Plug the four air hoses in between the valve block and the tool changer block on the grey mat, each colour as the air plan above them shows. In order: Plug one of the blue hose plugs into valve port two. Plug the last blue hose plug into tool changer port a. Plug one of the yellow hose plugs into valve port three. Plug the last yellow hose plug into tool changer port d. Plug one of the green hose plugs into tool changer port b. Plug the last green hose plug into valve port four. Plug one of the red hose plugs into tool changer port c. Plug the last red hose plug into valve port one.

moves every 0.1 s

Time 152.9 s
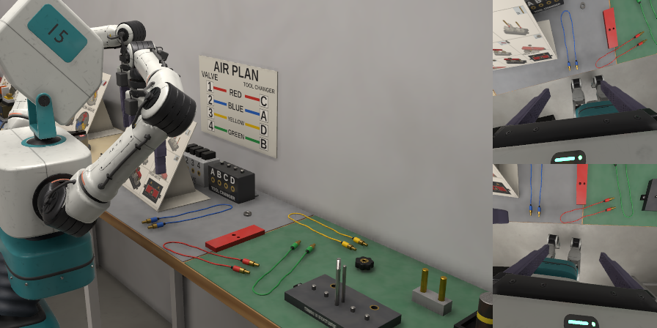C519 R440624608500600500553500416128e463572538 L425619662500600500554500416128e358566693

hold
R500497500 L500497500
R500491500e500491500 L500491500e500491500
R500483500e500482500 L500482500e500482500
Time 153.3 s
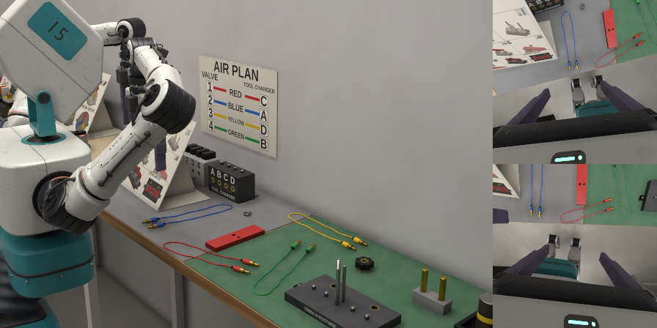C519 R440622608500600500553500416128e463571538 L425617662500600500554500416128e358565693

R500477500e500478500 L500476500e500478500
R500475500e499478500 L500475500e500478499
R500477500e499479500 L500478500e500479499
R500480500e500480500 L500480500e500480500
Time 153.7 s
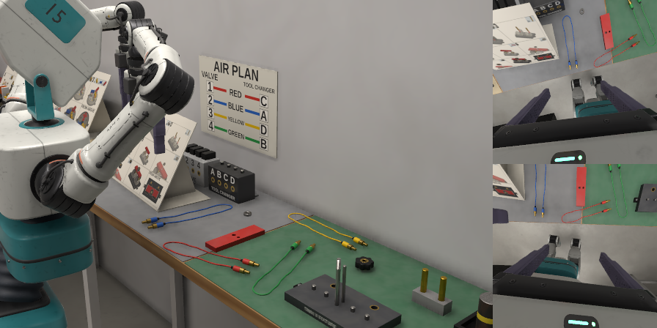C519 R440611608500600500553500416128e463561538 L425605662500600500554500416128e358555693

R500483500e501481500 L500483500e500481501
R500489500e502484500 L500489500e500483502
hold
L500500500
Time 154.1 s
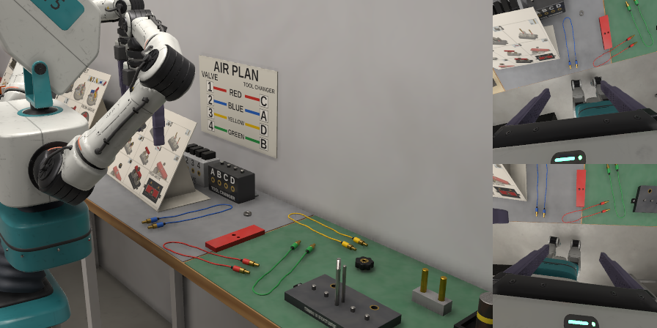C519 R440607608500600500554500416128e463554538 L425601662500600500554500416128e358549693

hold
hold
hold
B500500502
B500500507
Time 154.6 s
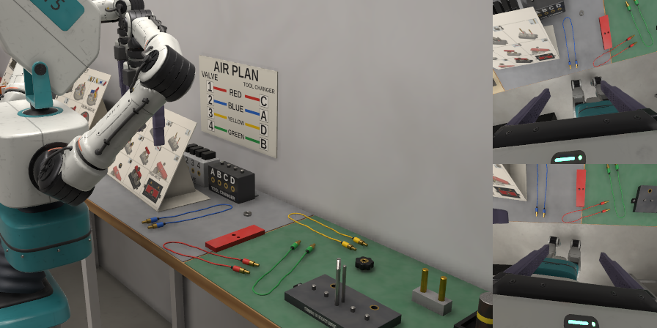C519 R440607608500600500554500416128e463555538 L425601662500600500554500416128e358549693

B500500515
B500500523
B500500532
B500500540
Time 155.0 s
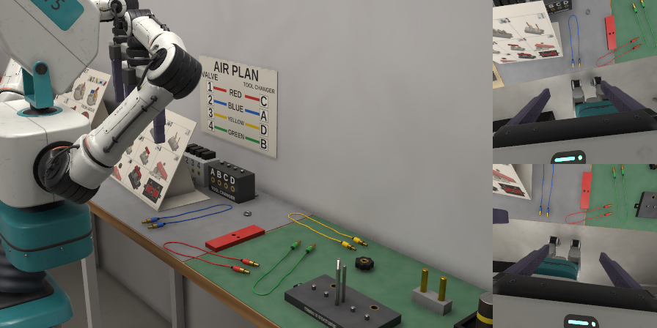C519 R439607613500600500559500419128e467555545 L420601666500600500560500420128e351549692

R499500501 B500500547
L499500501 B500500553
B500500559
B500500565
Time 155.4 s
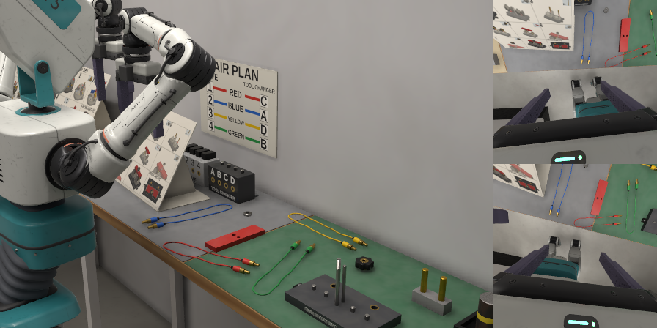C519 R434607624500600500571500430128e472555562 L406601674500600500572500430128e334549689

B500500570
B500500573
B500500576
B500500579
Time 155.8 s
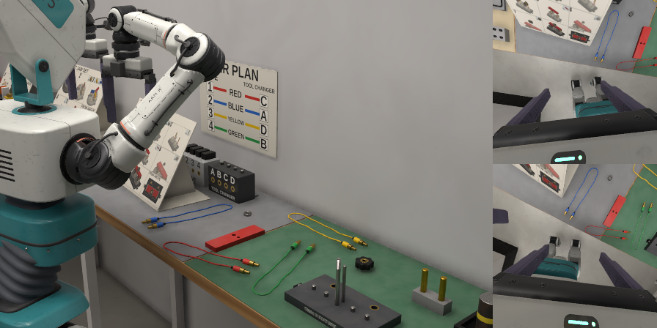C519 R424607638500600500585500448128e476555586 L386601680500600500585500448128e313549679

B500500580
B500500580
B500500580
B500500579
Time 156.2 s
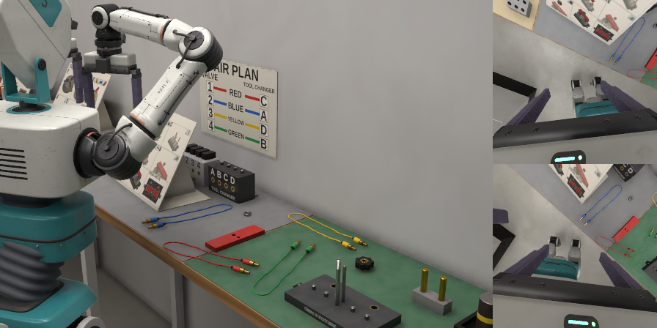C519 R410607651500600500596500470128e473555613 L363601683500600500596500471128e292549663

B500500577
B500500574
B500500570
B500500565
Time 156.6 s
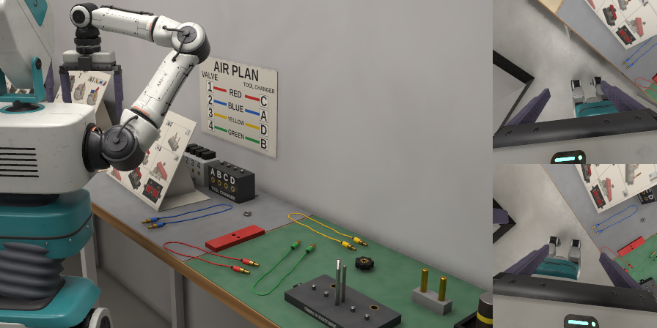C519 R397607659500600500600500491128e465555637 L344601680500600500600500491128e277549644

B500500559
B500500553
B500500547
B500500540
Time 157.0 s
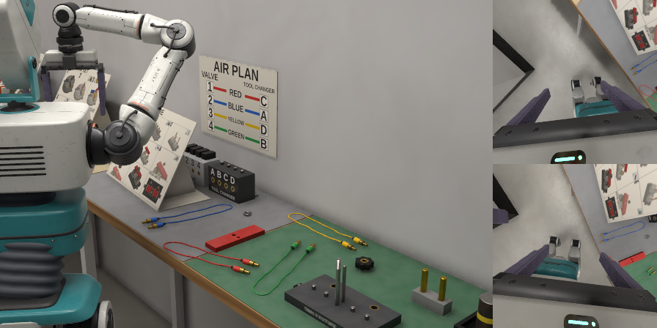C519 R383607664500600500600500510128e455555653 L327601674500600500599500510128e269549629

B500500532
L501500500 B500500524
B500500516
R501500500 B500500508
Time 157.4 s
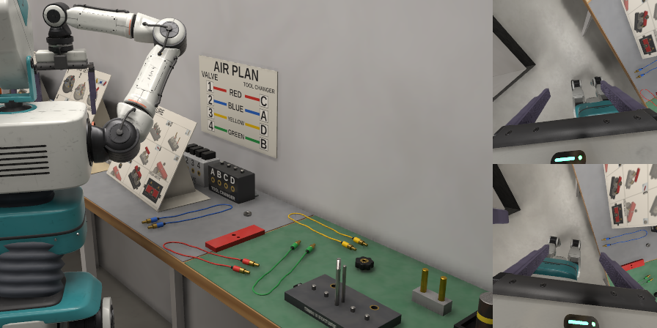C519 R377607665500600500598500518128e450555660 L321601671500600500598500518128e267549621

B502500498
B506500486
L501500501 B511500475
R501500502 B516499464
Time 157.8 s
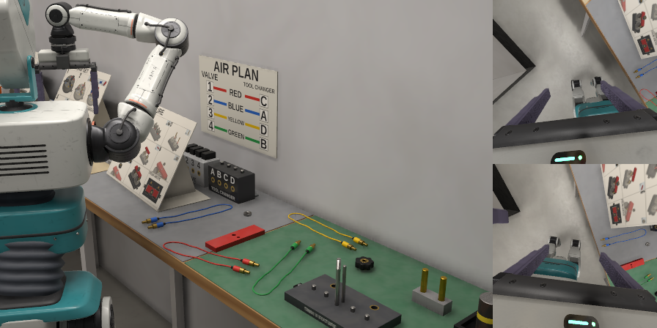C519 R379607666500600500599500514128e452555659 L323601675500600500599500514128e267549627

B520499453
L501500501 B524499444
B528499436
B530498430
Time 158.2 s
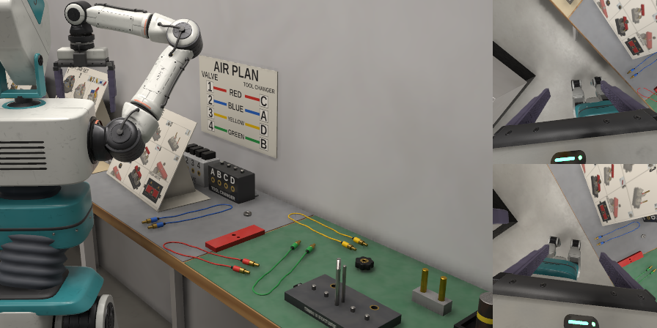C519 R391607674500600500600500497128e462555654 L337601691500600500600500498128e274549653

R501500500 B532498427
L502500500 B533498425
L501500500 B533497424
B532497425
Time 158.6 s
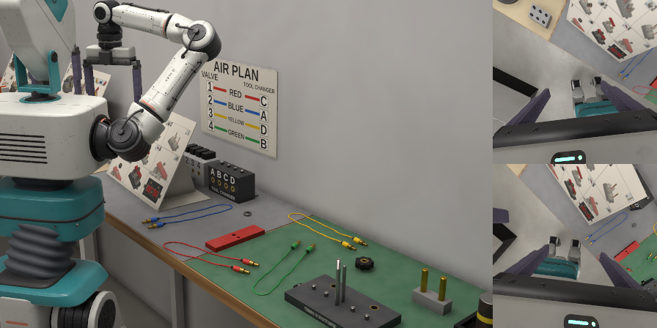C519 R409607680500600500597500474128e474555645 L361601710500600500597500475128e291549687

B530498429
B527498435
B524499443
B521499451
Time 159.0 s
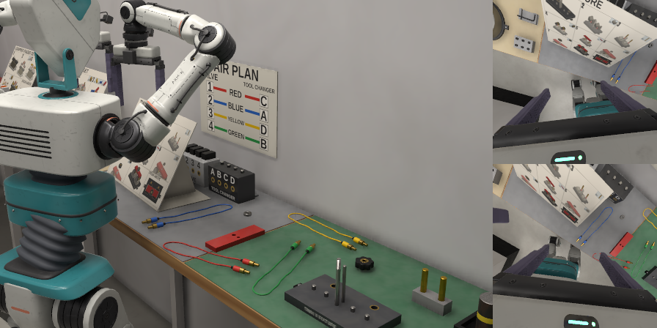C519 R426607682500600500590500455128e482555634 L385601721500600500590500456128e311549713

R499500500 B517499461
L499500500 B513500472
B507500483
L498500500
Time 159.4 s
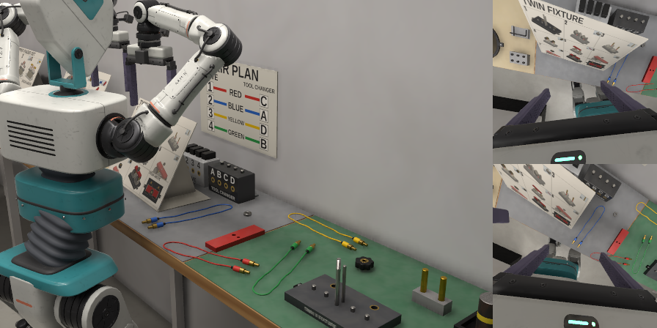C519 R433607682500600500585500448128e484555629 L396601724500600500585500448128e322549723

R499500500 L498499499
hold
hold
hold
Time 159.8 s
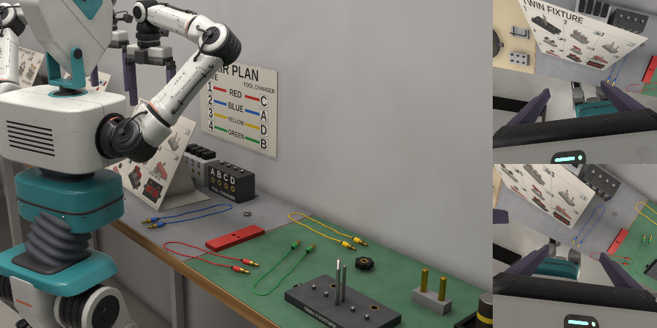C519 R433607682500600500585500447128e484555629 L395601724500600500585500448128e322549723

hold
hold
R502502513503494502460 L490504507500500500460
R504504528506487503460 L480508514500500500460
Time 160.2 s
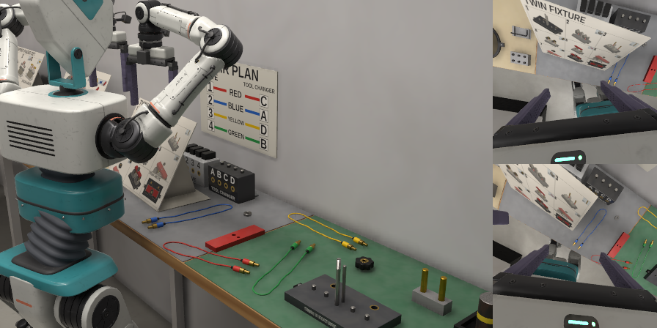C519 R434607686498600503588503453128e485556630 L393602726500600500585500448128e320550724

R505506541509482505460 L471512521500500500460
R505507549510478507500e512520516 L465514524e468516507
R507507553511476509460e512523518 L465514524500500500460e468516505
R508507555511476511460e511527522 L467512523500500500460e471517504
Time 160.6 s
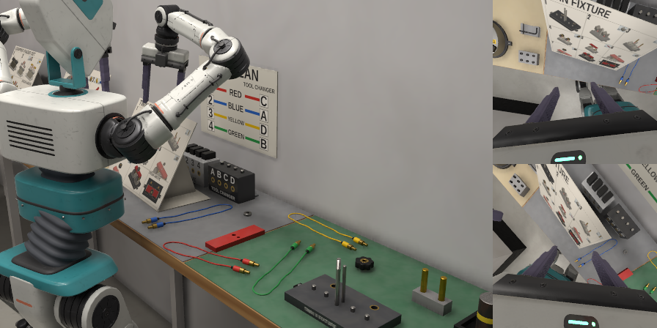C519 R437610707483597514597519487088e490564638 L378608736501600500585499447069e306557727

R507508555509476512460e507529526 L473510519500500501460
R507508555508476512460e501528531 L481508514501500501479
R506508554507477512460e494528537 L490504507501500501500
R505509551506478512471e486528541
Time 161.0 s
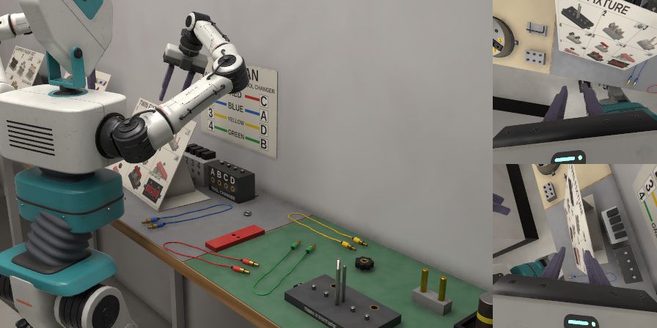C519 R440614731459590514590537524048e490577652 L371611741500600500585500447038e299562728

R503511544504481512500e479523540
R501512538502484510500
R500511530502487508500
R499511523501490506500 L499500500
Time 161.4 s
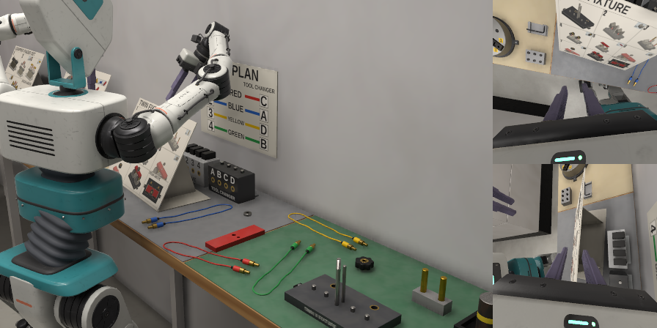C519 R441619745445583505576548544038e478586670 L371611741500600500585500447038e299562728

R500508514501494504500
R499503506
R500500501
hold
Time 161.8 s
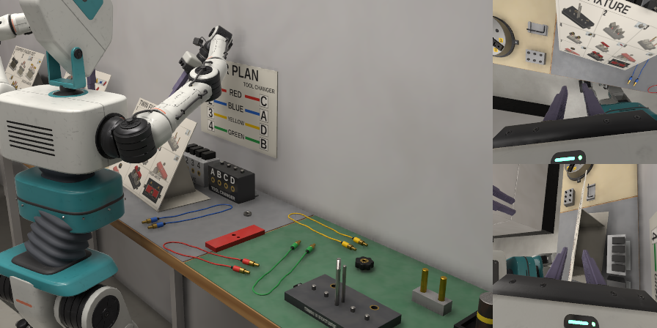C519 R440621749442581503572550548038e471588675 L371611741500600500585500447038e299562728

hold
R499501500500500500486
R496508497
R493516495
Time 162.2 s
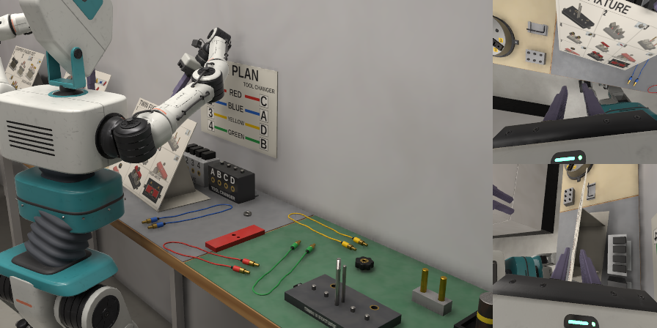C519 R439623748442581503572550548024e473589674 L371611741500600500585500447038e299562728

R491520493
R490520493
R493515495
R496510496
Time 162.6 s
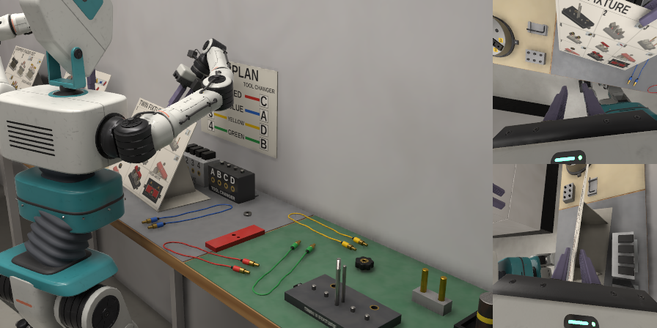C519 R436631745442581503572550548024e480594671 L371611741500600500585500447038e299562728

hold
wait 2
R500500500500500500476
hold
hold
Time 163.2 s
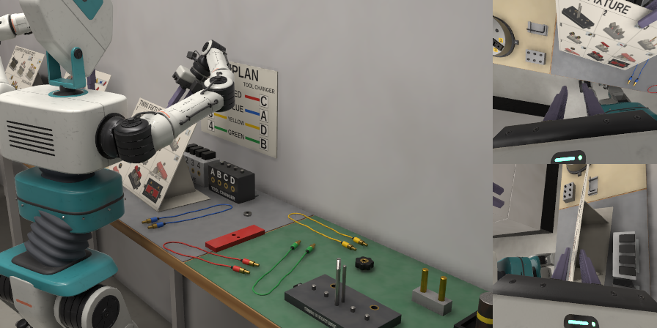C519 R435632745442581503572550548024e481594670 L371611741500600500585500447038e299562728

hold
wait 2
R499500500
hold
hold
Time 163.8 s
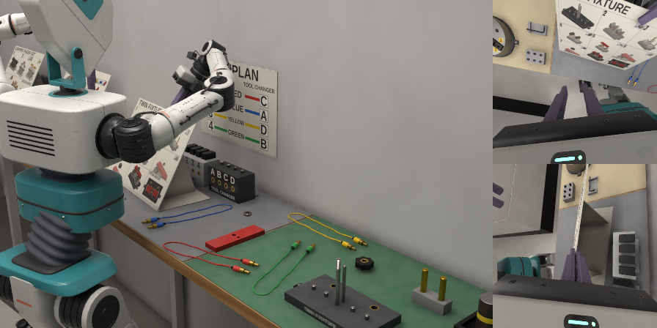C519 R435632745442581503572550548002e481594670 L371611741500600500585500447038e299562728

R496500497500501500500e504496496
R492500493500503500500
R489500489500504500500
R487500487500504500500
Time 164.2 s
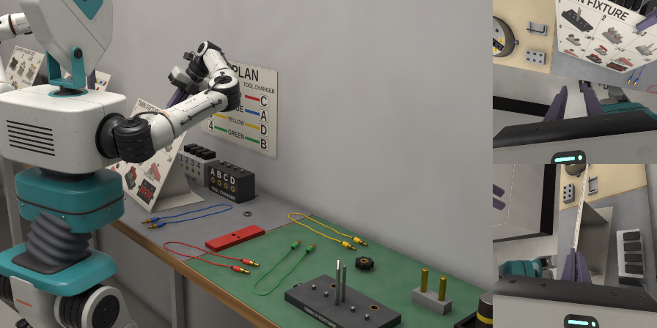C519 R432632742442581506574550545002e485593667 L371611741500600500585500447038e299562728

R486500487500504500500
R487500488500503500500
R490500491500502500500
R492500493499502500500
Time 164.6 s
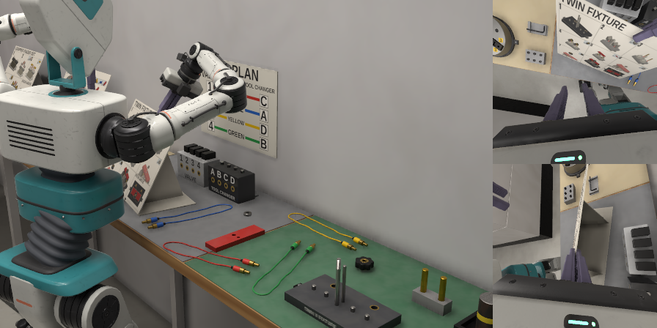C519 R427631737443582509577549541002e489593662 L371611741500600500585500447038e299562728

R495501496
hold
hold
hold
R500500499500499500536
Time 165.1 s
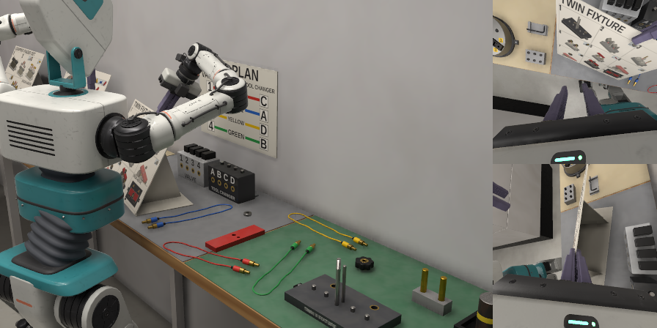C519 R426632737443581510577550539002e490593661 L371611741500600500585500447038e299562728

hold
hold
hold
hold
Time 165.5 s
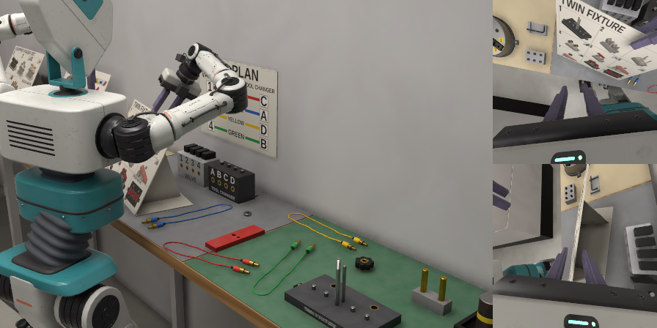C519 R426632736443581509577550540038e490593661 L371611741500600500585500447038e299562728

hold
R502496502
R506489503
R510481505e494488503
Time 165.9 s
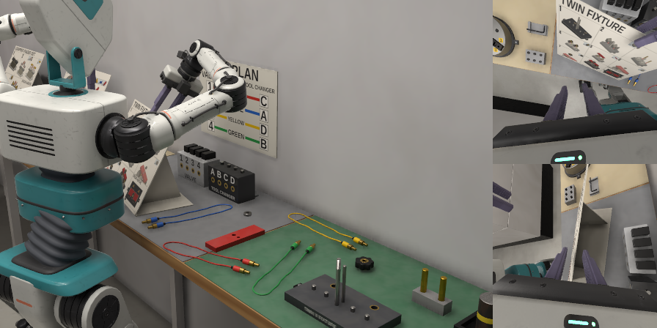C519 R428628737443581509577550540038e489592662 L371611741500600500585500447038e299562728

R513473507
R511472502500497499500
R506478490499492496500
R500486476499486494500
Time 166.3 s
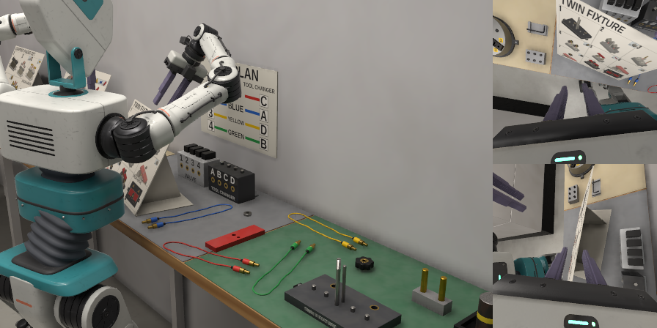C519 R431618735445583504575547546038e485586663 L371611741500600500585500447038e299562728

R495492464499479492500
R493500456499475490500e498489496
R492506454500474489500
R494514453501474489500
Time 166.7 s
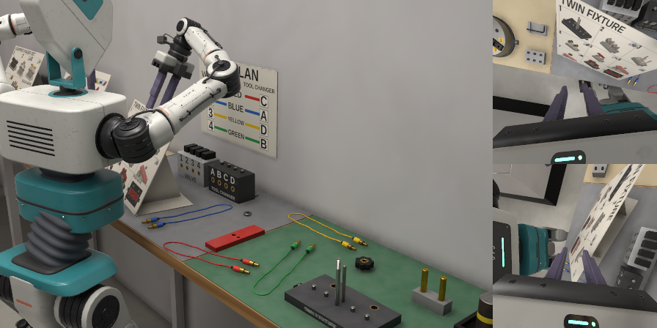C519 R428619716461591486559537572038e485582662 L371611741500600500585500447038e299562728

R496524453501473489500
R498531455502474490500e509505493
R499536457502475491500e510506492
R500539459503475491500e509508494
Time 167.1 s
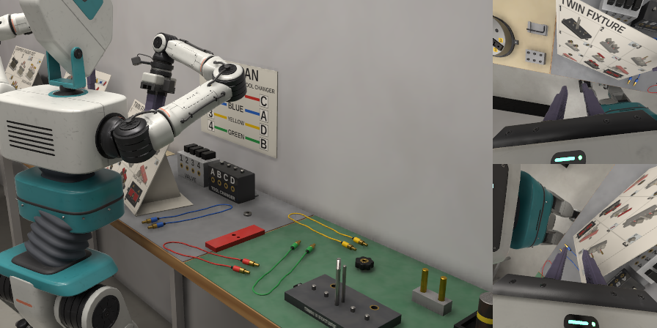C519 R427631699480596479536527589038e489584658 L371611741500600500585500447038e299562728

R501541462504476491500e508511496
R502542466504477492500e506512498
R502543470505477493500e505512499
R503544474506478493500e504513501
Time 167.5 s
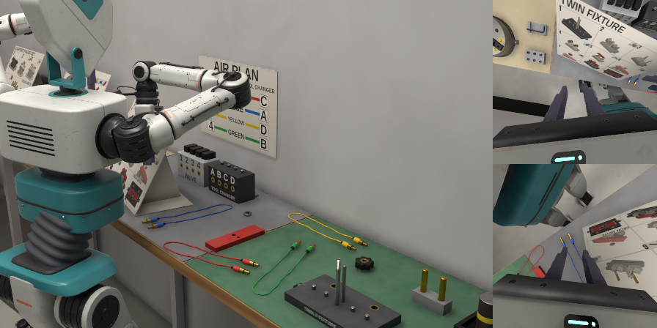C519 R428652682502599484500516599038e492589657 L371611741500600500585500447038e299562728

R505545478506479493500e503516503
R506545483506480494500e503516503
R506543487505483496500
R505537491504487497500
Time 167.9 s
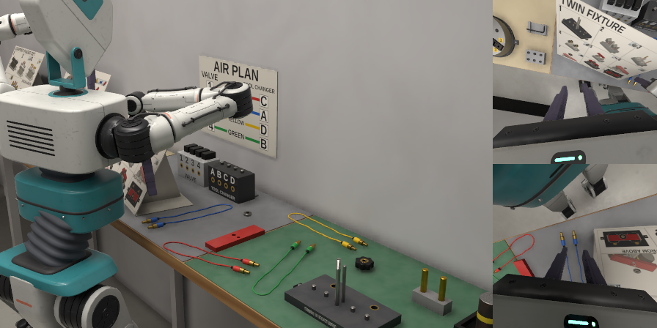C519 R430672675514599495473509596038e493596658 L371611741500600500585500447038e299562728

R503530494503491498500
R501519497502495499500
R501508499
hold
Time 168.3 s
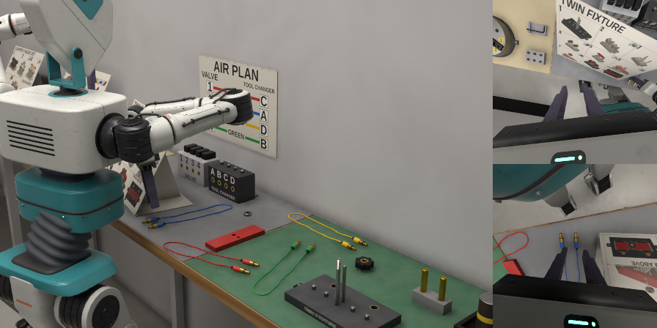C519 R431679674516599498467507594038e493601659 L371611741500600500585500447038e299562728

hold
hold
R500508500500500500492
R501518500
R501522499
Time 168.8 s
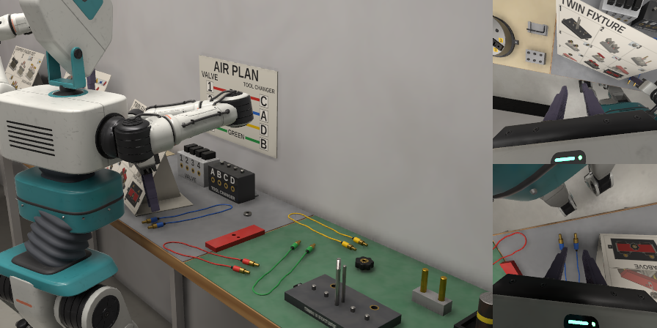C519 R431681674516599498467507594038e493603660 L371611741500600500585500447038e299562728

R500522499
R500518500
R500513500
R500507500
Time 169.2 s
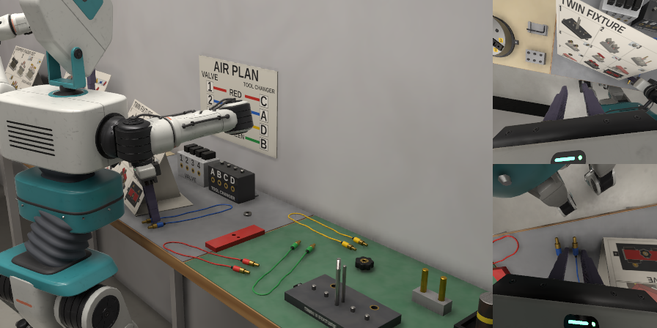C519 R431690673516599498467507594030e493609660 L371611741500600500585500447038e299562728

hold
hold
R500500500500500500470
hold
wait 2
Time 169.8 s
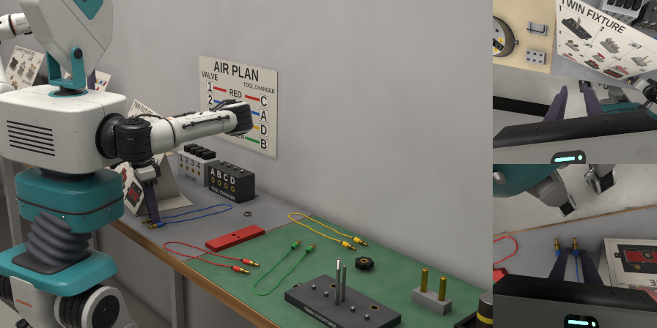C519 R431691673516599498467507594024e493609660 L371611741500600500585500447038e299562728

hold
hold
hold
hold
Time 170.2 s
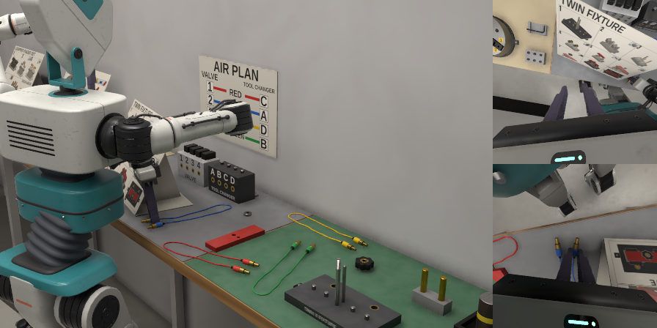C519 R431691673516599498467507594013e493609660 L371611741500600500585500447038e299562728

hold
hold
hold
hold
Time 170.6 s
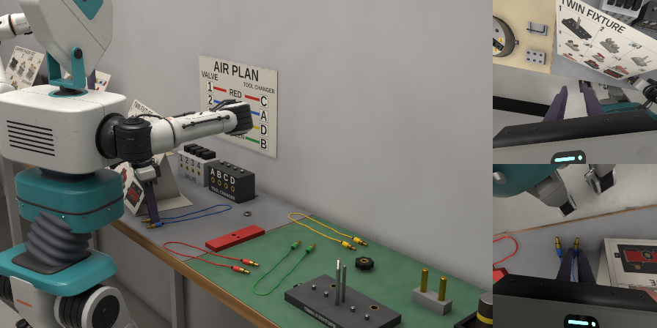C519 R431691673516599498467507594013e493609660 L371611741500600500585500447038e299562728

hold
hold
hold
hold
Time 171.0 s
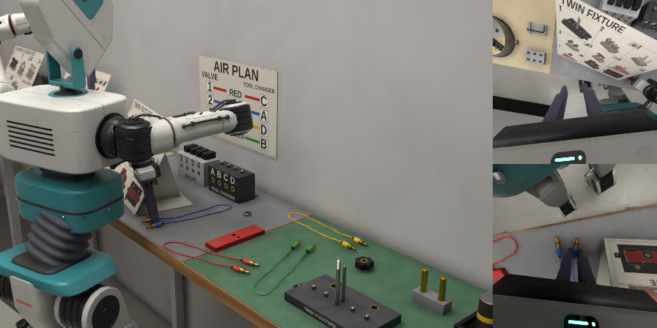C519 R431691673516599498467507594013e493609660 L371611741500600500585500447038e299562728

R501486500500502500500
R503471500501504501500
R509459499501511502500
R515454499500519503500e515472472
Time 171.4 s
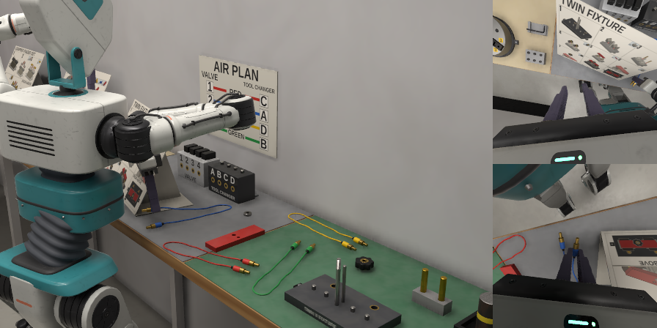C519 R433680673514599498475505597013e496603656 L371611741500600500585500447038e299562728

R520455500500526504500
R524460502501530504500
R526467505501531503500
R525473510500530503500
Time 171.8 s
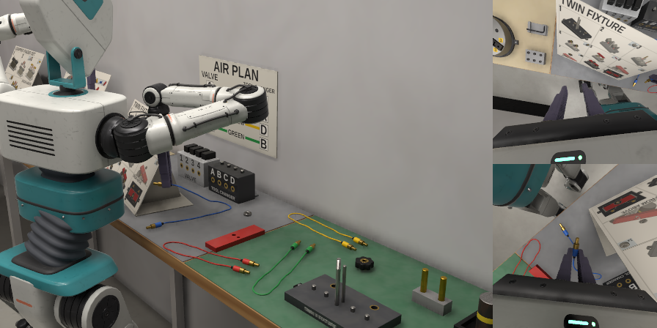C519 R443662674506600496517503598013e503594639 L371611741500600500585500447038e299562728

R525477516499530502500
R525481522499530502500
R523485530498531502500e498493500
R520488536497532502500
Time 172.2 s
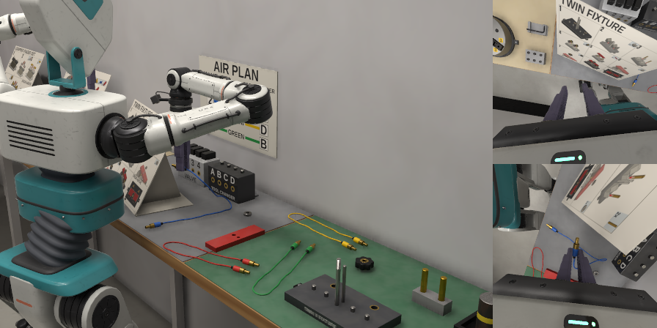C519 R454653684499600492560507580013e505592634 L371611741500600500585500447038e299562728

R514492540497530501500
R508497542497528501500
R502500542497526501500
R497502542497525501500
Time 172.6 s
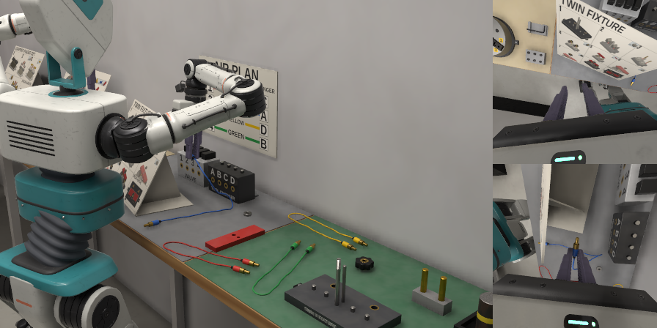C519 R458651702491599488588513546013e500591645 L371611741500600500585500447038e299562728

R491505547497527501500e479499536
R486508552496530502500e473501541
R481512554495532502500e469506541
R478515552495532502500e466509540
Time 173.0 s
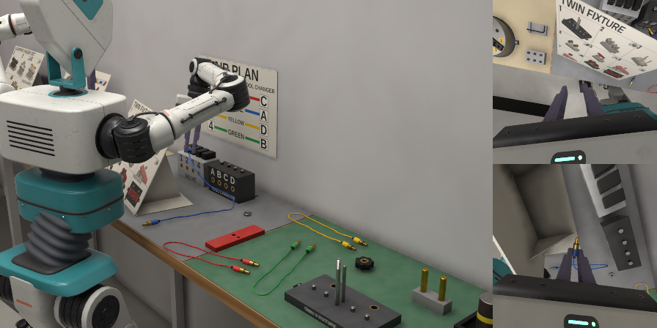C519 R453654724482597485598518501013e489592662 L371611741500600500585500447038e299562728

R476518548496532502500
R476521545497532503500
R478526541497532504500
R480530538499532504500
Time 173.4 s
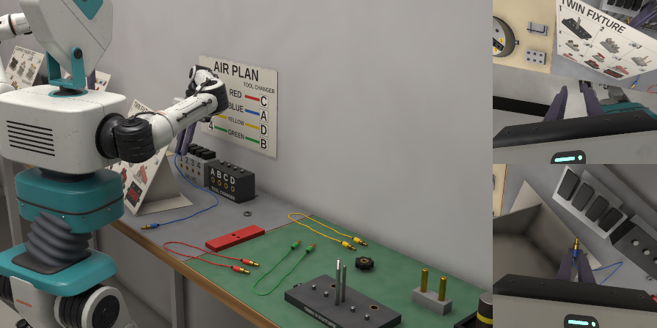C519 R444662743471595490586521453013e475599676 L371611741500600500585500447038e299562728

R483534532502530502500
R487537526504526499500e500514501
R493535518506517496500e504508498
R497528510507509495500
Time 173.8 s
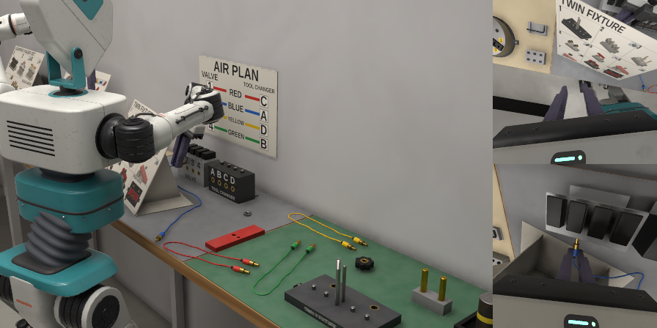C519 R438677755471595505563523426013e473606678 L371611741500600500585500447038e299562728

R499516504505504497500
hold
R500501500
hold
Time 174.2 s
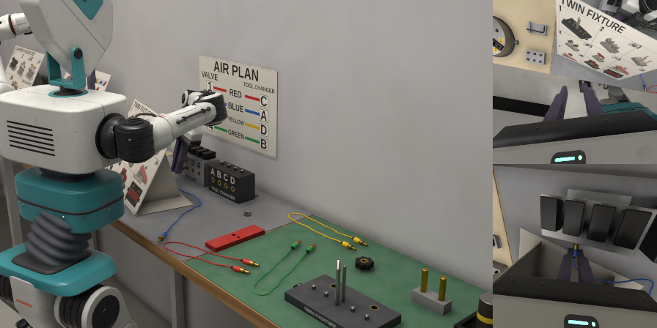C519 R438681756474596510561525425013e475606677 L371611741500600500585500447038e299562728

hold
hold
hold
hold
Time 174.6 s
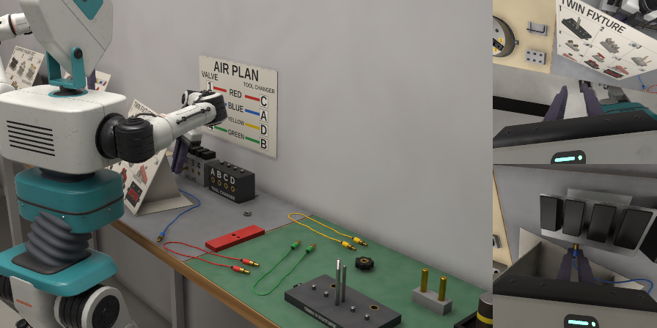C519 R438682756474596510561525425013e474607677 L371611741500600500585500447038e299562728

hold
hold
hold
hold
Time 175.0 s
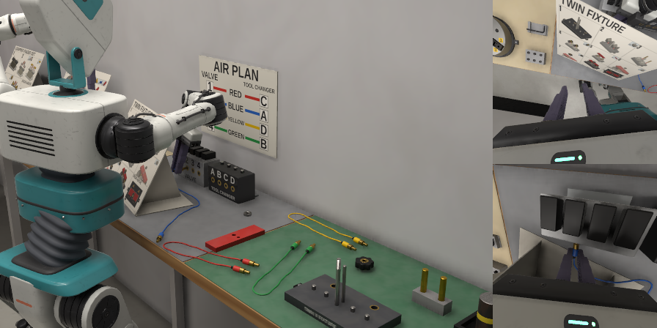C519 R438682756474596510561525425013e474607677 L371611741500600500585500447038e299562728

hold
hold
hold
hold
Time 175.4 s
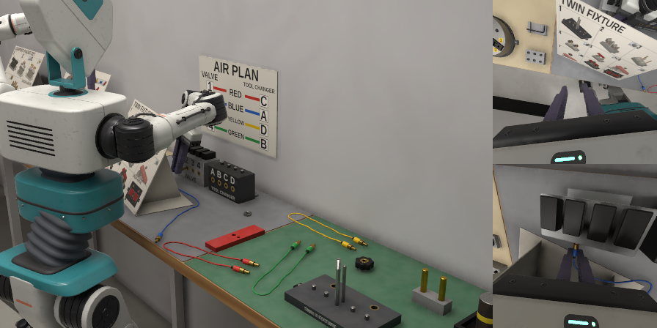C519 R438682756474596510561525425013e474607677 L371611741500600500585500447038e299562728

hold
hold
hold
hold
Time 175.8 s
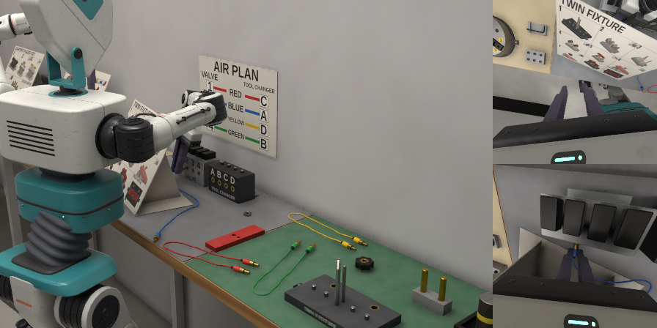C519 R438682756474596510561525425013e474607677 L371611741500600500585500447038e299562728

hold
hold
R501500499500501499500
R502500499
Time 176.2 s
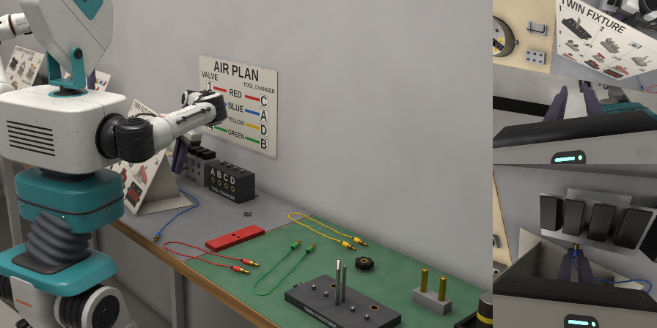C519 R438682756474596510561525425013e475606677 L371611741500600500585500447038e299562728

R503500501
R504500503
R505500505
R506500505
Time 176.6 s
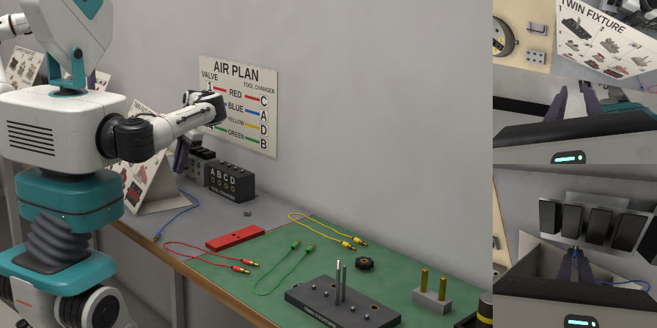C519 R440682757474596510561524424013e474607677 L371611741500600500585500447038e299562728

R505500504
hold
hold
R507500505501501498500
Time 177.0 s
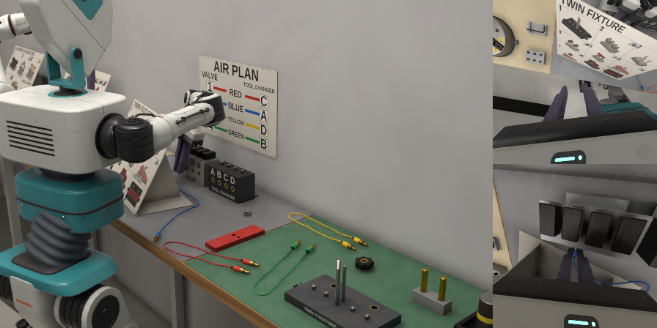C519 R440682757474596509561524424013e473607678 L371611741500600500585500447038e299562728

R510500508502501498500
R511500509502501498500
R513500511
R513500511
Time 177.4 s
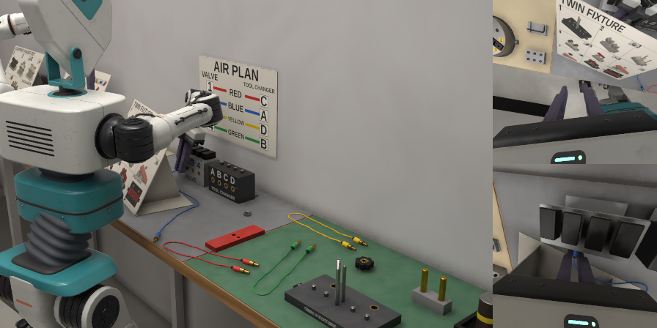C519 R442682758475596509561523424013e471608679 L371611741500600500585500447038e299562728

R511500509
hold
hold
R506500505502501499500
R503499503501501500500
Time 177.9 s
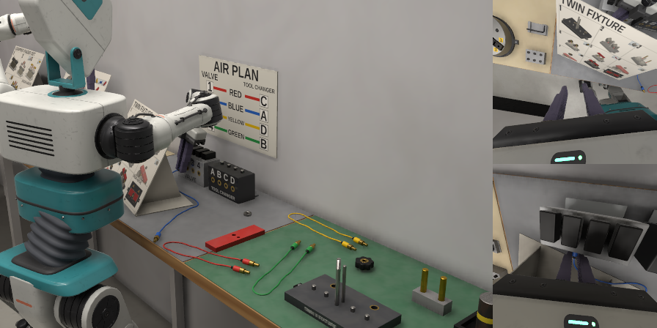C519 R442682759474596509561523424013e471608679 L371611741500600500585500447038e299562728

R501499501
R499500500
hold
hold
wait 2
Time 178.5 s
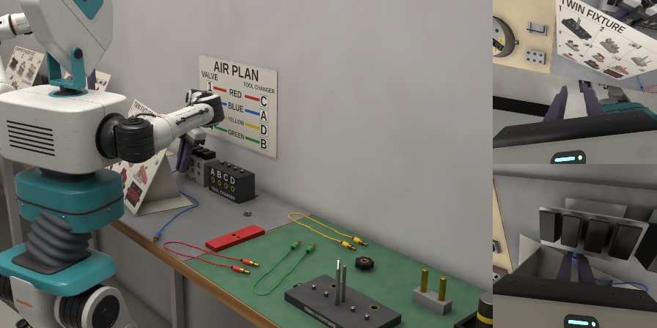C519 R442682759475596510560524424013e472608678 L371611741500600500585500447038e299562728

R499499500
R498499499
hold
hold
R498499499500499501510
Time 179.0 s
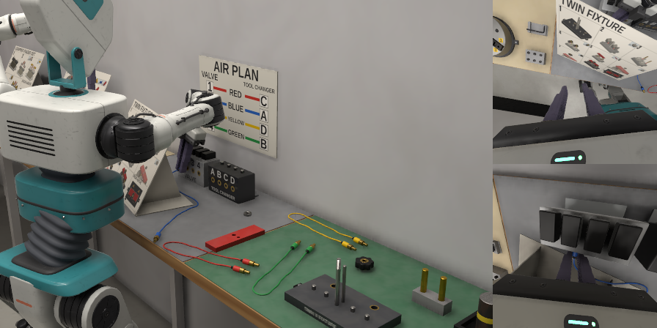C519 R442682759475596510560524424013e473608678 L371611741500600500585500447038e299562728

hold
hold
hold
hold
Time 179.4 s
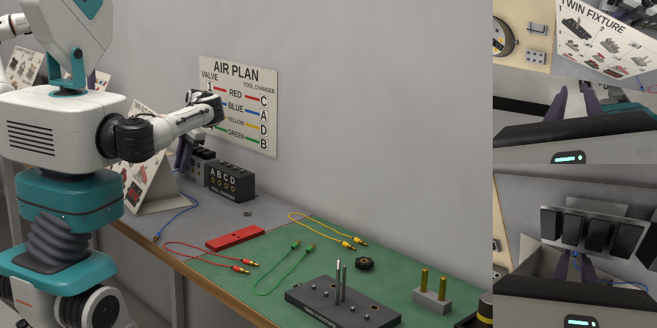C519 R441681758474596510561524424023e473608678 L371611741500600500585500447038e299562728

hold
R501498500
R501488498500499499500
R501476495500495499500e502484498
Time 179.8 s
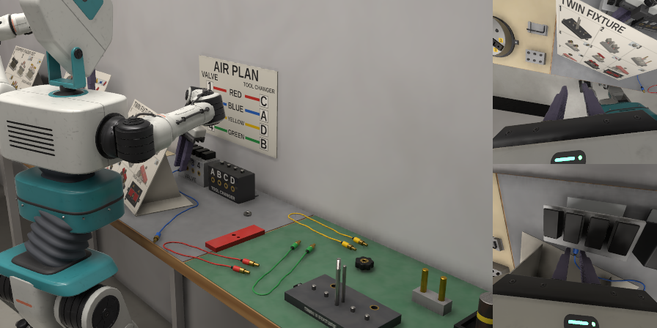C519 R442678758475596510562524425023e473607678 L371611741500600500585500447038e299562728

R504470485499487499500e506480494
R507470475499479498515
R509475469500473497500
R510482467500470497500
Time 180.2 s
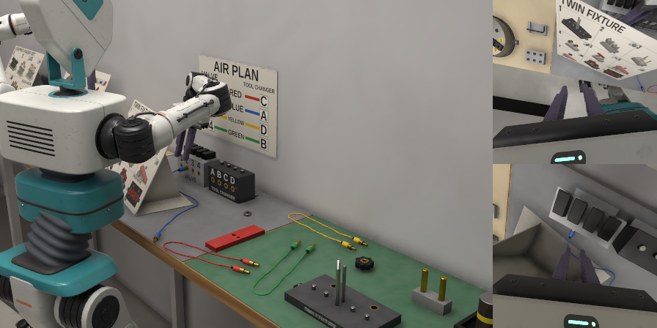C519 R445666747476597502584521450027e478599674 L371611741500600500585500447038e299562728

R511486468500469497500
R513487469501469496500
R514487469501469496500e515488483
R515487470502470497500e515488483
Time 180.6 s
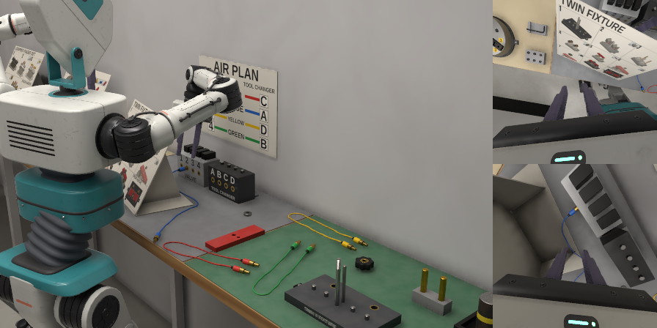C519 R451660733483598494599516495038e485594667 L371611741500600500585500447038e299562728

R515487472502471498500
R515488473502471498500
R514488473503470498500
R513489472503470498500
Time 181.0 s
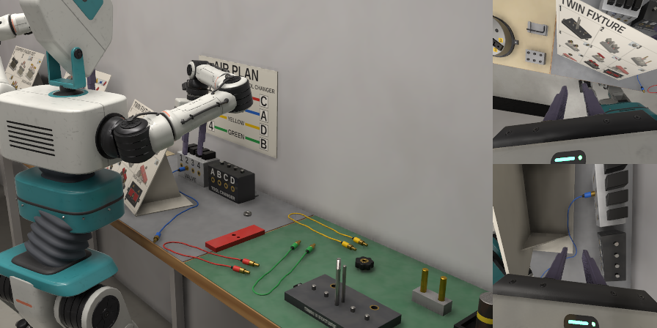C519 R457654721489599494591512540038e493592657 L371611741500600500585500447038e299562728

R512491472503470498500e514493477
R509493473503470498500
R506497475503471498500
R503502477503472498500
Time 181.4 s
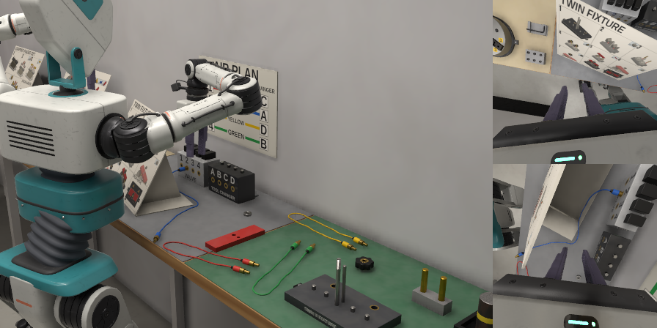C519 R460652709496600496564506577038e499590647 L371611741500600500585500447038e299562728

R499506479503474498500
R497508481503477498500
R497507485502481498500
R497506489502486499500
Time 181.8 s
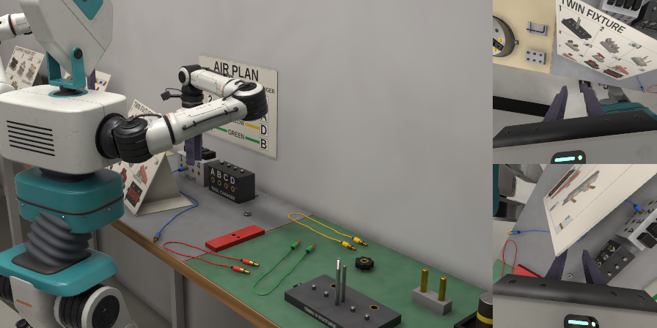C519 R459655701500600500536500593038e502593641 L371611741500600500585500447038e299562728

R498503494501492500500
hold
hold
hold
hold
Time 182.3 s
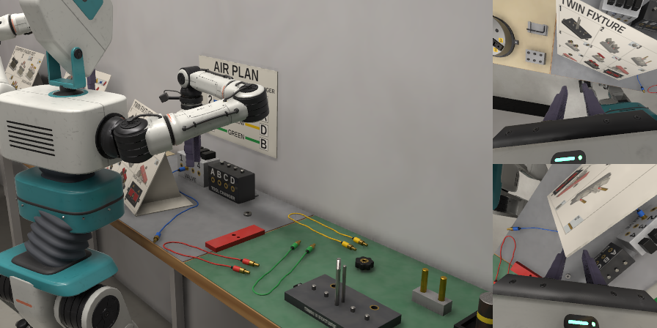C519 R459656700500600500532500595038e503594639 L371611741500600500585500447038e299562728

hold
R500501500
R501501500
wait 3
B500500496
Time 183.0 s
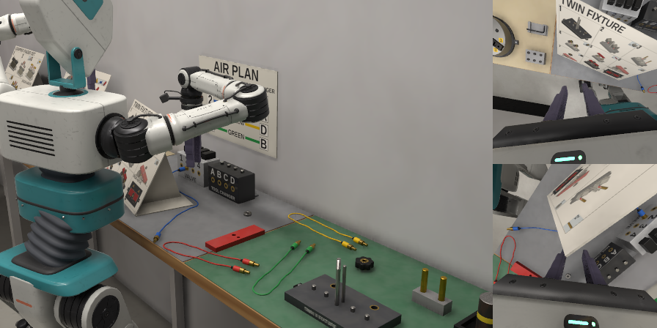C519 R459656700500600500532500595038e503594639 L371611741500600500585500447038e299562728

B502500484
B504500467
L502500500 B505500452
B506500441
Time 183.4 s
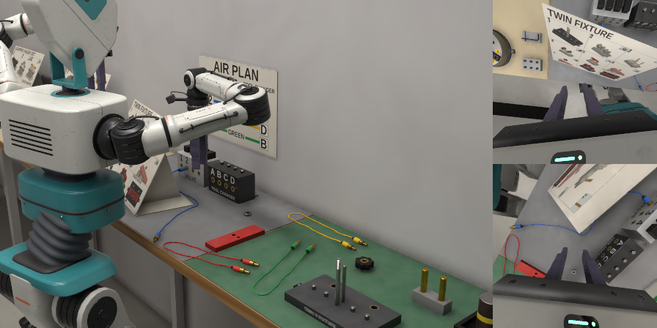C519 R466656694500600500540500592038e504594629 L382611742500600500580500440038e309562736

R501500499 B507499435
L501500500 B507499435
B506500441
B505500452
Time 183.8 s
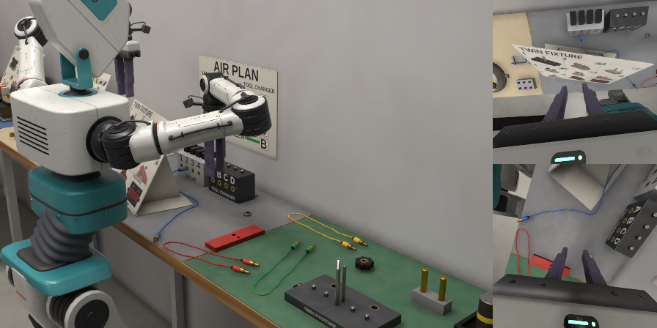C519 R477656679500600500556500583038e502594606 L403611741500600500568500427038e332562749

B504500466
R499500501 L499500500 B502500482
L499500501
R499499501 L498500501
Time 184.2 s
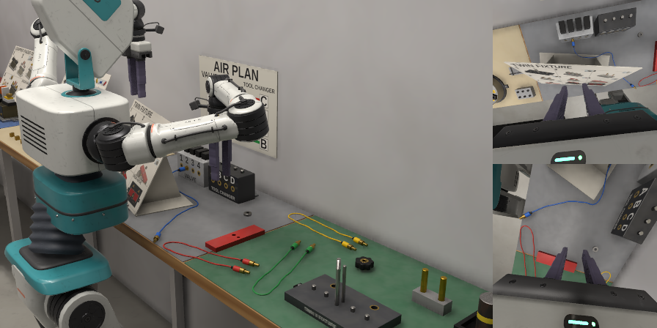C519 R481656671499600501563500578038e501594598 L413611740500600500562501421038e341562752

hold
hold
R499501499500499500500 L499500499
R495502497501493501500 L491500493
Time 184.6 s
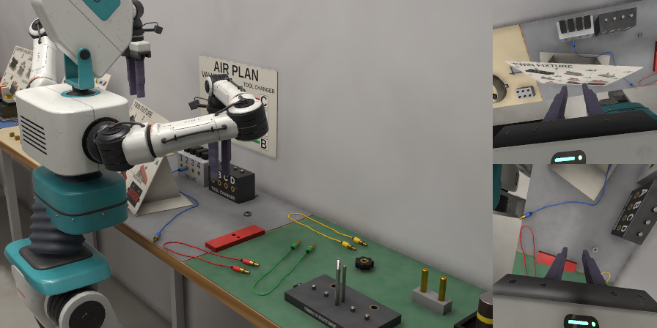C519 R481656671500600500562500578038e501594599 L412611740500600500562500421038e340562752

R489504494502485501500 L483500487
R484506490502478502500 L478500482
R481508489502473503500 L475500480e481503497
R478509488502470503500 L478500483
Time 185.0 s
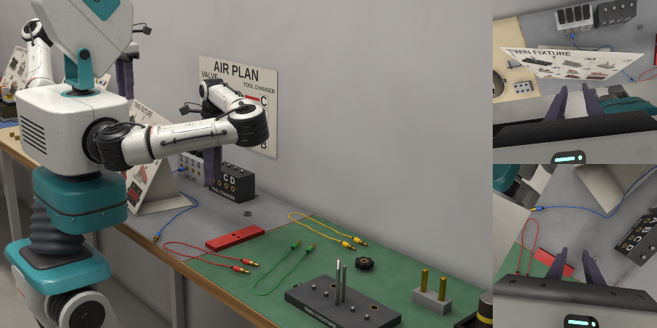C519 R474659667496600503535499594038e501597595 L403611732500600501562500421038e333563752

R477509486502468503500 L483500487
R477509486501468504500e501507493 L491500493
R477510487500468505500e501506497 Le501503503
R477510487500468504500 L500500500
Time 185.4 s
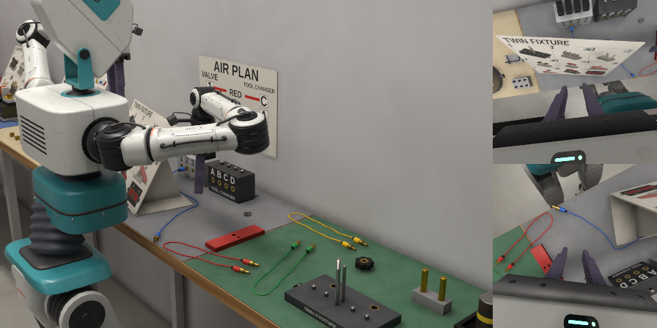C519 R464663661490599502486497599038e502600592 L398611729500600501562500421038e330565752

R477510486500468504500
R477509486499468504500
R477509486498468504500
R478509487498468504500 L500500500
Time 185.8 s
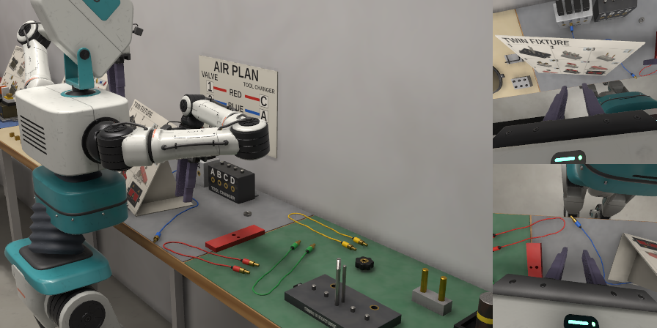C519 R454667655485599494441496581038e502604595 L398611729500600500562500421038e330565753

R478509487498468504500e500505516
R477510486497468504500e500503519
R477510486497469503500
R479510487497471502500
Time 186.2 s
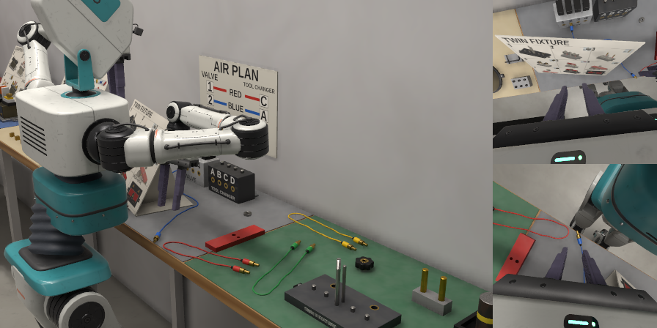C519 R443671649486597483410494543038e502607604 L398611729500600500562500421038e330566752

R482512489498474502500
R486514491498480502500
R491515494498486501500
R495510497499493501500
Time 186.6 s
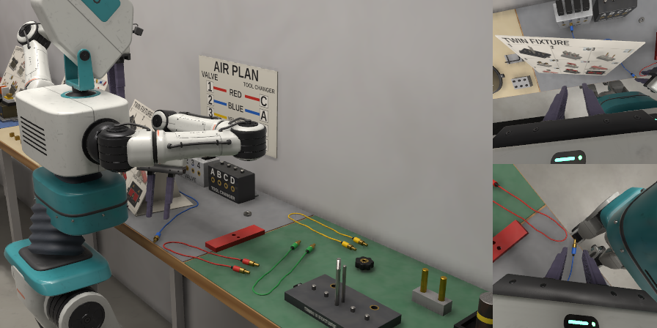C519 R437677645490596475401493512038e501611613 L398611729500600500562500421038e330566752

hold
hold
R500508501500499500488
R499518502500498500500
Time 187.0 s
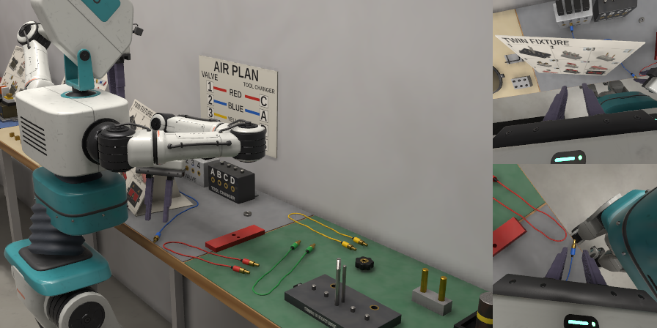C519 R437679645490596475401493510038e501613614 L398611729500600500562500421038e330566752

R499523502
R500522501
R500518501501499500500
R500514500
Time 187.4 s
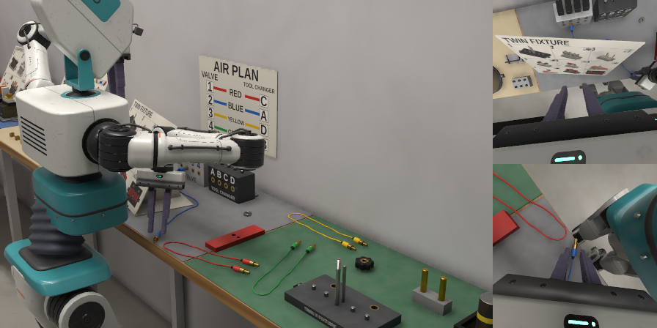C519 R436689646491596475401492508026e500619615 L398611729500600500562500421038e330566752

R500507500
R500502500
hold
R500500500500500500474
hold
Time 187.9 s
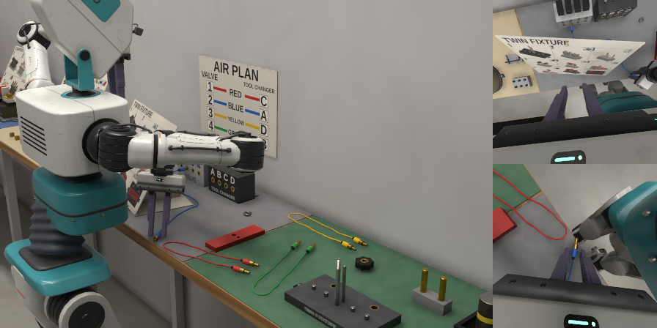C519 R436691646491596475401493508026e500620615 L398611729500600500562500421038e330566752

hold
hold
hold
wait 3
R500486500500501500500
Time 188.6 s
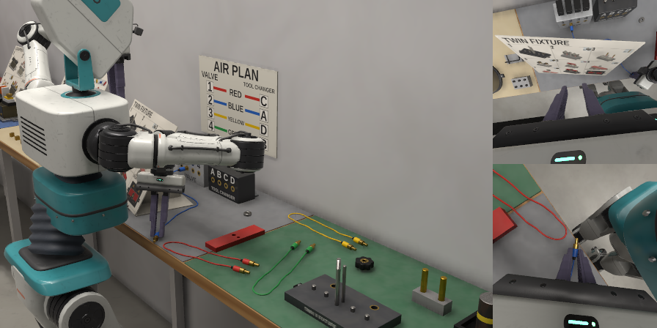C519 R436691646491596475401493508013e500620615 L398611729500600500562500421038e330566752

R500470501e501478502
R501458502500503499500e501471502
R502450504499507499500
R504446508499514499500
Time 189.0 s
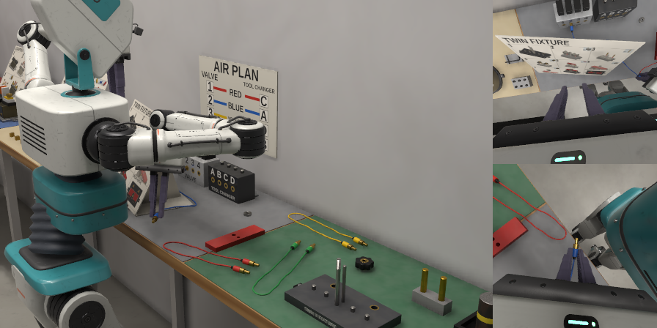C519 R437673647491597476401494514013e501608614 L398611729500600500562500421038e330565753

R506446512499520499500
R508452516499526498500e498469493
R510461519500531497500e497472492
R510471521500533497500e497479493
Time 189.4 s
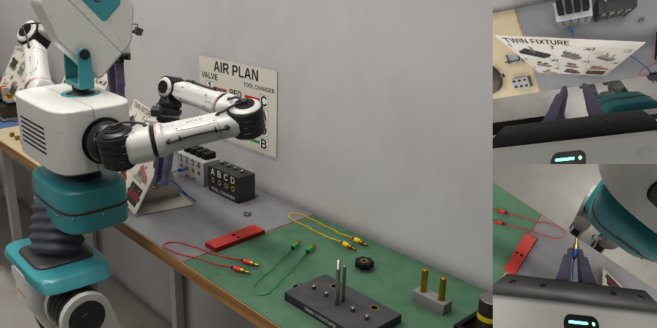C519 R440652654485597481413497550013e500595611 L398611729500600500562500421038e330565753

R510479521499533497500e497482495
R511484521498533497500
R511487522498532497500
R511489523498532497500
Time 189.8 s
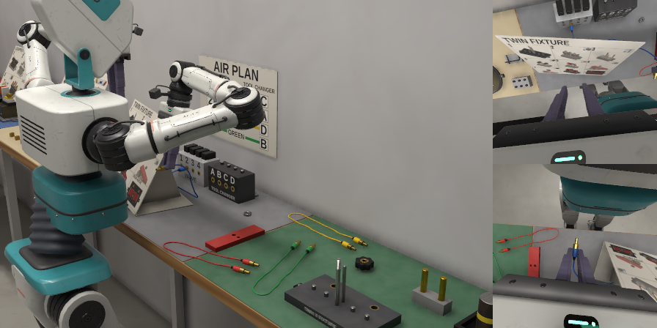C519 R445644663481597487448502586013e499589610 L398611729500600500562500421038e330565753

R510491523498533497500
R510492524498533497500e495487504
R510494524497532497500e494486505
R510495525497532498500e494488507
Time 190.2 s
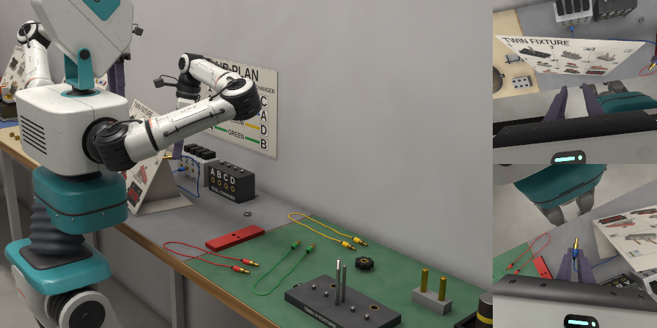C519 R450641673480598492496507600013e497584612 L398611729500600500562500421038e330565753

R510496525497532498500
R510497525497532499500
R509498526497533500500
R509500526496533500500e494493511
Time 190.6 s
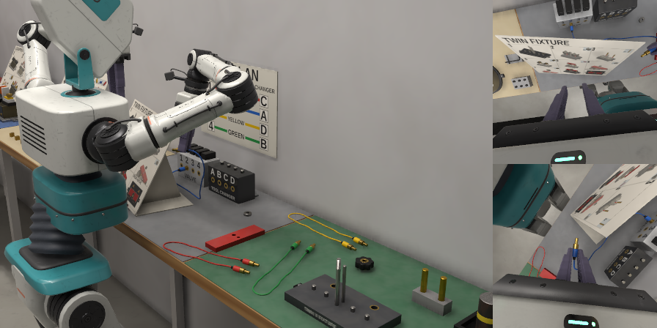C519 R454639685478597497545513589013e494581616 L398611729500600500562500421038e330565753

R508502527496532500500e493492511
R507503527497532501500e494495511
R507504526497532501500e495497510
R506507524498532502500e496499509
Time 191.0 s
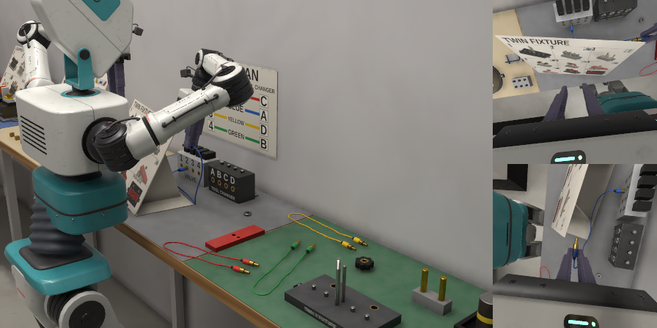C519 R458641696476597502581518556013e492578622 L398611729500600500562500421038e330565753

R505509524498531502500e497500508
R504512524498531503500e497501508
R504516523498531503500e498503508
R504519522499531503500e499503506
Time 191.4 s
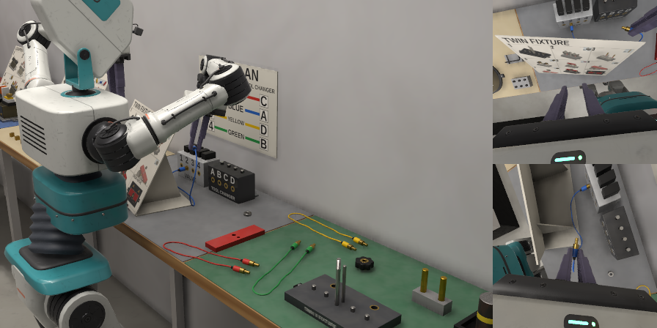C519 R460646707475596510597523511013e490579626 L398611729500600500562500421038e330565753

R503521523500532504500e498502507
R502525522500533504500
R503528521501533504500
R503532521502532503500
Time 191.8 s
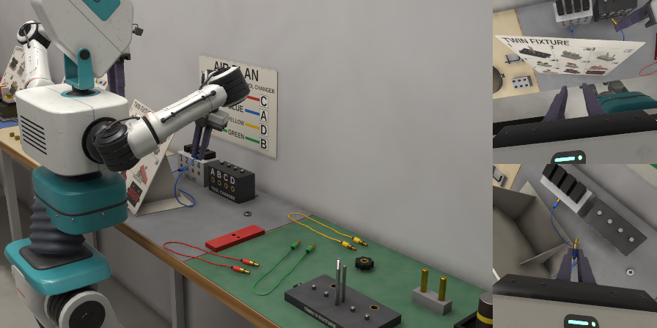C519 R461657717478595522589529464013e490581629 L398611729500600500562500421038e330565753

R502535520503532502500e495500509
R503538518505530500500e492495511
R504538516507526498500e488492514
R504534511508518495500e485491516
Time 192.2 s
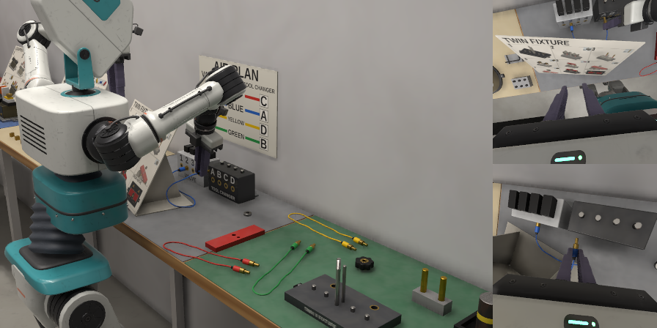C519 R463674725490593536564533431013e486580635 L398611729500600500562500421038e330565753

R503526506507511494500e487493514
R501514502
hold
hold
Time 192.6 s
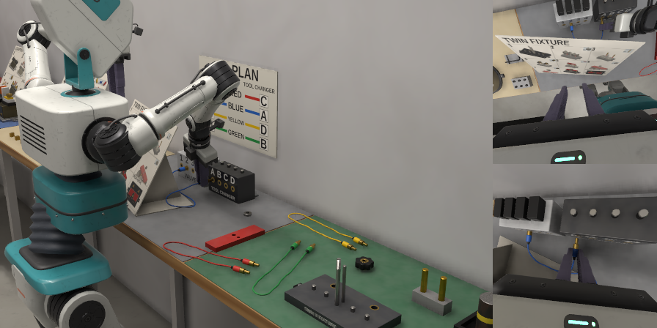C519 R463681727499591542559535427013e483579638 L398611729500600500562500421038e330565753

hold
hold
R500500499500500499500
R501500498
R502500500
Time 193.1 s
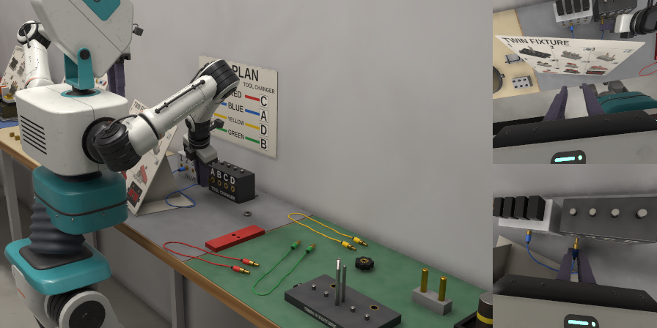C519 R463681726499591542559534427013e483578638 L398611729500600500562500421038e330565753

R504500503
R506500505
R506500505
R505500503501501499500
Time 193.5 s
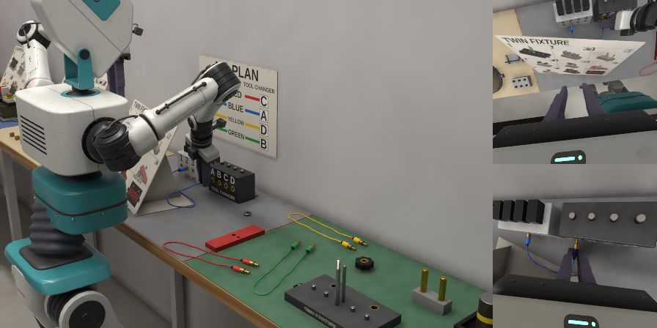C519 R465681727499591541559534427013e484580638 L398611729500600500562500421038e330565753

hold
hold
hold
R508500505
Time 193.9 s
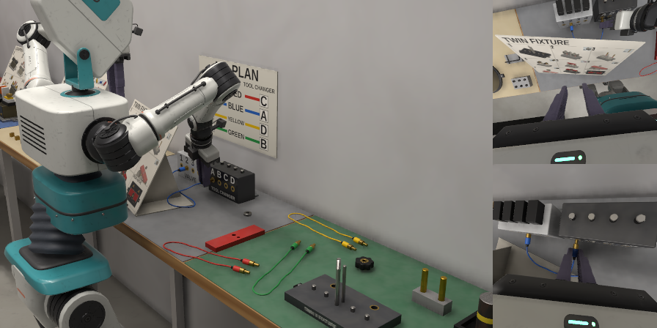C519 R465681728500591542559534427013e483580639 L398611729500600500562500421038e330565753

R512500508501501499500
R514500510502501498500
R516500512
R515500511
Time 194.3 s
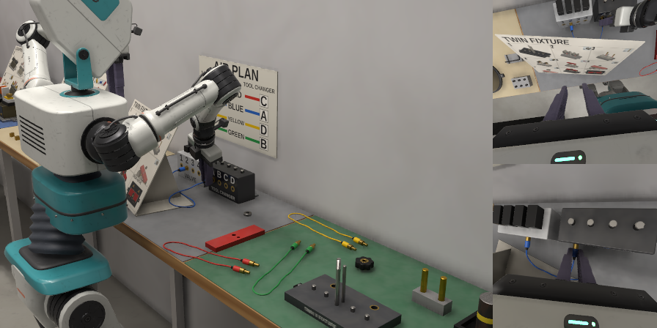C519 R467681729499591542559534427013e484582639 L398611728500600501562500421038e330565753

R513500509
hold
hold
R508500506501501498500
R503499503501500499500
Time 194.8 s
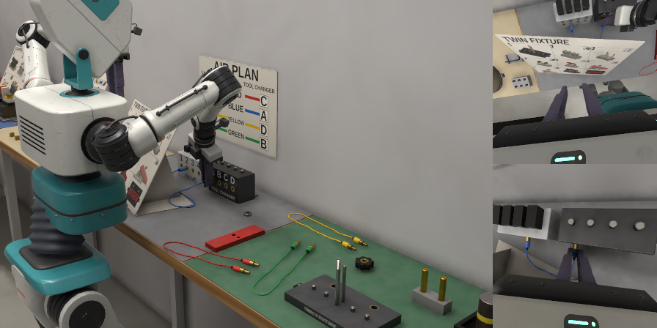C519 R467681729499591542559534427013e484582639 L398611728500600501562500421038e330565753

R501500501
R499500500
R499500499500500500500
hold
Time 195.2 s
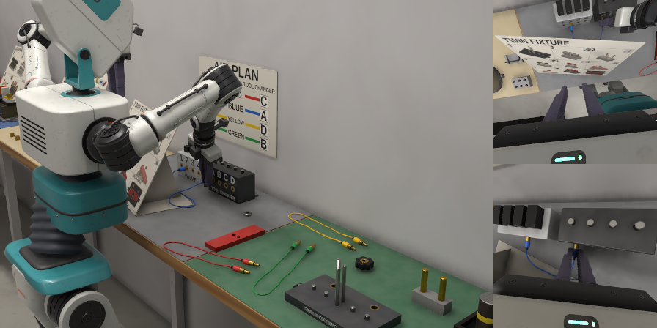C519 R467681729500591542559534427013e484581639 L398611729500600500562500421038e330565753

hold
R499500499500500500510
hold
hold
hold
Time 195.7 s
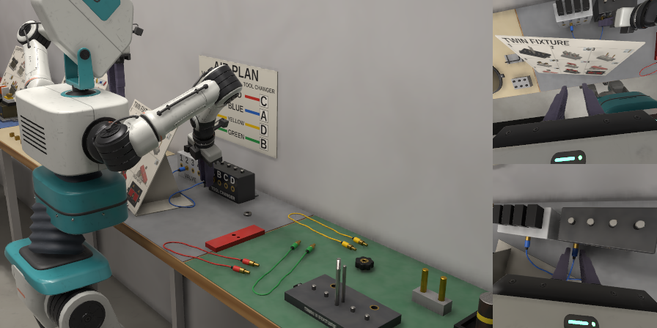C519 R467681729499591542559534427023e484581638 L398611729500600500562500421038e330565753

R500497500
R502488497500501500500e498490495
R506478490499503500500
R514475477498506500500
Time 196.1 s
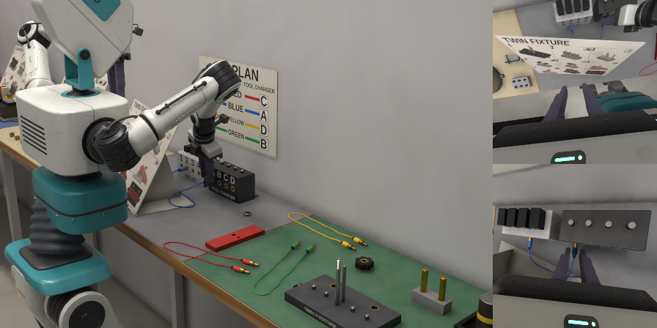C519 R468676727501591542557534425023e484577636 L398611729500600500562500421038e330565753

R522478464496509500515
R528486456495512501500e512488463
R532493453495514501500e515496460
R536497453494515501500e517505459
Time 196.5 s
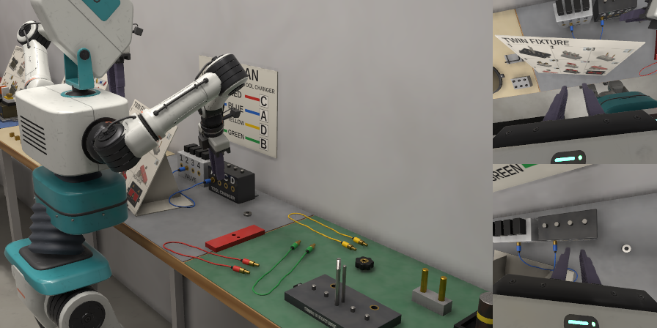C519 R479669709506593536543530415036e489572619 L398611729500600500562500421038e330565753

R538499454494517501500e517511461
R541501456493519501500e514512466
R544501459492520501500e511513471
R547501462492520502500e509515476
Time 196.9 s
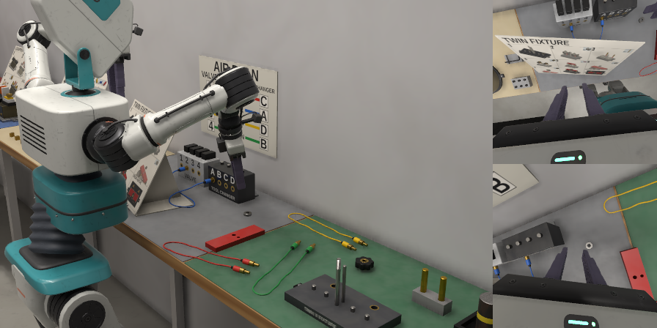C519 R497669689513596524517522404038e495577603 L398611729500600500562500421038e330565753

R549502465492521502500e506512483
R548503466492522503500e506514487
R548503466493522503500
R548504465493521503500
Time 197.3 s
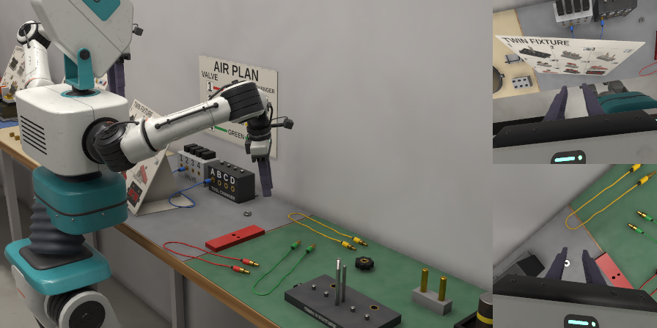C519 R518670674513599509484511402038e498583596 L398611729500600500562500421038e330565753

R546503465494521504500
R544503464496521504500e505516491
R543504463497521504500
R543505463498520503500
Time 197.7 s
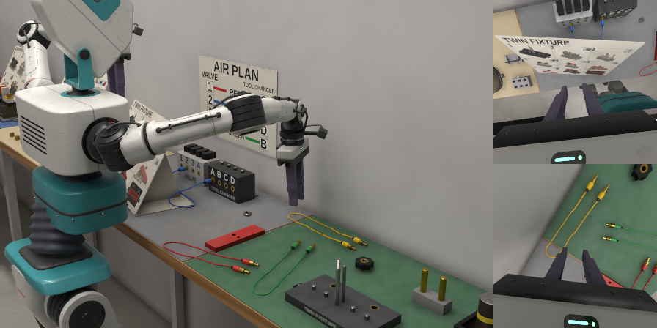C519 R538671657507600499453502412038e500589593 L398611729500600500562500421038e330565753

R542505463499519503500
R540506463501518502500
R539506464501517502500e501510498
R536507467501516501500e502510503
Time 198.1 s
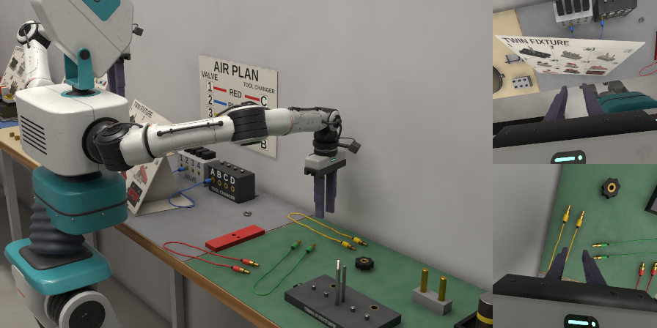C519 R556674641501600498430500428038e501595591 L398611729500600500562500421038e330565753

R532509472501514501500e501512506
R524512478501510500500
R516513486501507500500
R508508493
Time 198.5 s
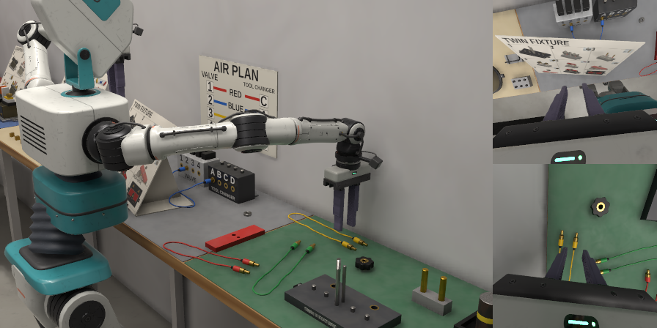C519 R566679631499600500419499441038e502601594 L398611729500600500562500421038e330565753

hold
R501500500
hold
hold
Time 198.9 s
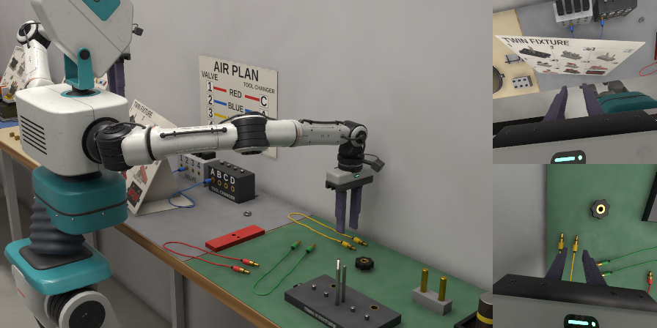C519 R567679630500600500419500441038e502601594 L398611729500600500562500421038e330565753

hold
R501508500502500497488
R501517500503500496500
R501521499503500496500
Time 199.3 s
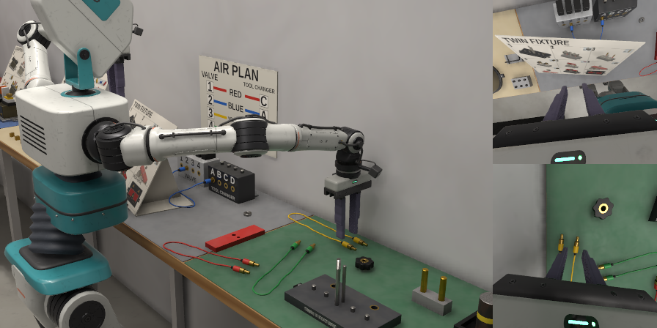C519 R567684630504600503419504441027e502602591 L398611729500600500562500421038e330565753

R501522500502500497500
R500518500
R500513500
R500507500
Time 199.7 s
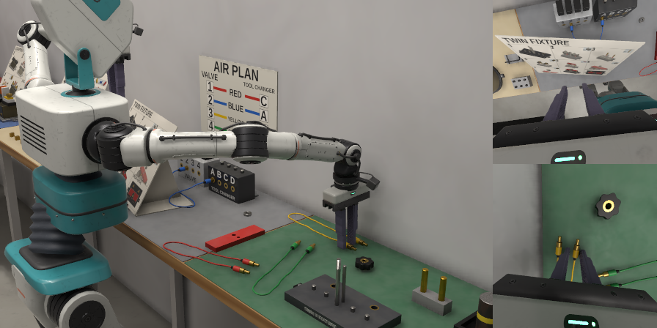C519 R567691630505600504419507441026e502605589 L398611729500600500562500421038e330565753

hold
R500500500
R501500500500500500474
hold
R500500500
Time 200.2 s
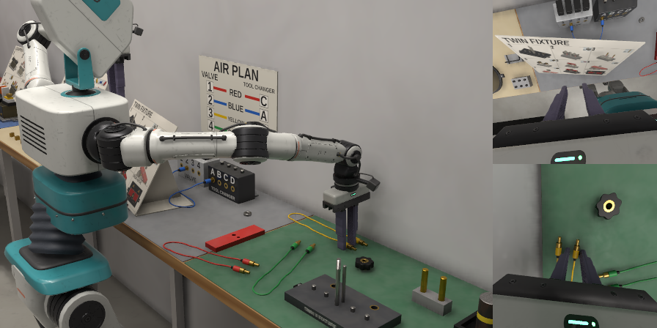C519 R568692630505600504419507441016e502606589 L398611729500600500562500421038e330565753

hold
hold
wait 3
R498487502501499500500
R495472504501498500500e498483493
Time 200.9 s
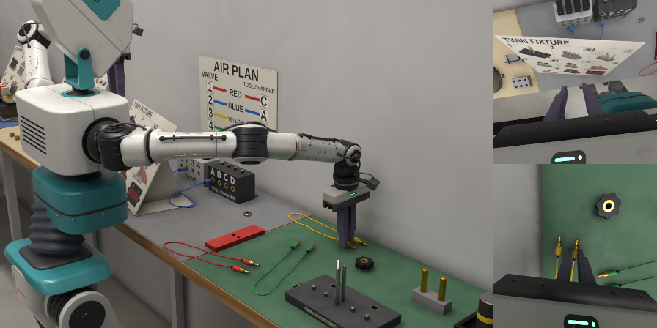C519 R567690630505600505420507441013e502605588 L398611729500600500562500421038e330565753

R489461509501496499500e496476489
R482457515501493499500
R476456521502490500500
R471457526503488500500
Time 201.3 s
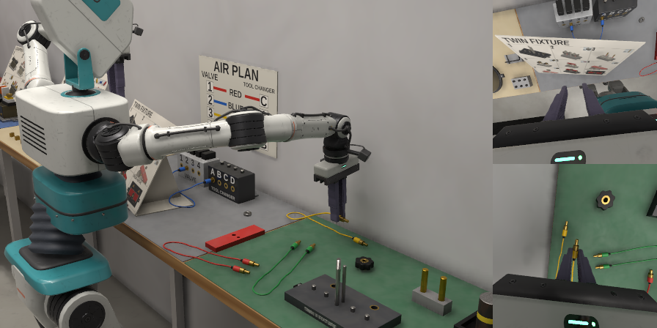C519 R560671637507599508426510433013e500595582 L398611729500600500562500421038e330565753

R468460529504486500500
R465464531504485500500e495483496
R463469534504484500500e496484501
R461473536504484501500e497489503
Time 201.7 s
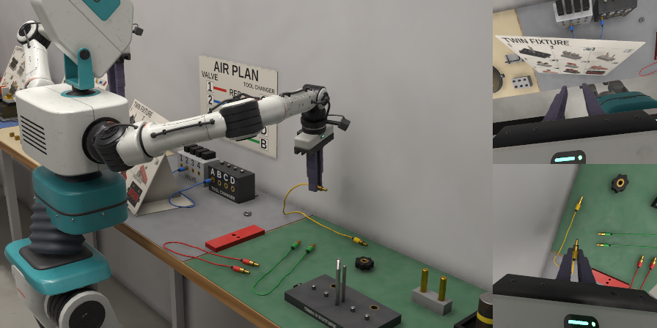C519 R545655651506599515443515419013e497587580 L398611729500600500562500421038e330565753

R459478537505483501500e499491506
R457483538505482501500e499492508
R456489539505482501500e500494512
R456494540505482501500
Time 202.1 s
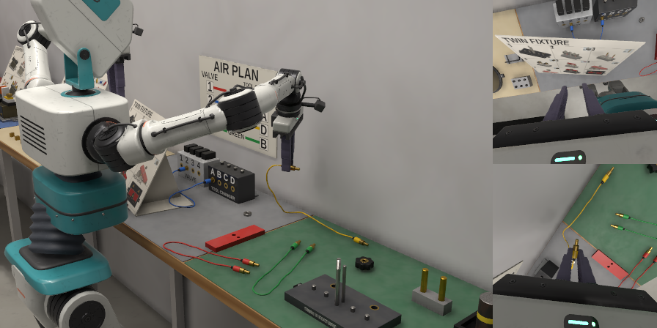C519 R526647668500598522466521408013e497584584 L398611729500600500562500421038e330565753

R455498541505482502500
R455501540505481502500
R455502540505481502500e502500524
R455502540505482503500e501499527
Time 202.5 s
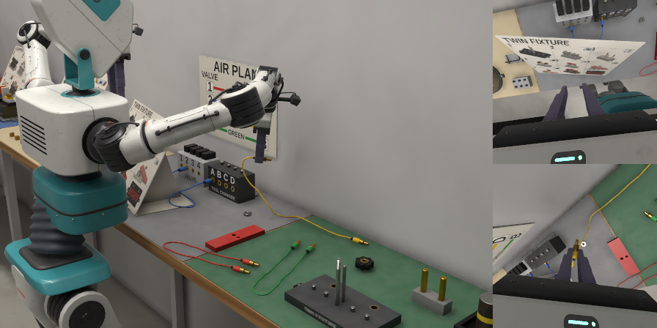C519 R507647686491596528493527404013e498584593 L398611729500600500562500421038e330565753

R455502540505482503500e500501531
R456504540505482503500e499504533
R456505540504482503500
R456506540504483503500
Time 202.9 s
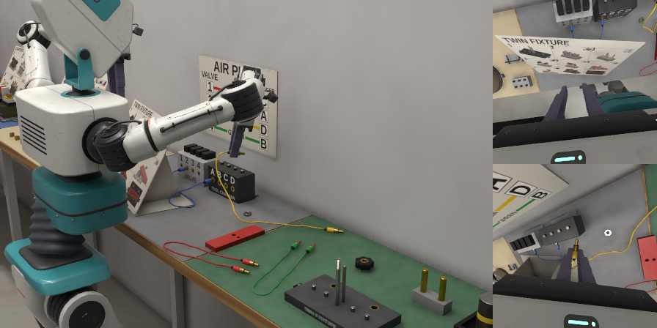C519 R487649704479593529519533407013e498585609 L398611729500600500562500421038e330565753

R457508540504484502500
R458512539504485502500e491511541
R460516539504486502500e488512541
R461519539504488502500e485515542
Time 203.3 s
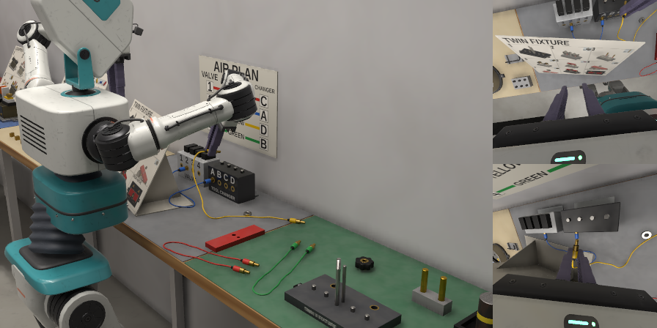C519 R468654721469591527539539416013e494590628 L398611729500600500562500421038e330565753

R463522539504489502500e482518542
R465525538504490501500
R467528536504492499500
R471531533505494498500
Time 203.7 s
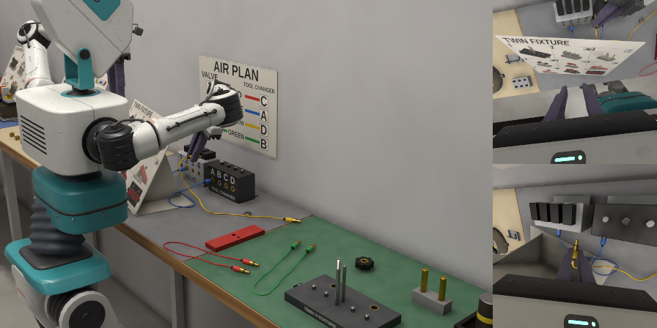C519 R452665738463589526551543425013e484599646 L398611729500600500562500421038e330565753

R477531528505497497500
R484530523506499495500
R491528516506501494500e493507506
R497524509506503494500e499502501
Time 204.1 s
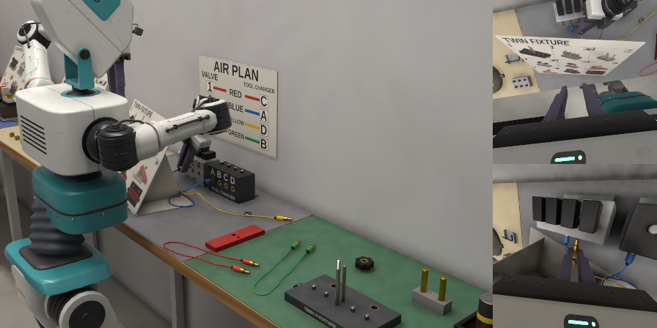C519 R444678749468589532556545430013e478606654 L398611729500600500562500421038e330565753

R500514504e501500498
R501505500501501499500
hold
R501499500
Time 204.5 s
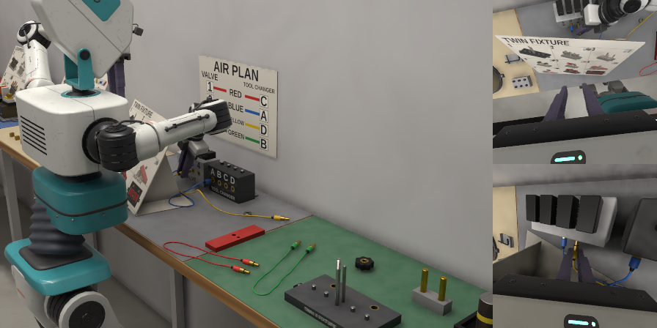C519 R444682749471589536556546431013e478606653 L398611729500600500562500421038e330565753

hold
hold
R502500501
R504500502
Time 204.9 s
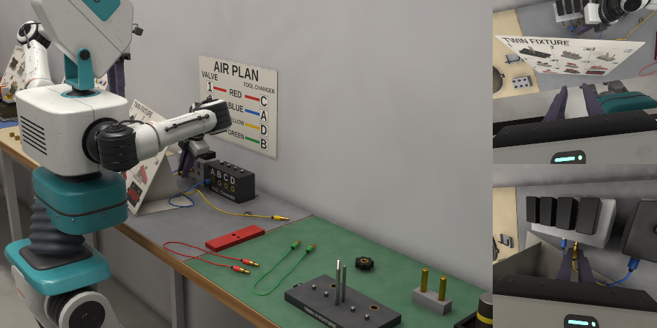C519 R445682750471589536556546431013e478606654 L398611729500600500562500421038e330565753

R504501503
R504501504
R505500505500500499500
R507500505
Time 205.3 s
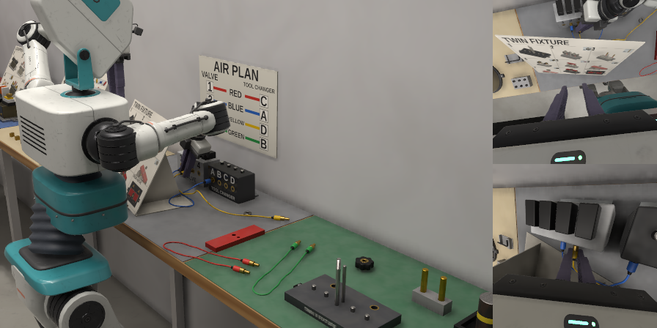C519 R446682751471589534556545430013e477607655 L398611729500600500562500421038e330565752

R507500506502501499500
hold
hold
hold
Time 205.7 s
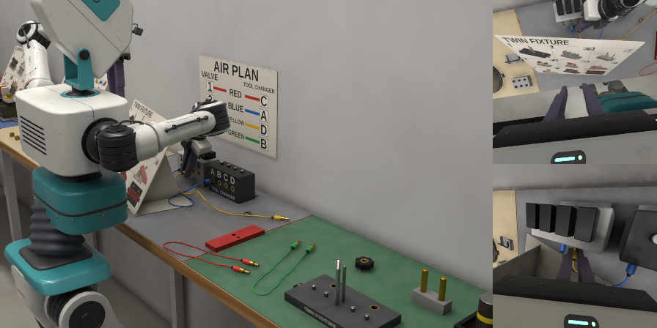C519 R447682752472589536556546430013e477607655 L398611729500600500562500421038e330565752

R507500506
R509500507501501499500
R512500510502501498500
R515500512
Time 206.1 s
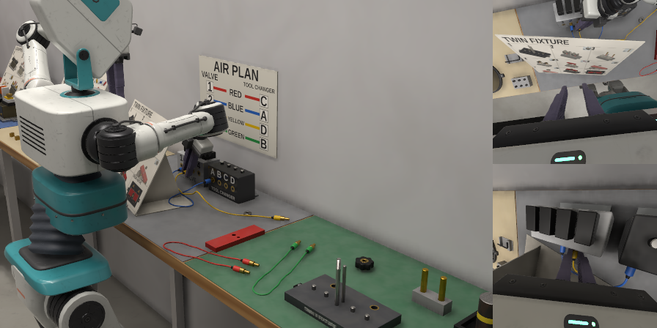C519 R448682752472589535556545430013e476608656 L398611728500600501562500421038e330565752

R515500512503502498500
hold
hold
R507500506502501499500
R503499503501501500500
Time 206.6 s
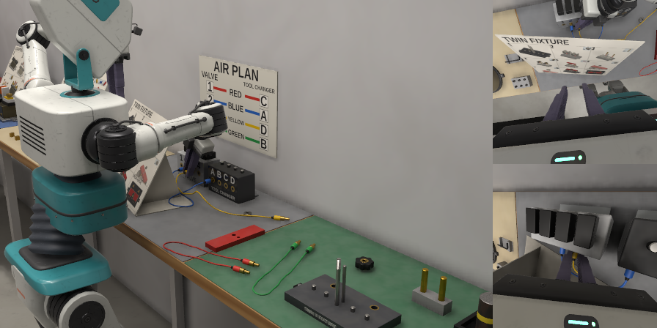C519 R449682753472589535556545431013e476609656 L398611729500600500562500421038e330565752

R501499501
R499499500
hold
hold
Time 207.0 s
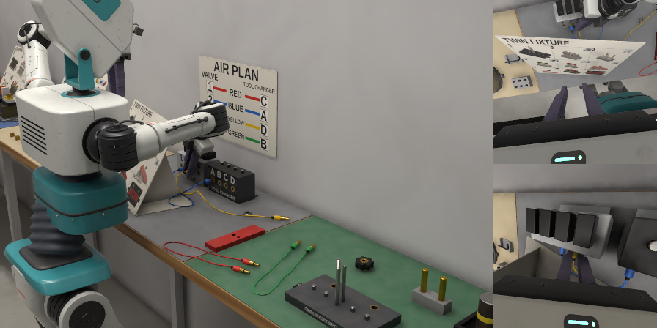C519 R449682753472589536556545430013e477608655 L398611729500600500562500421038e330565753

R499499500500499500510
hold
hold
hold
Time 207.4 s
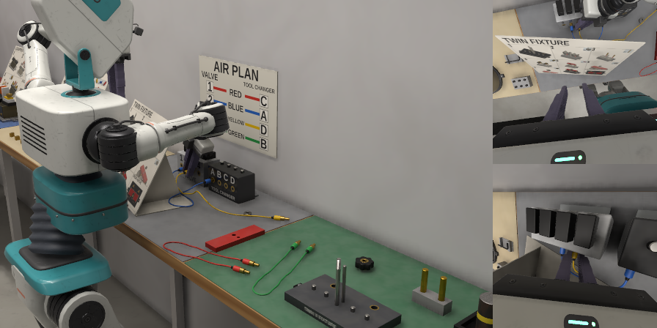C519 R448682753472589535556545431023e476609655 L398611729500600500562500421038e330565753

hold
hold
R502499499
R503487496
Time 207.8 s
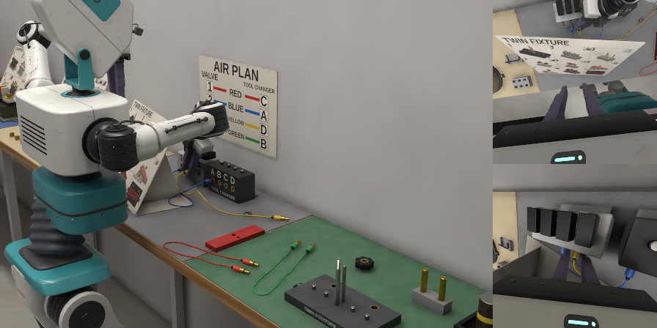C519 R448682753472589535556545431023e477608655 L398611729500600500562500421038e330565752

R505476490499500501500e508483493
R513475478496500502500e514480484
R521481465494500502515
R527488456494501502500
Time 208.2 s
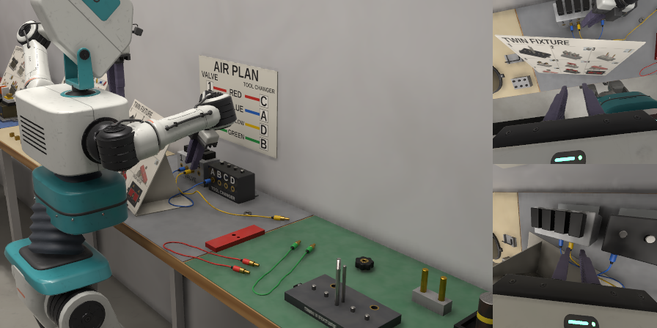C519 R454672743470590531555543429023e483601648 L398611729500600500562500421038e330565753

R531493451493503501500
R535494450493506500500e523485462
R537493451493511498500
R539492452493515497500
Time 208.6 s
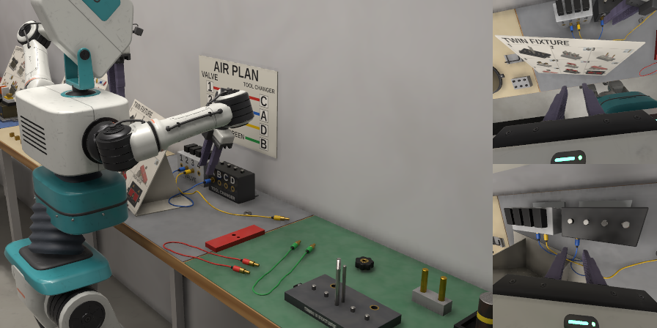C519 R468668722474593526547536420038e494594630 L398611729500600500562500421038e330565753

R541492453492518496500
R544493455492519495500e507481464
R546496456491520494500e504482468
R548500458491520495500e503488474
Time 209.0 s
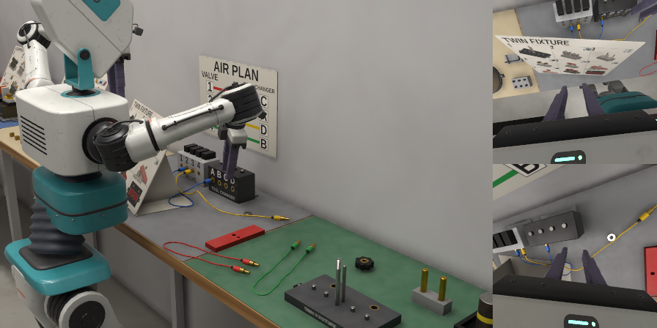C519 R485665704485596523528526407038e497587613 L398611729500600500562500421038e330565753

R549506461491520496500e502494480
R550512463490521496500e502500487
R549515465490520497500e502503493
R545518469491518498500e502505497
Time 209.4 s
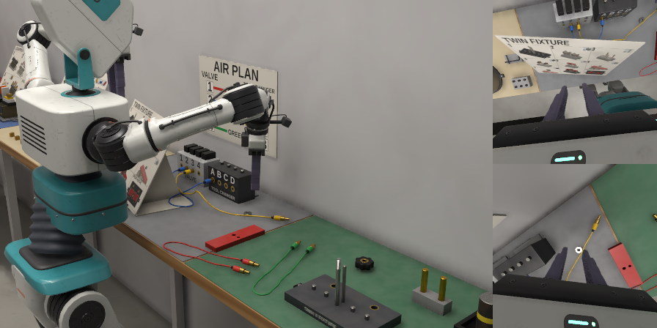C519 R506669687496599511498511401038e498586606 L398611729500600500562500421038e330565753

R540520473492516498500
R529521481494512498500
R518519488496507499500
R508511495498503499500
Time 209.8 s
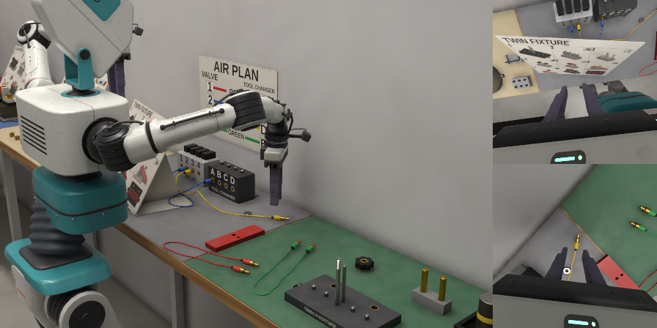C519 R522679676499600501476501403038e500591606 L398611729500600500562500421038e330565753

R503503499
hold
R500500500500500500500
hold
hold
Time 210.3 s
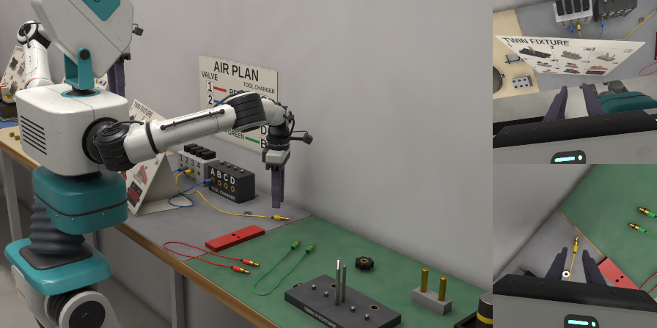C519 R523679675500600500475500403038e500591607 L398611729500600500562500421038e330565753

R500508500500500500488
R500517500
R500523500
R500522500
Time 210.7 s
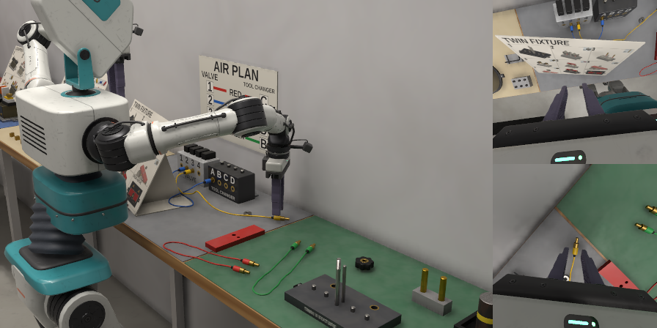C519 R523687675500600500475500403026e500594608 L398611729500600500562500421038e330565753

R500518500e501507504
R500513500e500503504
R500507500
hold
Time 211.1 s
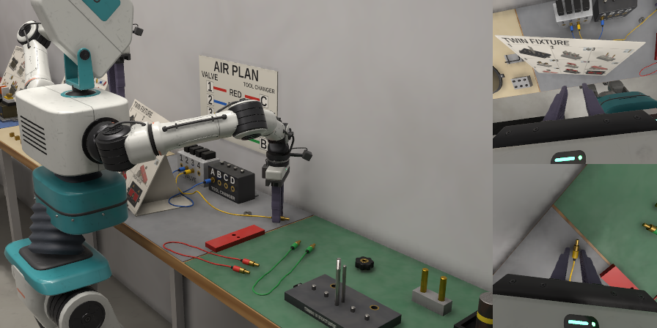C519 R523692675500600500475500403026e500596609 L398611729500600500562500421038e330565753

hold
R500500500500500500474
hold
hold
hold
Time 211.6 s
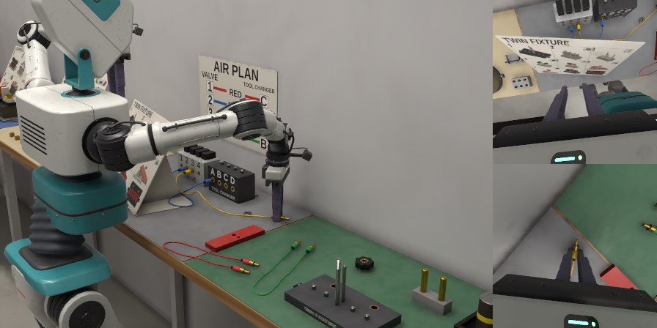C519 R523692675500600500475500403013e501596609 L398611729500600500562500421038e330565753

hold
hold
R500486501500499500500
R498471502500498500500
R494459503500496500500
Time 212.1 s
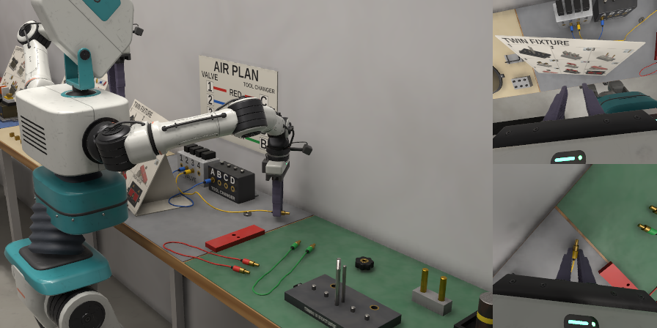C519 R522686676500600500477500403013e500594608 L398611729500600500562500421038e330565753

R488453506500492500500e495477499
R479451512499487500500e492475504
R471455517499482500500e492479509
R462467522499478501500e492484514
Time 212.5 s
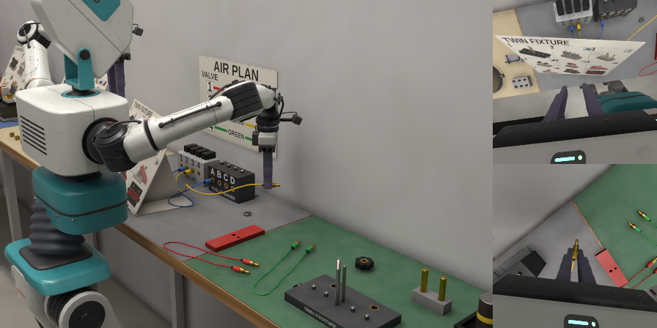C519 R514665681501600500496500400013e497584608 L398611729500600500562500421038e330565753

R456479526500475501500e492488520
R452493528500474500500e492494524
R451506529500474500500e492501528
R453519527500474501500e493508530
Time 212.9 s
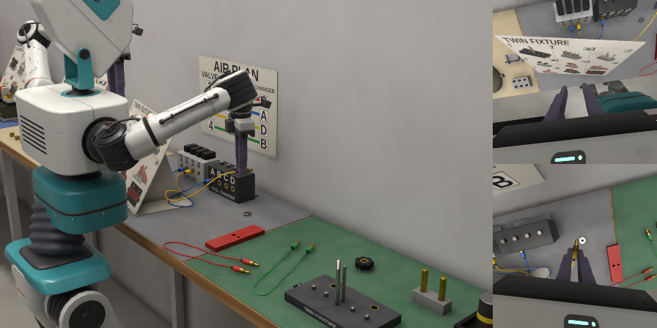C519 R493661693501600500534499406013e494581619 L398611729500600500562500421038e330565753

R458527525500476501500e493511529
R470534521501481501500
R482538518501487500500
R494534513501493500500
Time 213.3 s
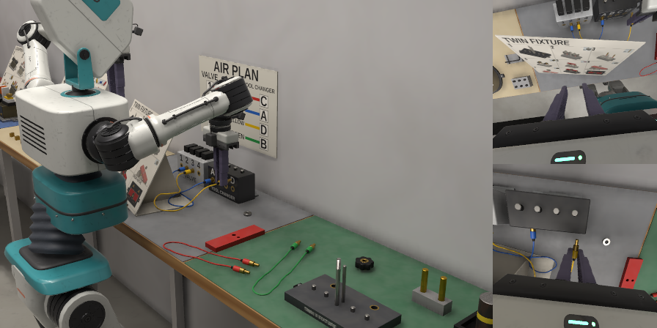C519 R480673702500600500559500419013e491588631 L398611729500600500562500421038e330565753

R502526509
R504514504
R501504501500500500500
hold
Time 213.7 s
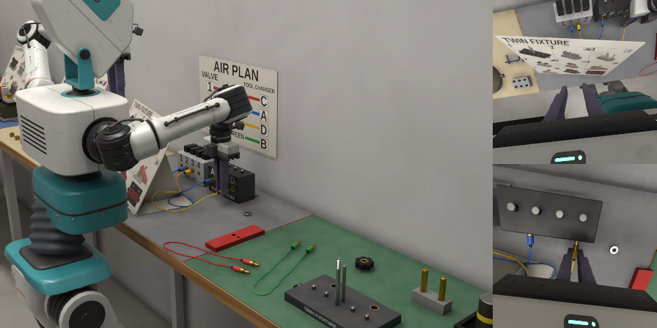C519 R480682705500600500562500422013e491593634 L398611729500600500562500421038e330565753

hold
R502501501
R504501501
R504501502
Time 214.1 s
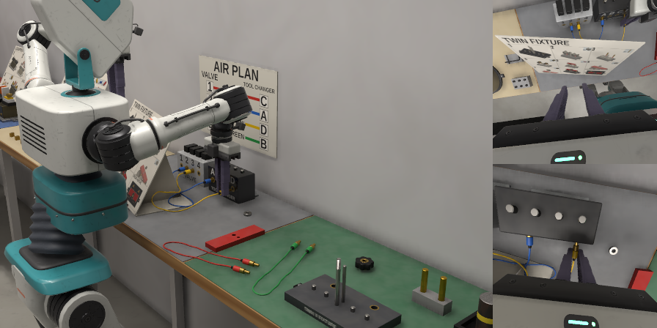C519 R481683705500600500562500422013e491593634 L398611729500600500562500421038e330565753

R505500504
R505500505
R507500506501500499500
hold
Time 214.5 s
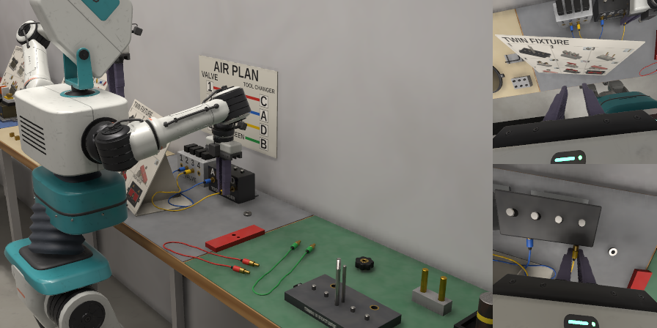C519 R482682706499600499562500422013e491594635 L398611729500600500562500421038e330565753

R507501505
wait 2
R508502506502500498500
R509502507
R510502507
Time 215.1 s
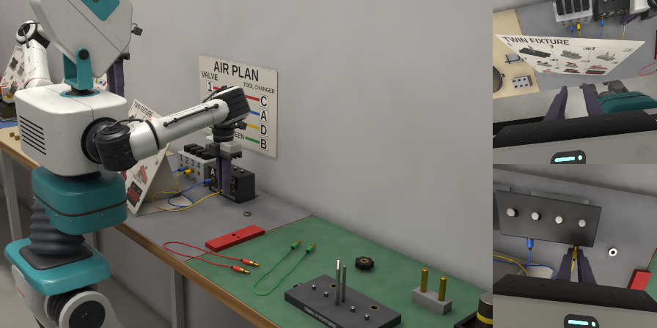C519 R482682707500600499563500422013e491594636 L398611729500600500562500421038e330565753

hold
R504501503
Re499497500
hold
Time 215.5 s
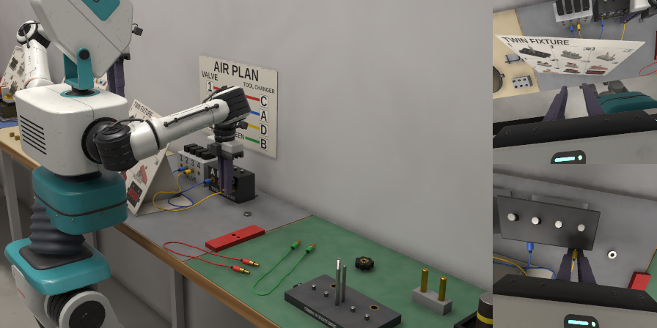C519 R483682707500600500563500422013e490594636 L398611729500600500562500421038e330565753

hold
R506501504
R508501506501500499500
R511501509502500498500
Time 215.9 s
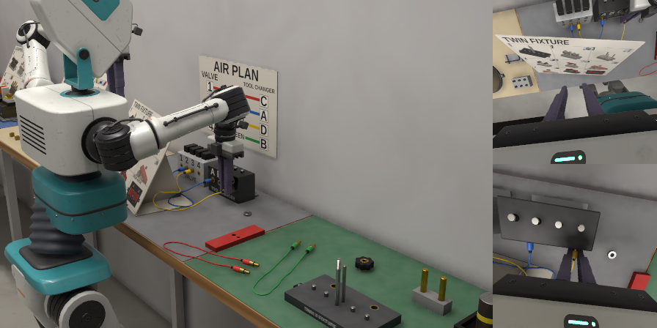C519 R483682707500600500563500422013e490594636 L398611729500600500562500421038e330565753

R514501511
R514501511
R511501509503501497500
hold
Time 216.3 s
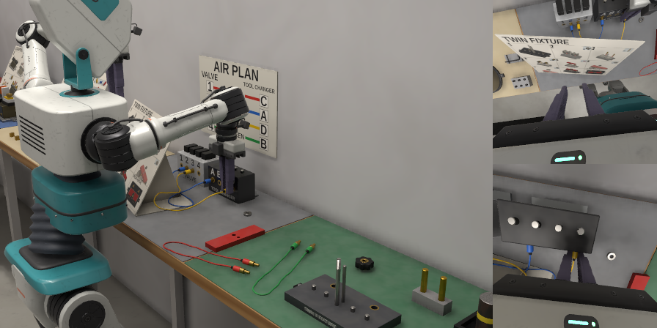C519 R484682708500600499563500422013e490595637 L398611728500600501562500421038e330565753

hold
R507501506502500499500
R503500503501500500500
R501500501
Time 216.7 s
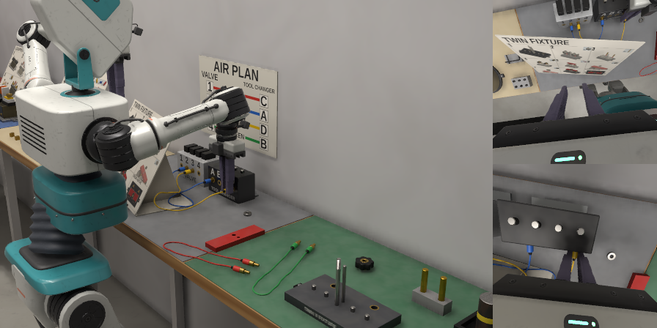C519 R484682708500600499563500422013e490594637 L398611729500600500562500421038e330565753

R499500500
hold
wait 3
R499500500500500500510
hold
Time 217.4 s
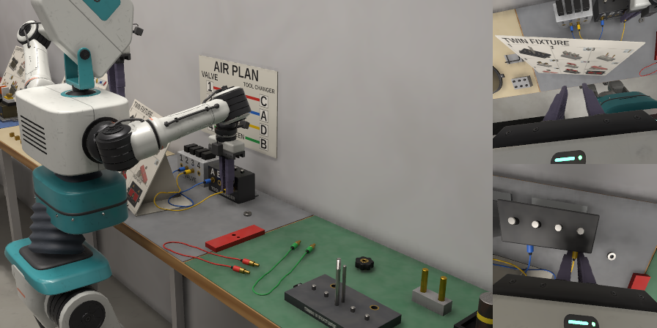C519 R484682708500600500563500422013e490594636 L398611729500600500562500421038e330565753

hold
hold
hold
hold
R501493498
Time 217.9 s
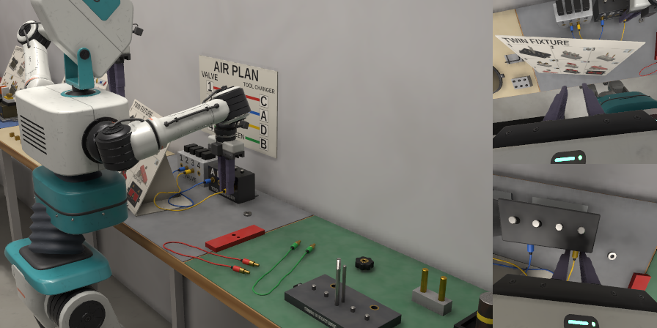C519 R484682708500600500563500422023e490594636 L398611729500600500562500421038e330565753

R502480495
R507474485500498500500e505483483
R515476471500496500500e510482469
R522483459500495500515e514486459
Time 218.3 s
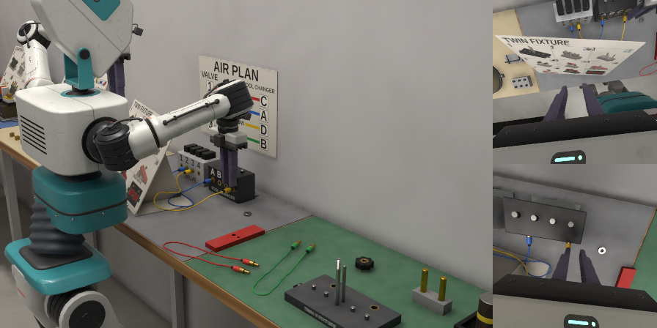C519 R487673701501600500565500424023e493588628 L398611729500600500562500421038e330565753

R527492453500494501500
R530498451499494501500
R532500451499494500500
R533499453499493500500e506502454
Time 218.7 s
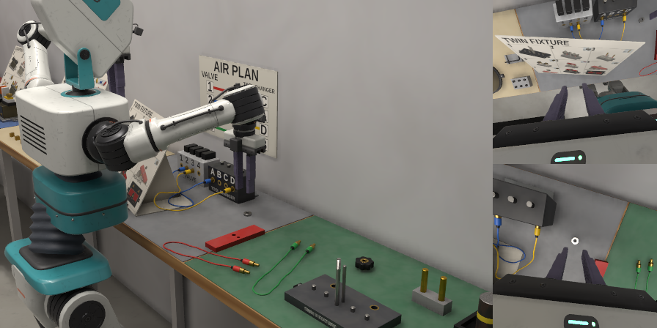C519 R498671682500600501571501429035e499587606 L398611729500600500562500421038e330565753

R534499454499493500500e503502457
R535500454499494500500e501505458
R535500453499494500500e499507459
R534501453499494500500e497508462
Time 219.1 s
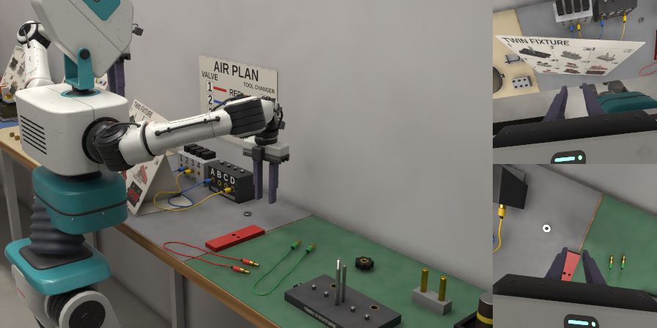C519 R515670659500600501578501438038e499590586 L398611729500600500562500421038e330565753

R534501454499494500500e495508465
R534503454500494499500e494509468
R535506454500494499500e494510472
R533509456499494500500e494510477
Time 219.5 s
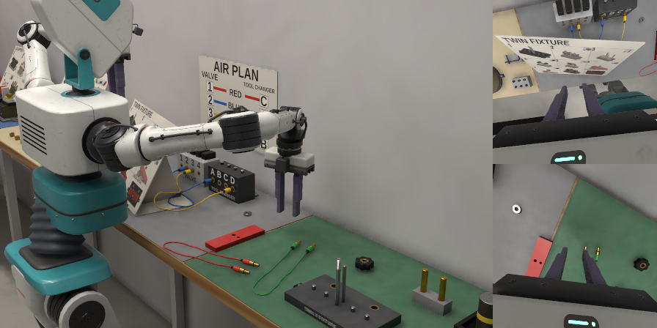C519 R528672641500600501583501445038e496594571 L398611729500600500562500421038e330565753

R529512460499495500500e495510482
R523514468499496499500e496509486
R517515478500497499500e498507492
R510512488
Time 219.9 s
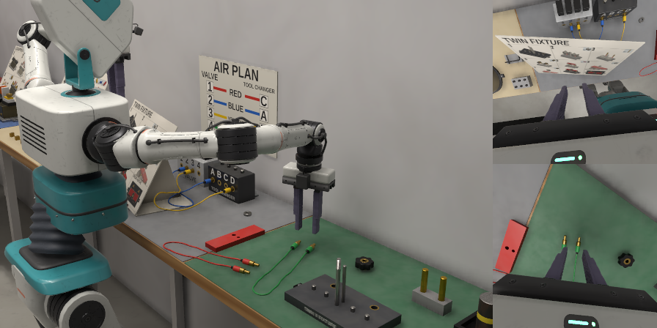C519 R540678624500600501587501451038e495598565 L398611729500600500562500421038e330565753

R504506495
hold
hold
hold
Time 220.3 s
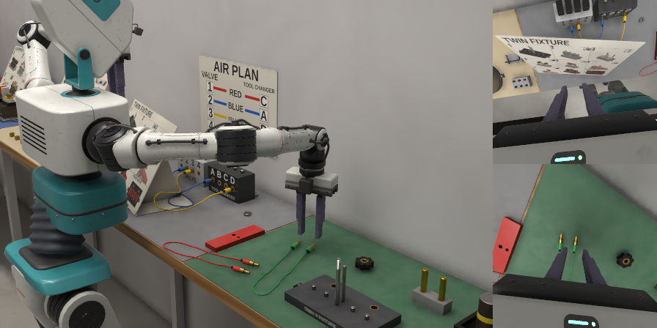C519 R541679622500600501587500451038e495598565 L398611729500600500562500421038e330565753

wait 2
R500500501
R500500502
R500500501
hold
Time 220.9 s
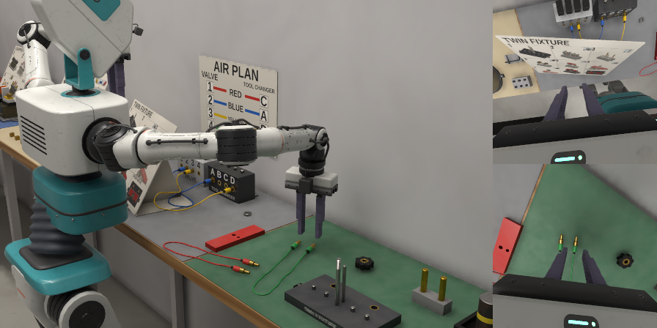C519 R541679623500600501587500451038e495598565 L398611729500600500562500421038e330565753

hold
R500509500500499500488
R499518501
R500522501
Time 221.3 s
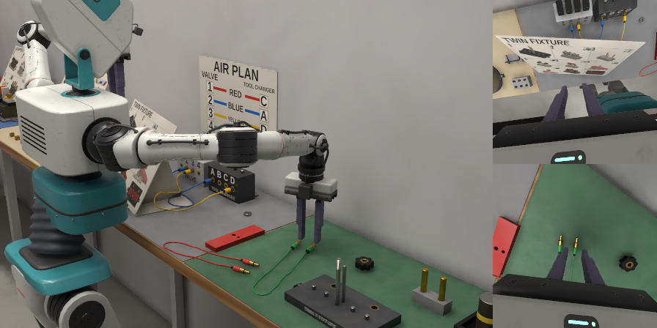C519 R541684623500600500588500452026e495600566 L398611729500600500562500421038e330565753

R500522500
R500518500
R500513500500501500500
R500507500
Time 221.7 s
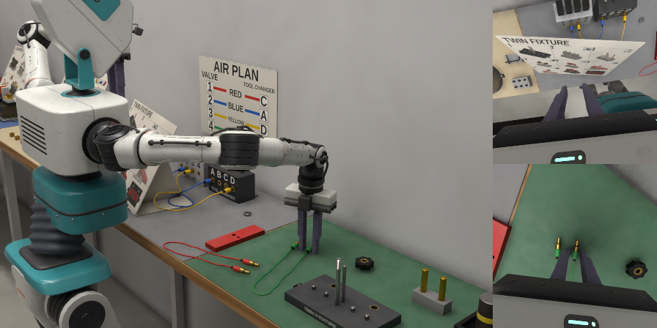C519 R541692623500600500587500452026e496602567 L398611729500600500562500421038e330565753

hold
hold
R500500500500500500474
hold
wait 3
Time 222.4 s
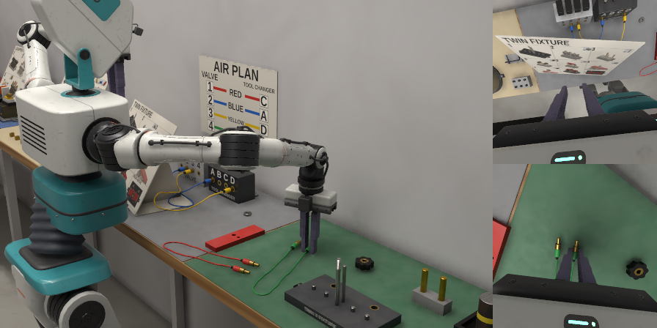C519 R541692623500600500587500451013e496602567 L398611729500600500562500421038e330565753

hold
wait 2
R499485501
R498470503
R493458509500501500500e498484500
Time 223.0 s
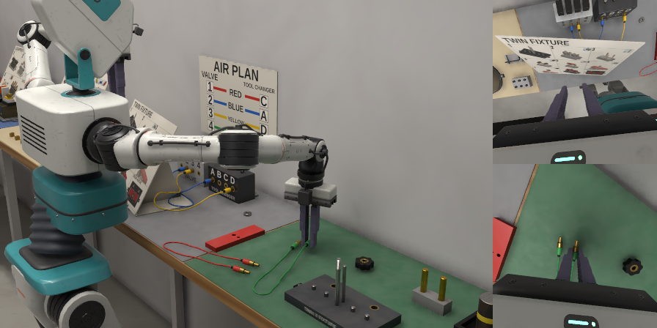C519 R541685624500600501587500451013e496601566 L398611729500600500562500421038e330565753

R488452515
R483450522499502501500
R478453528498504501500
R474459533498504501500e502478520
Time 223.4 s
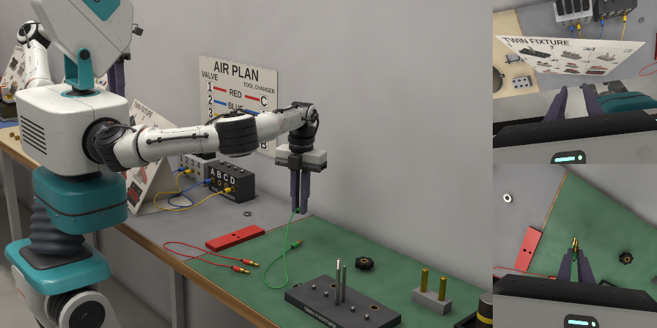C519 R534664633500600499585500448013e495593569 L398611729500600500562500421038e330565753

R471464537499504501500
R468471541499504501500
R466477544499505501500
R464486546500505502500e501483536
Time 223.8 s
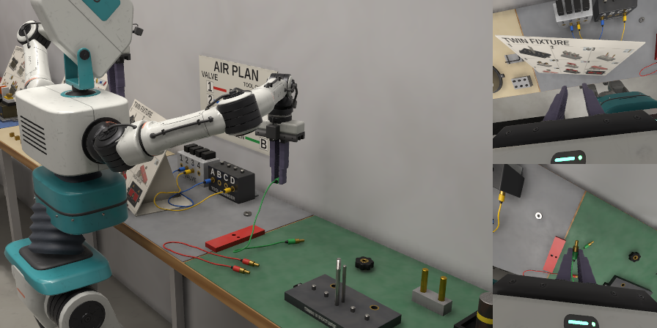C519 R520651651499600497582499442013e497584582 L398611729500600500562500421038e330565753

R463493547500505502500e500485539
R463498548500505501500e499489541
R463501548500505501500e497492544
R463504548500505501500e495495545
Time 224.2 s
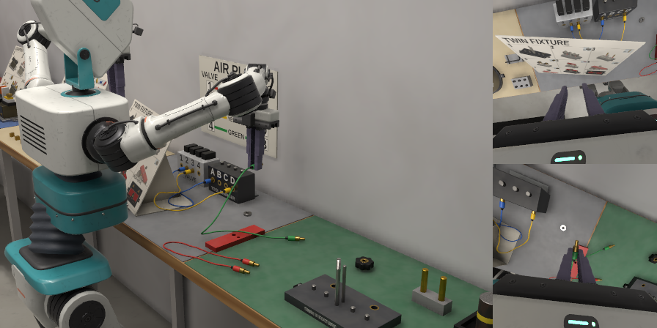C519 R504649672497600496577500436013e496578600 L398611729500600500562500421038e330565753

R463505548500505501500e492497546
R464508547500505501500e489499547
R464511547500505501500e487503547
R465516546500505501500e486507546
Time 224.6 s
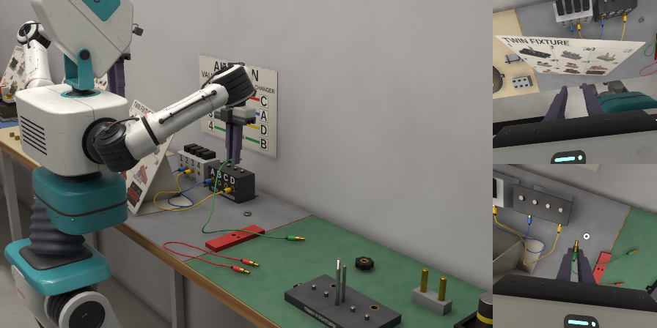C519 R488653694495600495572500430013e491578622 L398611729500600500562500421038e330565752

R466523543500505501500e484511545
R469531541501506500500e483515541
R472537537501506499500
R478540531502504498500
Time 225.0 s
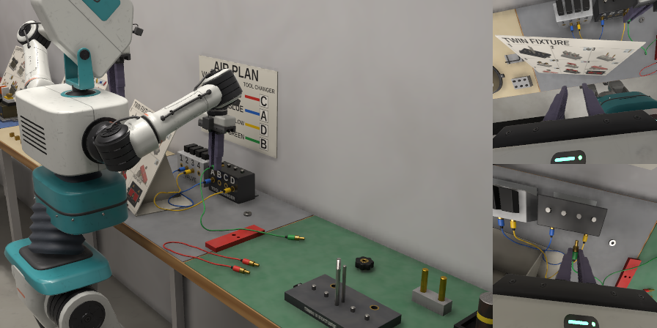C519 R473665712495600495565499424013e484585642 L398611729500600500562500421038e330565753

R485541524503503497500
R493536515504502497500
R498528508504501497500e498508505
R501516503503500498500
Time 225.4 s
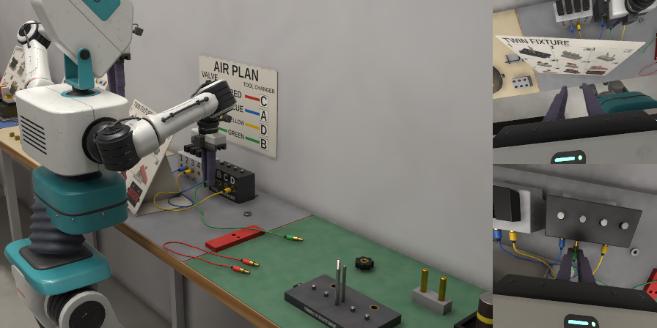C519 R469681719499600499563500422013e480592649 L398611729500600500562500421038e330565753

hold
hold
hold
hold
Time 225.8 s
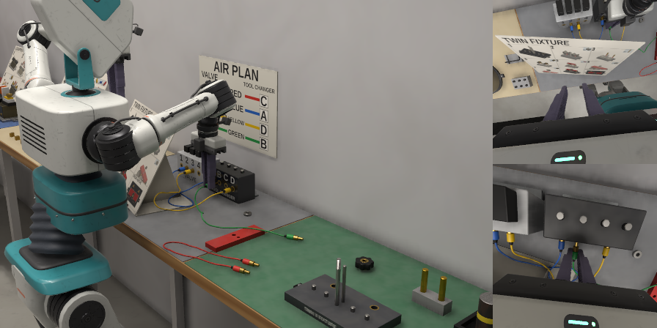C519 R469682720499600500563501422013e481592649 L398611729500600500562500421038e330565753

hold
hold
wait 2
R501500500500501499500
R503500500
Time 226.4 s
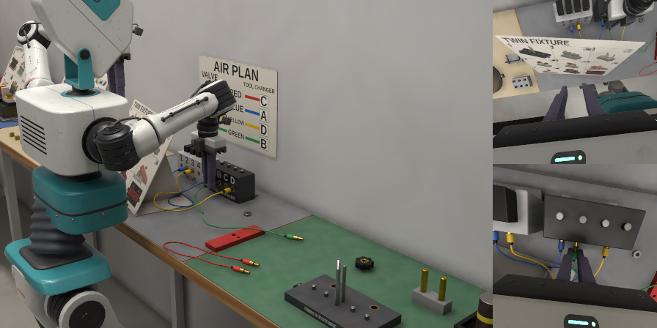C519 R469682719500600500563500422013e481592649 L398611729500600500562500421038e330565753

R504500502
R505500503
R505500504
R506500505
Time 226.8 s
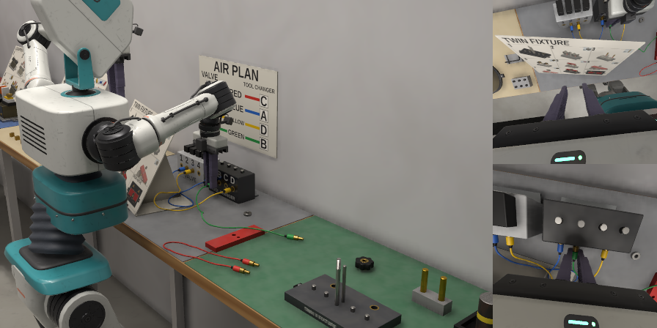C519 R471682721500600500563500422013e480593649 L398611729500600500562500421038e330565753

R506500504
R505500503501500498500
hold
hold
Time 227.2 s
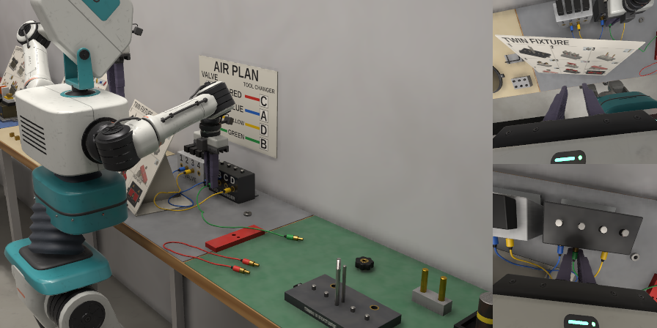C519 R471682721500600500563500422013e480594650 L398611729500600500562500421038e330565753

hold
hold
hold
hold
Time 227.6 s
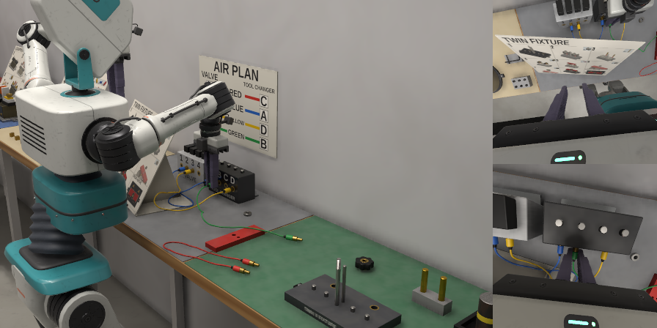C519 R471682721500600500563499422013e480594650 L398611729500600500562500421038e330565753

R507499505
R511499508502500498500
R512499509
R514499511503501497500
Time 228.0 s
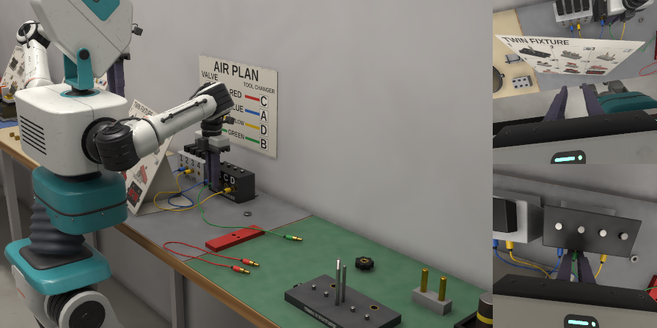C519 R473682722500600499563499422013e479595651 L398611729500600500562500421038e330565753

R514499511
R511499508
hold
hold
hold
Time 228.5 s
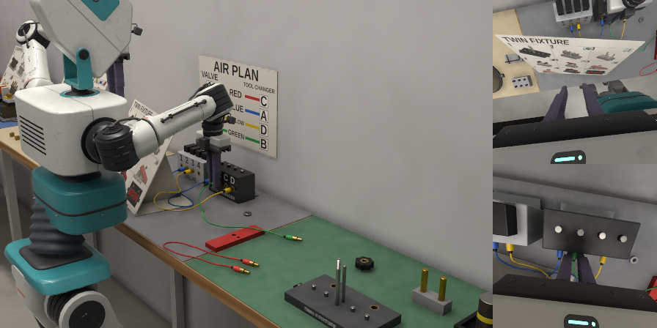C519 R473682722501600499563499422013e479595651 L398611728500600501562500421038e330565753

hold
hold
R507499505502500499500
R503499503501500500500
R501499501
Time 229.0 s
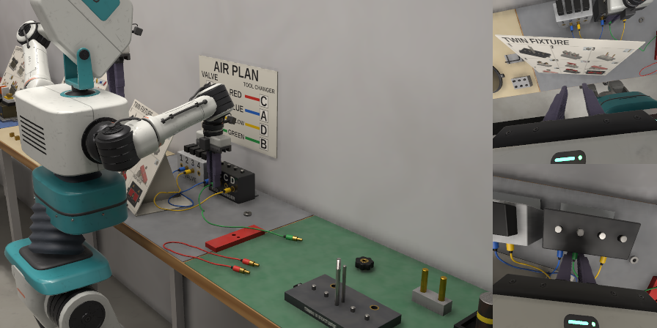C519 R473682722500600499563499422013e479595651 L398611729500600500562500421038e330565753

R500500500
R499499500
hold
hold
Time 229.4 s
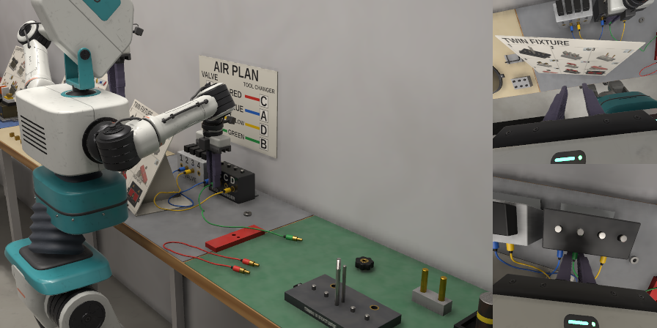C519 R473682722501600500563500422013e480595650 L398611729500600500562500421038e330565753

R499499500500500500510
hold
hold
hold
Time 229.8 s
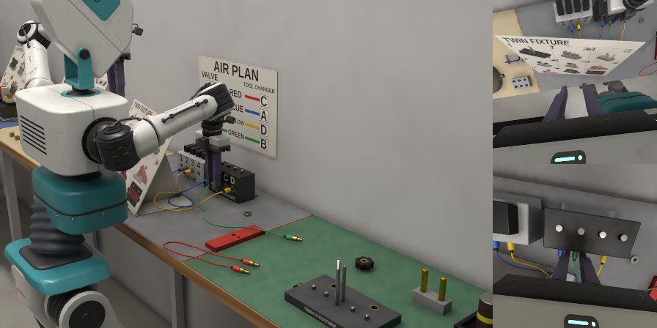C519 R473682722501600500563500422023e480595650 L398611729500600500562500421038e330565753

R501494498500501500500
R503482496500502500500
R507475486500505500500e507480486
R512476472500509500500e514474473
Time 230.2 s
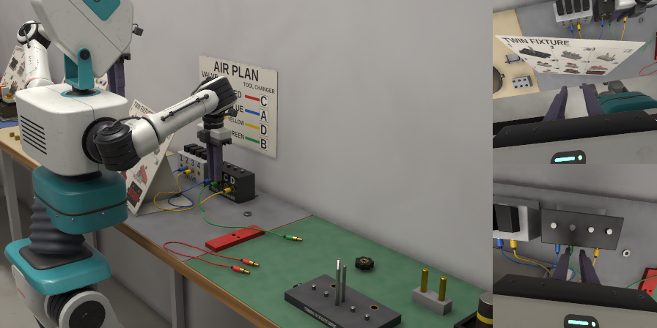C519 R474676720501600500559500420023e481590647 L398611729500600500562500421038e330565753

R519483461500514501515e520478463
R525491454500517501500
R529497452499518500500
R531500453499518500500
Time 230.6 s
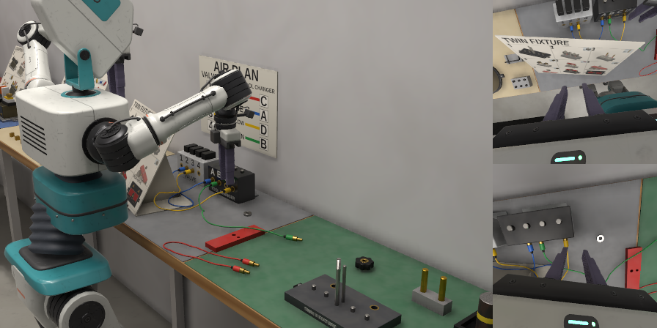C519 R486671698501600501536500407038e490582628 L398611729500600500562500421038e330565753

R533500454499518501500e515494456
R534500455499518501500e511494458
R535499456499518500500e508496459
R535500456499518500500e507501459
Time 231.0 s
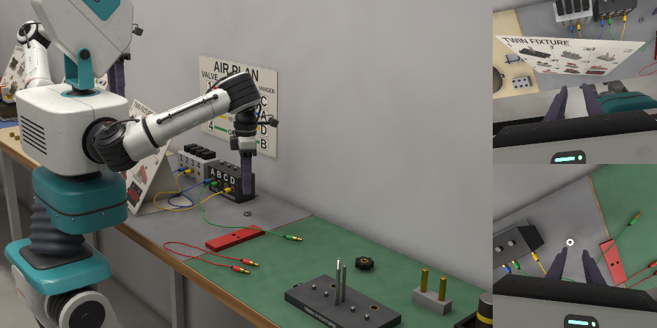C519 R501670678500600501508501400038e496580609 L398611729500600500562500421038e330565753

R535500457499518500500e508511457
R535501456499518500500
R535504456499517500500e504515460
R535506457500517500500e502517462
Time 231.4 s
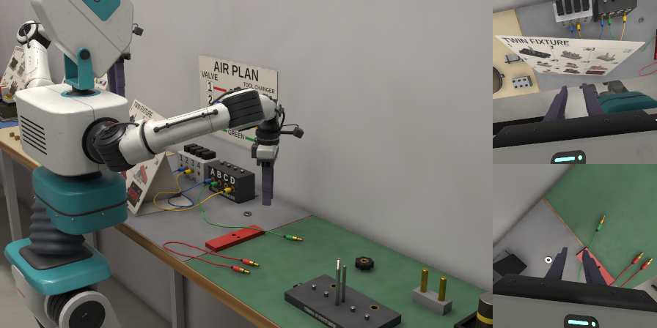C519 R517671659500600501481500402038e498585590 L398611729500600500562500421038e330565753

R533509459500517500500
R530511463499515500500e499515474
R524514471499512500500e500517481
R516516480499508499500
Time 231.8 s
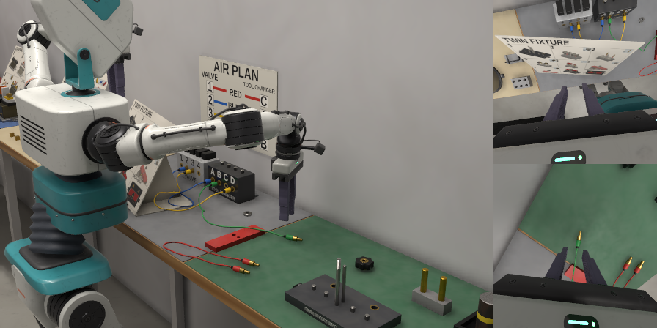C519 R528676645499600501462500407038e498593577 L398611729500600500562500421038e330565753

R509513489499505499500
hold
R500501500500500500500
hold
R500500500
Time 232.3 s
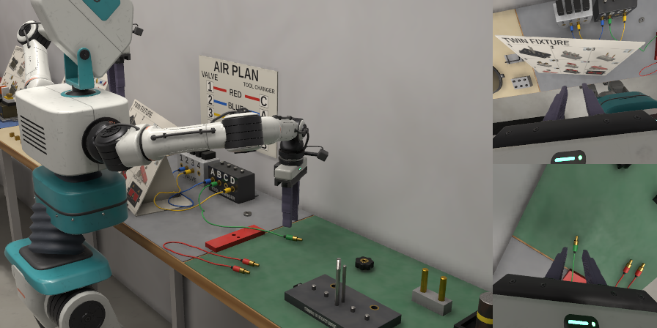C519 R530679642500600500459500409038e498595576 L398611729500600500562500421038e330565753

hold
hold
R500509500500499500488
R500518500
R500522500
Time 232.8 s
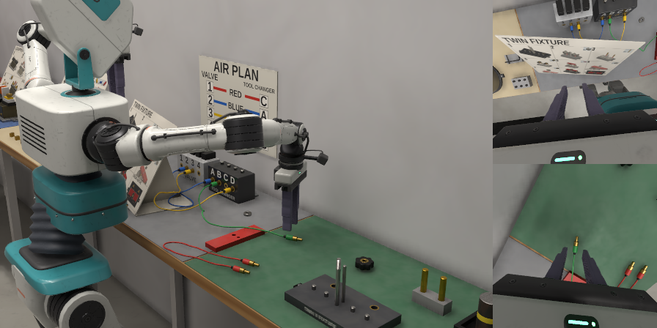C519 R530683642500600500459500409038e499596576 L398611729500600500562500421038e330565753

R500522500
R500518500
R500513500
R500507499
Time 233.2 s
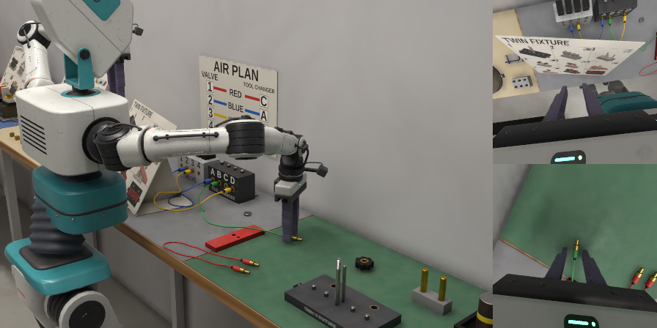C519 R530691642500600500459500409038e499599578 L398611729500600500562500421038e330565753

hold
R500500500500499500500
R500500500500499500474
hold
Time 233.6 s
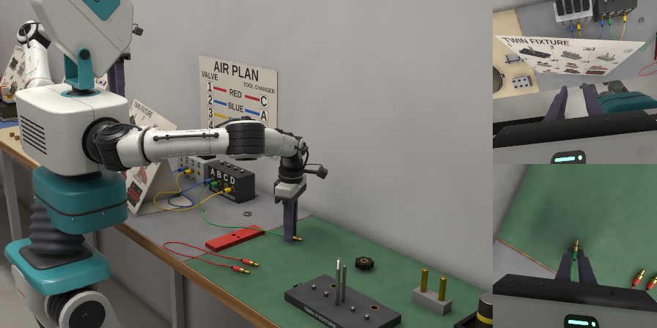C519 R530692642500600500460500408013e499600578 L398611729500600500562500421038e330565753

hold
hold
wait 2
R499487502
R497473504501499500500
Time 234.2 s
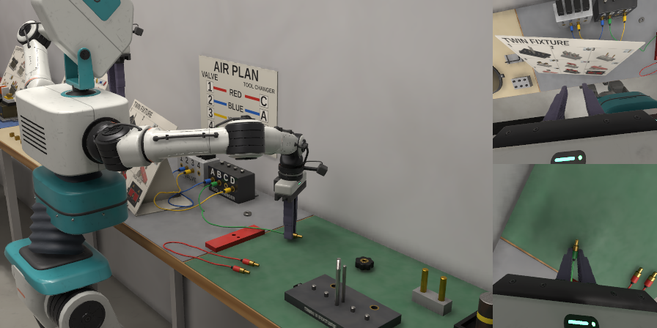C519 R530688642500600500460500408013e499599577 L398611729500600500562500421038e330565753

R493462508501497500500e496484496
R488456514502494500500e496481499
R482455521502491501500
R478457527503490502500
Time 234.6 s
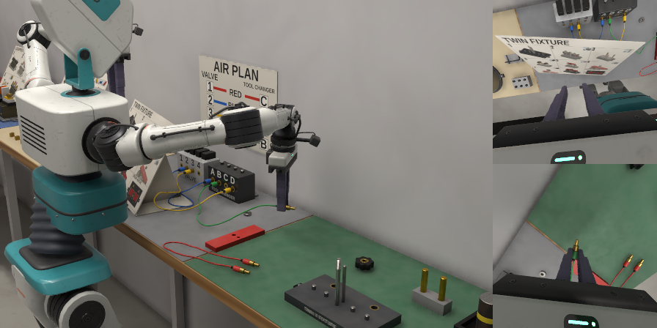C519 R523669650499600504470503405013e498592577 L398611729500600500562500421038e330565753

R474461531504489502500
R471465535504487502500
R468472538505486502500e500486521
R466480541505486502500e500487524
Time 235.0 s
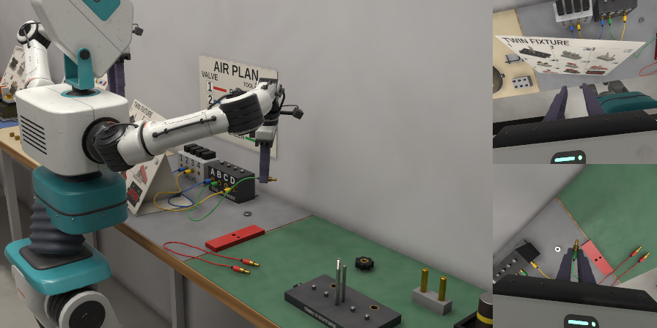C519 R510655665496599510490509401013e498586584 L398611729500600500562500421038e330565753

R464487543505486502500e501492528
R463493544505485503500e501496532
R463498544505485504500e500499534
R463501544505486504500e499501536
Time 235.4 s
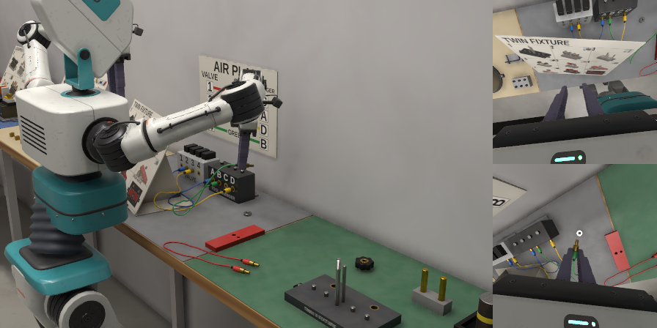C519 R496652683490598514509515402013e498583598 L398611729500600500562500421038e330565753

R463502545505486503500e498503538
R463503545504486503500e496505540
R463504544504486503500e493506541
R464505544504486504500e491509541
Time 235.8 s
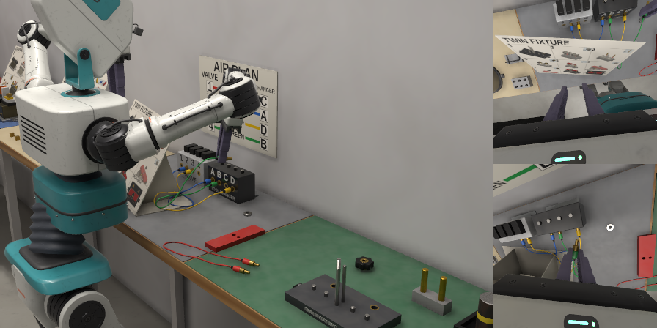C519 R480654703481597516529521407013e496585617 L398611729500600500562500421038e330565753

R464508544504487504500e489513541
R465512543504487503500e486515542
R466517542504487503500e483517541
R468521541504489503500e480518541
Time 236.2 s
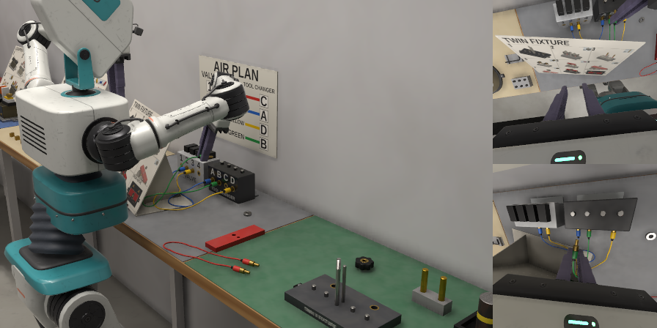C519 R462660724471594516548529417013e490591636 L398611729500600500562500421038e330565753

R470526540504491501500
R473530537505492499500
R479533531506494497500
R486534524507497495500
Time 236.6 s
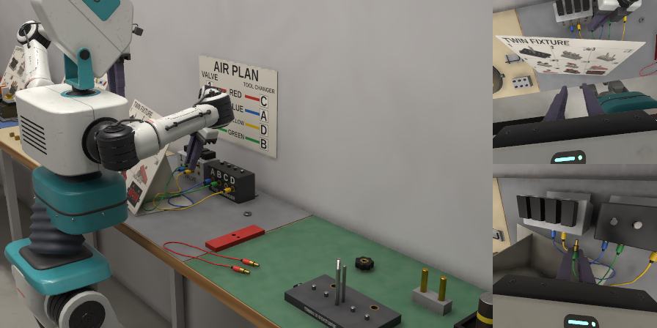C519 R451673739471594519558533425013e480601651 L398611729500600500562500421038e330565753

R494531515507500494500
R499525508507502494500e502503499
R501514503504502496500
hold
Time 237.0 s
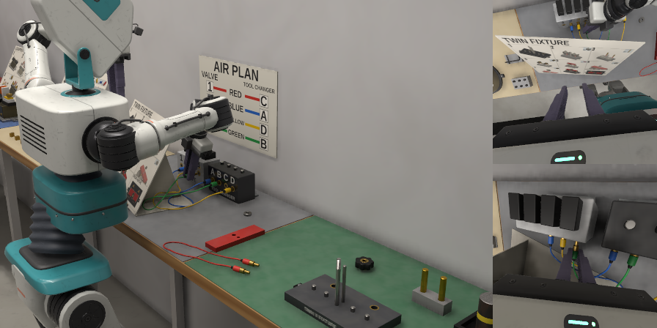C519 R450682743478594526559534427013e479604652 L398611729500600500562500421038e330565753

hold
hold
R502501500
R503502501501501500500
R504501502
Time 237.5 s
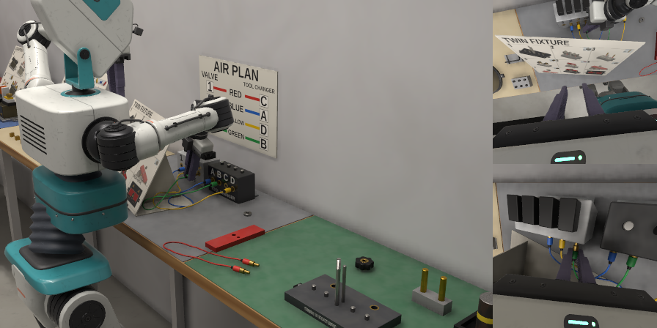C519 R451683743478594527558535426013e479604652 L398611729500600500562500421038e330565753

R505500503
R505500504
R507500506
R508500506501501498500
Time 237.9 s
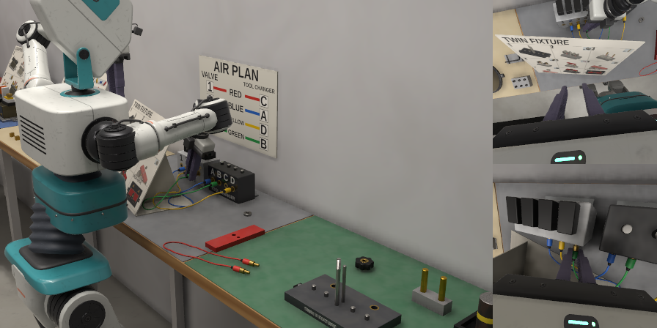C519 R452683743477594526558534426013e479605653 L398611729500600500562500421038e330565753

hold
hold
R507500506
R505500504502500499500
R502499501
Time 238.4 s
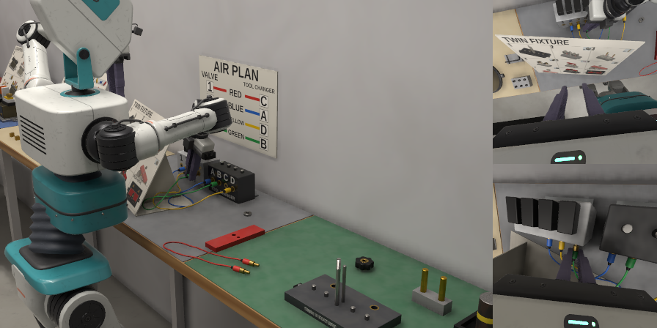C519 R451683743478594526558534426013e479605653 L398611729500600500562500421038e330565753

R503499501
hold
R503500501500501500500
R503500502501501501500
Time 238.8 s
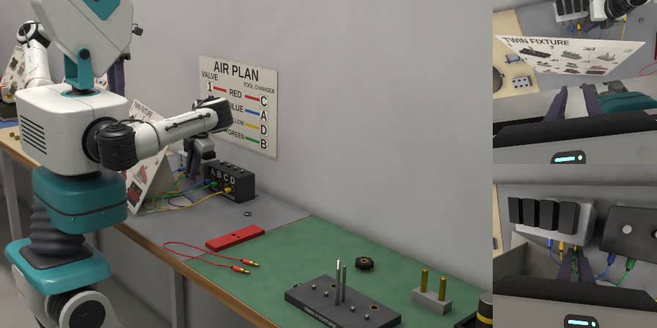C519 R452682743478594527558535427013e479605652 L398611729500600500562500421038e330565753

R504500502502500501500
R503500502502500501500
R503500502
R504500502502500500500
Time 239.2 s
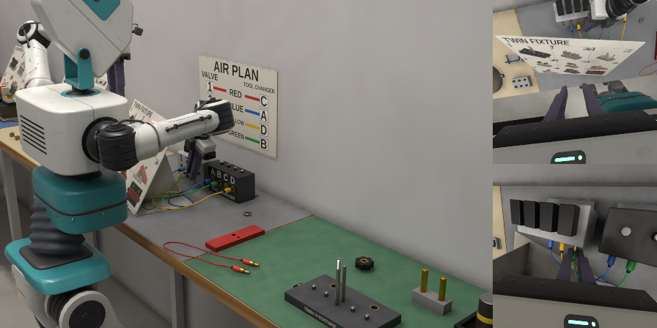C519 R452682744476593529558538428013e480606652 L398611729500600500562500421038e330565753

R504500503
R504500503502500499500
R505500503502500498500
hold
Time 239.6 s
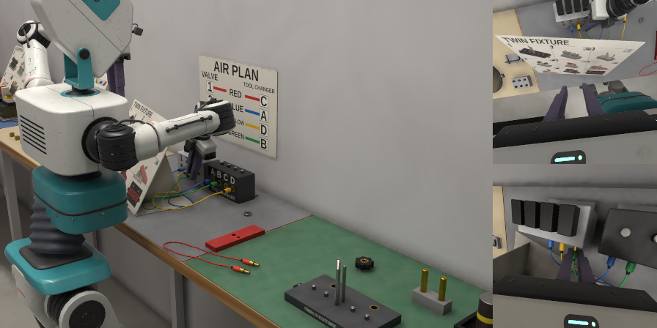C519 R452682744476592531559539429013e481606651 L398611729500600500562500421038e330565753

R505499504502500499500
hold
R504499503502500499500
R504499503
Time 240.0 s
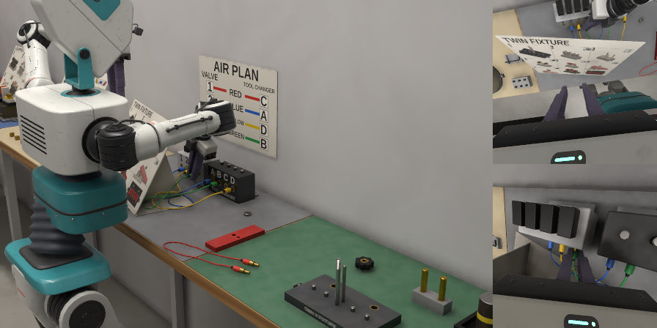C519 R453682745477592532559539430013e481606650 L398611729500600500562500421038e330565753

R504499504502500499500
R505499504
R505498504502500499500
hold
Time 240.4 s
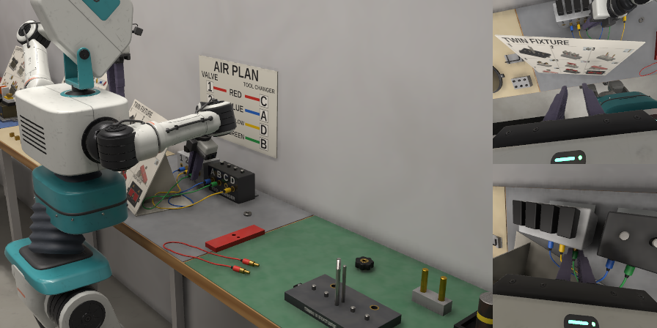C519 R453682745476592532560540431013e481606650 L398611729500600500562500421038e330565753

R500500500500500500500
hold
hold
hold
hold
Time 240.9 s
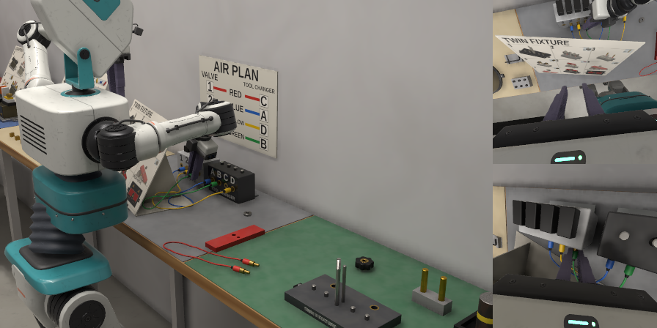C519 R453682745476592532560540431013e482606650 L398611729500600500562500421038e330565753

R504500503497502498500
R508500506495504497500
R511501509497504497500
R514501511
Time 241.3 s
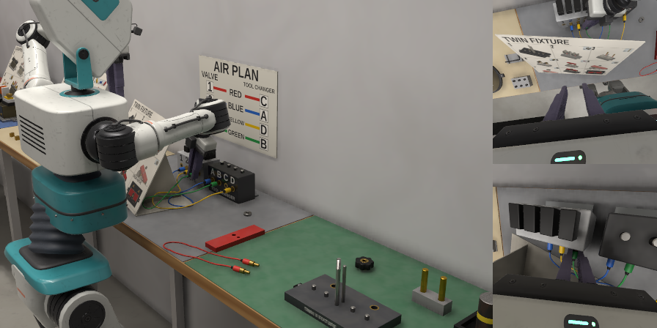C519 R454682745479594527559534426013e478606654 L398611728500600501562500421038e330565753

R514501511502502498500
R511501508
hold
hold
R507501505502501499500
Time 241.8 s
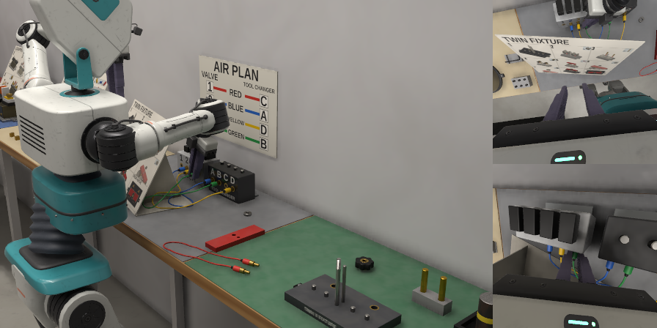C519 R454682746479594526558534426013e477607655 L398611728500600501562500421038e330565753

R503500503501500500500
R501500501
R499500500
hold
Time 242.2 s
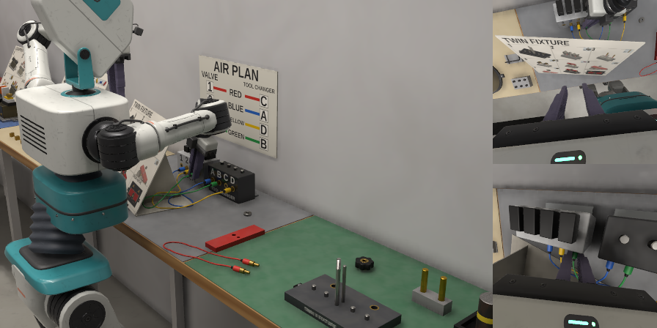C519 R454682746479594527559534427013e478606654 L398611729500600500562500421038e330565753

R499500500
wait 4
R498500499
hold
hold
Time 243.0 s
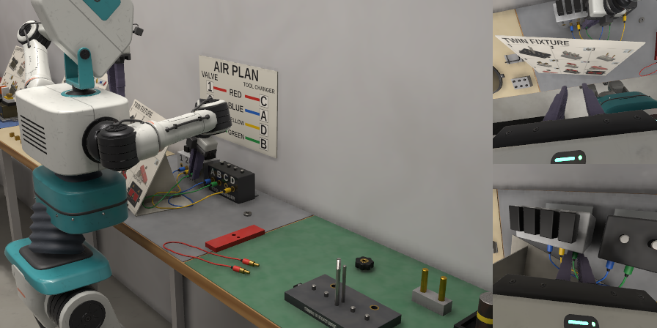C519 R454682746479594527558534427013e478606654 L398611729500600500562500421038e330565753

R500500500500500500500
hold
hold
hold
R500500500500500500510
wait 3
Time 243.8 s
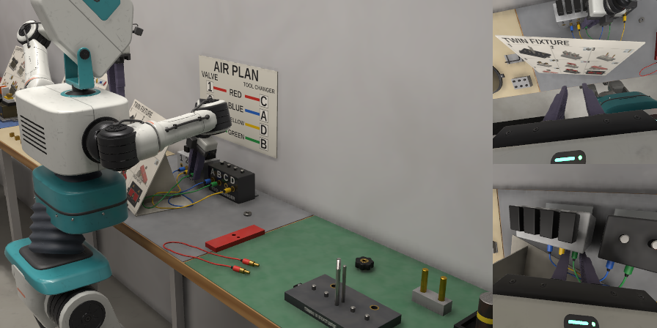C519 R454682746479594527558534427023e478606654 L398611729500600500562500421038e330565753

hold
hold
R500495498
R502484494499500501500
R507476486497501501500
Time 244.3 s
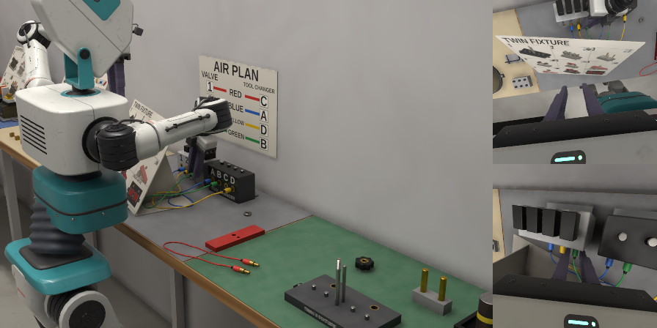C519 R454679745479594527558534426023e479605653 L398611729500600500562500421038e330565753

R515478473495502501500
R522484462495503502515e523485472
R527492453494505502500e526487465
R527498448493507501500e525490462
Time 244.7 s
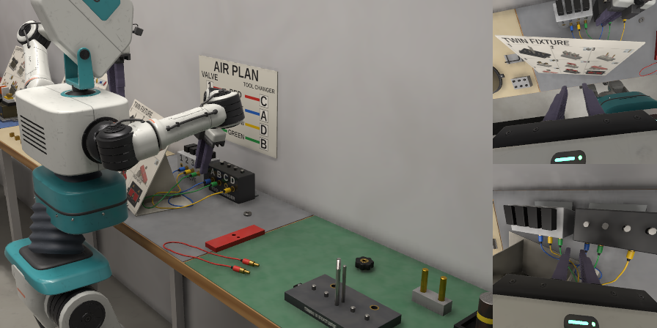C519 R463672729478595521554530421023e488598641 L398611729500600500562500421038e330565753

R526501446493508500500e523491458
R525502444493510499500e520490456
R522501442493513498500e516487455
R519501441493515497500e512486454
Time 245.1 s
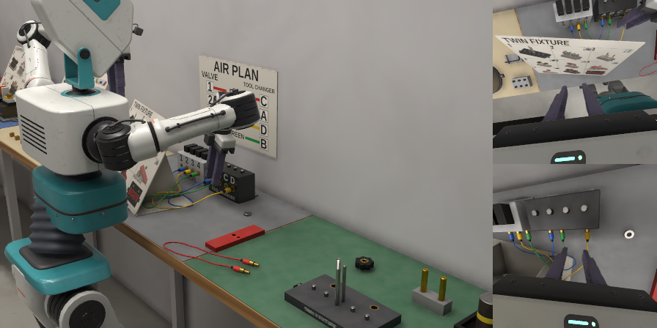C519 R472672708482597516543523413038e497593621 L398611729500600500562500421038e330565753

R518501440493516497500e509488453
R518501440493516497500e506490452
R517500440493516497500e502490454
R516500440492516497500
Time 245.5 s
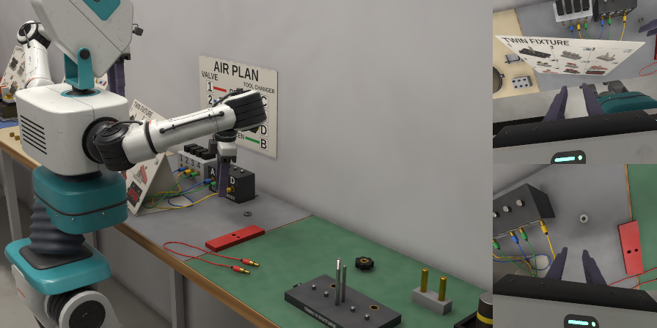C519 R481672678491599510519512402038e500588599 L398611729500600500562500421038e330565753

R517500440492516497500
R517501440492517498500
R517501440492517498500e492502453
R517500440492516498500e489504454
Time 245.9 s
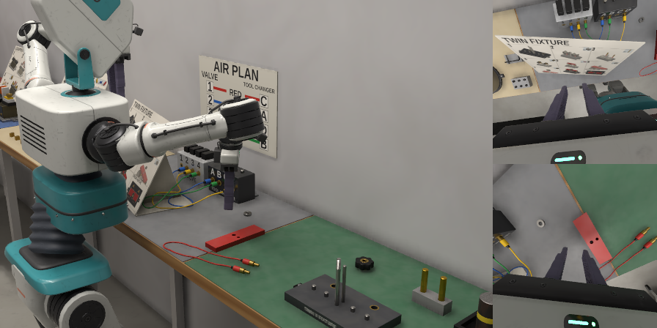C519 R488672652496600502494502400038e497589578 L398611729500600500562500421038e330565753

R517499440492516499500e487509454
R516500441492516500500
R515501445492515500500
R513500452493513500500e485520467
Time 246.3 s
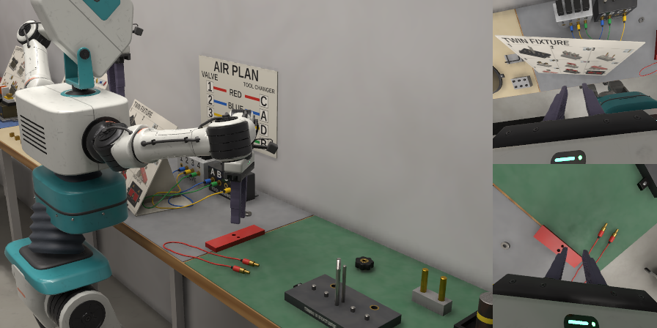C519 R495672627496600493471492405038e490595558 L398611729500600500562500421038e330565753

R510500462494510500500e488518476
R507500474495507500500
R504500487
hold
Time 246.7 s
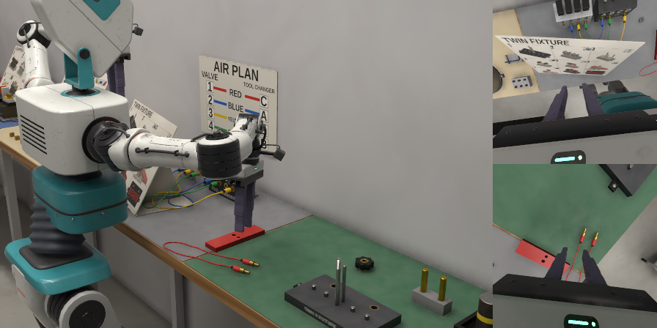C519 R497671615494599488461486409038e486600550 L398611729500600500562500421038e330565753

hold
hold
hold
R501501500
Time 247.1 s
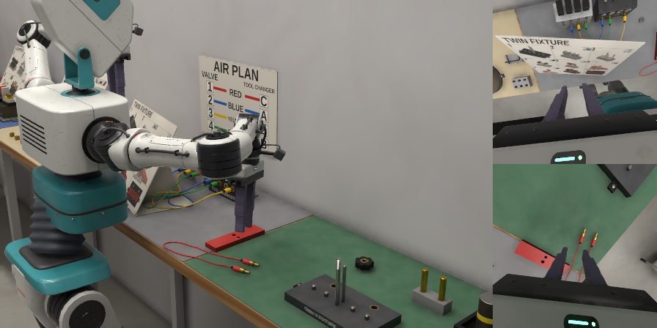C519 R498671615494599487461486409038e486600551 L398611729500600500562500421038e330565753

R502501500
hold
hold
hold
B500500492
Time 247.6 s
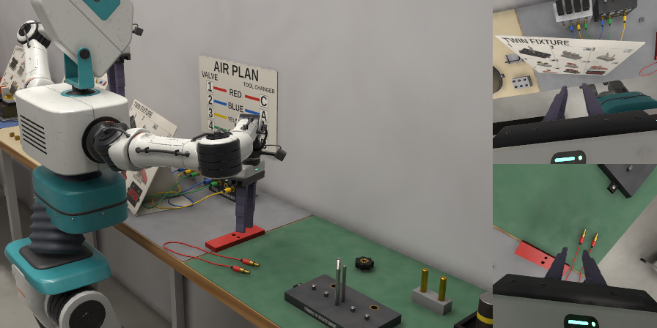C519 R498672615494599487461486409038e486600551 L398611729500600500562500421038e330565753

B501500475
R500500499 B502500459
B502500452
L501500500 B501500456
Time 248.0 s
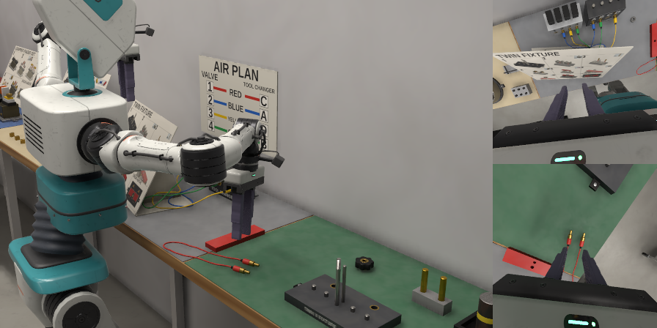C519 R496672605493599488453486413038e477600540 L407611727500600500555500416038e343565757

B501500469
B501500487
hold
R500500501 L499500500
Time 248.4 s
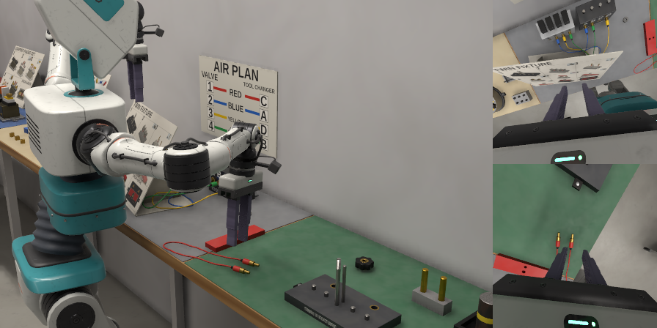C519 R494672596492599488446486417038e471600534 L414611725500600500548500412038e351565759

hold
R500500500
hold
hold
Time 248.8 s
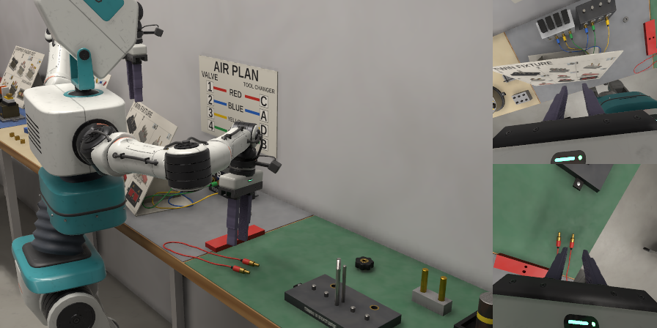C519 R494672597492599488446486417038e472600535 L414611725500600500548500412038e350565759

R500509500501500499488
R500519500502500498500
R499526500503500498500
R499529500504500498500
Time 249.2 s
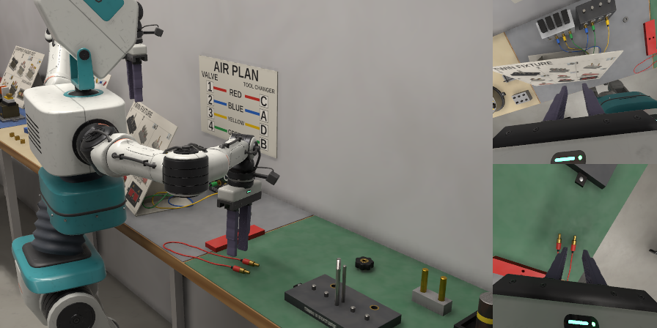C519 R494679597494599491446489416038e471603533 L414611725500600500548500412038e350565759

R499528500503500498500
R500525500502500499500
R500520500
R500514500
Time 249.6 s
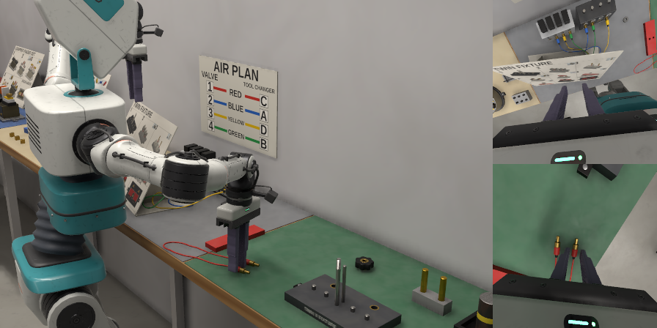C519 R493691597496600494446492416026e470605533 L414611725500600500548500412038e350565759

R500507500
hold
hold
R500500500500500500474
hold
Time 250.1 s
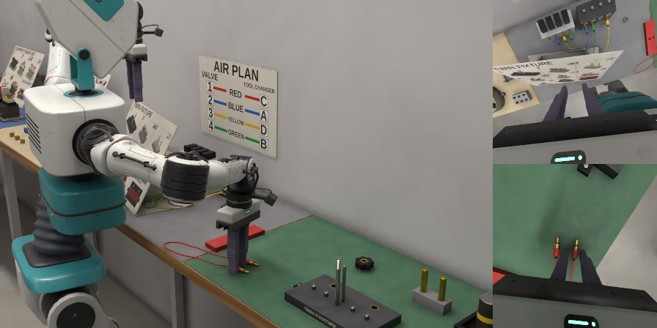C519 R493692597496600494446493416026e470606533 L414611725500600500548500412038e350565759

hold
hold
hold
hold
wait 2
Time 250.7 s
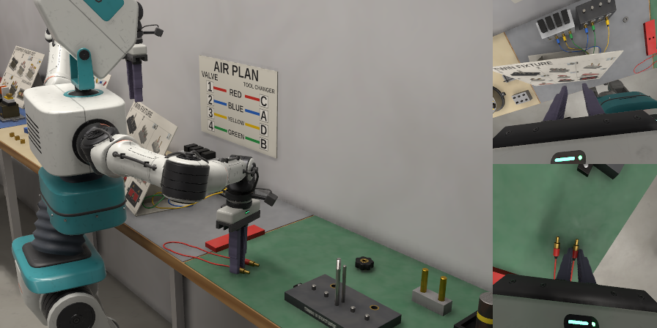C519 R493692597496600494446493416013e470606533 L414611725500600500548500412038e351565759

R500487502500499500500
R500472505500498500500
R498461511500496500500
R496456518500494500500
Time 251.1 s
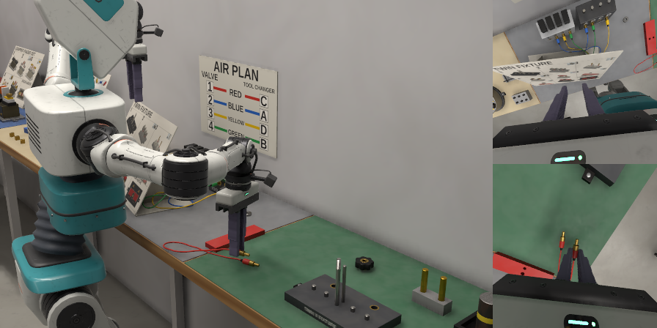C519 R493678600497600494450494414013e470604533 L414611725500600500548500412038e351565759

R495455527500491500500
R494457535501489500500
R493461541501487500500
R491466544501486500500
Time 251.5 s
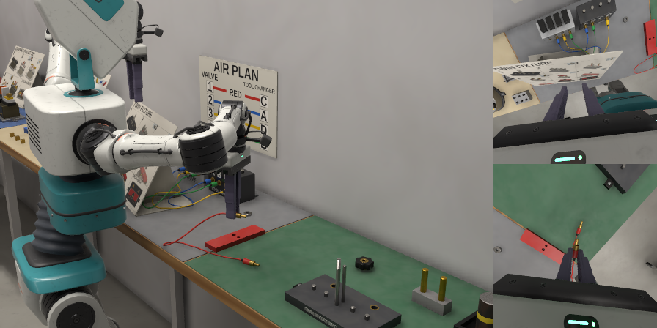C519 R490660616499600494466494406013e479594544 L414611725500600500548500412038e351565759

R491473549501485500500e520472544
R491481553501484500500e518474548
R490489555501484501500e516480551
R489495556502484501500e513485552
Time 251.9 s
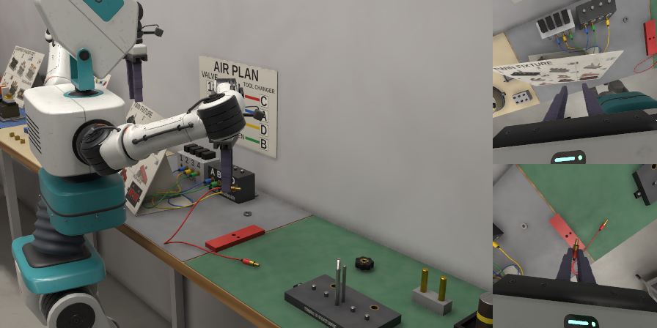C519 R486652640499600495490494401013e487583565 L414611725500600500548500412038e351565759

R490499557502483500500
R490501557502483500500
R490503557502484500500
R490504557502484500500
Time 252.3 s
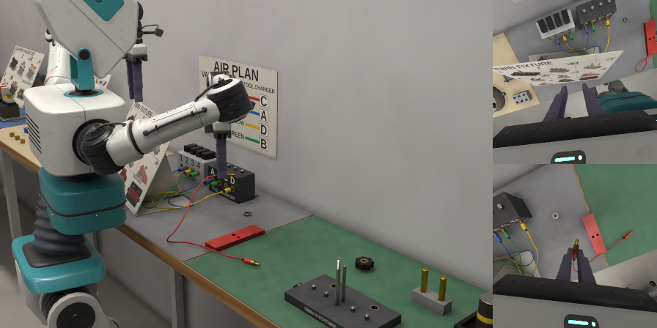C519 R482653662500600496512496401013e491580590 L414611725500600501548500412038e351565759

R490506557502484500500e496503552
R490509556503484500500e493506551
R489516554503483500500e491511549
R488522552502482500500
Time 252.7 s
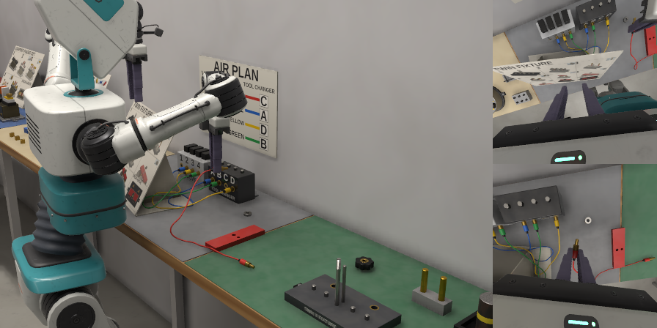C519 R476658690500600498540498408013e488583614 L414611725500600501548500412038e351565759

R489529548502483499500
R491534544502484499500
R496538536502487500500
R500539527502490500500
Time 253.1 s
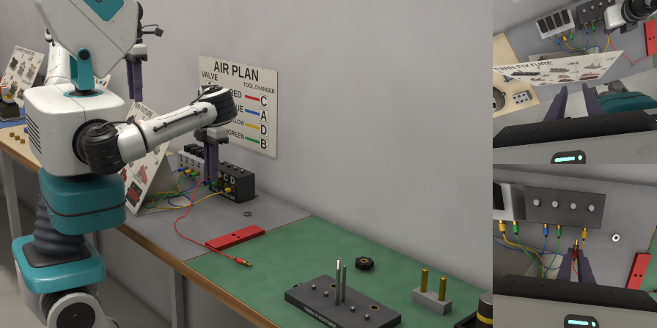C519 R472673707499600499560500420013e482594633 L414611725500600500548500412038e351565759

R505533518502494499500e493519516
R507525511501498499500e495514510
R506514505e498508504
R503505501
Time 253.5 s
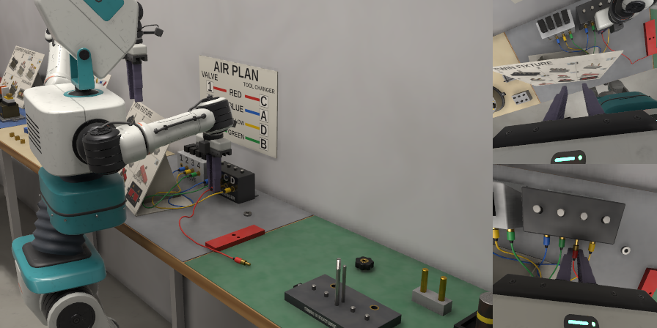C519 R474682712500600500562500422013e479601638 L414611725500600500548500412038e350565759

hold
hold
hold
hold
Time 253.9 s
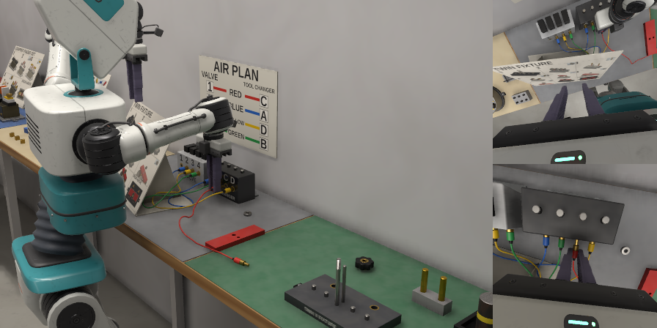C519 R474682712500600500562500422013e480601638 L414611725500600500548500412038e351565759

R502501500
R504501502
R505500503
R505500504
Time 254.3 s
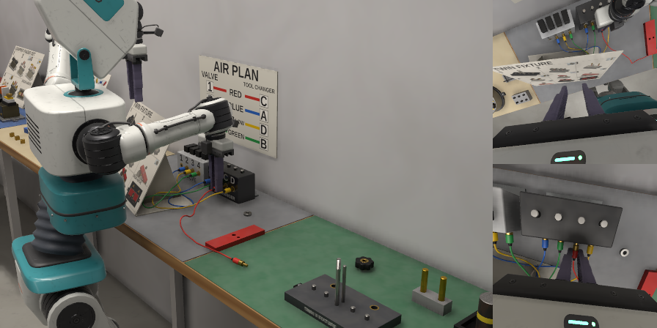C519 R476682713500600500562500422013e479602638 L414611725500600500548500412038e350565759

R505500505
R507500505501500499500
hold
hold
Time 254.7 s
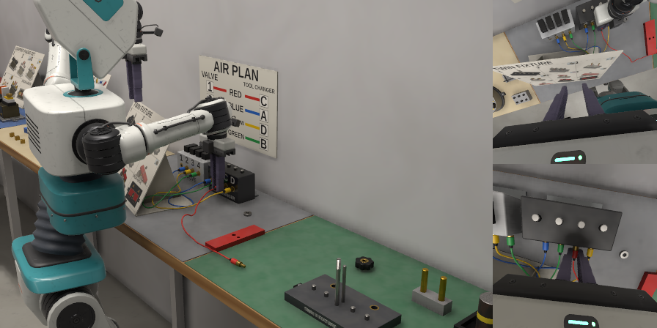C519 R477682714500600500563500422013e478602640 L413611725500600500548500412038e350565759

hold
hold
hold
hold
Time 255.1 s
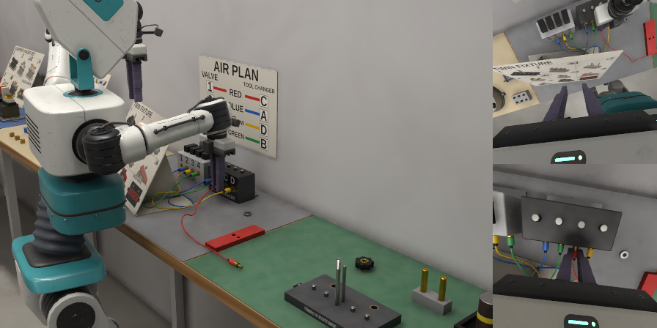C519 R477682714500600500563500422013e479602640 L413611725500600500548500412038e350565759

R508500505
R511500508501500498500
R512500509502500497500
R515501511
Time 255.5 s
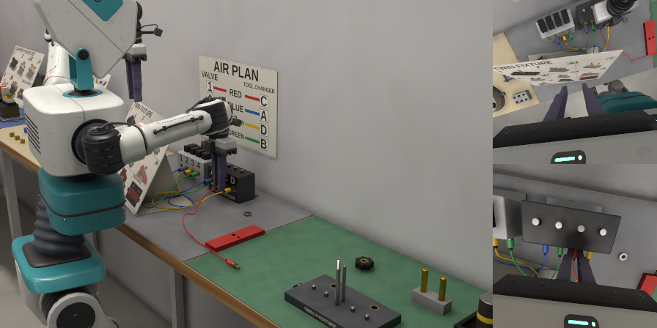C519 R479682715500600500563500422013e477603641 L413611724500600500548500412038e351565759

hold
hold
R511500508
hold
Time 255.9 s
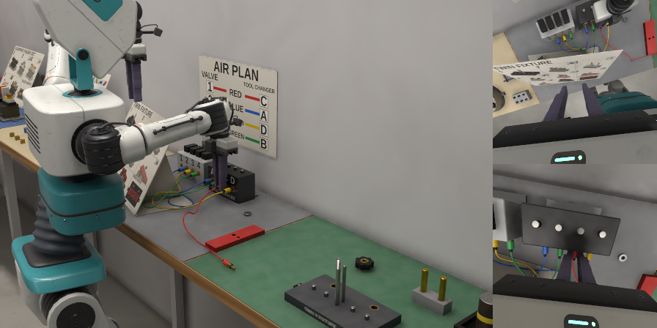C519 R479682715500600499563500422013e477604642 L413611724500600501548500412038e350565759

hold
hold
hold
R507500505502500498500
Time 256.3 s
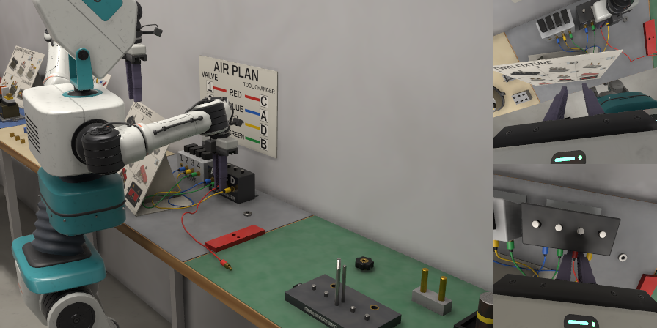C519 R479682715500600499563499422013e477604642 L413611724500600501548500412038e350565759

R502499502501500499500
R500499500501500500500
R498499499
hold
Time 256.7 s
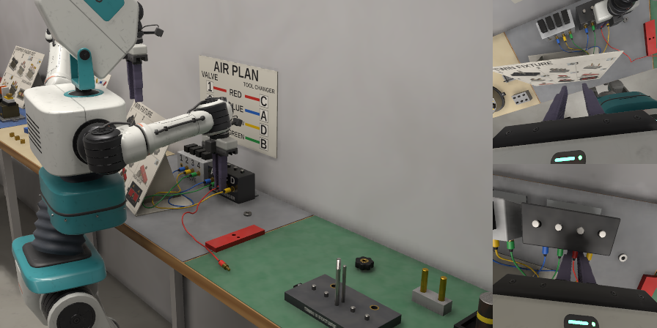C519 R479682715500600500563500422013e478603641 L414611725500600500548500412038e351565759

R498499499
hold
hold
hold
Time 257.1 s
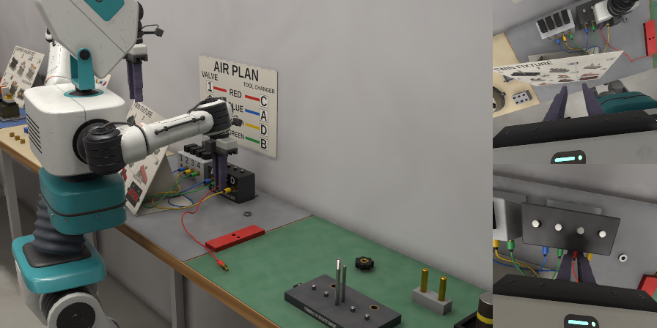C519 R479682715500600500563500422013e478603640 L414611725500600500548500412038e351565759

hold
hold
hold
hold
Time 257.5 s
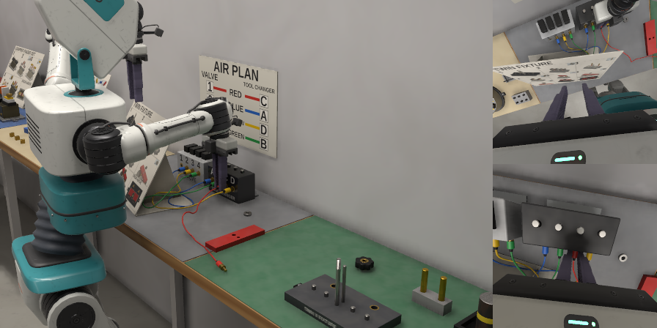C519 R479682715500600500563500422013e478603640 L414611725500600500548500412038e351565759

hold
hold
hold
hold
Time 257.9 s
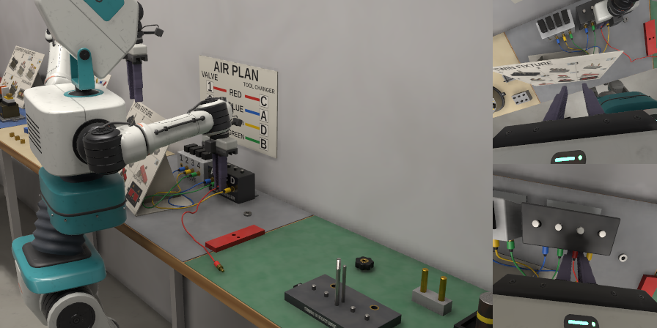C519 R479682715500600500563500422013e478603640 L414611725500600500548500412038e351565759

hold
hold
hold
hold
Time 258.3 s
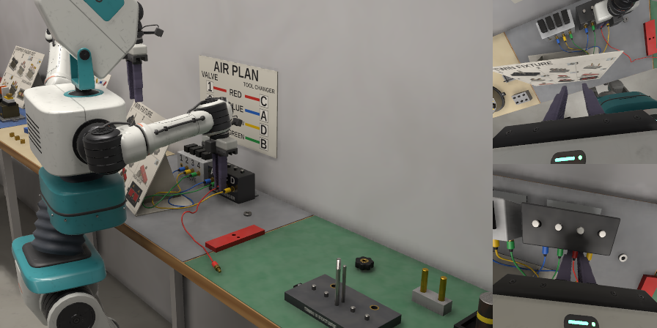C519 R479682715500600500563500422013e478603640 L414611725500600500548500412038e351565759

hold
hold
hold
hold
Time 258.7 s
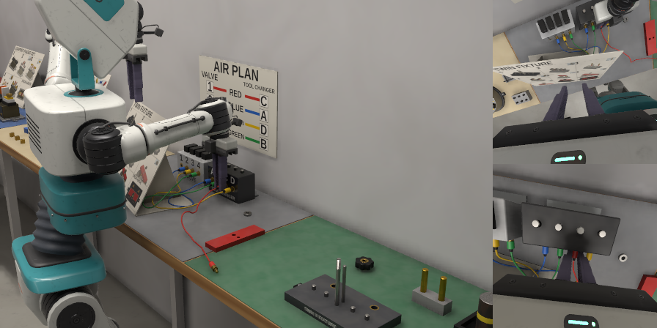C519 R479682715500600500563500422013e478603640 L414611725500600500548500412038e351565759

hold
hold
hold
hold
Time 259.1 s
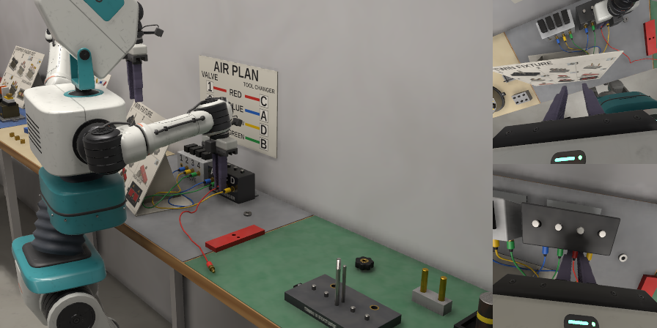C519 R479682715500600500563500422013e478603640 L414611725500600500548500412038e350565759

hold
hold
hold
hold
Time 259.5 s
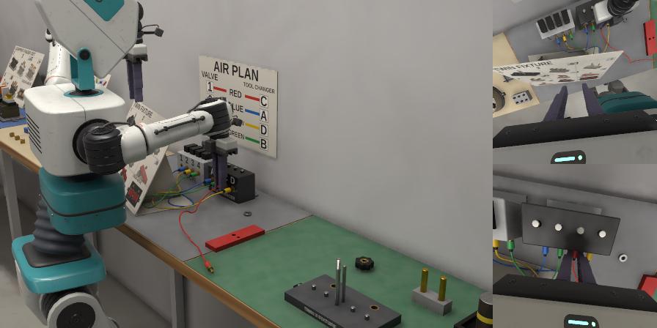C519 R479682715500600500563500422013e478603640 L414611725500600500548500412038e350565759

hold
hold
hold
hold
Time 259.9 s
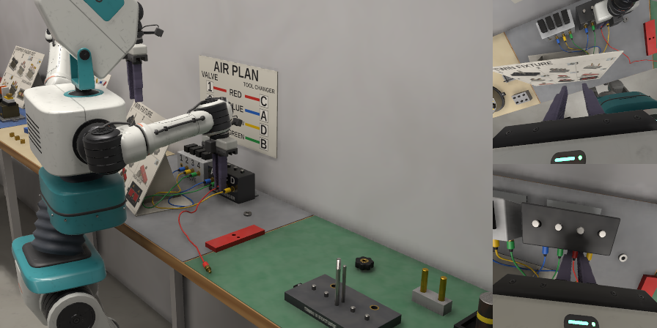C519 R479682715500600500563500422013e478603640 L414611725500600500548500412038e350565759

hold
hold
hold
hold
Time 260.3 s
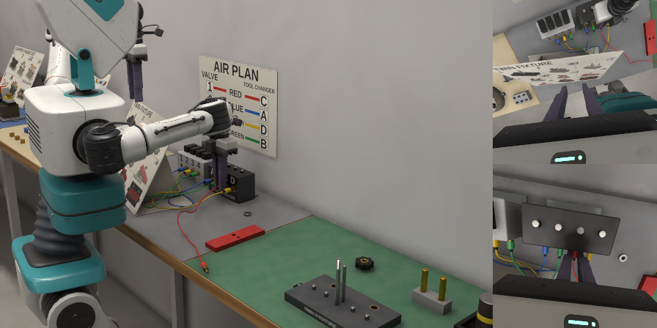C519 R479682715500600500563500422013e478603640 L414611725500600500548500412038e350565759

hold
hold
hold
hold
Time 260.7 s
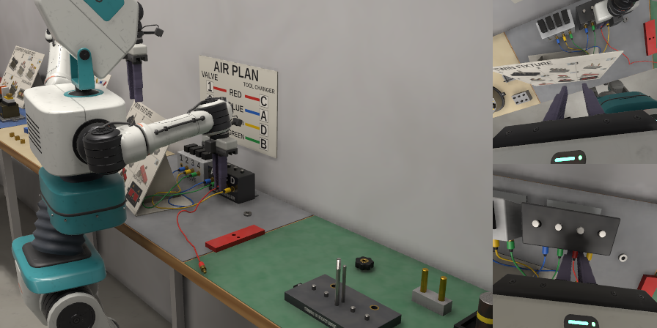C519 R479682715500600500563500422013e478603640 L414611725500600500548500412038e351565759

hold
hold
hold
hold
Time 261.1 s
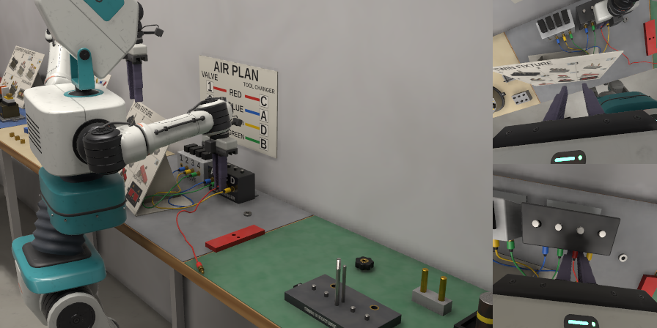C519 R479682715500600500563500422013e478603640 L414611725500600500548500412038e351565759

hold
hold
hold
hold
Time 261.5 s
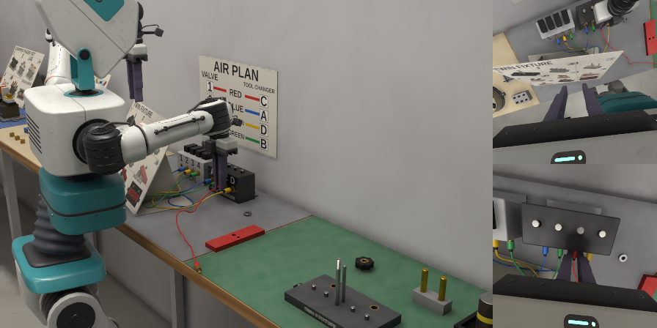C519 R479682715500600500563500422013e478603640 L414611725500600500548500412038e350565759

hold
hold
hold
hold
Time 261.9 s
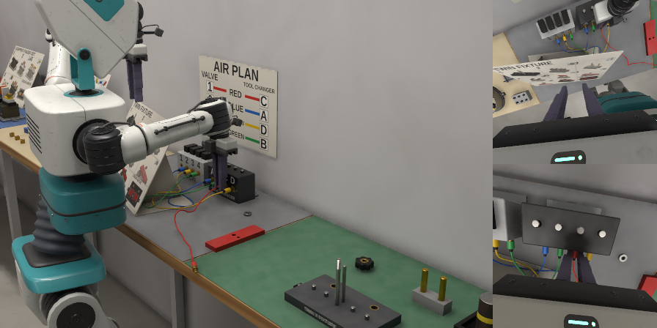C519 R479682715500600500563500422013e478603640 L414611725500600500548500412038e350565759

hold
hold
hold
R500500500500500500500
hold
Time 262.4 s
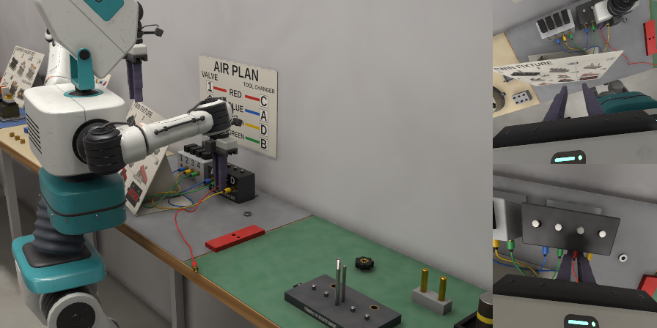C519 R479682715500600500563500422013e478603640 L414611725500600500548500412038e351565759

hold
hold
R500500500500500500510
hold
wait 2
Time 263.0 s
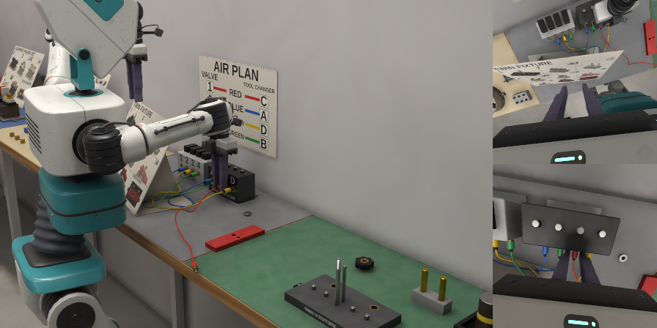C519 R479682715500600500563500422023e478603641 L414611725500600500548500412038e350565759

R499497499
R498486495500502500500
R498475489499506501500
R499474474499515501500
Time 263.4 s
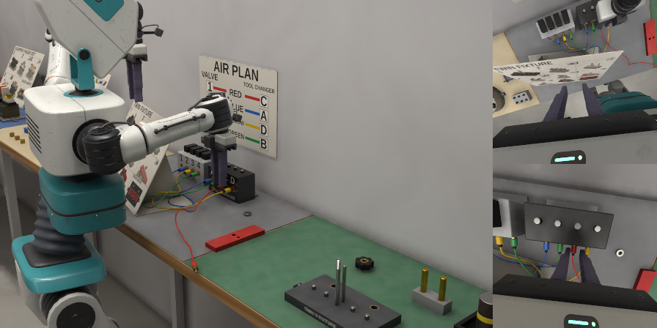C519 R478678713500600500561500421023e479600638 L414611725500600500548500412038e350565759

R499480458498524501515e521478463
R500489448498530502500e523481455
R499497443497533503500e521486451
R499500442497534503500
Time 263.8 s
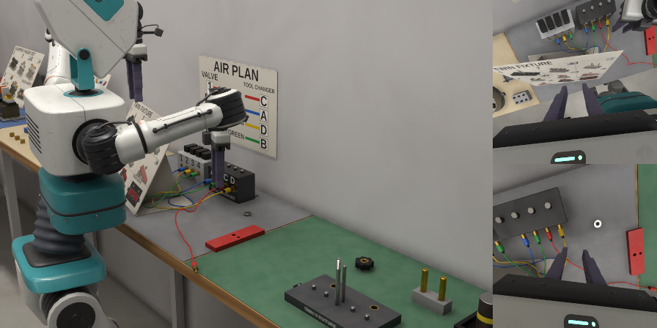C519 R478671695498600499527499404038e489592619 L414611725500600500548500412038e350565759

R499501442498533503500
R499501442498533504500
R499501442498534504500
R500501442499534504500e501496439
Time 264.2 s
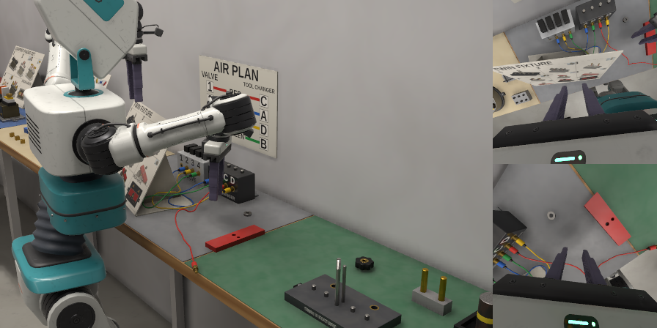C519 R477671666492600500471497404038e494590594 L414611725500600500548500412038e350565759

R500501442499533503500
R499500442499533504500
R499501443500533504500
R500501446500531503500
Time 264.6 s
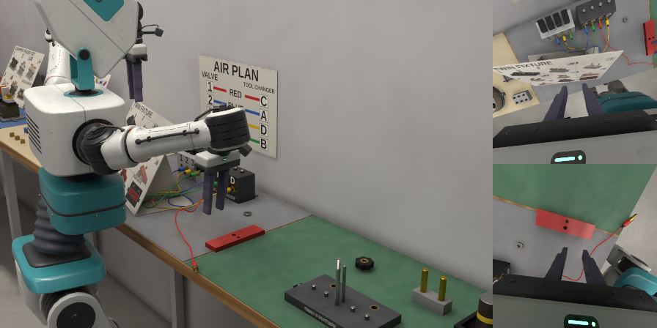C519 R476671641489599506428496431038e489591563 L414611725500600500548500412038e350565759

R499501451500528503500
R500501461499523502500
R500501471499517501500
R500501485499509501500
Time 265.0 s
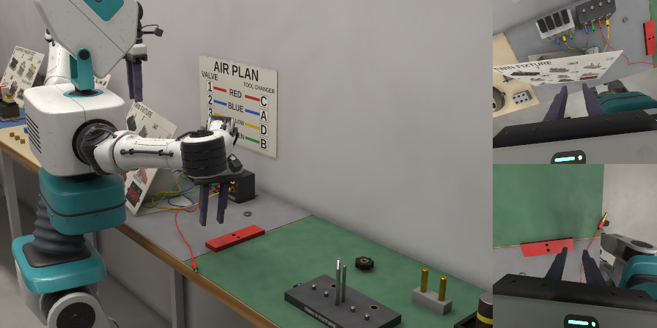C519 R476671624489599511409494460038e478598542 L414611725500600500548500412038e350565759

R500500495
hold
hold
B500500499
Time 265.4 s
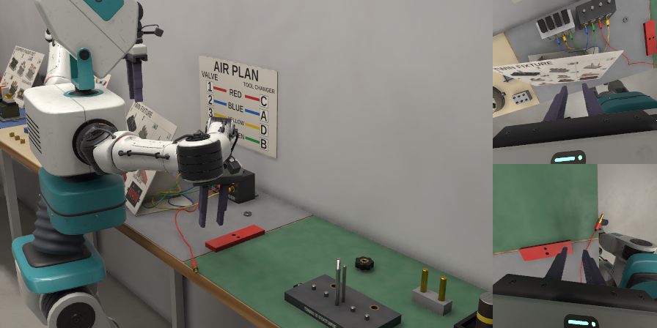C519 R476671622488599510408493462038e477598541 L414611725500600500548500412038e350565759

B498500489
B494500472
R500500499 L500500499 B490500456
B488501448
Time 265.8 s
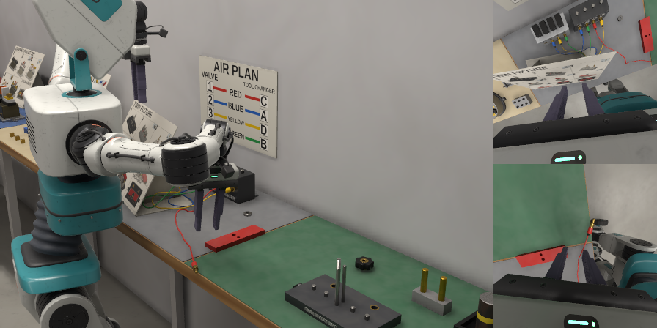C519 R473671614489599511405493469038e468598533 L418611721500600500541500409038e358565760

R500500499 B489501451
B492500463
B496500482
hold
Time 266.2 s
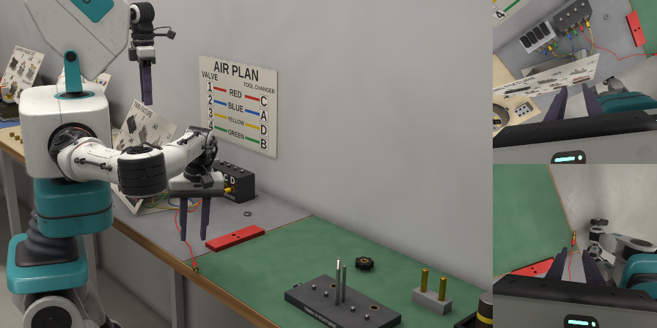C519 R466671601491599512402493480038e451598521 L424611714500600501531500405038e369565760

R500500502
hold
hold
hold
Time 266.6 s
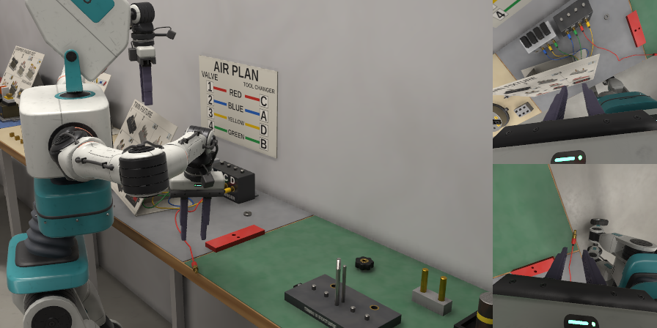C519 R466671602490599512402493480038e452598522 L424611714500600500531500405038e368565760

hold
R500509500500500500488
R500519500
R500526500
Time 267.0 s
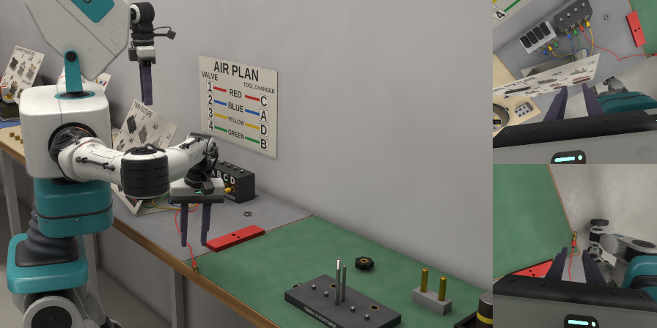C519 R466677602490599512402493480034e453599522 L424611714500600500531500405038e368565760

R500529500
R500528500
R500525500
R500519500
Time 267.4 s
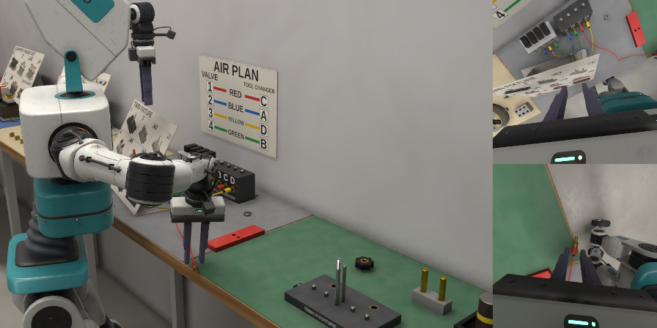C519 R466689602490599512402493480026e455603524 L424611714500600500531500405038e368565760

R500513500
R500507500
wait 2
R500500500500500500474
hold
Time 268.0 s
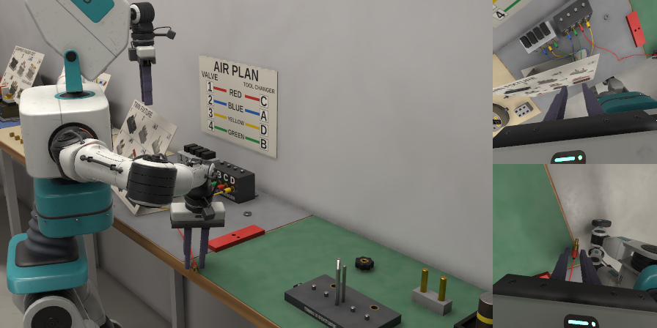C519 R466691602490599512402493480026e455604524 L424611714500600500531500405038e368565760

hold
hold
hold
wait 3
R501488501
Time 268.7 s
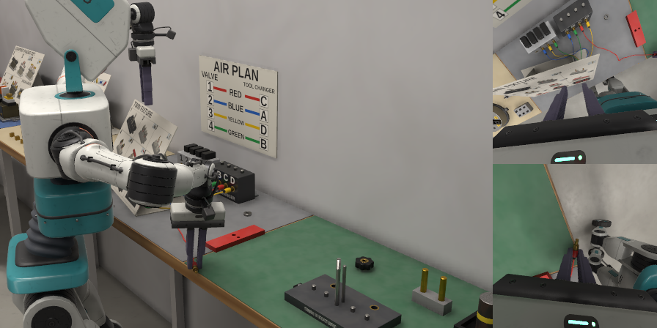C519 R466691602490599512402493480013e455604524 L424611714500600500531500405038e368565760

R501474502500499500500e497490498
R503464504500497500500e499486501
R506458508500495500500e503483506
R510455513499492499500
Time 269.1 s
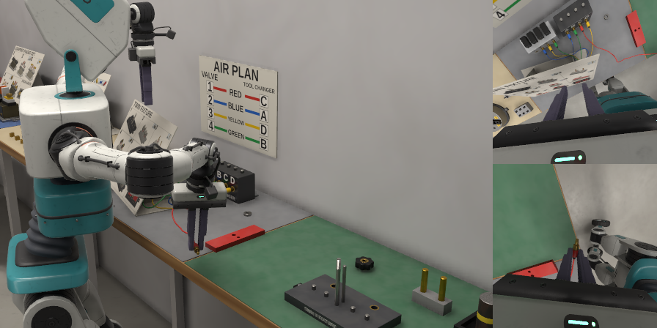C519 R468676604490599512403493476013e455598524 L424611714500600500531500405038e368565760

R513454518499489499500
R517458525499485498500
R521466530499482498500
R526481536499479497500
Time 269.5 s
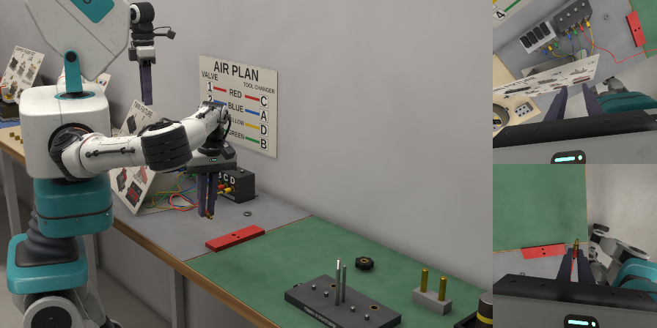C519 R474660613491599509409495458013e463589536 L424611714500600500531500405038e368565760

R529495541500476497500
R527503539500477496500e521494544
R525505534501480496500e516498538
R520505527501484497500e511501529
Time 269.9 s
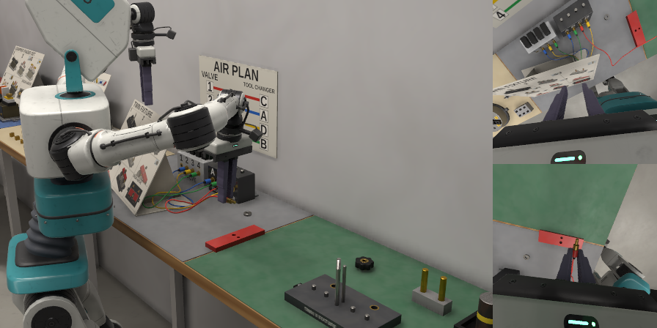C519 R485657630492600504428498430013e473586556 L424611715500600500531500405038e368565760

R515505520501488498500
R508503510501493498500
R503501503
hold
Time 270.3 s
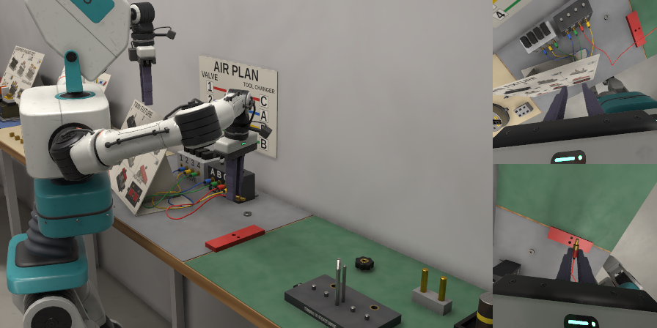C519 R491658637494600504440500420013e475587561 L424611714500600500531500405038e368565760

hold
hold
hold
hold
B500500501
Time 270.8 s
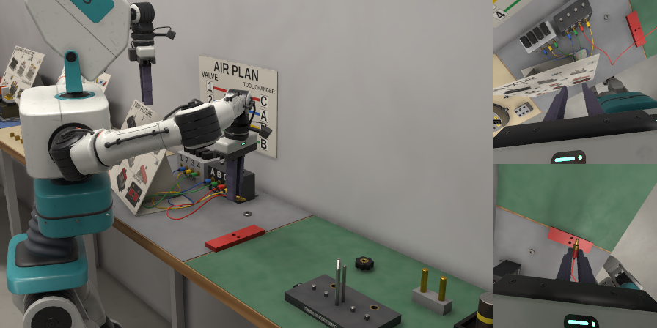C519 R491659637494600505440500420013e475587561 L424611714500600500531500405038e368565760

B500500507
B501500517
B502500529
B502500541
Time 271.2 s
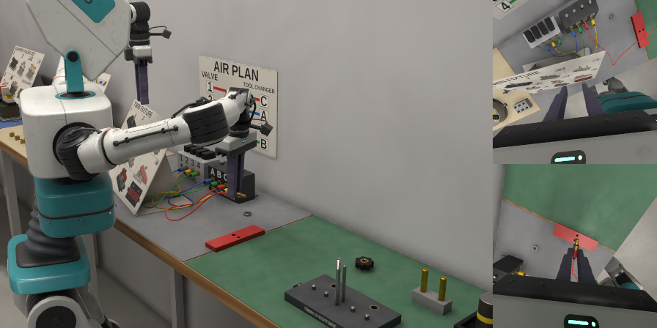C519 R491659645494600504445500416013e479587566 L419611718500600500537500407038e363565760

R500500501 L499500501 B503500552
B503500560
B504500567
B504500572
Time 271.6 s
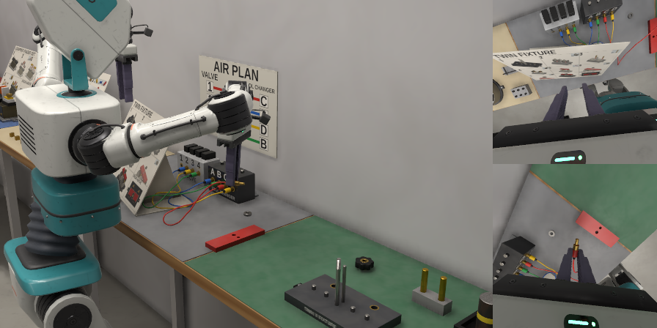C519 R488659668493600503462500407013e491587587 L404611726500600500554500416038e341565756

R499500501 B504501574
B504501575
B504500574
B503500570
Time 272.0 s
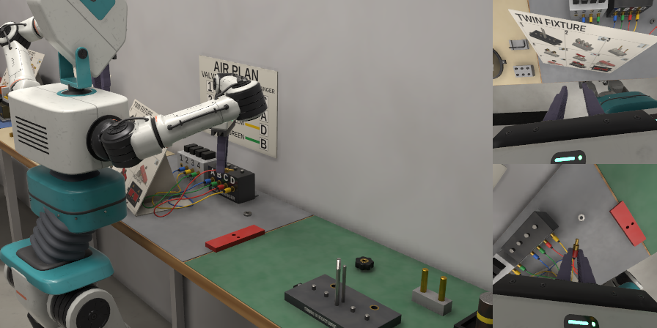C519 R480659691493600501482500402013e500587617 L386611731500600500570500429038e316565747

R501500499 B503500564
B503500557
B503500548
B502500537
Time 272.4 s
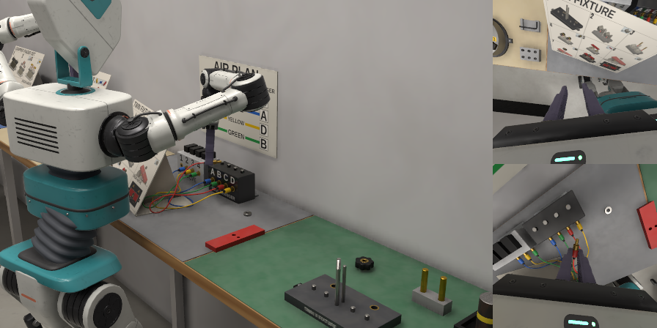C519 R469659711493600500501500400013e503587640 L369611732500600500582500443038e298565735

R501500499 B501500526
B501500514
R501500499 L501500500
hold
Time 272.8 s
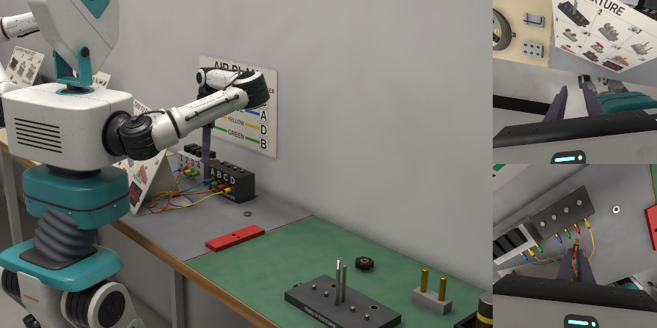C519 R467659715493600500505500400013e503587646 L366611732500600500585500447038e294565731

L501500500
hold
hold
hold
R492500510502496502500
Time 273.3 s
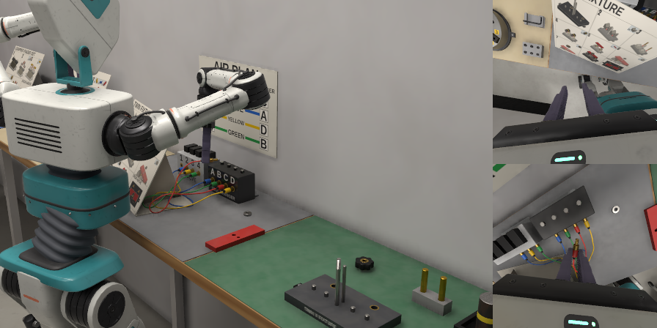C519 R467659714493600500505500400013e503587646 L366611732500600500584500446038e294565731

R482500522504491504500
R474501532506488505500
R469501538508485506500
R466500542508483508500e485510529
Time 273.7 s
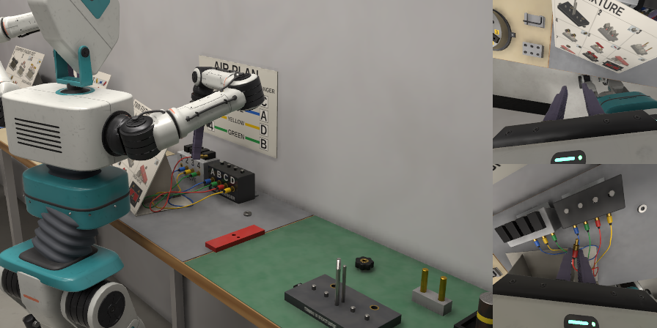C519 R457659727485599506522509403013e499590656 L366611732500600500584500446038e294565731

R465501544508482509500e482513531
R464504545508481510500e478517534
R465509544507482510500
R468518542506484509500
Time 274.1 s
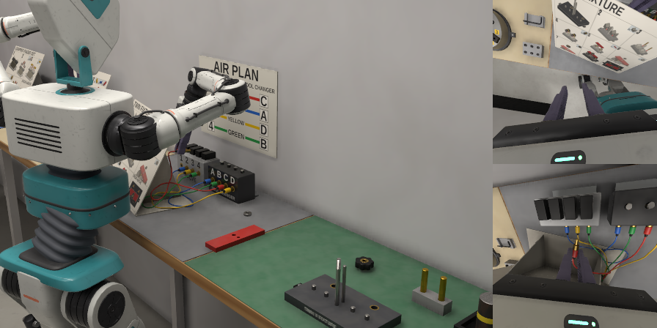C519 R443660745470595509544522413013e489597671 L366611732500600500584500446038e294565731

R473527539506485507500
R481534531507490503500
R489537522508495498500
R496532513508499495500e498510502
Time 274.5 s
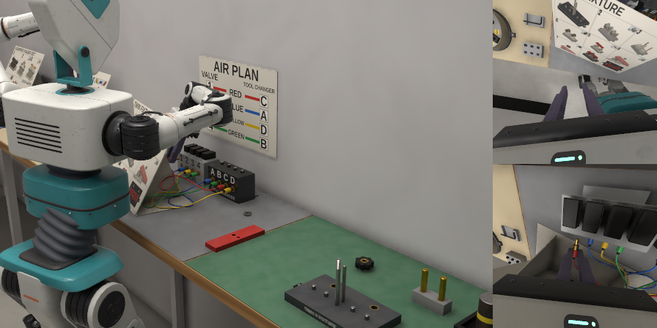C519 R432675761462592511558533426013e479609681 L366611732500600500584500446038e294565731

R500525507507502494500e503502498
R502514503504502496500
hold
hold
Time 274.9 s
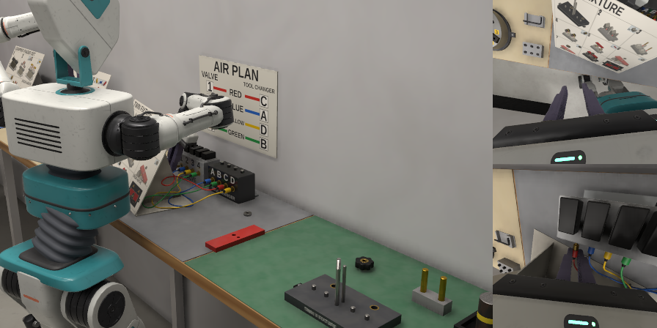C519 R432682763468593518559535427013e479610680 L366611732500600500584500446038e294565731

hold
R502500501
R505500503500501499500
R505500504
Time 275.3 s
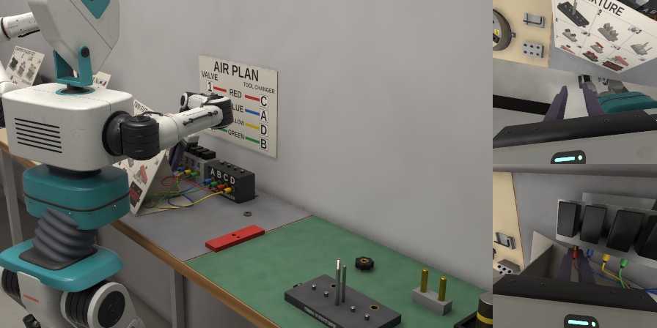C519 R434682763469593518559534426013e479610680 L366611732500600500584500446038e294565731

R505500504
R505500504
R507501505501501499500
hold
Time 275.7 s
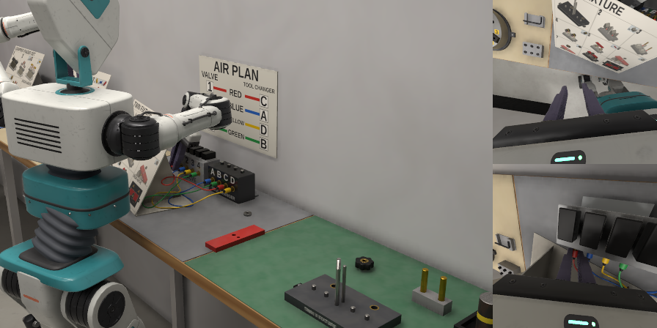C519 R435682765468593518559534427013e478610681 L366611732500600500584500447038e294565731

hold
R505500503
hold
R506500503
R508500505
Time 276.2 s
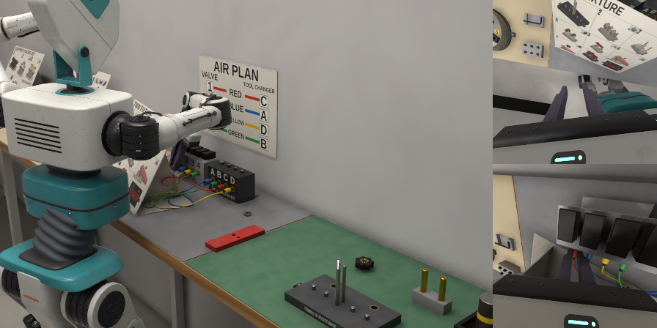C519 R435682765468593518559534427013e478611681 L366611732500600500584500446038e294565731

R511501508501501498500
R512500509502501497500
R515500511
hold
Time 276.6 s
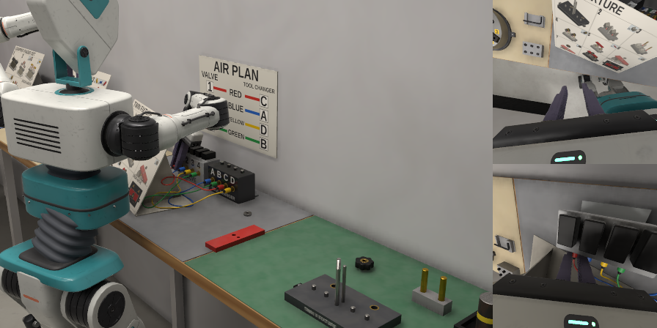C519 R437682766469593517559534427013e477611682 L366611731500600500584500447038e294565731

R512500509
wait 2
R507500505502502499500
R503500502501501500500
R500500501
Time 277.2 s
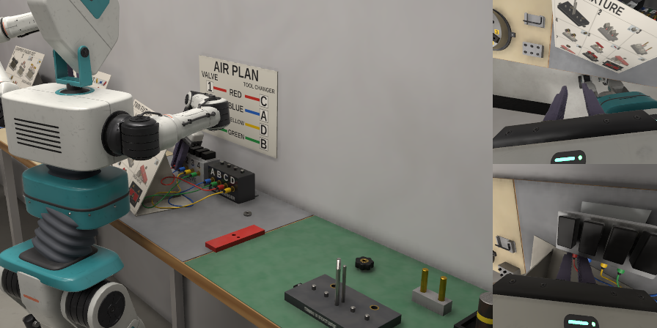C519 R437682766468593518559534427013e477611682 L366611732500600500584500446038e294565731

R499500499
hold
hold
hold
R499500499499500500510
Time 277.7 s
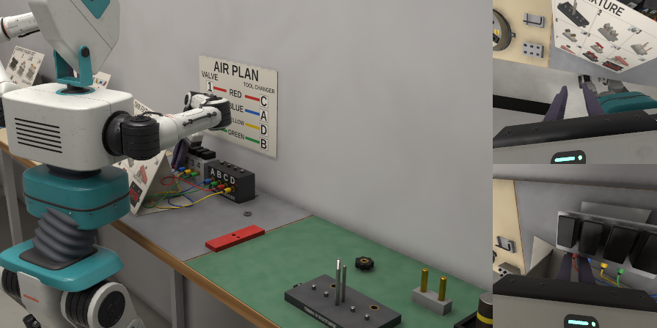C519 R437682766469593519559534427013e478611681 L366611732500600500584500446038e294565732

hold
hold
hold
hold
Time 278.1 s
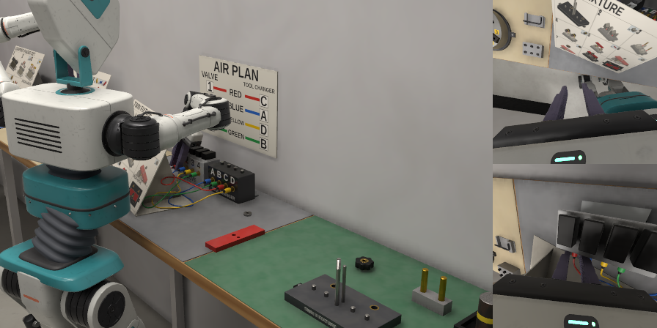C519 R437682766469593518559534427023e477611682 L366611732500600500584500446038e294565731

hold
R500493500
R500482499
R500471496500498502500
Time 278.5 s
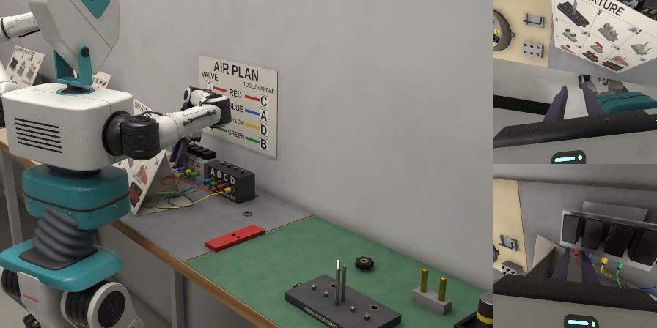C519 R437678766469593518559534427023e478609681 L366611732500600500584500446038e294565731

R500464490498496503500e505482496
R504459486498496502515e508477493
R509456484
R513457486500500500500
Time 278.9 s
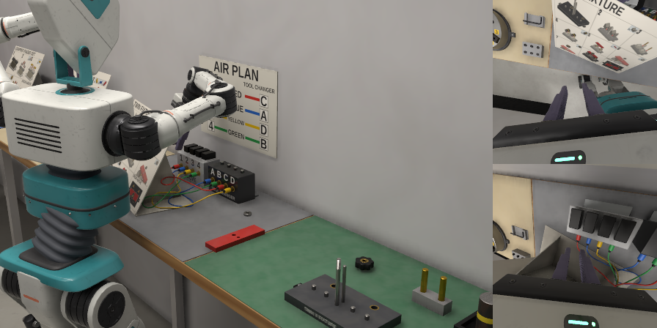C519 R439658759466593515561535429031e482600678 L366611732500600500584500446038e294565731

R514462489501502499500
R512468493501503498500
R510475495500503498500
R506484497500502499500
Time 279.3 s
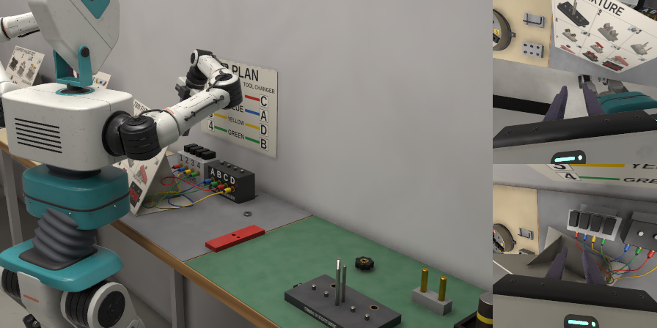C519 R444645756469593518559534427038e486593673 L366611732500600500584500446038e294565731

R502494498
hold
hold
hold
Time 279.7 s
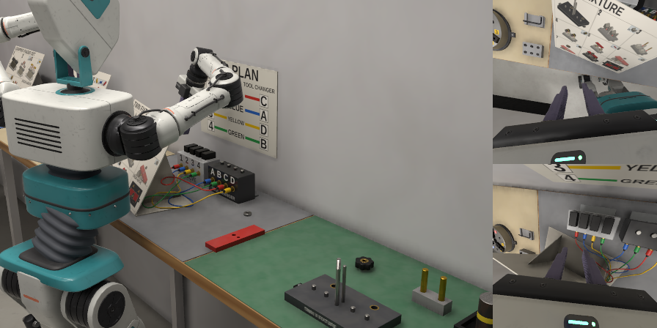C519 R444644756469593518559534427038e486592672 L366611732500600500584500446038e294565731

hold
hold
hold
hold
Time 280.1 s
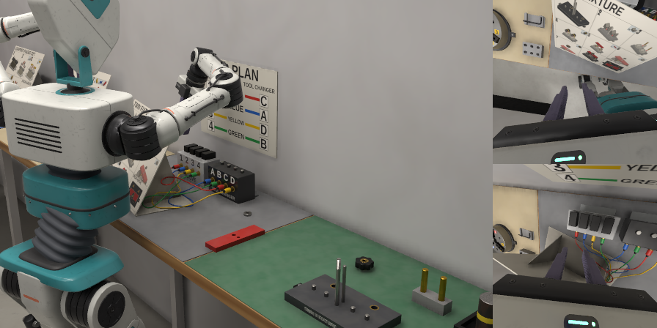C519 R444644756469593518559534427038e486592672 L366611732500600500584500446038e294565731

done
